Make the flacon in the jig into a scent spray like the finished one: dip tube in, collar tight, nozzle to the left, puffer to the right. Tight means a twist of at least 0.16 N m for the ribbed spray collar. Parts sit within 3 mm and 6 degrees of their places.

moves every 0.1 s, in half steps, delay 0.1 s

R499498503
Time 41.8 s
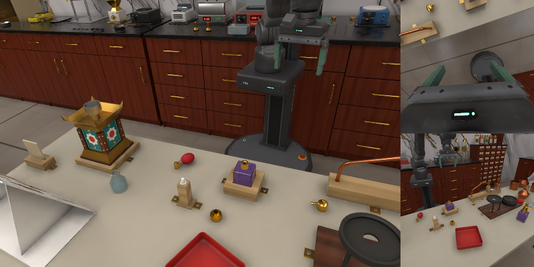C534 R564577436500600501419500558110e577488523

B503501501
B512504504
B523509508
B534513513
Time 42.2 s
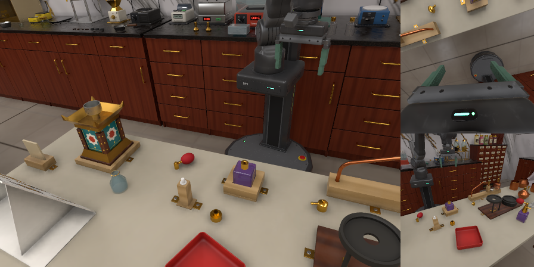C534 R565577433500600500418500557110e577488521

B544516516
B552519519
B557522520
B559523521
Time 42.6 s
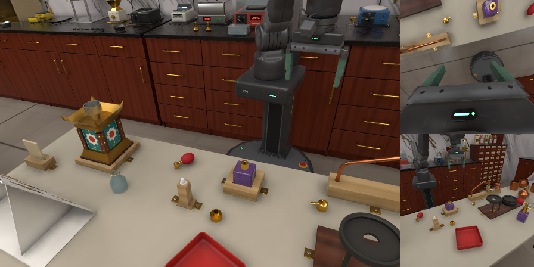C534 R568577411500600501415500553110e575488502

B560523522
B559522522
B555521520
B549519518
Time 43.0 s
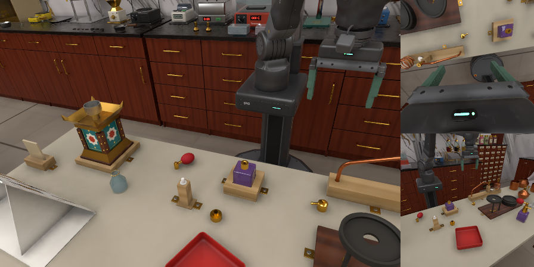C534 R573577383500600501412500547110e575488474

B541516515
B531512511
B520507507
B509503503
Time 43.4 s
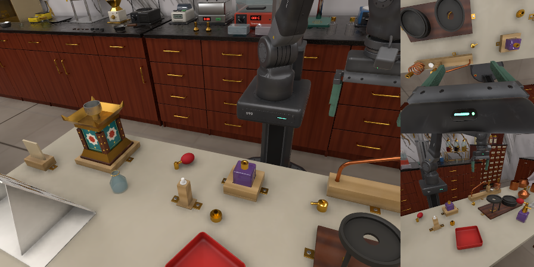C534 R578577366500600501410499544110e576488455

hold
hold
hold
hold
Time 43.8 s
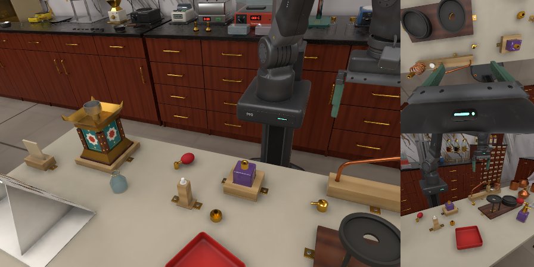C534 R578577365500600501410500544110e576488453

hold
hold
R487504505
R471510510500500500492
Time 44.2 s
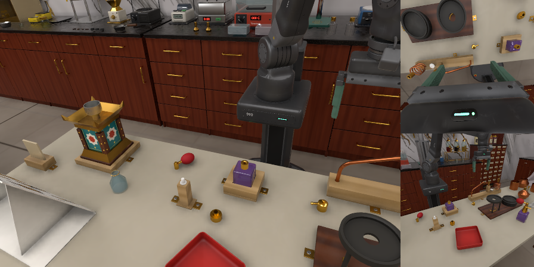C534 R578577365500600501410500544110e576488453

R453516515
R440522520500498500486
R428528523
R422530524500500500493
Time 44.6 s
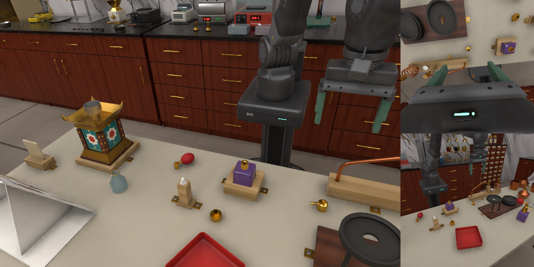C534 R567582368500600501410499543096e573488453

R421532527500500500500
R422532528498498501493
R421532527
R419530523500498500493
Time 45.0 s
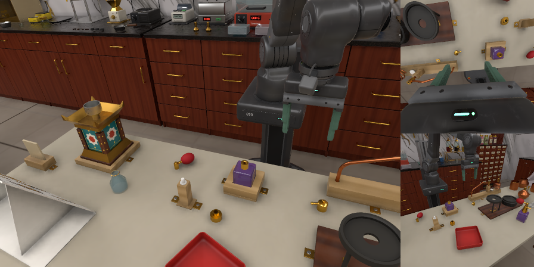C534 R550589373500600501409500542082e567487454

R419530523
R422530524500500500497
R431526521
R446522519
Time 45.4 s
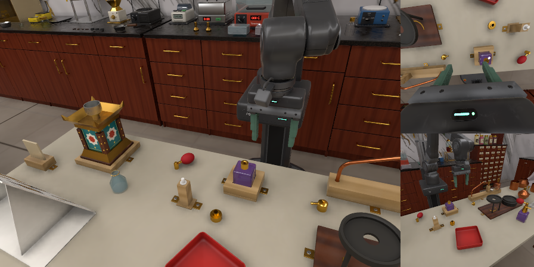C534 R533596378501600501409500542072e560488452

R465516515499498503500
R476510511
R490504506
R497500502500500500503
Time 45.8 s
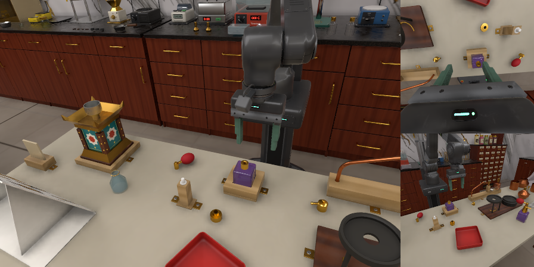C534 R526600380500600501409500541072e556489451

hold
hold
hold
R501498502500500500503
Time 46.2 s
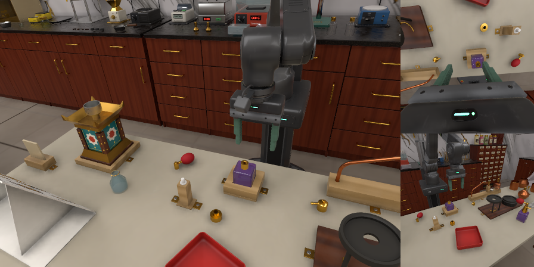C534 R526600380500600501409500541072e556489451

R501498502500500500495
hold
R499500503
hold
hold
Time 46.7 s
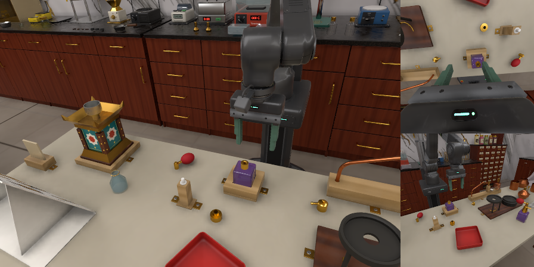C534 R526600380500600501409500541070e556489451

hold
hold
R502496503
R500496504
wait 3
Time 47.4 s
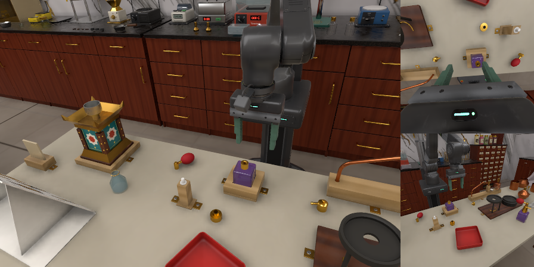C534 R526599381500600501409500541070e556489451

R489502504500500500503
R476506507500500500493
R458514508
R445518508500500500486
R434522510
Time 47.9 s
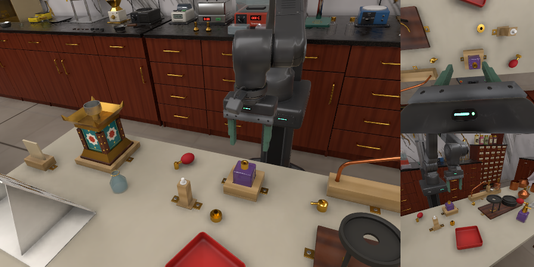C534 R521601381500600501409500541069e553490450

R428522511500500500493
R427522514
R427522514498500501493
R428522511
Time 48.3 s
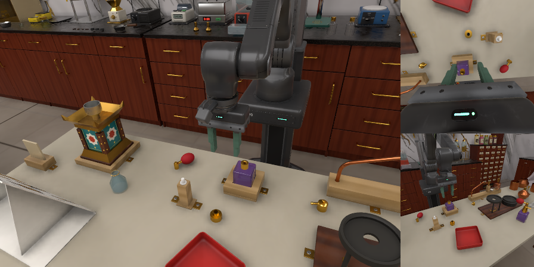C534 R506606383501600501409500541049e545494447

R425524510500500500494
R425524510
R430522510501500502495
R440518509
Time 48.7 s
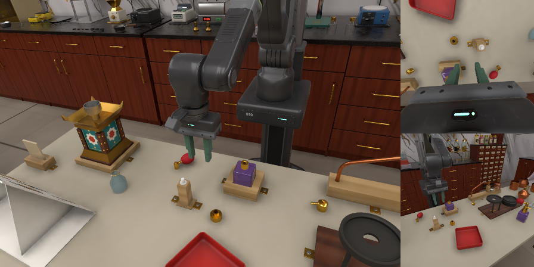C534 R489612385501600501409501541036e536498444

R451514507
R467510507
R480506505
R491502505
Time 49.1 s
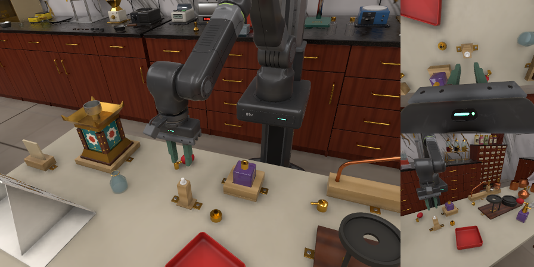C534 R478615387500600501409500541031e529502442

hold
hold
hold
hold
hold
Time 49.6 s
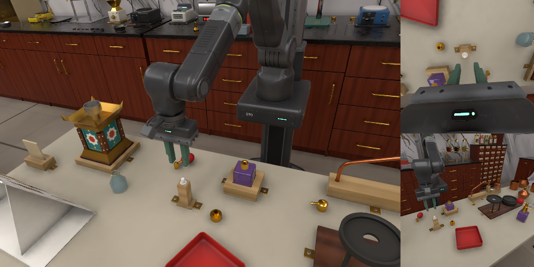C534 R477616387500600501409500541031e528503442

R502506499498500501503
R502512496498500501495
R503522494
R504530491499502498493
R505538493
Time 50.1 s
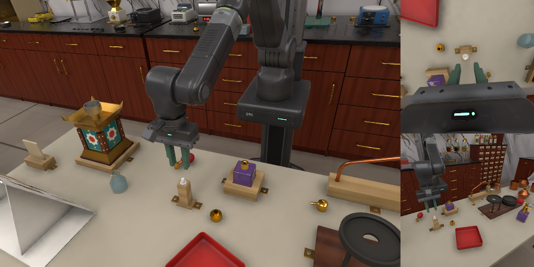C534 R477618387500600501409499541031e528504440

R503542494498500501500
R503536498
R503528501
R501518502
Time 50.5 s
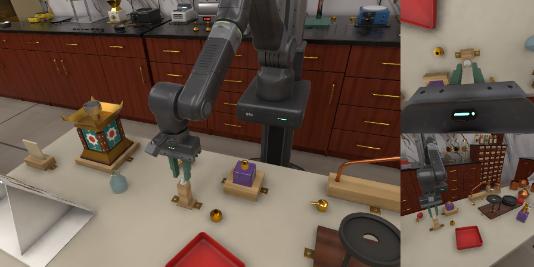C534 R478627385500600500409500541024e526508436

R500512500
R500506500
hold
hold
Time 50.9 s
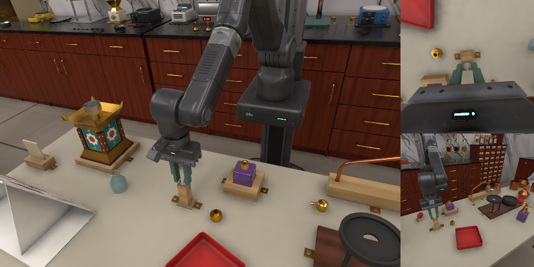C534 R478630385500600500409500541024e525510435

hold
R502500503500500500494
R502504503
hold
R501500502
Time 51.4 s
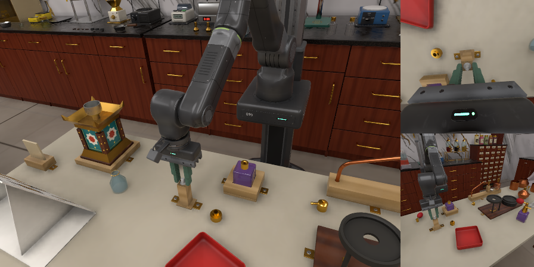C534 R478631385500600500409500541024e525510435

hold
R501498502500500500495
hold
R501498502500500500496
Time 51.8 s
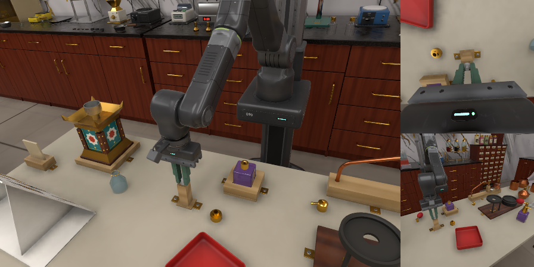C534 R478631385500600500409500541014e525510435

hold
R501498502500500500497
hold
hold
hold
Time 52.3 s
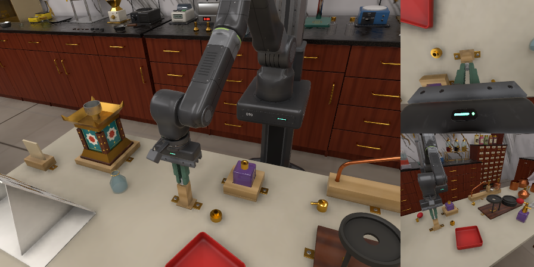C534 R478631385500600500409500541009e525510435

R501492502
R501482502
R501470502
R501462502
R501456502
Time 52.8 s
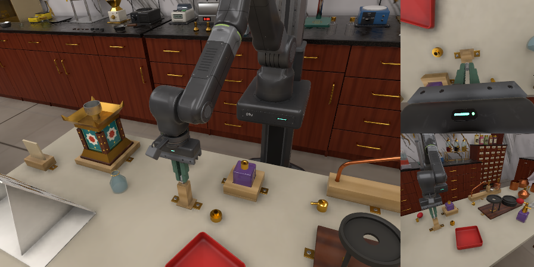C534 R478628385500600500409500541009e526508436

R503452501
R503450501
R503450501
R504452502
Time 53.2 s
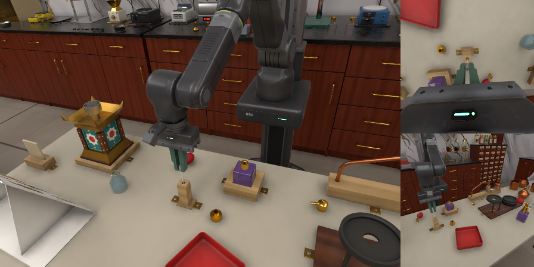C534 R478618385500600500409500541009e528504440

R508452502
R517454506
R528460509
R537476513
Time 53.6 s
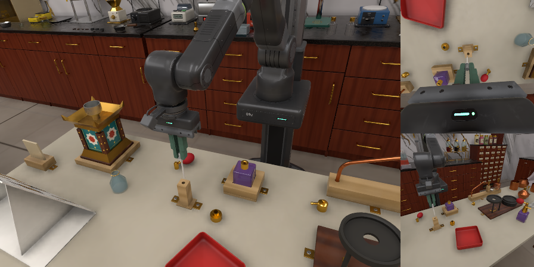C534 R480608385500600500409500541009e532499444

R546490515
R548498516
R550498515
R550498515
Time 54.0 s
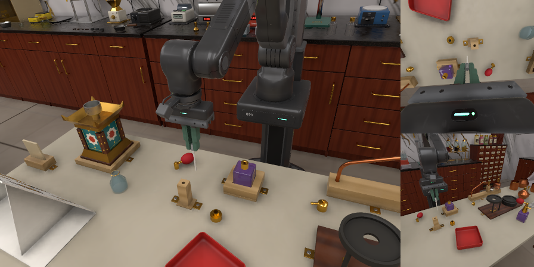C534 R489605388500600500409500541009e537495448

R548496516
R547498514
R548500516
R547500517
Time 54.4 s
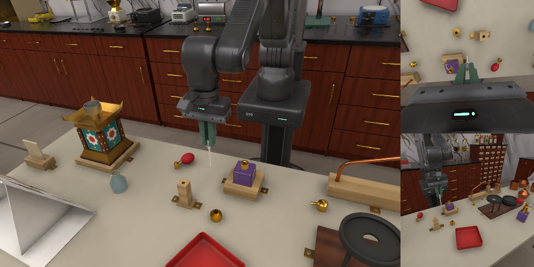C534 R499604391500600500409500541009e543491452

R547496517
R547498517
R548498516
R548500516
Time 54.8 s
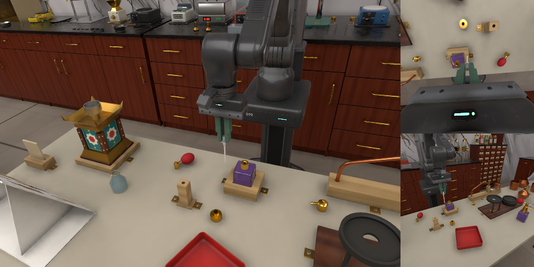C534 R509604395500600500409500541009e548488456

R547500514
R539500512
R531498510
R523498508
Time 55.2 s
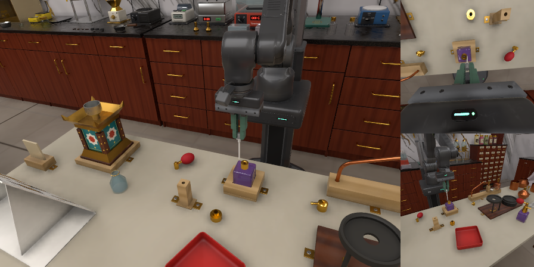C534 R519605397500600500409500541009e553486459

R516498507
R507498505
hold
hold
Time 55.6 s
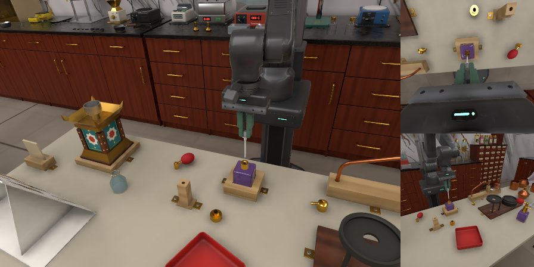C534 R522605398500600500409500541009e555485460

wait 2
R501502502
R500508500
R500514500
R499518503
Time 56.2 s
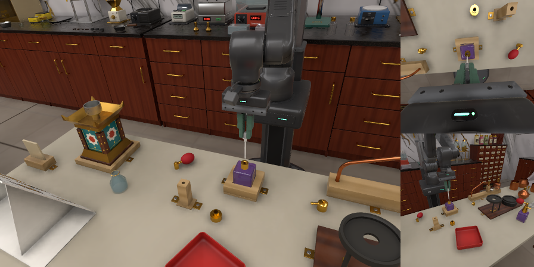C534 R522606398500600500409500541009e554485460

R499522503
R499524503
R501526502
R501526502
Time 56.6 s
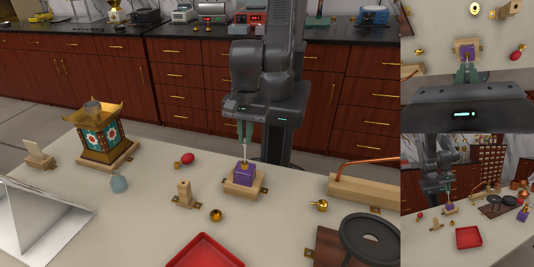C534 R522611398500600500409500541009e554487456

R501526502
R501526502
R501526502
R500524500
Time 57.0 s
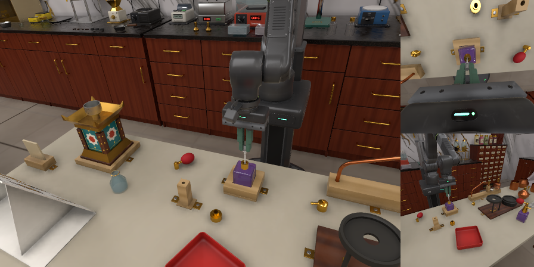C534 R522617398500600500409500541009e553489452

R500524500
R499526503
R499522503
R499518503
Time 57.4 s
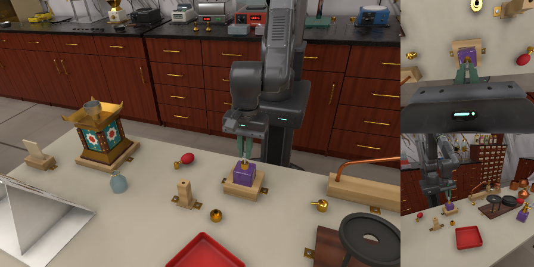C534 R522622398500600500409500541009e551491448

R501512502
R501506502
R500502500
hold
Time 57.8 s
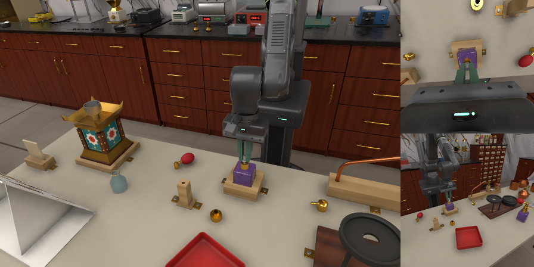C534 R522625398500600500409500541009e551493446

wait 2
R501500502
R501504502
R502506503
R501504502
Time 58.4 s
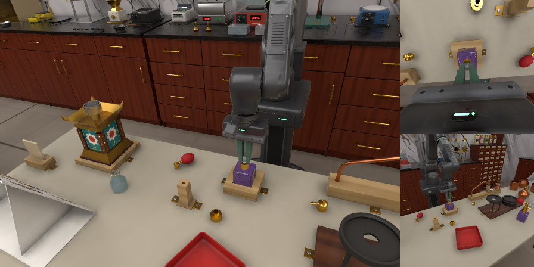C534 R522626398500600500409500541009e551493446

R499502503
R499502503
R502502503
hold
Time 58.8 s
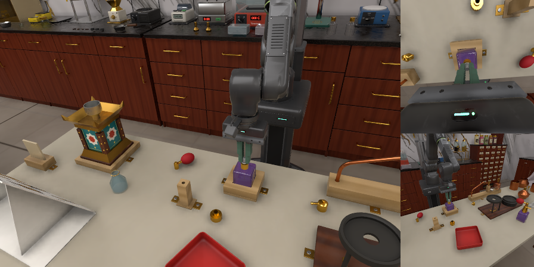C534 R522627398500600500409500541009e550494445

R501500502
R499502503
hold
hold
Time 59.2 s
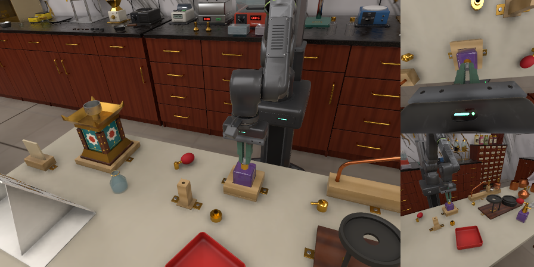C534 R522627398500600500409500541009e550494445

R501500502
R501502502
R501498502
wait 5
R499498503500500500513
hold
hold
R501500502
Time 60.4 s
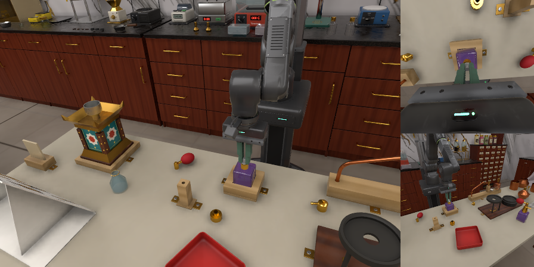C534 R522628398500600500409500541009e550494445

hold
hold
R501498502
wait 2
R501494502498500501503
R501488502498500501510
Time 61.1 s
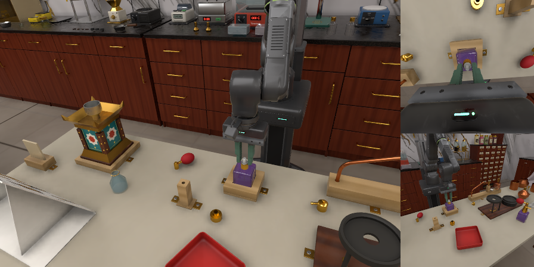C534 R522628398500600500409500541022e550494444

R501480502500500500500
R500476500500500500518
R496472498
R495470496500500500506
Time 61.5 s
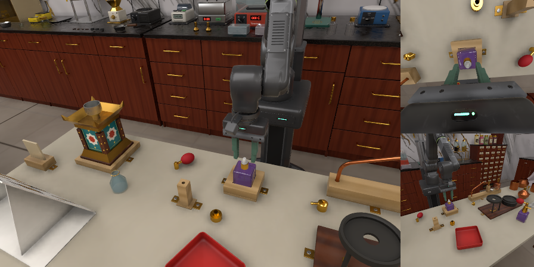C534 R522624398500600500409500541040e551492447

R494476494
R494482494
R495486496
R498490497
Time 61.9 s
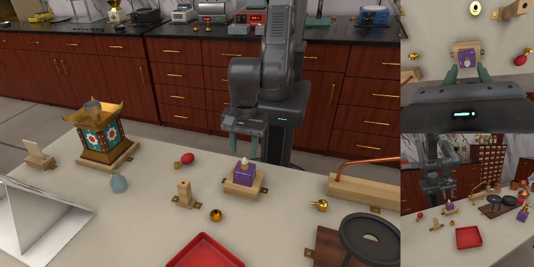C534 R521619397500600500409500541046e551491449

hold
R501498502500500500505
hold
hold
hold
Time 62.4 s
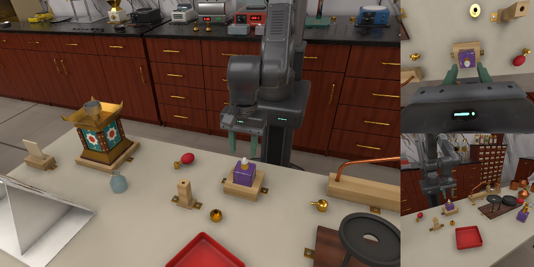C534 R520618396500600500409500541046e551491450

R499498503500500500505
R499498503500500500497
hold
hold
R495500496
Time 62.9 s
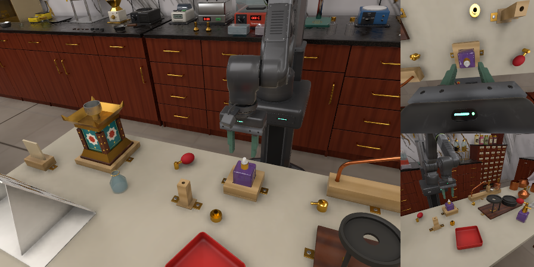C534 R520618396500600500409500541048e551491450

R488502486
R479504475
R471506466
R466510460501500502500
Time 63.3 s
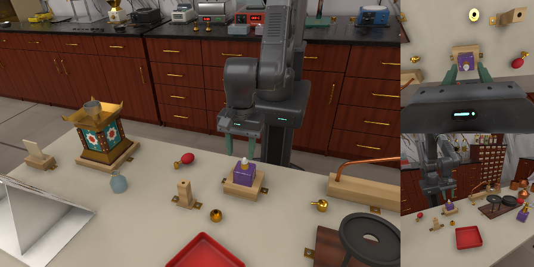C534 R518618393500600500409500541048e550492447

R462512457501498502503
R464516456
R465522458500500500500
R468530460
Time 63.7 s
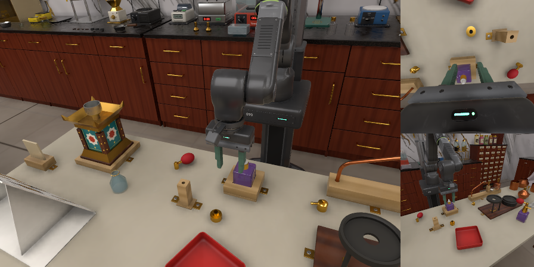C534 R510621383499600501408499540048e545498440

R470536464500500500495
R471538466
R471540468
R477548476498500501505
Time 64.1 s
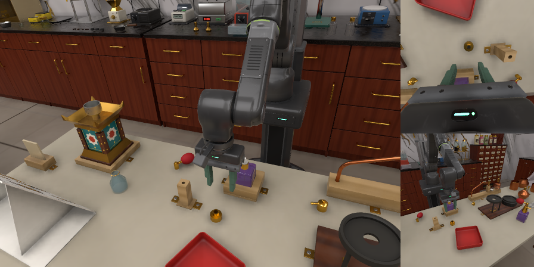C534 R503629375500600502409499540051e540507431

R487554485
R493560492
R495560496
R497552499
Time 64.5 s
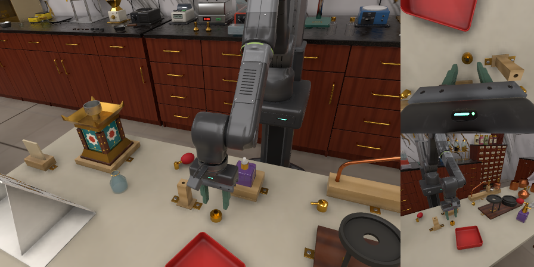C534 R499641371500600501409499540046e536516424

R498540501
R499526503
R501516502
hold
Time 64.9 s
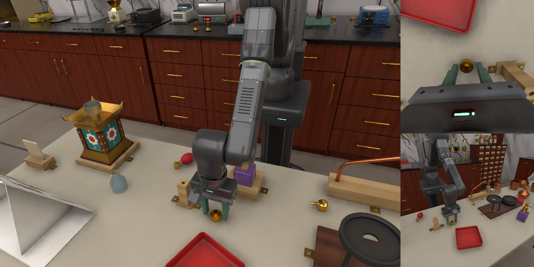C534 R499650370499600501409499540046e534522420

R501502502
hold
hold
R502500499499500498494
R503502498499500498493
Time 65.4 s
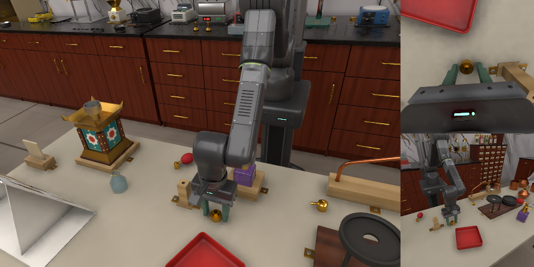C534 R499652371499600501409499540046e534523419

hold
hold
hold
R500498500500500500461
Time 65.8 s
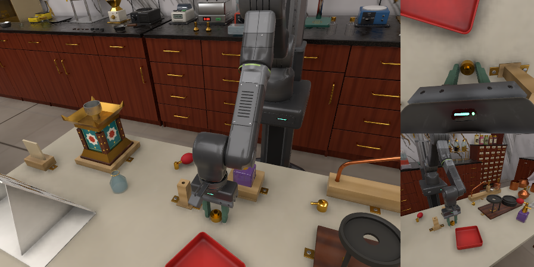C534 R499652370500600501408500540039e534523419

hold
hold
R501498502
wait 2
R501490502
R501480502500498500500
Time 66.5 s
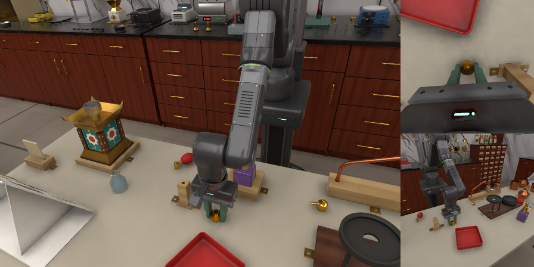C534 R499652370500600501408500540031e534523419

R501468502500492500500
R500464504500486500500
R500466504500476500500
R503472505500468500500
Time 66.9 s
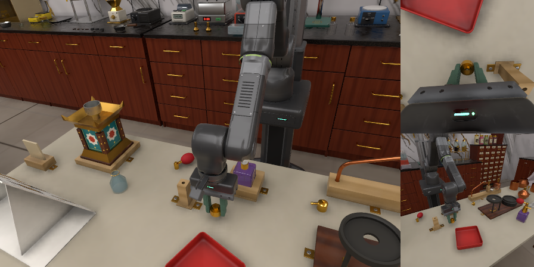C534 R499645370500600501406500533031e535519422

R505476504500464500500
R503476505500464500500
R503476505500464500500
R503474505500464500500
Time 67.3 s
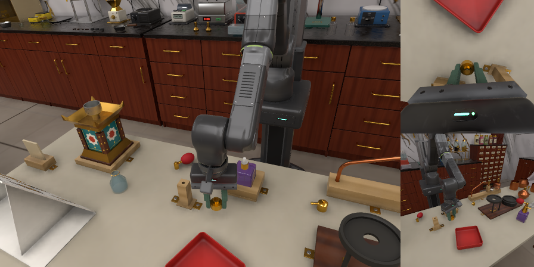C534 R500640371500600501400500507031e536516424

R505474504500464500500
R506474506500464500500
R505474504500464500500
R503474505500464500500
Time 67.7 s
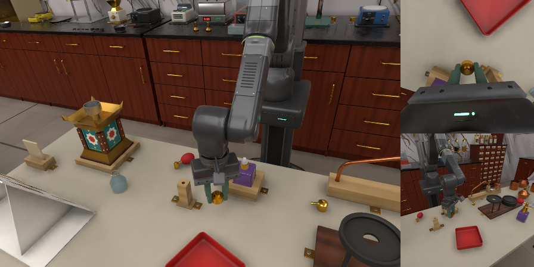C534 R501635372500600501402500479031e538512427

R504476507500464500500
R505478509500464500500
R508480509500464500500
R510482513500464500500
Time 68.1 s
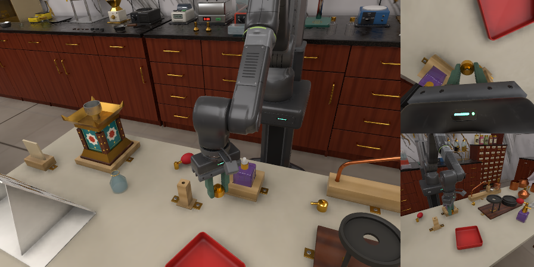C534 R501630373500600501412500453031e539509429

R511484515498466501500
R511484515498466501500
R512484514500464500500
R511484512500464500500
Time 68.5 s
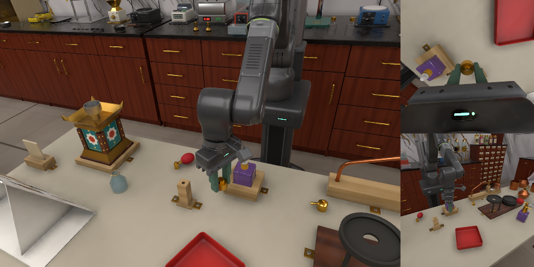C534 R504627376499600500427499432031e541506432

R511484515500464500500
R512486516500464500500
R512484516500464500500
R512484516500464500500
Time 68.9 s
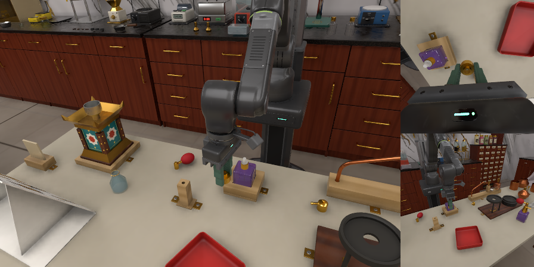C534 R506624379499600500445499416031e542503435

R511484515500464500500
R511484512500464500500
R512488514500464500500
R512492516500464500500
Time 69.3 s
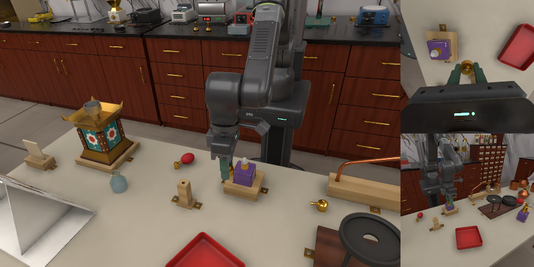C534 R508621382499600499474499404031e544499439

R513496518500464500500
R514496517500464500500
R514496517500464500500
R515496519500464500500
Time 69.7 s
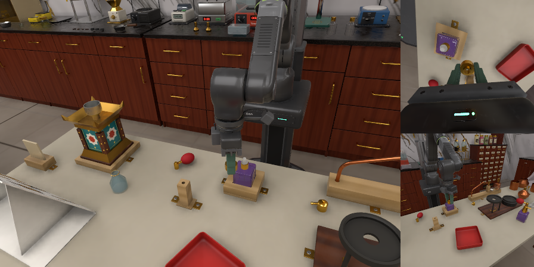C534 R511620385499600499501499400031e546497441

R514496520500464500500
R514498520500464500500
R514498517500464500500
R515496519500464500500
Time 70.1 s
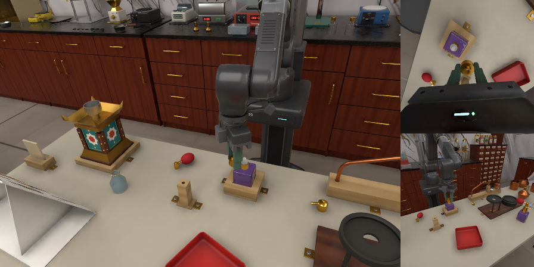C534 R514620389500600499528500404031e547495444

R514496517500464500500
R513496518500464500500
R513500518500464500500
R515502519500464500500
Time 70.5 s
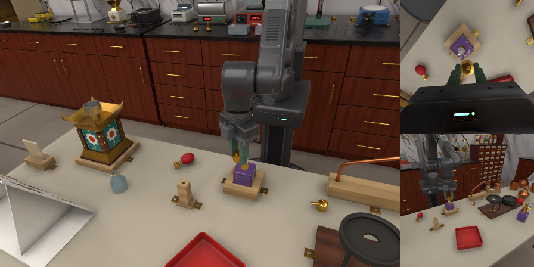C534 R516620392500600499550500414031e549493446

R517506518500464500500
R517506518500466500500
R514506517500472500500
R511504515500476500500
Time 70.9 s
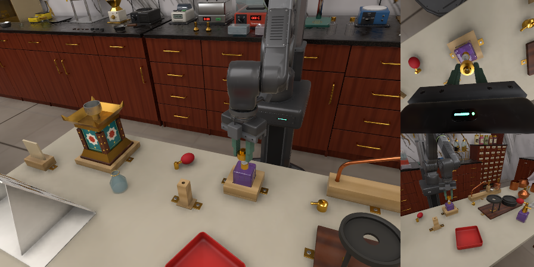C534 R520621396500600499573500432031e551492447

R507504512500482500500
R505502509500490500500
hold
hold
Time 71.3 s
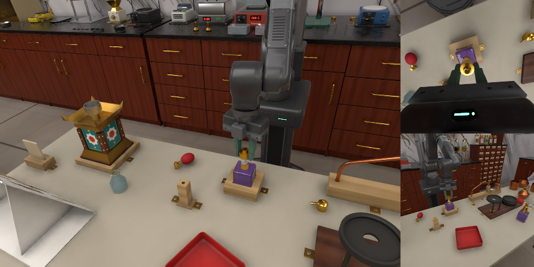C534 R521622398500600500581500441031e551492448

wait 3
R499504503
R498508505
R498512505
R500514504
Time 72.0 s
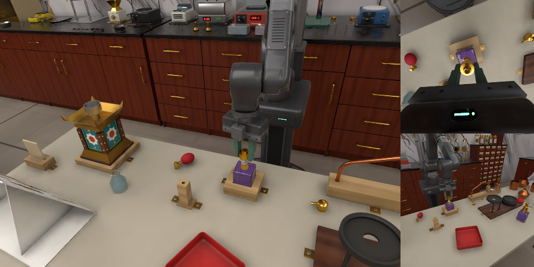C534 R521623398500600500580500441031e551492447

R502514503500498500500
R501510502
R501508502
R499506503
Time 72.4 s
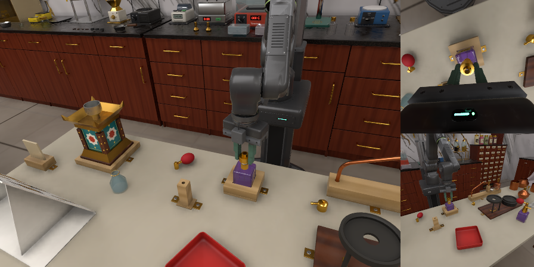C534 R521626398500600500581500441031e551493445

hold
R501500502
hold
hold
hold
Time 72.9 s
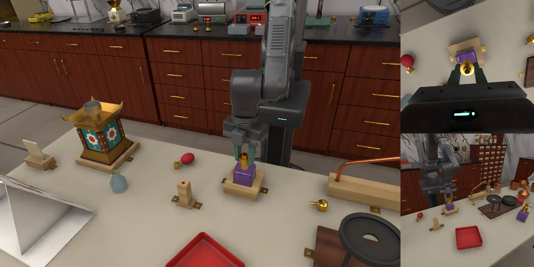C534 R521627399500600500581500441031e550494445

R500500500
R500502500
R500502500
R501502502
R501504502
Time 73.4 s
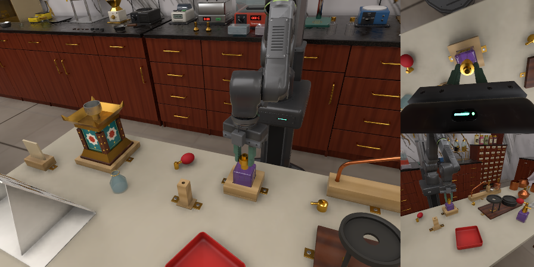C534 R521628398500600500581500441031e550494444

R499504503
R498504501
R500504500
hold
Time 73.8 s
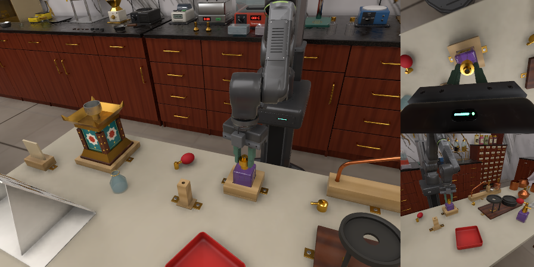C534 R521629398500600500581500441031e550495443

R501502502
R499502503
R499502503
hold
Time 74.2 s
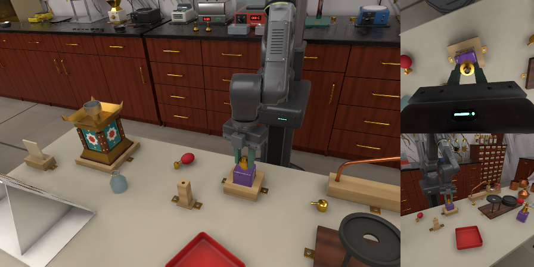C534 R521630398500600499581500441031e550495443

R499502503
R501504502
R501498502
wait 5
R499500503500502500505
R499500503500510500500
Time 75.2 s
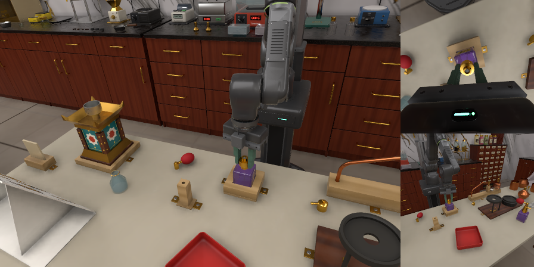C534 R521630398500600499581500441031e550495443

R499502503500518500500
R499502503500526500500
R499502503500536500500
R499502503500546500500
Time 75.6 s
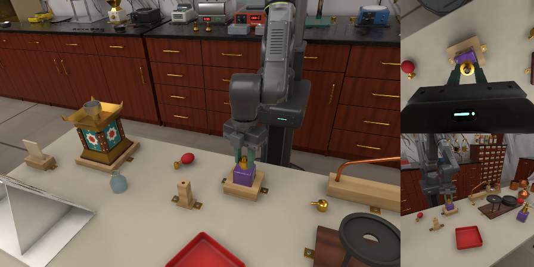C534 R521630398500600499575499434031e550495443

R499502503500552500500
R499502503500556500500
R499502503500556500500
R499502503500556500500
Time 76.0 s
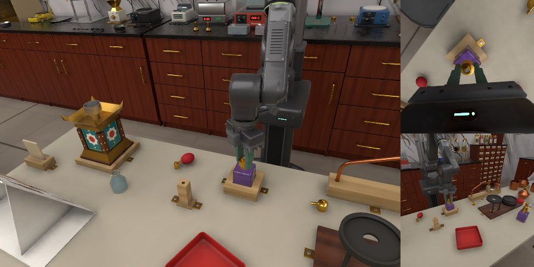C534 R521630399500600499543499410031e550495443

R499502503500556500500
R501502502500556500500
R501502502500556500500
R499502503500556500500
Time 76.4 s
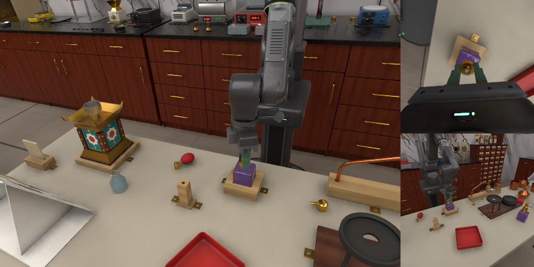C534 R521630399500600500503500400031e550495443

R499502503500556500500
R499502503500558500500
R501502502500558500500
R501502502500556500500
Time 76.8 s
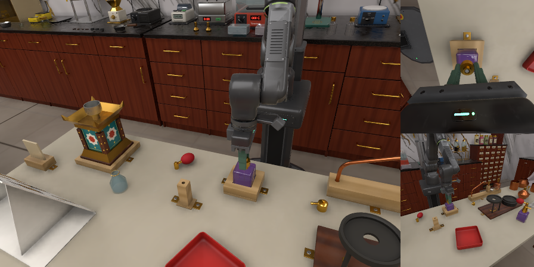C534 R521630399500600500462500407031e550495443

R501502502500556500500
R501502502500556500500
R501502502500556500500
R501502502500556500500
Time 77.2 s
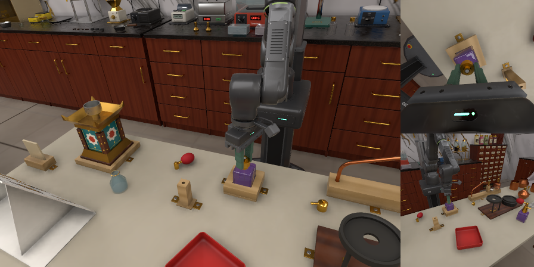C534 R522630399499600500431500427031e550495443

R501502502500556500500
R501502502500556500500
R501502502500556500500
R501502502500556500500
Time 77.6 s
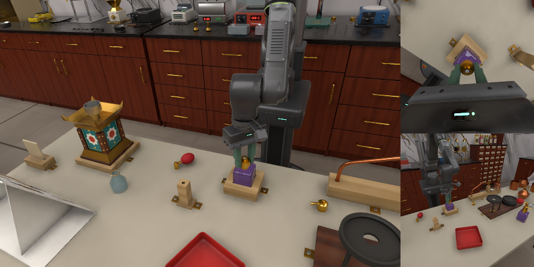C534 R522630399499600500406500466031e550495443

R501502502500558500500
R501502502500558500500
R501502502500556500500
R501502502500556500500
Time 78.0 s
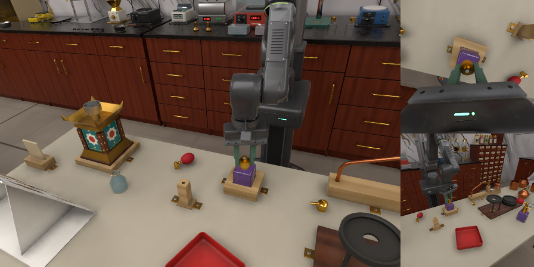C534 R522630399500600501400500508031e550495443

R501502502500556500500
R500502500500556500500
R500502500500556500500
R501502502500556500500
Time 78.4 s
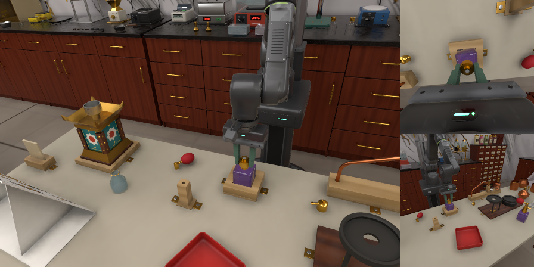C534 R522630398500600501412500547031e550495443

R501502502500556500500
R500502500500556500500
R500502500500558500500
R500502500498558501500
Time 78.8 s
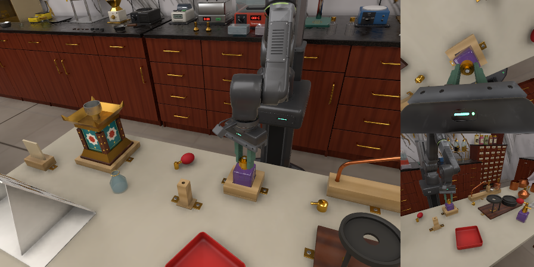C534 R522630398500600501438499579031e550495443

R500502500498556501500
R500502500500556500500
R500502500500556500500
R500502500500556500500
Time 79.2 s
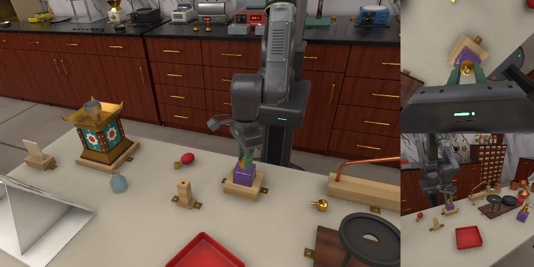C534 R522630398500600501476499597031e550495443

R501502502500556500500
R499502503498556501500
R498502501498556501500
R500502500500556500500
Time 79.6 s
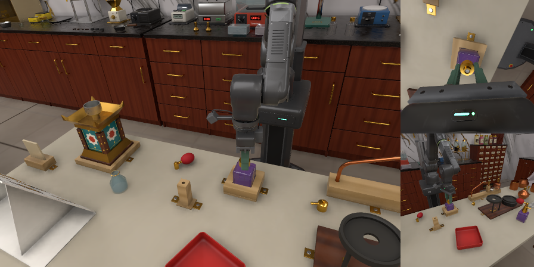C534 R522630398500600500518500598031e550495443

R501502502500556500500
R501502502499558498500
R501502502499558498500
R498502501500556500500
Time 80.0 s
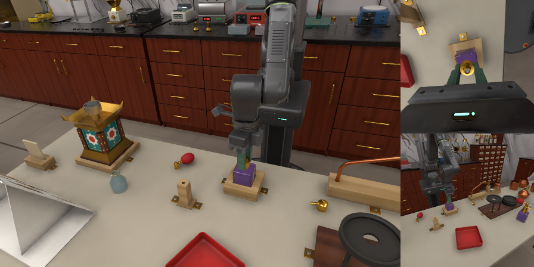C534 R521630398501600500556500583031e550495442

R499502503500556500500
R499502503500556500500
R499502503500556500500
R499502503500556500500
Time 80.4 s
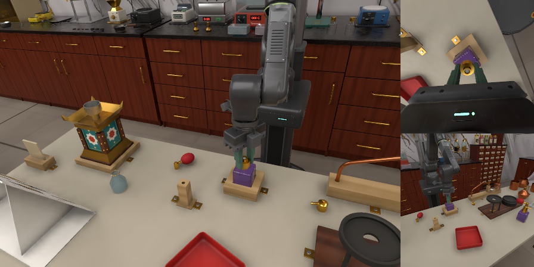C534 R521630398501600500585500553031e550495442

R499502503500554500500
R499502503500548500500
R501502502500540500500
R501502502500530500500
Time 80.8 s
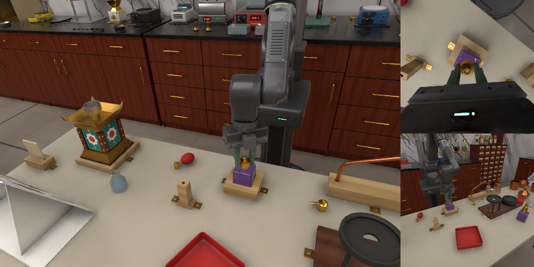C534 R521630398501600499598500520031e550495442

R501504502500520500500
R499504503500512500500
hold
hold
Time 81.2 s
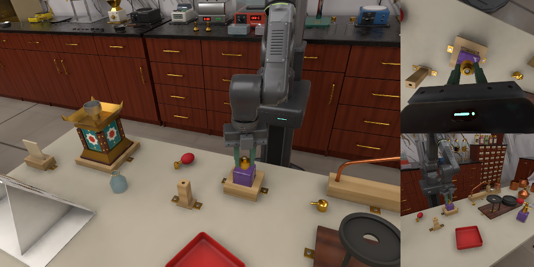C534 R521630398500600499600500500031e550496442

R501500502
R501500502500500500514
R501500502500500500511
hold
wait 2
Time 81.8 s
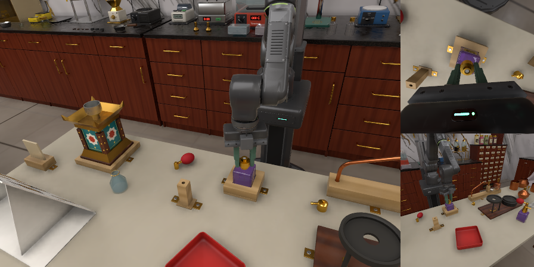C534 R521630398500600499600500499034e550495442

hold
R501498502500498500500
R500498504500488500500
R500500504500474500500
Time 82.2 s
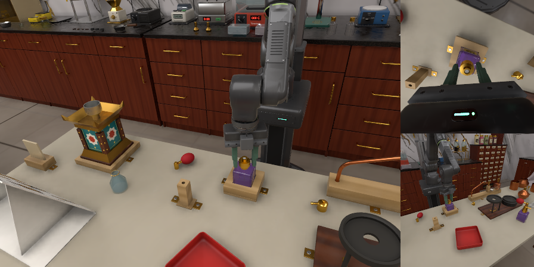C534 R521630398500600500600500501042e550496442

R501500502500454500500
R501498502500434500500
R501498502500412500500
R499498503498396501500
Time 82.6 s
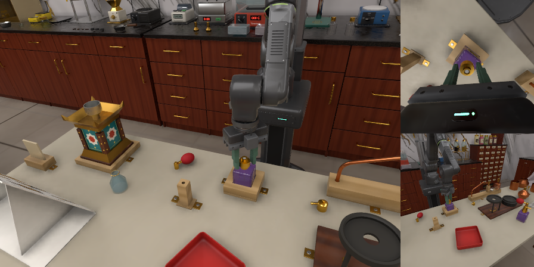C534 R521630398501600500591500541042e550496442

R499498503500390500500
R499498503500388500500
R501500502500388500500
R501500502500388500500
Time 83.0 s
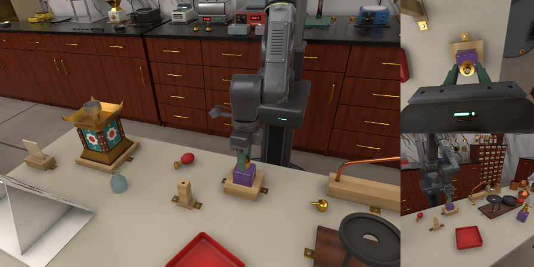C534 R521630398500600500532500595042e550495443

R501498502500388500500
R500498500500390500500
R501500502500390500500
R499500503500388500500
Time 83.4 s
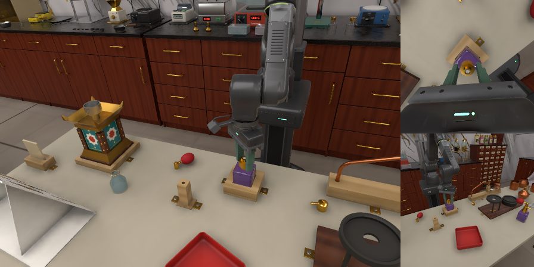C534 R522630398500600500461500592042e550495443

R499498503500388500500
R501498502500388500500
R501498502500388500500
R501500502500388500500
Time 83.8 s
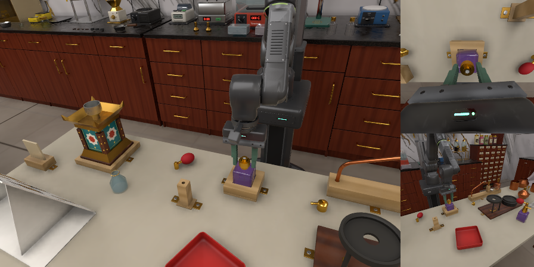C534 R522630398500600500405500532042e550495443

R501500502500390500500
R501498502500390500500
R499498503498388501500
R498498501498388501500
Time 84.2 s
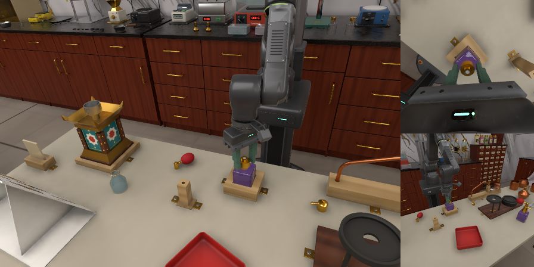C534 R522630399500600500418500442042e550495442

R498498501500388500500
R501500502500388500500
R501500502500388500500
R501498502500390500500
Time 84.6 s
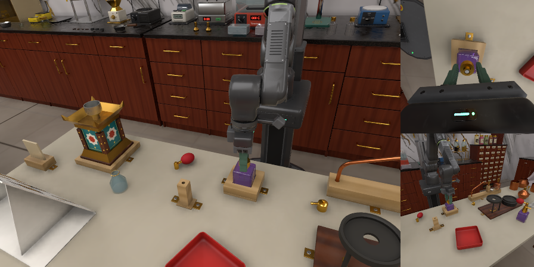C534 R521630399500600500488500401042e550496442

R501498502498390501500
R501498502498392501500
R501498502500408500500
R501500502500428500500
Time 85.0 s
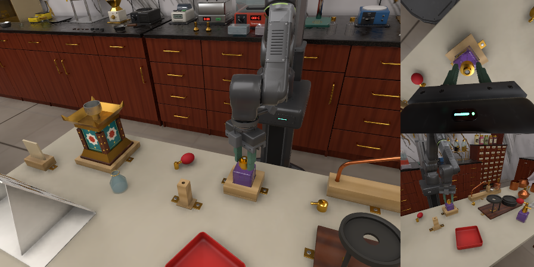C534 R521630399500600499564500423042e550495443

R501500502500448500500
R501498502500466500500
R501498502500484500500
hold
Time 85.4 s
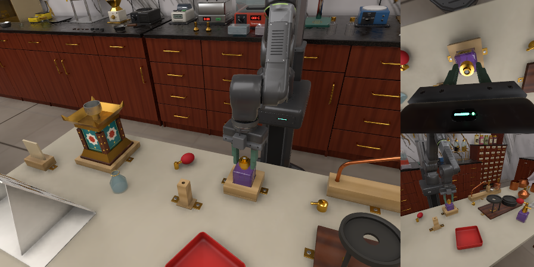C534 R521630398500600500585500448042e550495442

hold
R499498503500500500497
hold
R499500503
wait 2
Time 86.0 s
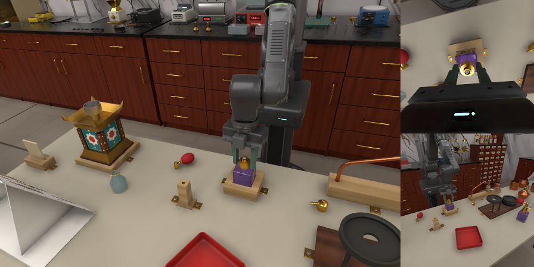C534 R521630399500600500587500450040e550495442

R500498500498500501497
hold
R501498502500500500497
hold
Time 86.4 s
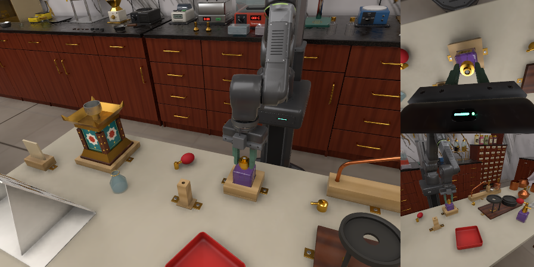C534 R521630399500600499587500450033e550495443

R501500502500500500497
hold
R501500502500500500497
hold
hold
R501500502500500500497
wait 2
R501500502500504500500
R501500502500512500500
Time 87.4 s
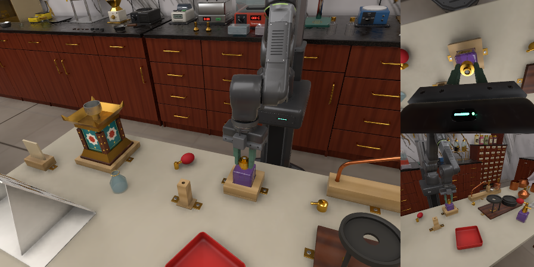C534 R521630399500600500587500450031e550496442

R501500502500522500500
R501500502500530500500
R501500502500538500500
R501500502500546500500
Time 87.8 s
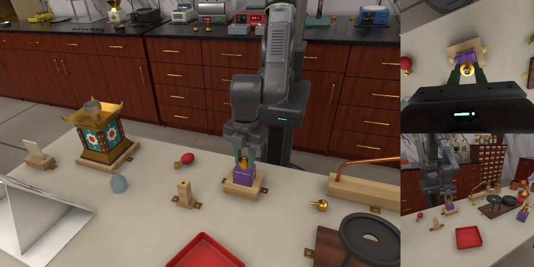C534 R521630399500600500580500440031e550496442

R501500502500550500500
R501502502500550500500
R501500502500550500500
R501500502500550500500
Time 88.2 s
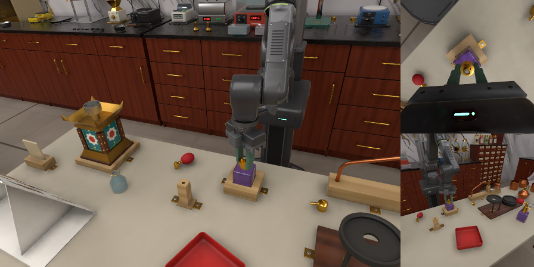C534 R521630399500600500551500414031e550496442

R501500502500550500500
R501500502500552500500
R501502502500552500500
R501500502500550500500
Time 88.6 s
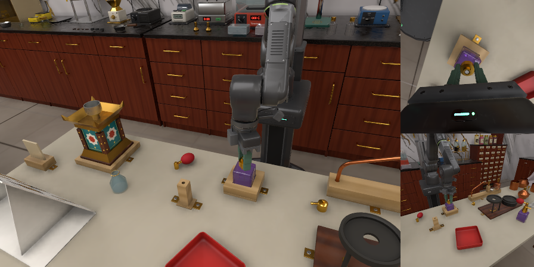C534 R521630399499600500515500401031e550496442

R501500502500550500500
R501500502500550500500
R501500502500550500500
R499500503500550500500
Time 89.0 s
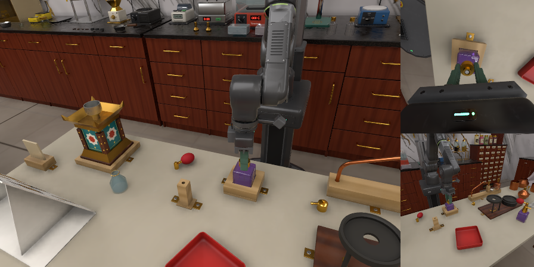C534 R521630399499600500482500402031e550496442

R499502503500552500500
R501500502500552500500
R501500502500550500500
R501500502500550500500
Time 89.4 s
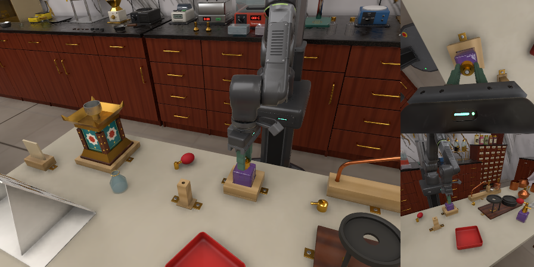C534 R522631399499600500442500419031e550496442

R501500502500550500500
R501502502500550500500
R499500503500550500500
R499500503500550500500
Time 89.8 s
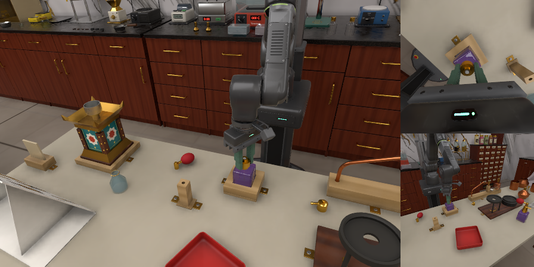C534 R522631399500600500416500446031e550496442

R501500502500552500500
R501500502500552500500
R501502502500550500500
R501500502500550500500
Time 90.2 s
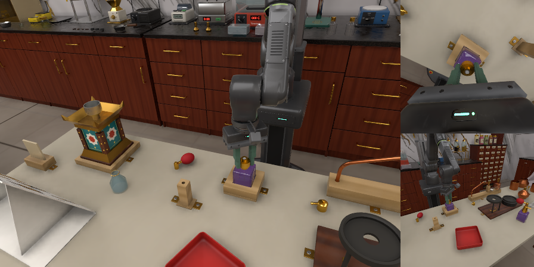C534 R522631398500600501402500482031e550496442

R501500502500550500500
R501500502500550500500
R501500502500550500500
R501500502500552500500
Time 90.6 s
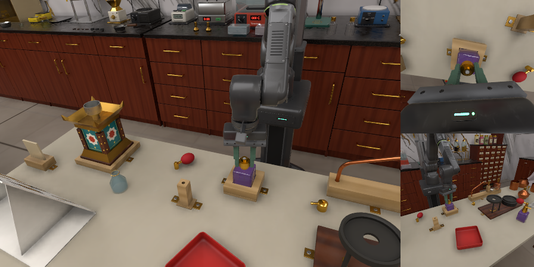C534 R522631398500600501402500519031e550496442

R501500502500552500500
R501502502500550500500
R501500502500550500500
R501500502500550500500
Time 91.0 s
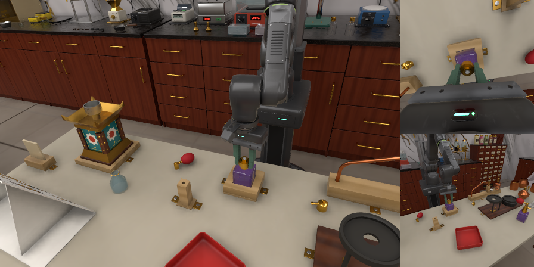C534 R522631398500600501416500555031e550496442

R501500502500550500500
R501500502500550500500
R501500502500552500500
R501502502500552500500
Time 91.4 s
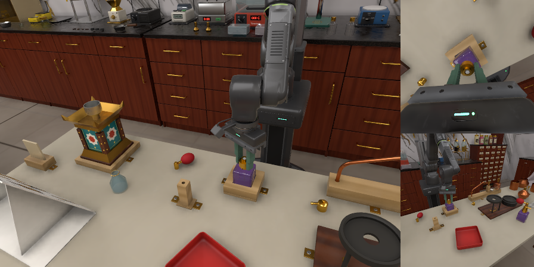C534 R522631398500600501443500582031e550496442

R501500502500550500500
R501500502500550500500
R501500502500550500500
R501500502500550500500
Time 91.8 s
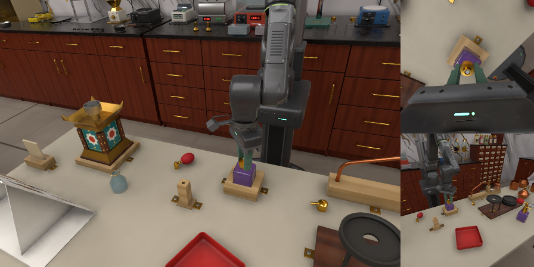C534 R522631398501600501478500598031e550496442

R501502502500550500500
R501500502500552500500
R501500502500552500500
R501500502500550500500
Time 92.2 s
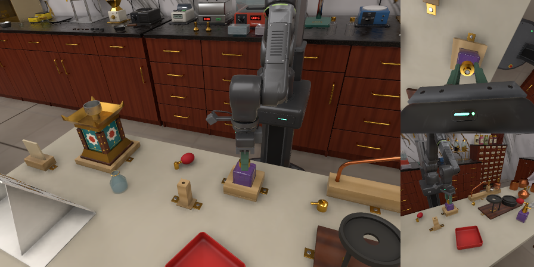C534 R521631398501600500511500599031e550496442

R501502502500550500500
R499500503500550500500
R499500503500550500500
R501500502500550500500
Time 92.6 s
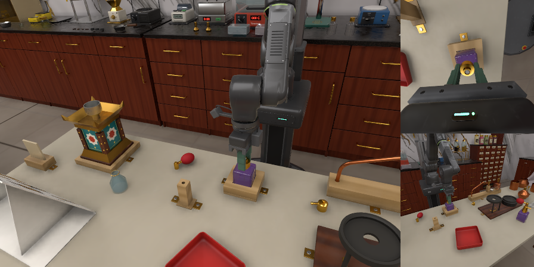C534 R521631398501600500552500585031e550496442

R501502502500552500500
R501500502500552500500
R501500502500550500500
R501500502500550500500
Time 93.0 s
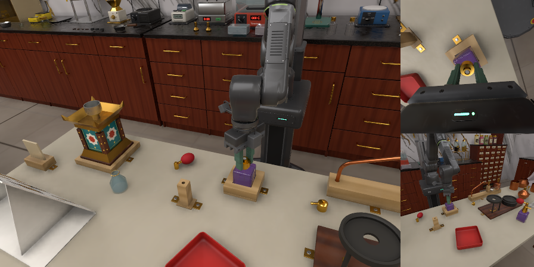C534 R521631398501600500580500559031e550496442

R499500503500550500500
R499502503500550500500
R501500502500546500500
R501500502500536500500
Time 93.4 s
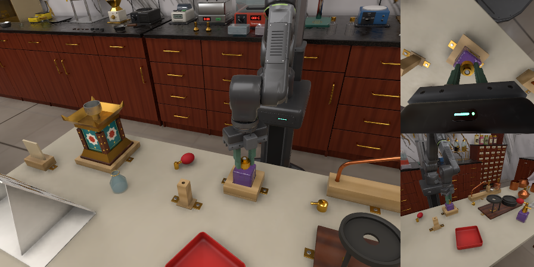C534 R521631398501600499595500530031e550496442

R501500502500526500500
R499502503500520500500
R499502503500512500500
hold
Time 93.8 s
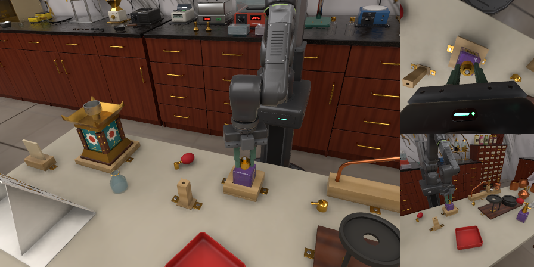C534 R521631398500600499600500504031e550496442

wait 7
R501498502
R501498502500500500511
hold
hold
hold
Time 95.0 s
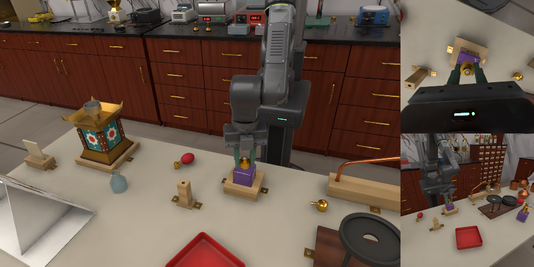C534 R521631398500600499600500501031e550496442

hold
hold
R498498501500498500500
R498500501500488500500
R501500502500474500500
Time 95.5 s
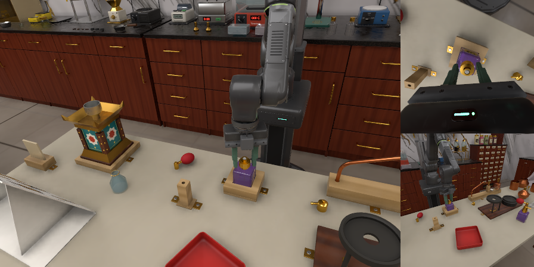C534 R521631398500600499600500502042e550496442

R501500502500454500500
R501498502500434500500
R499498503500412500500
R501498502500396500500
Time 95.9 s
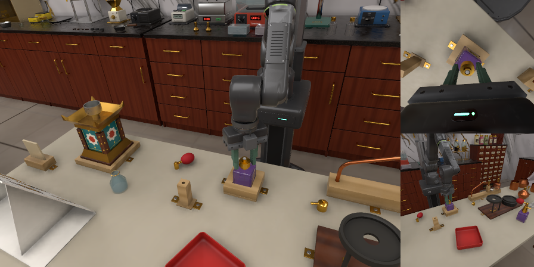C534 R521631398501600500594500534042e550496442

R501500502500390500500
R501500502500388500500
R499498503500388500500
R499498503500388500500
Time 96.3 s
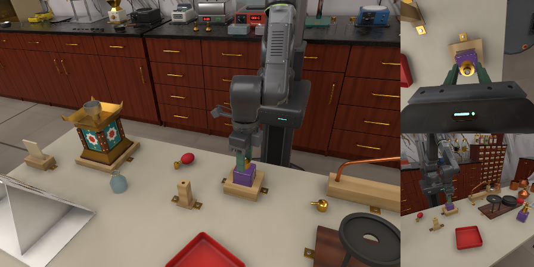C534 R521631398500600500540500592042e550496442

R501498502500388500500
R501500502500390500500
R501500502500390500500
R501498502500388500500
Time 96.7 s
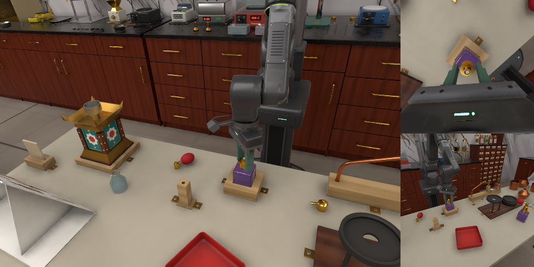C534 R522631398500600501459500591042e550496442

R501498502500388500500
R501498502500388500500
R500498500500388500500
R500498500500390500500
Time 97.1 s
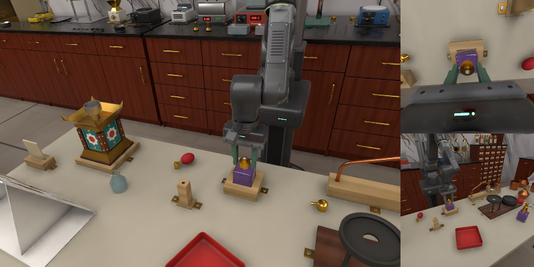C534 R522631398500600501405500530042e550496442

R499500503500390500500
R499498503500388500500
R501498502500388500500
R501498502500388500500
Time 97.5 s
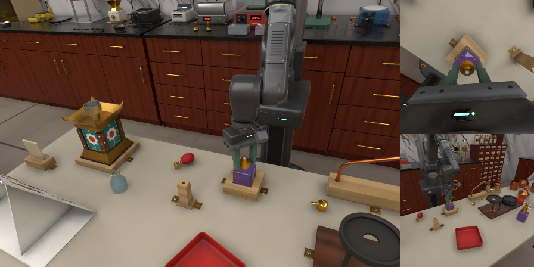C534 R522631399500600500409500459042e550496442

R501500502500388500500
R501500502500388500500
R501498502498390501500
R501498502498392501500
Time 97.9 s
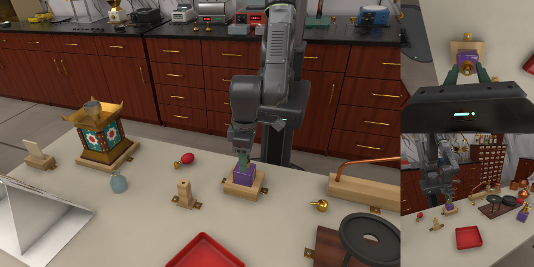C534 R522631399500600500480500402042e550496442

R499498503500408500500
R499500503500428500500
R501500502500450500500
R501500502500466500500
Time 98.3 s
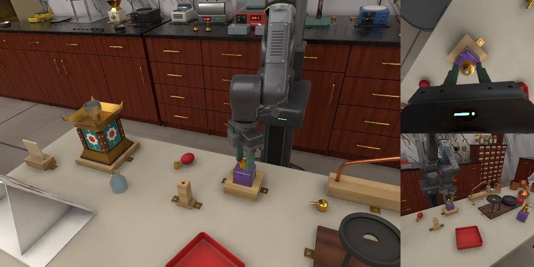C534 R521631399500600499547500412042e550496442

R501498502500482500500
hold
hold
R498500501500500500497
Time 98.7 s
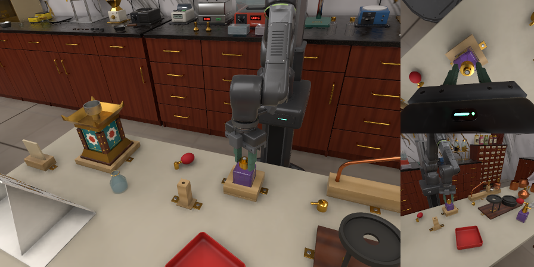C534 R521631399500600500560500420042e550496442

hold
R501498502
hold
R501498502500502500497
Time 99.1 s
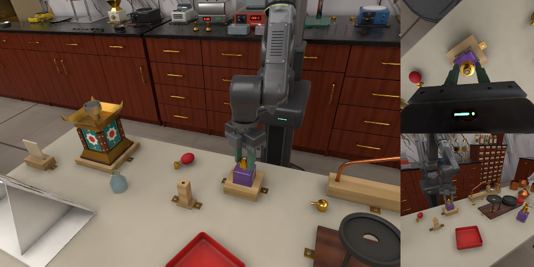C534 R521631399500600500560500420039e550496442

hold
R501500502500500500497
hold
R499498503498500501497
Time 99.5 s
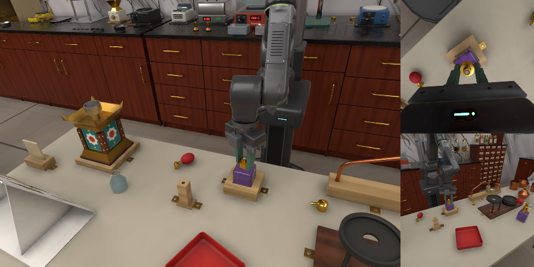C534 R521631399500600500560500420033e550496442

hold
R500498500500500500497
hold
R501498502500500500497
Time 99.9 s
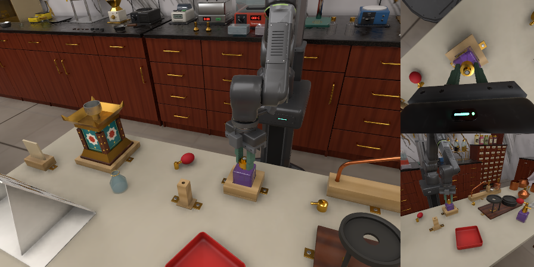C534 R521631399500600500560500420032e550496442

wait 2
R499498503500502500497
R499500503500508500500
R499500503500516500500
R501502502500524500500
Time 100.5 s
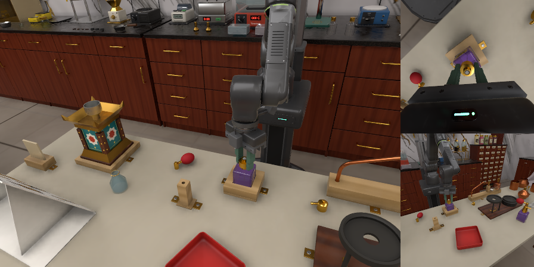C534 R521631399500600500558500418032e550496442

R501502502500530500500
R499502503500536500500
R499500503500540500500
R499500503500542500500
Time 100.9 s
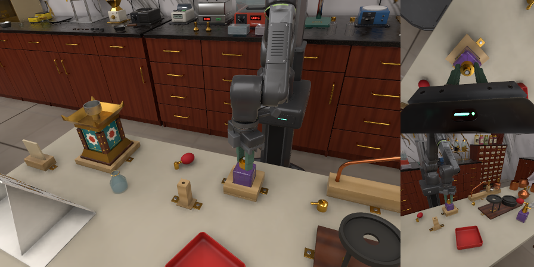C534 R521631399499600500542500409032e550496442

R499502503500542500500
R499500503500542500500
R499500503500542500500
R499500503500542500500
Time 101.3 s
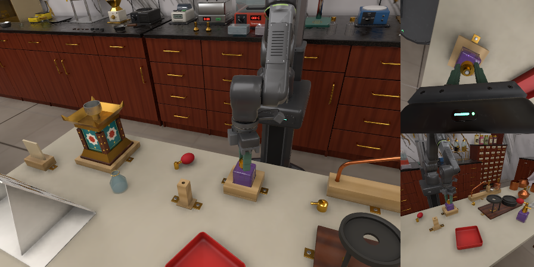C534 R521631399499600500513500401032e550496442

R499502503500540500500
R499502503500540500500
R499500503500542500500
R499500503500542500500
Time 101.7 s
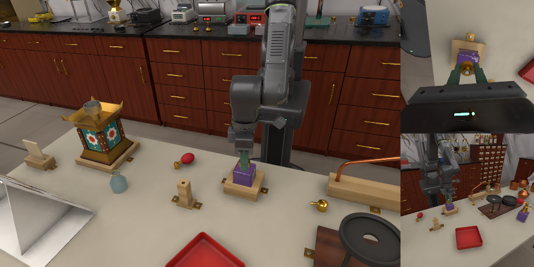C534 R522631399500600500478500402032e550496442

R499500503500542500500
R499500503500542500500
R499500503500540500500
R499502503500540500500
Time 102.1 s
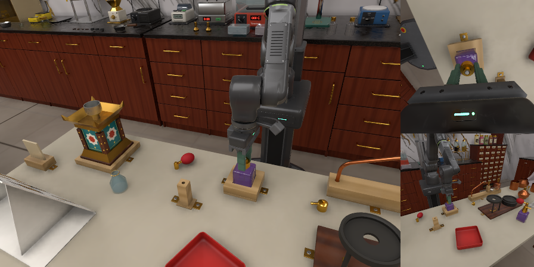C534 R522631399500600500448500414032e550496442

R499500503500542500500
R501500502500542500500
R501500502501542502500
R499500503501540502500
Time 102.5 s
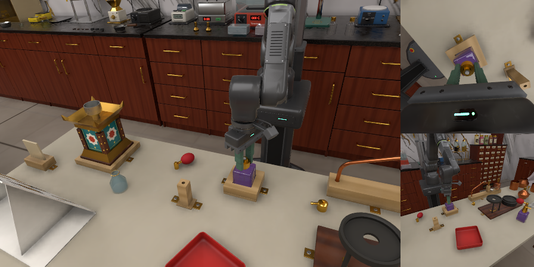C534 R522631399500600500424500435032e550496442

R499500503500540500500
R499500503500542500500
R499502503500542500500
R499500503500542500500
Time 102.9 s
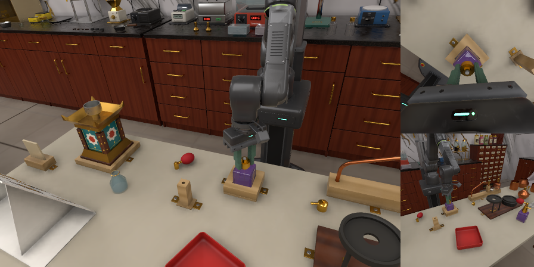C534 R522631398500600501408500461032e550496442

R499500503500542500500
R499500503498540501500
R501500502498540501500
R501500502500542500500
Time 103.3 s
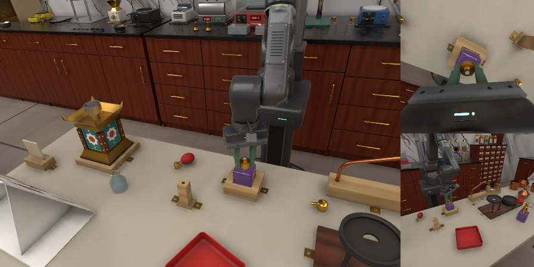C534 R522631398500600500400500491032e550496442

R499500503500542500500
R500500504500542500500
R500500504500540500500
R501500502500540500500
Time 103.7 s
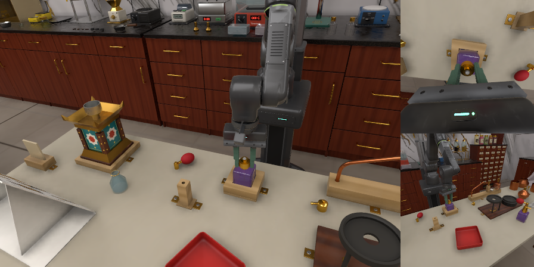C534 R522631398500600500403500523032e550496442

R501502502500542500500
R501500502500542500500
R501500502500542500500
R501500502500540500500
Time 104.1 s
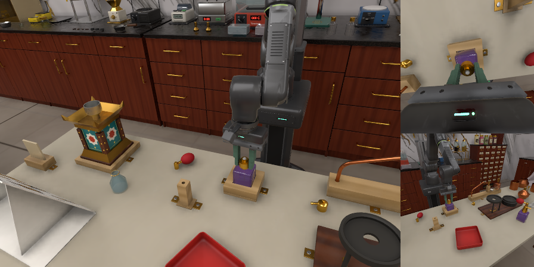C534 R522631398500600500414500552032e550496442

R501502502500540500500
R501500502500542500500
R501500502500542500500
R501500502500542500500
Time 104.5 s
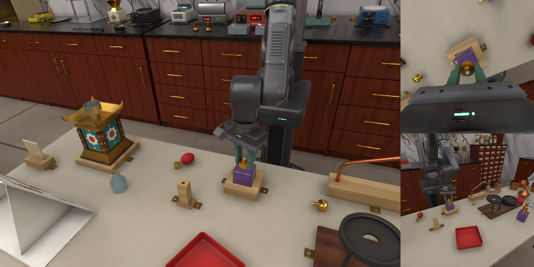C534 R522631398500600501434500576032e550496442

R501500502500540500500
R501500502500540500500
R501500502500542500500
R501502502500542500500
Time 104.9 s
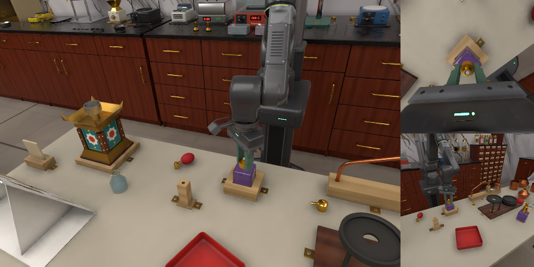C534 R522631398500600501457500590032e550496442

R501500502500540500500
R501500502500540500500
R501500502500542500500
R501500502500542500500
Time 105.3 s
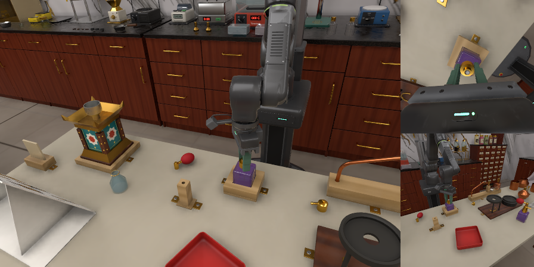C534 R521631398500600500491500600032e550496442

R501502502500542500500
R501500502500542500500
R501500502500540500500
R501500502500540500500
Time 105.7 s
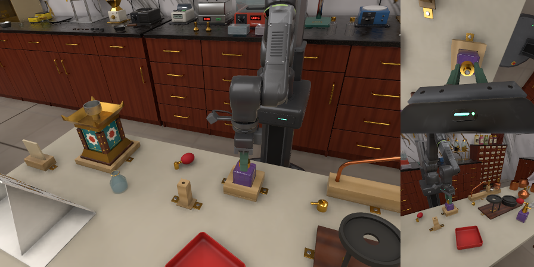C534 R521631398501600500523500597032e550496442

R501500502500542500500
R501502502500542500500
R501500502500540500500
R501500502500540500500
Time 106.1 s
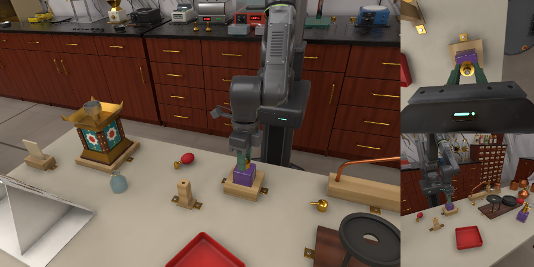C534 R521631398501600500552500586032e550496442

R501500502500542500500
R501502502500542500500
R501500502500542500500
R501500502500542500500
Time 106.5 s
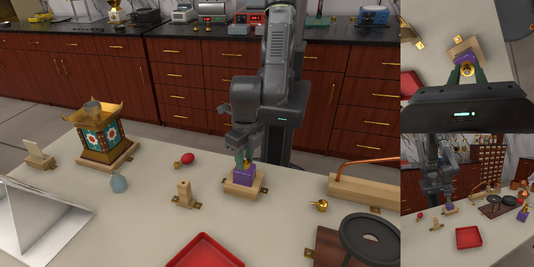C534 R521631398501600500576500566032e550496442

R501500502500540500500
R501502502500540500500
R501500502500542500500
R501500502500542500500
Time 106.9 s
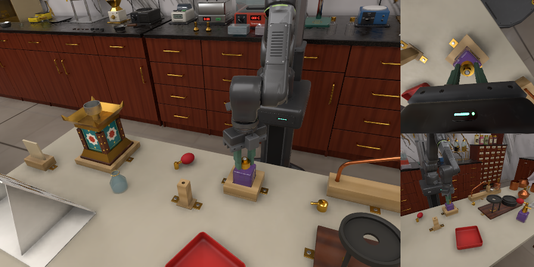C534 R521631398500600500592500539032e550496442

R501500502500540500500
R500502500500532500500
R500500500500526500500
R500500500500518500500
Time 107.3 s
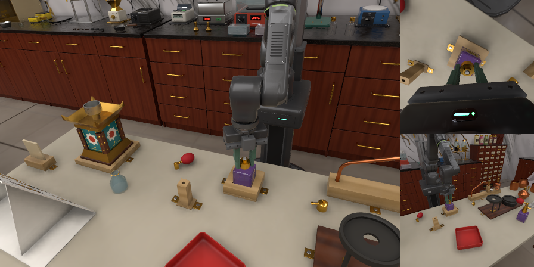C534 R521631398500600500599500511032e550496442

R501500502500510500500
hold
R501500502498502501500
hold
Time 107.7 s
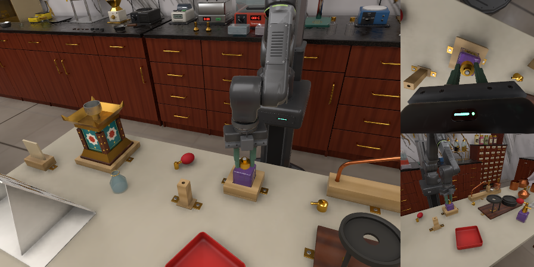C534 R521631398500600500600500502032e550496442

R500500500500500500500
hold
hold
hold
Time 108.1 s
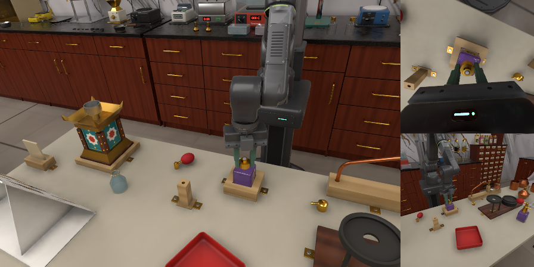C534 R521631398500600500600500501032e550496442

R500500500500500500511
hold
hold
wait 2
R501498502
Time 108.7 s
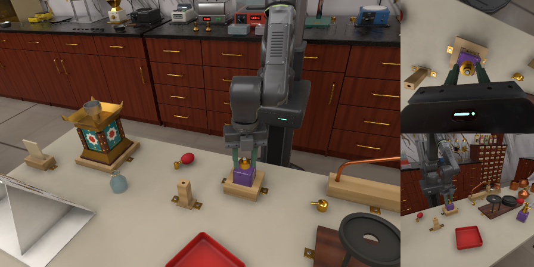C534 R521631398500600500600500501040e550496442

R501498502498498501500
R502498503498488501500
R500498504500474500500
R499498503500454500500
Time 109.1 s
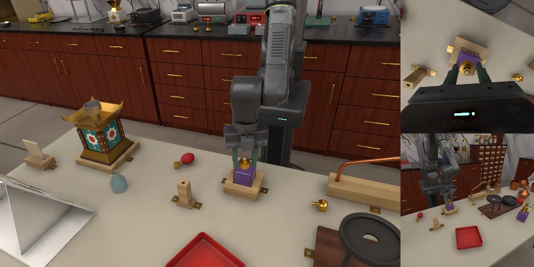C534 R521631398500600499600500505043e550496442

R498498501500434500500
R501498502500412500500
R501500502500396500500
R501500502500390500500
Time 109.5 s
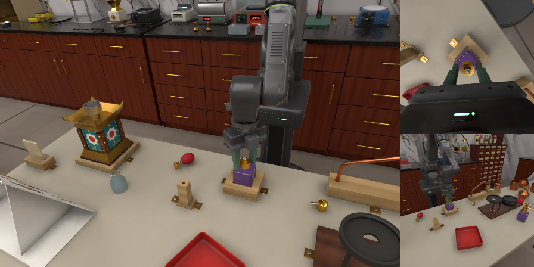C534 R521631398500600500586500551043e550496442

R499500503500388500500
R499498503500388500500
R501498502500390500500
R501498502500390500500
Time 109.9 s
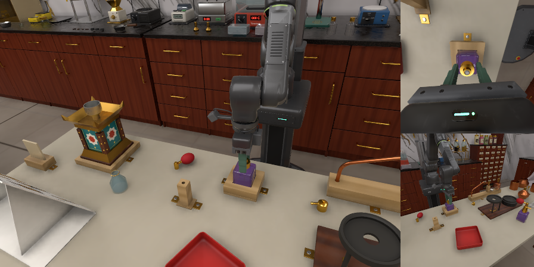C534 R521631398500600500520500598043e550496442

R501500502500388500500
R501500502500388500500
R501498502500388500500
R501498502500388500500
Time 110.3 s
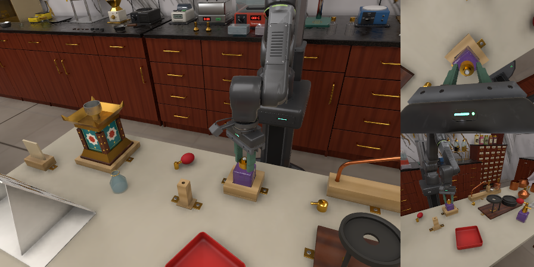C534 R522631398500600500441500581043e550496442

R501498502500388500500
R501500502500388500500
R501500502500390500500
R499498503500390500500
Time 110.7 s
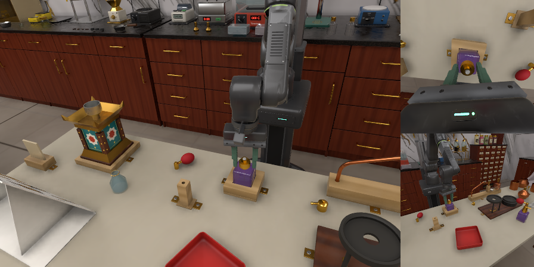C534 R522631398500600501400500510043e550496442

R499498503498388501500
R500498500498388501500
R500498500500388500500
R500500500500388500500
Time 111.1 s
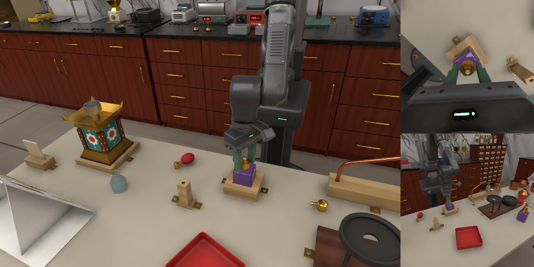C534 R522631399500600500419500441043e550496442

R499500503500392500500
R499498503498408501500
R499496503498428501500
R501498502500450500500
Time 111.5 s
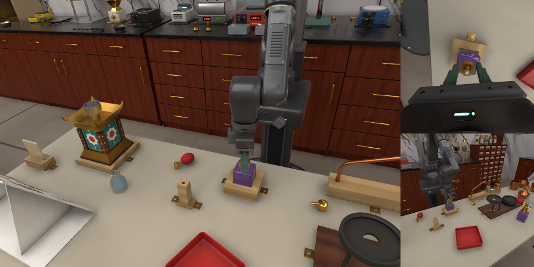C534 R521631399500600500495500400043e549496442

R501500502500466500500
hold
R501498502500496500500
hold
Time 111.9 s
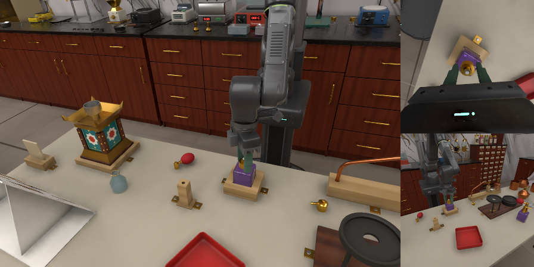C534 R521631399500600499522500402043e550496442

R500498500500500500497
hold
hold
hold
hold
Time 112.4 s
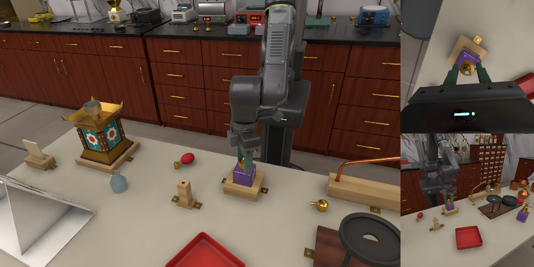C534 R521631399500600500522500403043e550496442

R499500503500500500497
hold
R501498502500500500497
R501498502
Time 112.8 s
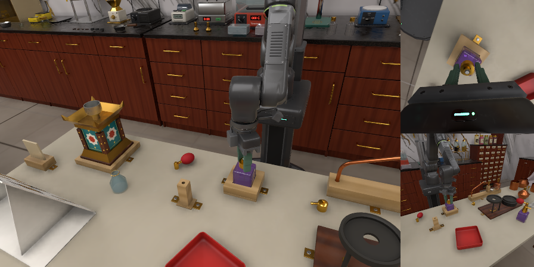C534 R521631399500600500522500403037e549496442

R501498502498500501497
hold
R501500502500500500497
hold
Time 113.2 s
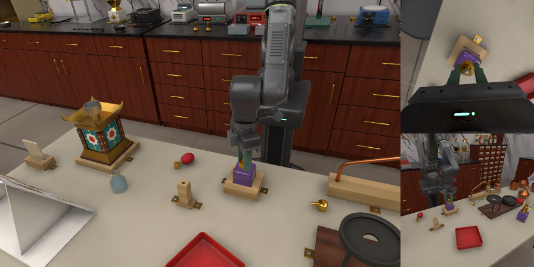C534 R521631399499600499522499403032e550496442

hold
hold
R501500502500500500497
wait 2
R501500502500504500500
R501500502500512500500
R501500502500520500500
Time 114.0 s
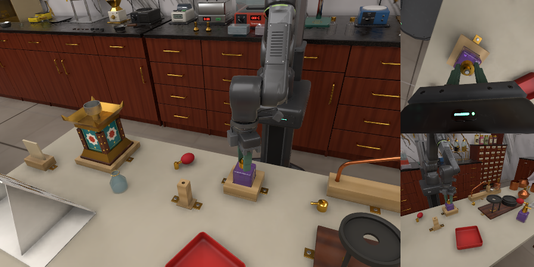C534 R521631399500600500521500402031e550496442

R501500502500528500500
R501500502500532500500
R501500502500534500500
R501500502500536500500
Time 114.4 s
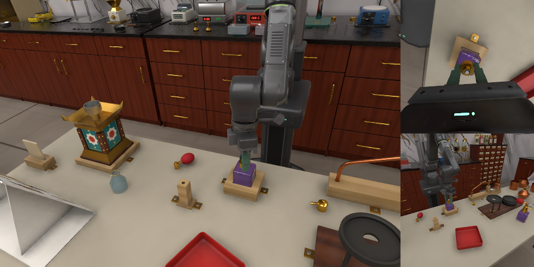C534 R521631399500600500502500400031e550496442

R501500502500538500500
R501502502500538500500
R501500502500536500500
R501500502500536500500
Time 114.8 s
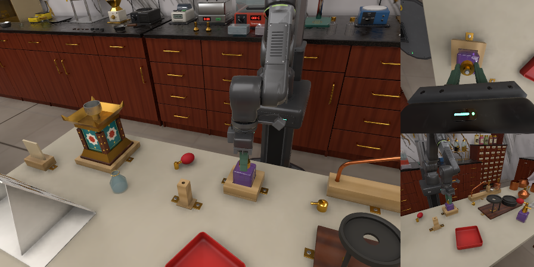C534 R521631399499600500478500402031e550496442

R501500502500536500500
R501502502500536500500
R501500502500538500500
R501500502500538500500
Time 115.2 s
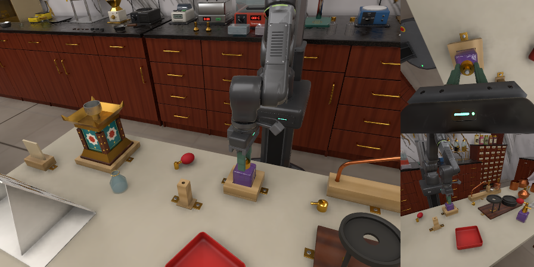C534 R522631399499600500449500414031e550496442

R501500502500536500500
R500500500500536500500
R500502500500536500500
R500500500500536500500
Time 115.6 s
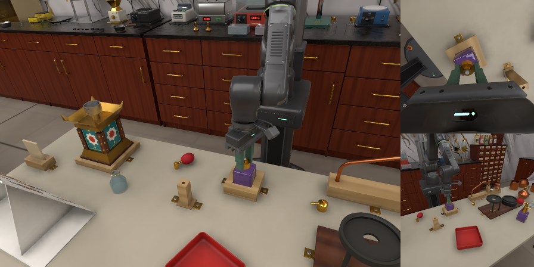C534 R522631399499600500427500431031e550496442

R500500500500538500500
R500500500500538500500
R501500502500536500500
R501502502498536501500
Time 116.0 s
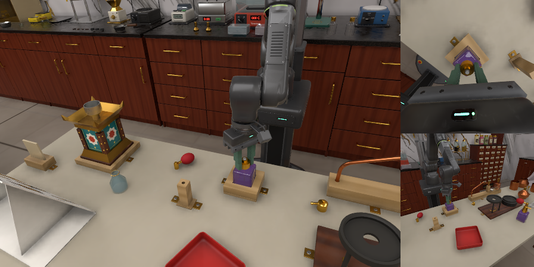C534 R522631399500600501411500454031e550496442

R501500502498536501500
R500500500500536500500
R500500500500538500500
R500500500500538500500
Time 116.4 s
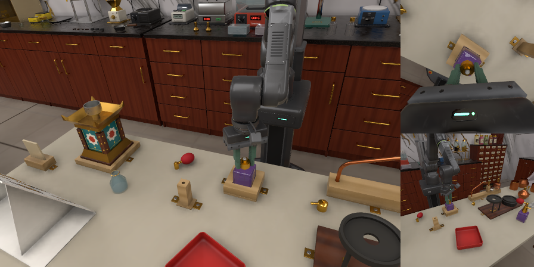C534 R522631399499600501402500480031e550496442

R500500500500536500500
R498502501500536500500
R499500503498536501500
R499500503498536501500
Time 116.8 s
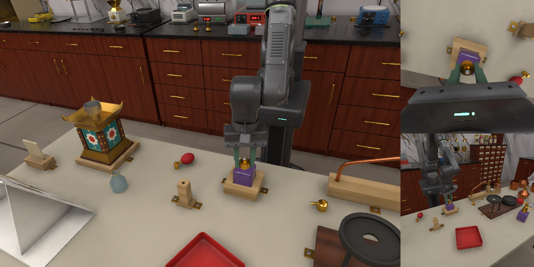C534 R522631398500600501400500508031e550496442

R500500500500538500500
R500500500500538500500
R498502501500536500500
R498500501499536498500
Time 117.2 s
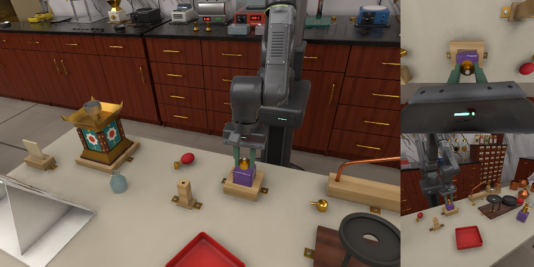C534 R522631398500600501407499536031e550496442

R501500502500496500500
hold
R501498502
hold
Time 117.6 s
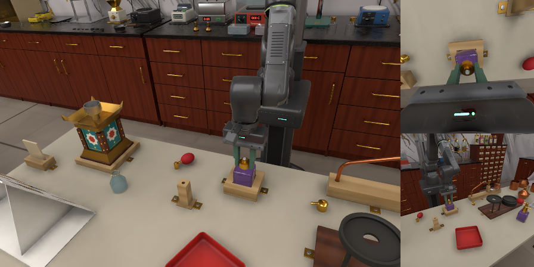C534 R522631398500600501409500541032e550496442

hold
R499498503500500500490
hold
hold
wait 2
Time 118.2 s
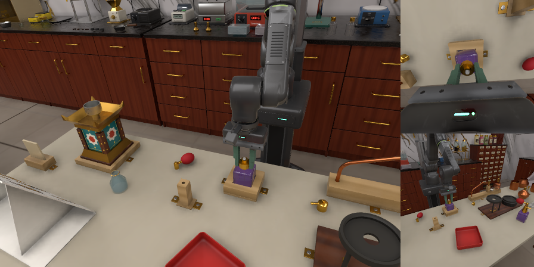C534 R522631398500600501409500540031e550496442

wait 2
R501498502500502500500
R501498502500504500500
R501498502500504500500
R501498502500504500500
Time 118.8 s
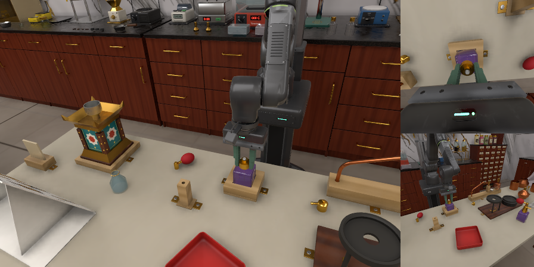C534 R522631398500600501409500542031e550496442

R501498502500504500500
R499498503500506500500
R499498503500506500500
R498498501500504500500
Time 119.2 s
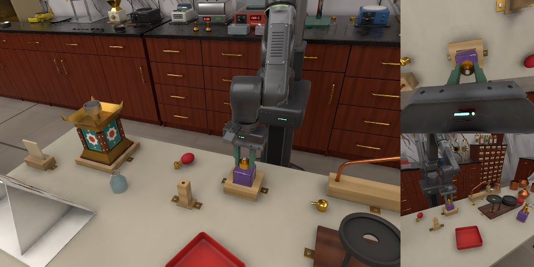C534 R522631398500600501411500545031e550496442

R499498503500504500500
R501498502500506500500
hold
R501498502500504500500
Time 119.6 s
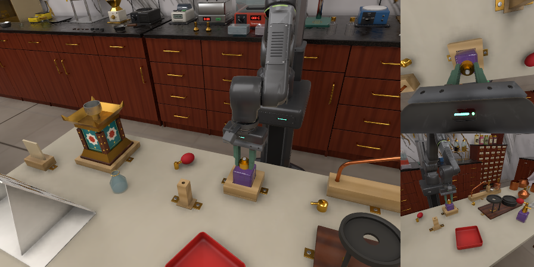C534 R522631398500600501412500547031e550496442

hold
R501498502500500500500
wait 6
R501498502500502500500
hold
R501498502500504500500
hold
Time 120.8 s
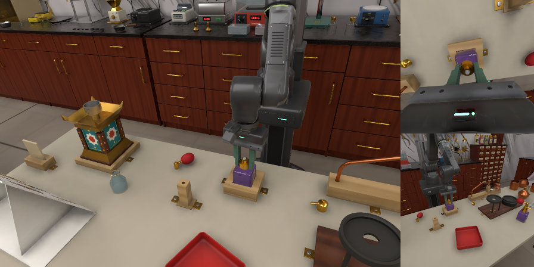C534 R522631398500600501412500548031e550496442

hold
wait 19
R501498502500502500500
hold
R501498502500504500500
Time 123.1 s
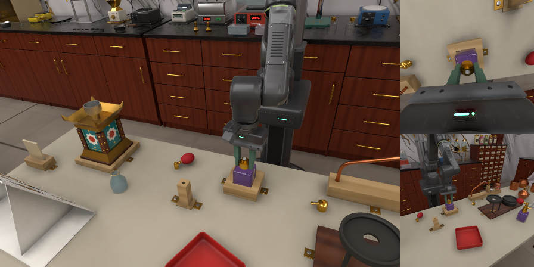C534 R522631398500600501413500549031e550496442

hold
R501498502500504500500
R501498502500504500500
hold
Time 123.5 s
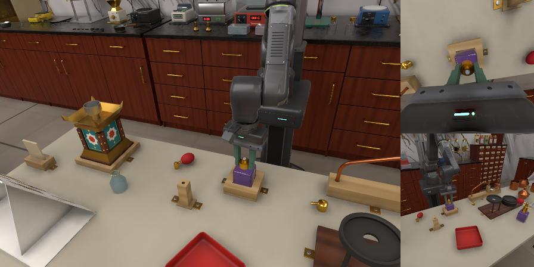C534 R522631398500600501414500550031e550496442

hold
R499498503500504500500
hold
hold
R501498502500500500500
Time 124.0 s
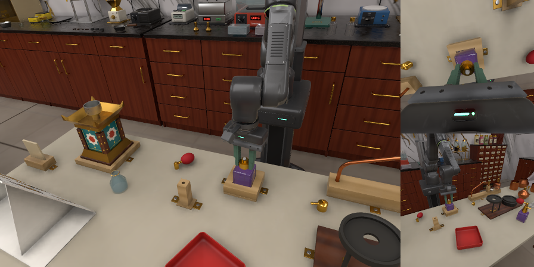C534 R522631398500600501414500551031e550496442

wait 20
R499498503500502500500
hold
R501498502500504500500
hold
hold
hold
hold
hold
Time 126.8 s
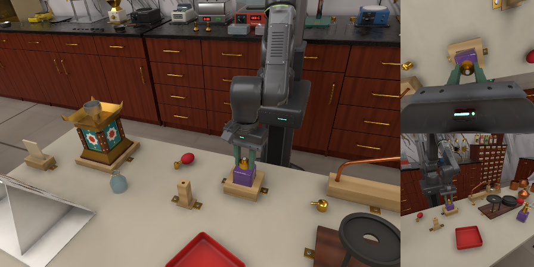C534 R522631398500600501415500552031e550496442

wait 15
R500498500500500500515
R500498500500500500512
hold
hold
hold
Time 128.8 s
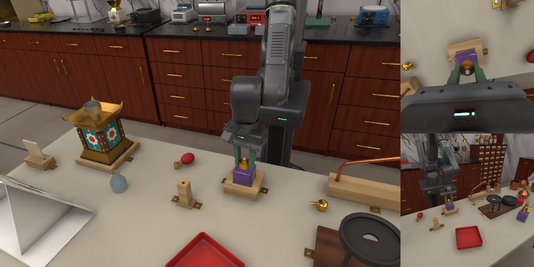C534 R522631398500600501415500552041e550496442

hold
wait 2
R499490503
R499480503
R500468504
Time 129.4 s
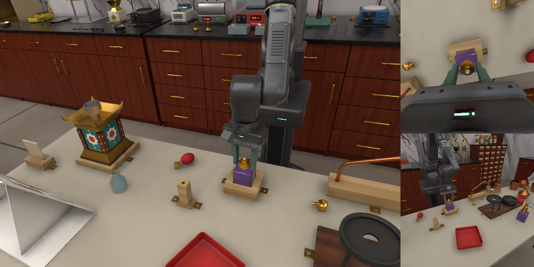C534 R522630398500600501415500553043e550496442

R503460501500502500500
R518460492500514500500
R534466483500524500500
R544476480500530500500
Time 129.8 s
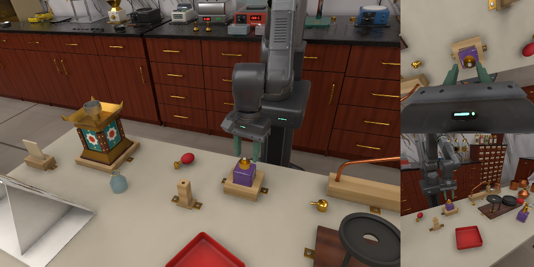C534 R524622397500600501419500558043e552492447

R544486480500532500500
R545494479500534500500
R549502477500534500500
R549506477498532501500
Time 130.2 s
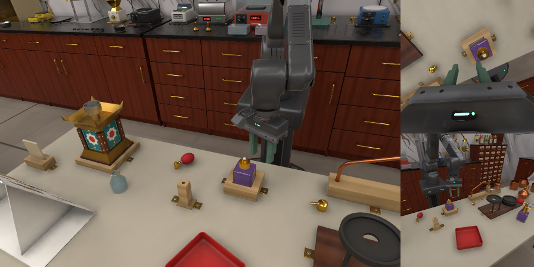C534 R534620392500600501436499576043e557491448

R547508478497532499503
R545506479499532498500
R547504478500532500500
R549502477500534500500
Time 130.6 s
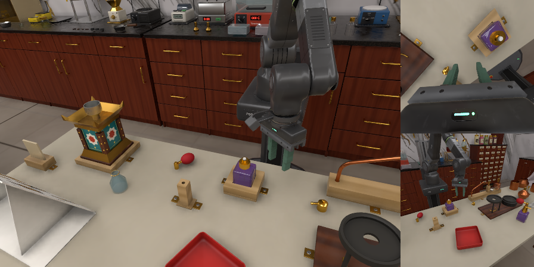C534 R544622386500600501456499590043e562493444

R549502477499534498497
R549504477499532498500
R548506480500532500500
R546512481500532500500
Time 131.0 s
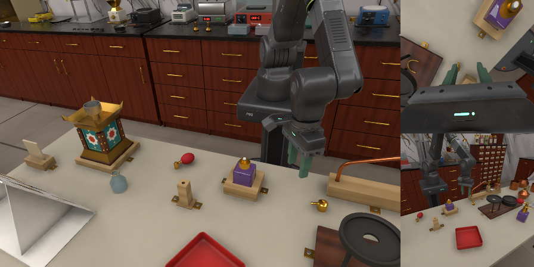C534 R555623380500600501480499598046e568495441

R543518478499530498504
R539528480499528498500
R538534483498526501500
R538536485498526501500
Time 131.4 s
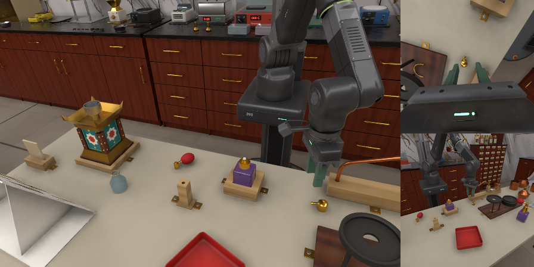C534 R564628376501600501502499600040e573499437

R536536486499524498500
R525542491499514498500
R511550496
R503554501
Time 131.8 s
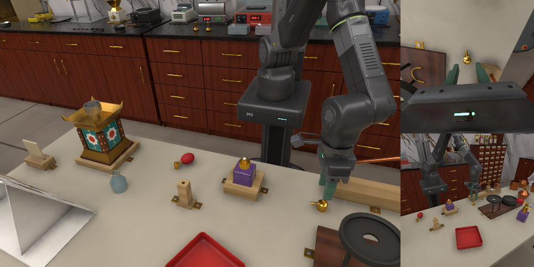C534 R570637373500600500516500599040e577504430

R500552500500500500500
R500544500
R501534502
R499524503
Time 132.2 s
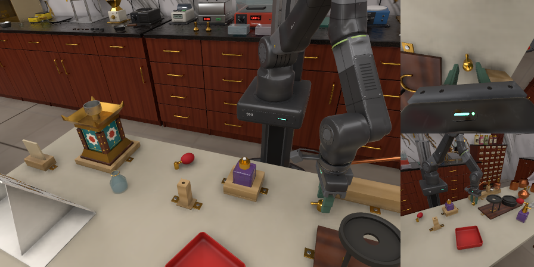C534 R571648372500600501516499599040e579511424

R499516503
hold
R499502503
hold
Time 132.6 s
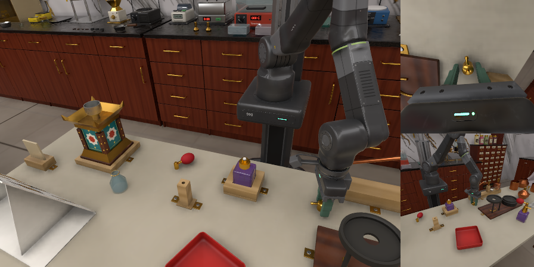C534 R571651372500600500516499599040e579514421

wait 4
R499498503500500500496
R500500504500500500491
hold
hold
hold
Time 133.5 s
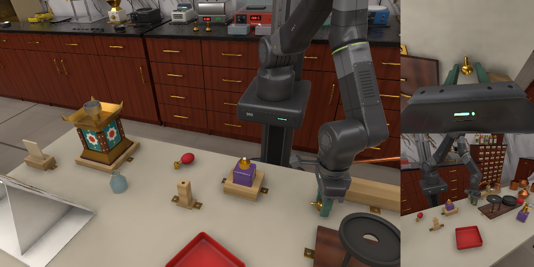C534 R571652373500600501516499599040e579514421

R498498501500500500469
hold
hold
R499498503
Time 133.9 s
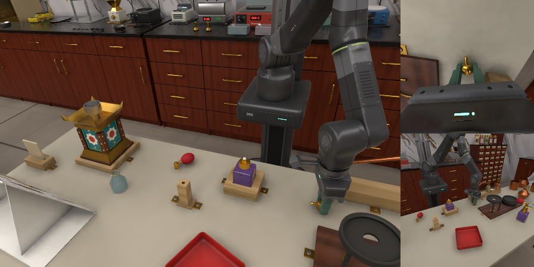C534 R571652373500600501516499599025e579514421

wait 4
R499490503
R499480503
R499466503
R499456503499498498500
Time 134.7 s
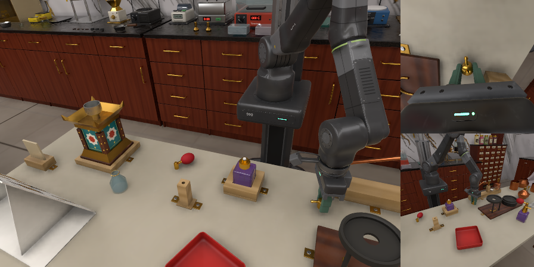C534 R571649373500600501516499599025e579513422

R491450505499486498500
R483448507500472500500
R480446509500466500500
R481448511500464500500
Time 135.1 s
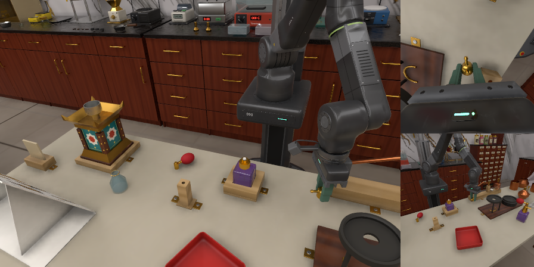C534 R569640373501600500505500600025e577506428

R479454512500464500500
R478460515500464500500
R477472516500464500500
R477482516500464500500
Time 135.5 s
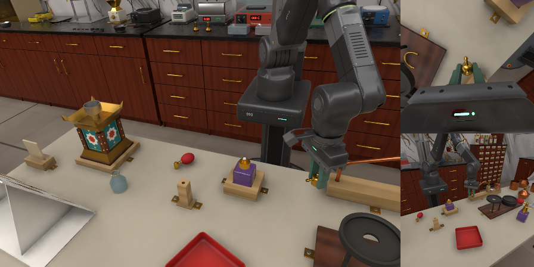C534 R565630375501600500478500598025e574500435

R477486513500464500500
R477486513500464500500
R476486514500464500500
R477486513500464500500
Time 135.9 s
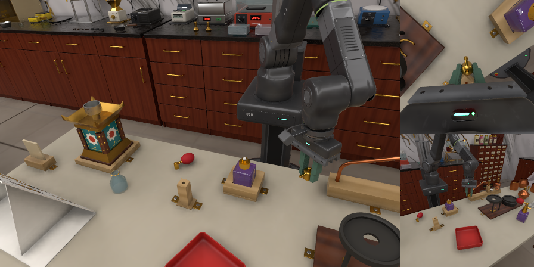C534 R560626378501600501450500586025e571498438

R477486513498464501500
R477486513498462501500
R477486513500464500500
R477488513501464502500
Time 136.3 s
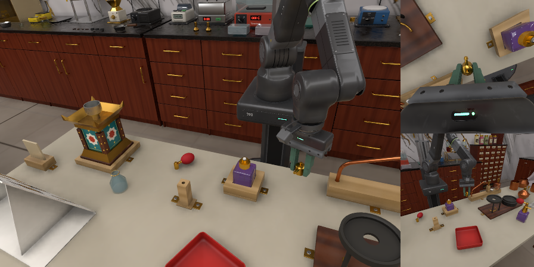C534 R555624381501600500427500569025e568495441

R477488516501464502500
R477486516500464500500
R476486514500464500500
R477488513500464500500
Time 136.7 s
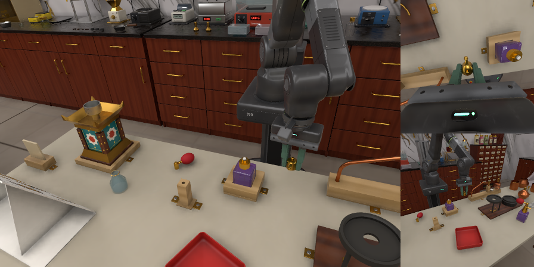C534 R550621384500600501412500547025e566494443

R477492513500464500500
R476494514500464500500
R474496515500464500500
R474496515500464500500
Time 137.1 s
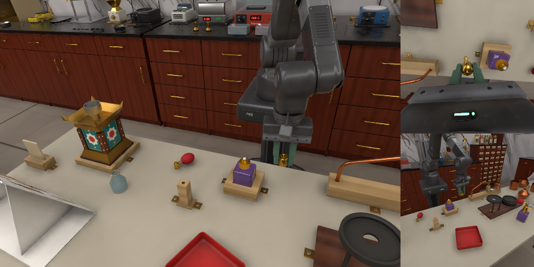C534 R545620386500600501402500521025e563492445

R477496516500464500500
R475496517500464500500
R474498515498464501500
R476498514498464501500
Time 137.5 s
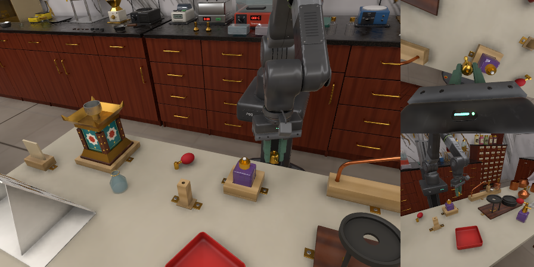C534 R539619389500600501400500493025e561492446

R477496516500464500500
R474496515500464500500
R474498515500464500500
R474498515500464500500
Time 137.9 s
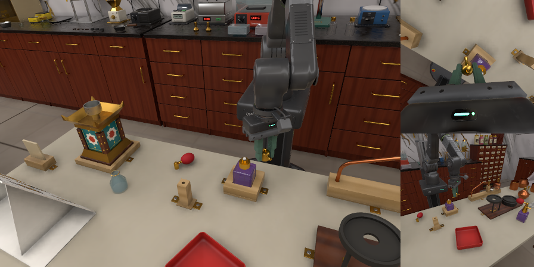C534 R534619392500600500406500466025e558491448

R476496514500464500500
R476496514500464500500
R477498513499462503500
R479502512499462503500
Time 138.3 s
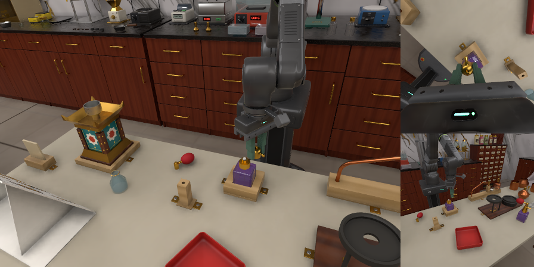C534 R528619395500600500419500442025e555491449

R484506512500464500500
R485508511500464500500
R485506511500464500500
R485506511500466500500
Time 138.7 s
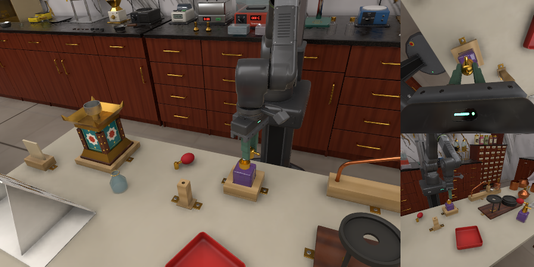C534 R524621397499600500438500421025e553491449

R487504510500470500500
R488502507500476500500
R491500505500484500500
R496500505500490500500
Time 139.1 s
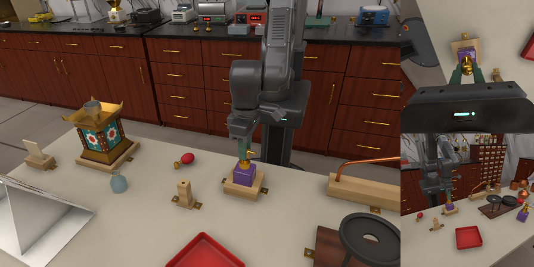C534 R521622399500600500456500410025e551491449

R499500503500494500500
hold
R501498502
hold
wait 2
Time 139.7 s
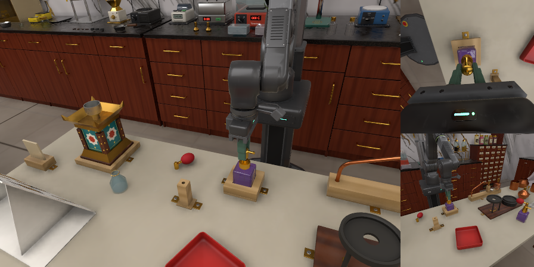C534 R521622399500600500459500409025e551491448

hold
R501502502
R503504501
R503506501
R501506502
R501506502
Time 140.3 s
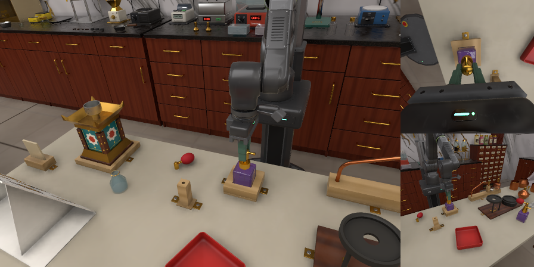C534 R521623399500600500459500409025e551492448

hold
R501500502
hold
hold
hold
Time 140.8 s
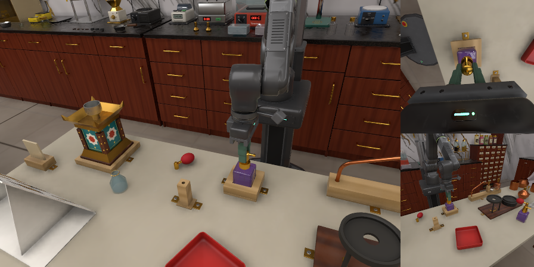C534 R521624399500600500459500409025e551492447

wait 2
R502500503
R502502503
R501502502
hold
R501502502
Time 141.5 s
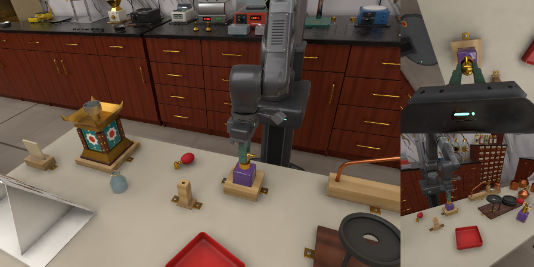C534 R522624399500600500459500409025e551493447

hold
R501502502
R501502502
R501504502
hold
R501498502
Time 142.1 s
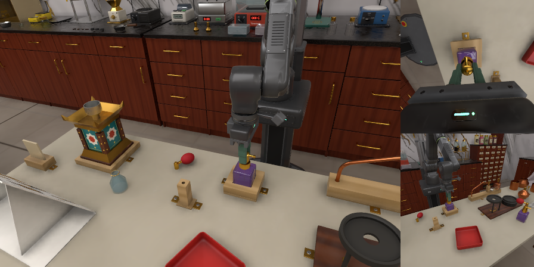C534 R522625399500600500459500409025e551493446

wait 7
R501500502
hold
R501502502
hold
R501504502
R501506502
hold
R501506502
R501508502
hold
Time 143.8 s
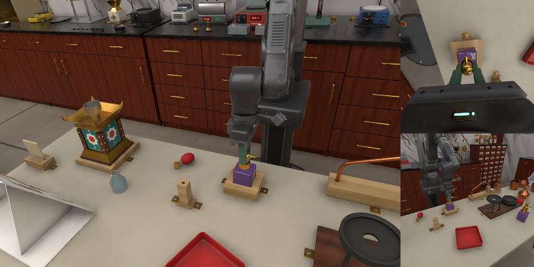C534 R522625399500600500459500409025e551493446

R501508502
R501510502
hold
R501510502
hold
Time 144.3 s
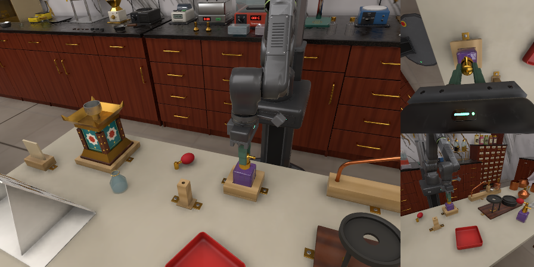C534 R522626399500600500459500409025e551493445

R501508502
R501508502
R501508502
R501510502
hold
R501512502
hold
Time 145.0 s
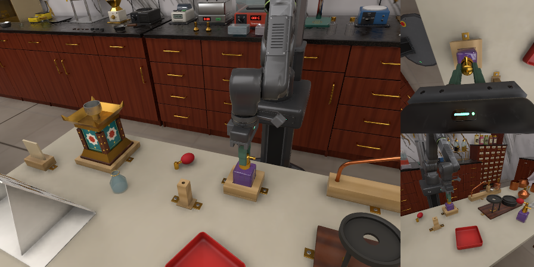C534 R522626399500600500459500409025e550494445

R501514502
R501516502500500500500
hold
R500500500
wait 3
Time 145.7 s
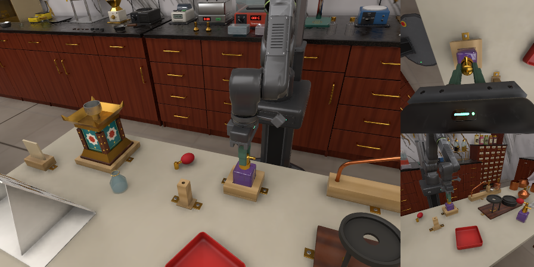C534 R522626399500600500459500409025e550494445

hold
hold
R501498502
hold
hold
R501496502
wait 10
R501498502500500500514
hold
hold
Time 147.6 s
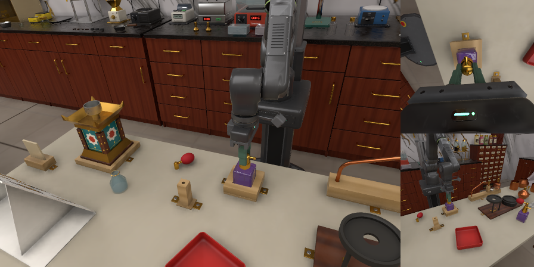C534 R522626399499600500459500409028e551493445

R499500503
hold
hold
R501498502
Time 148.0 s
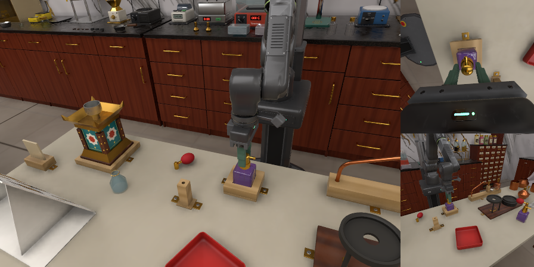C534 R522626399500600500459500409039e550494445

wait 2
R501492502
R499482503
R493474504498504501500
R484470509498508501500
R475470517500516500500
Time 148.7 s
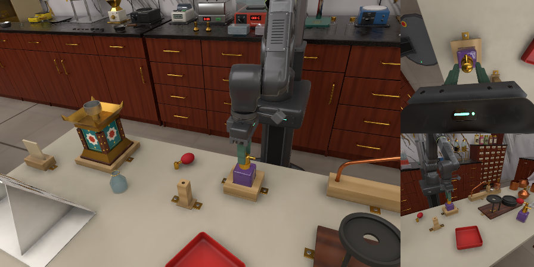C534 R521623399499600500458499409039e551492448

R465474520500522500503
R465484520500526500500
R469496518500532500500
R470502517500534500500
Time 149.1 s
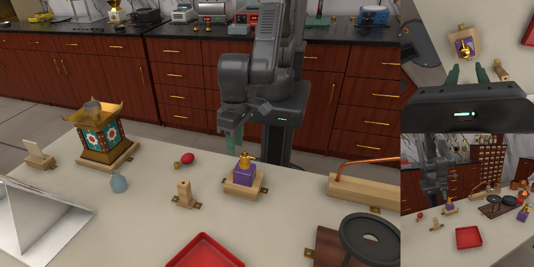C534 R514618402499600500445499417039e549490452

R470506517500536500497
R469506518500536500500
R470506517500536500493
R471504519500536500500
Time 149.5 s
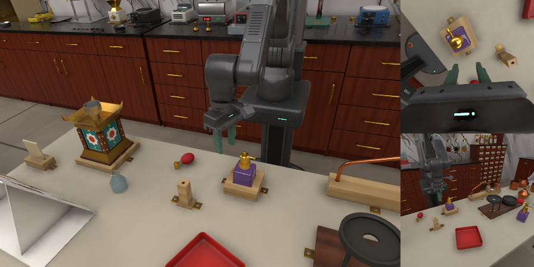C534 R508619406500600500425500434042e545490453

R471504519500536500500
R471504519500536500500
R470504517500536500490
R470504517500536500500
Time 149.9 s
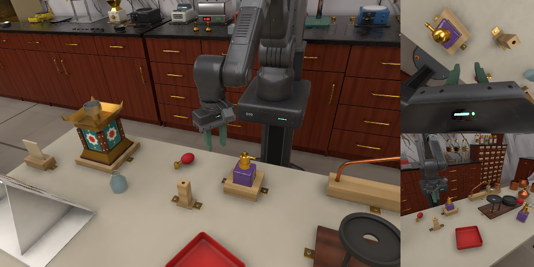C534 R501621409500600500410500457035e541491453

R470506517500536500500
R471506514501536502500
R471508514501536502500
R471510514500536500500
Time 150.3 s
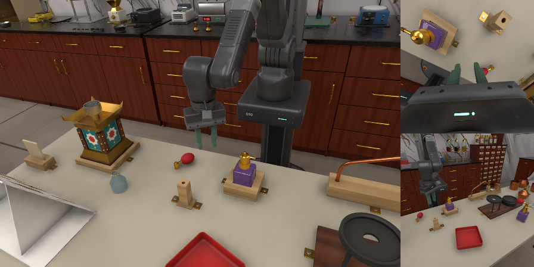C534 R495622412500600500401500484032e537492453

R471512514500536500500
R471512514500536500500
R472512516500536500500
R472512516500536500500
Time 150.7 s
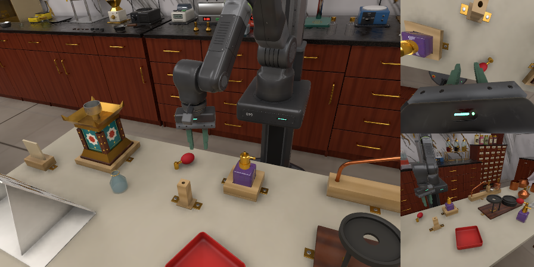C534 R488625415500600500401500511032e532494452

R471514514500534500500
R471514514500534500500
R471514514500536500500
R472512516499536503500
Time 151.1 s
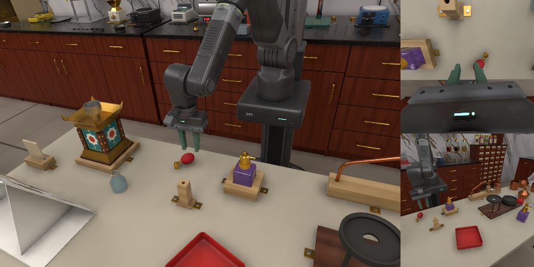C534 R482628418501600501407501537032e527497452

R473512518501536502500
R473514518500536500500
R471514514500536500500
R471516514500536500500
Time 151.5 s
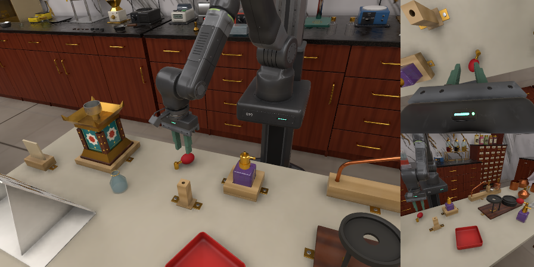C534 R476631420500600501419500558032e522499452

R473522513500534500500
R476532511498530501500
R482542508498526501500
R490548506501518502500
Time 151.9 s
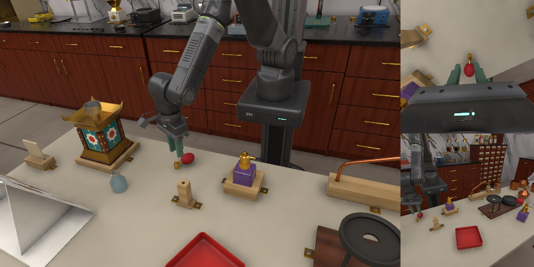C534 R469636423501600500438500579032e516503451

R495550503501508502500
R501542502500502500500
R503532501
R503522501
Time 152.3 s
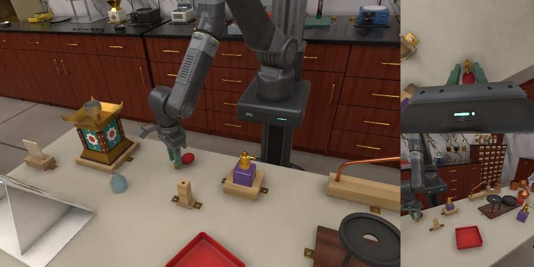C534 R467647424501600500446500584032e511510446

R503514501
R501506502
hold
hold
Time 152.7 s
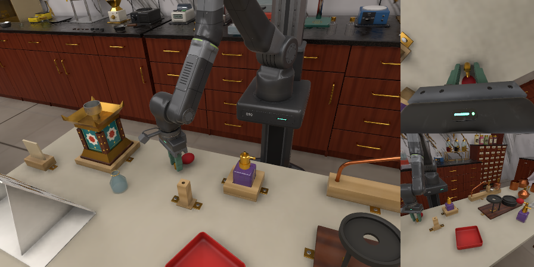C534 R467651424501600500445500584032e509512445

R503498501
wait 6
R503498501
hold
hold
hold
R502502499500500500494
R500504500500500500490
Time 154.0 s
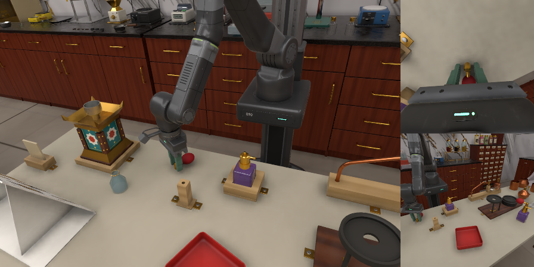C534 R468651424501600500445500584032e509512445

R500504500
hold
hold
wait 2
R503500501500500500478
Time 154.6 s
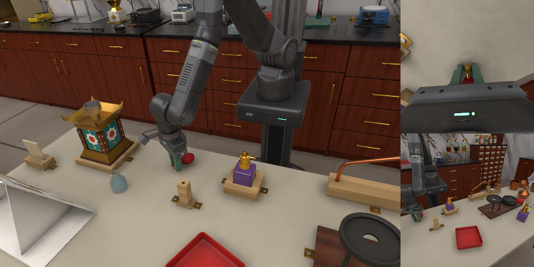C534 R467652424501600500445500584022e509513444

hold
hold
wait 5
R501490502
R503482501500502500500
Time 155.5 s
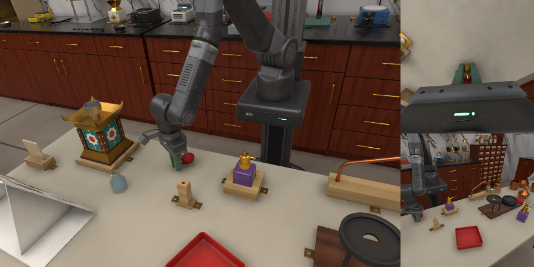C534 R468652424501600500445500584015e509513444

R503472501
R503466501501498502500
R508460498500488500500
R516458496500476500500
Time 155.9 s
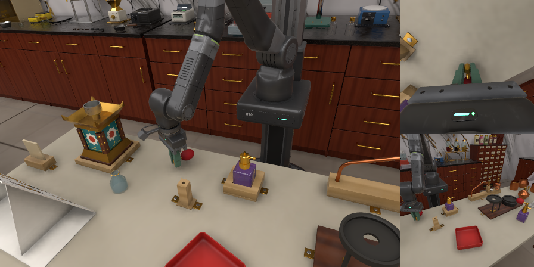C534 R468647424500600501445500584015e511509446

R519458494500470500500
R523458492500468500500
R522458490500466500500
R522460490500466500500
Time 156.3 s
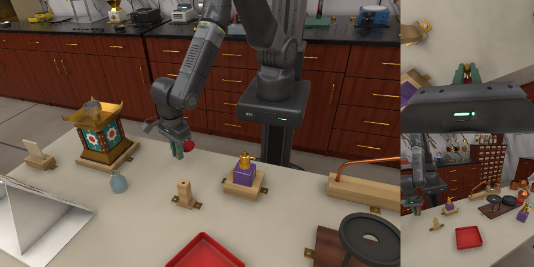C534 R471638422500600500429500571015e517503449

R521460493500468500500
R523460492500468500500
R528468489500466500500
R532476487500466500500
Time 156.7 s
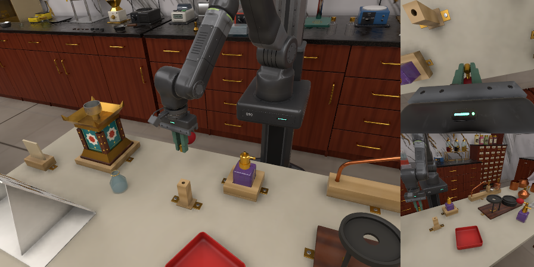C534 R476629420500600500414500551015e523498452

R533480486500466500500
R533478486500466500500
R533480486500468500500
R533482486500468500500
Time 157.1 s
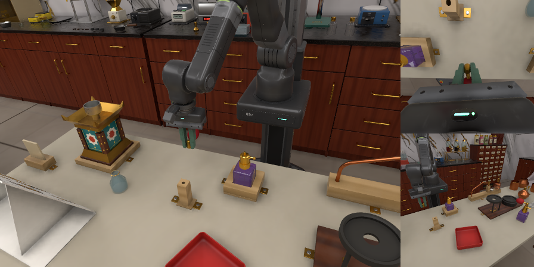C534 R483624417500600501404499527015e529495453

R534482487500468500500
R534480487500466500500
R533478486499466498500
R534478487499468498500
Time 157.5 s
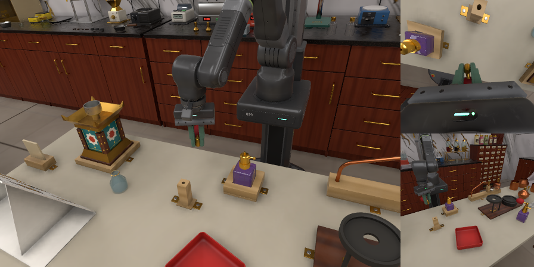C534 R490621414499600501400499503015e535492454

R534480487500468500500
R534480487500466500500
R533484486500466500500
R535488485500468500500
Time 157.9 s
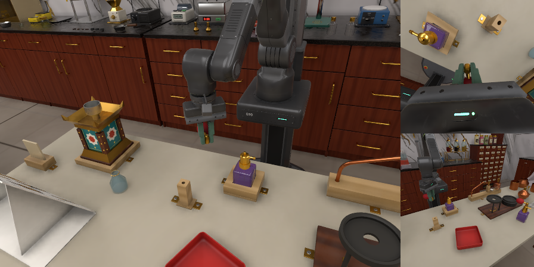C534 R497616411500600500403500477015e540490456

R535492485500468500500
R536494486500466500500
R536496486500466500500
R533496486500466500500
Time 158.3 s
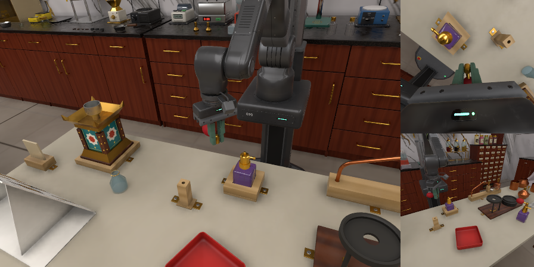C534 R504615407499600500411500454015e544489456

R533496486500468500500
R533496486499468498500
R533496486499466498500
R534496483500466500500
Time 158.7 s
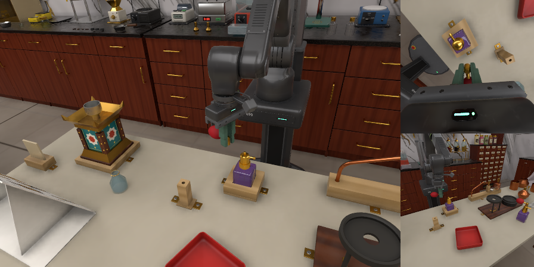C534 R511614404500600500426500433015e548488455

R534500483498468501500
R533504486498468501500
R526508490500472500500
R520508491500478500500
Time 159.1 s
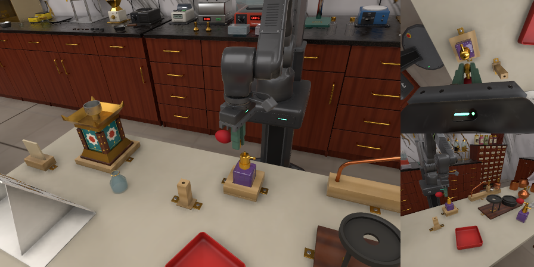C534 R518614400499600500445499417015e551488454

R512508493500486500500
R510504497500490500500
hold
hold
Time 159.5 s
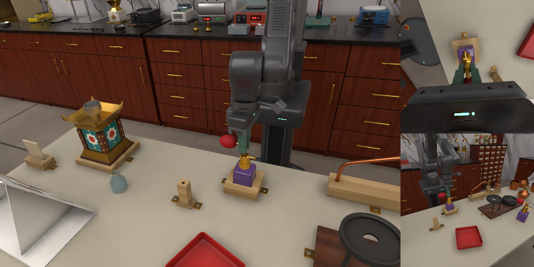C534 R521616398499600500456500410015e552489452

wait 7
R499500503
hold
hold
hold
R500500504
R500502504500498500500
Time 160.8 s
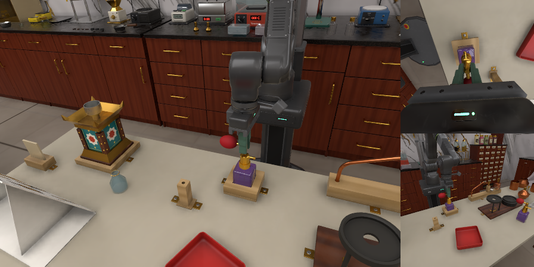C534 R521616398499600500456500410015e552489452

R500504504
R502504503
R502502503
R501502502
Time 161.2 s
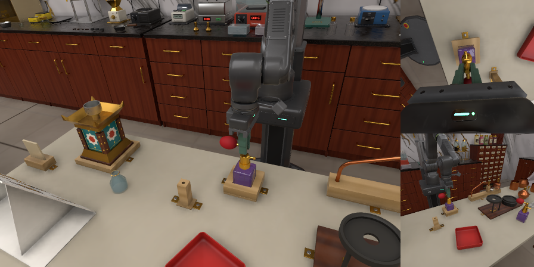C534 R521617399499600500457500410015e552490451

hold
hold
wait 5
R501500502
R501502502
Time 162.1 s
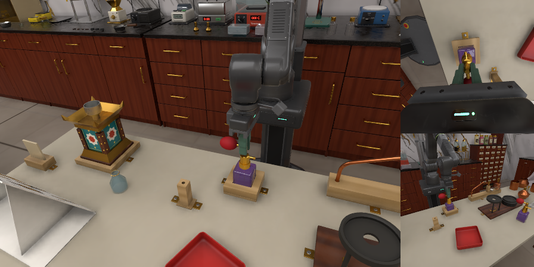C534 R521618399499600500457500410015e552490451

R501502502
R502502503
R502502503
R501502502
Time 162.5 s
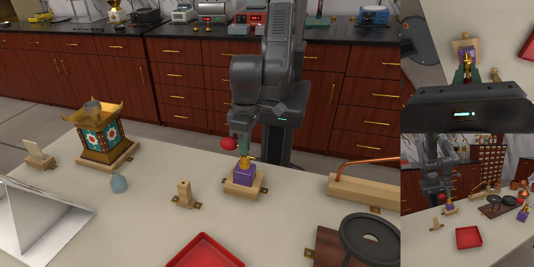C534 R522618399499600500457500410015e552490451

R500502500
hold
R499502503
hold
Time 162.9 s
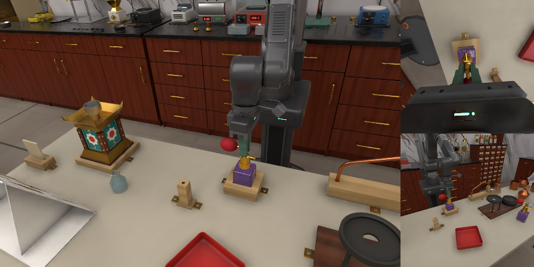C534 R522619399499600500457500410015e552490450

R501502502
hold
R501500502
R501502502
hold
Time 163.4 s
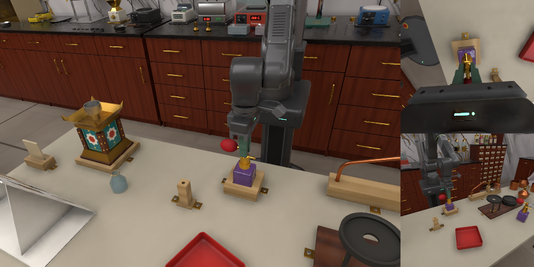C534 R522620399499600500457500410015e552491450

R499502503
R499502503
R501498502
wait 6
R499500503
hold
R499502503
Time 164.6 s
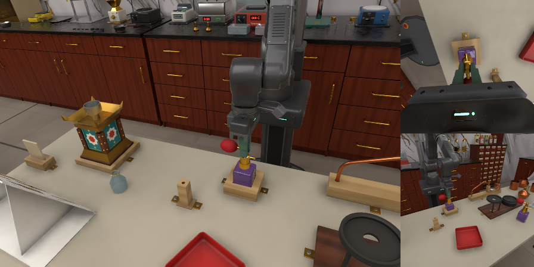C534 R522620399499600500457500410015e552491450

hold
R499504503
R499506503
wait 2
R499508503
R499510503
R500500500
hold
R499500503
hold
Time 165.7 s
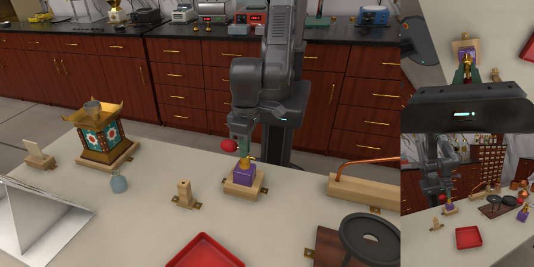C534 R522620399500600500457500410015e552491449

hold
hold
hold
R501498502
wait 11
R500496500
hold
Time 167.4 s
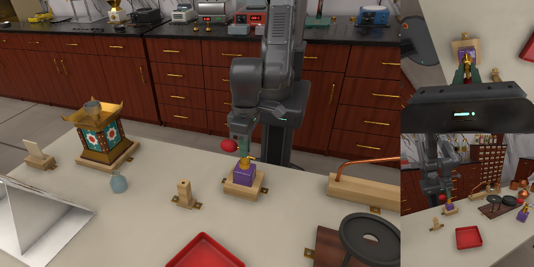C534 R522620399499600500457500410015e552491450

R499496503
hold
hold
hold
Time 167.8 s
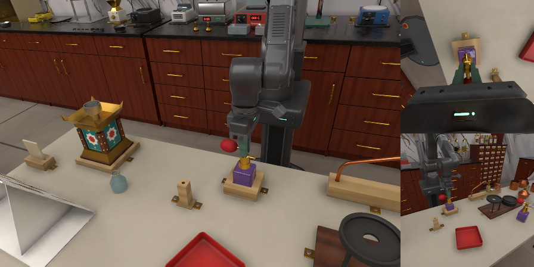C534 R522620399499600500457500410015e552491450

R501496502
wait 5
R500498500500500500517
hold
hold
hold
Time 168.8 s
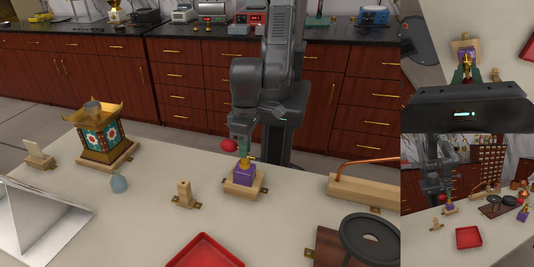C534 R522620398499600500457500410029e552491449

hold
hold
R499492503500500500506
R502484503500500500519
R502474503
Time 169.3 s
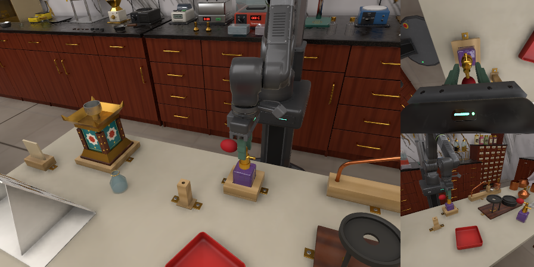C534 R522619398499600500457500410038e552490450

R499464503500500500517
R499456503
R500454504500500500520
R506456510
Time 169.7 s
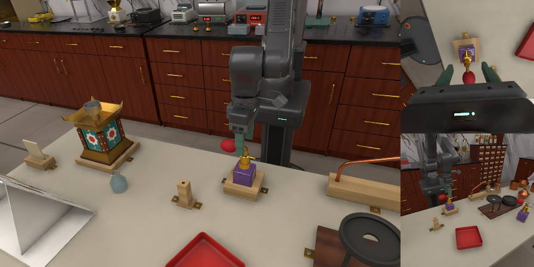C534 R522612399499600500457500410068e553488455

R511458515500500500521
R514458517
R517458518
R522464522
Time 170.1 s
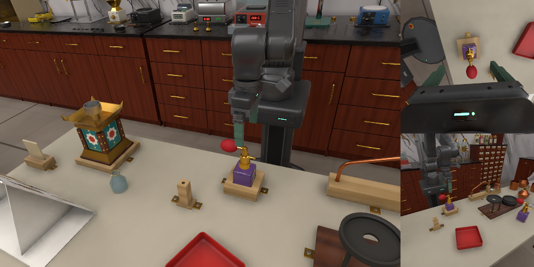C534 R523603401499600500457500410109e556484463

R526470526
R524476526
R519482521
R513488515
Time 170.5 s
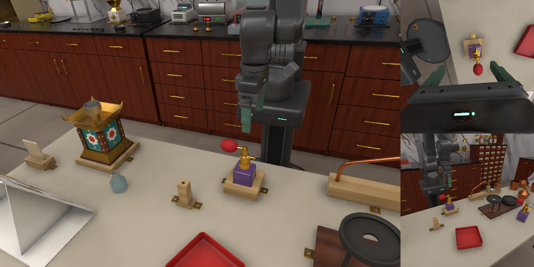C534 R528596406499600500457500410109e559480471

R509492511
R503494505
hold
hold
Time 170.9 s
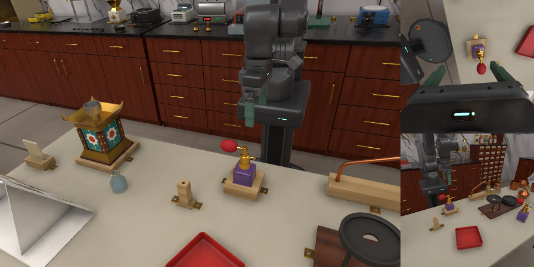C534 R530594408499600500457500410109e560479475

hold
R501500502
hold
hold
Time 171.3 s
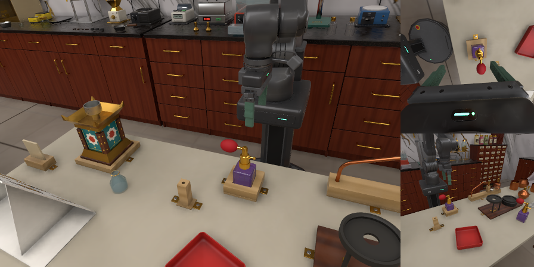C534 R530594408499600500457500410109e560479474

hold
hold
hold
hold
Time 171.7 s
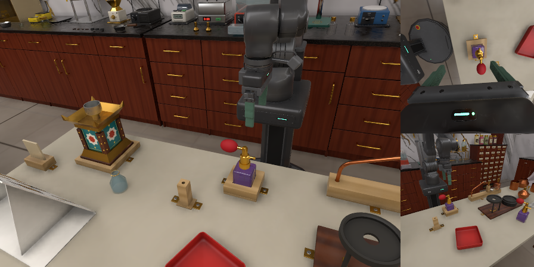C534 R530594408499600500457500410109e560479474

done
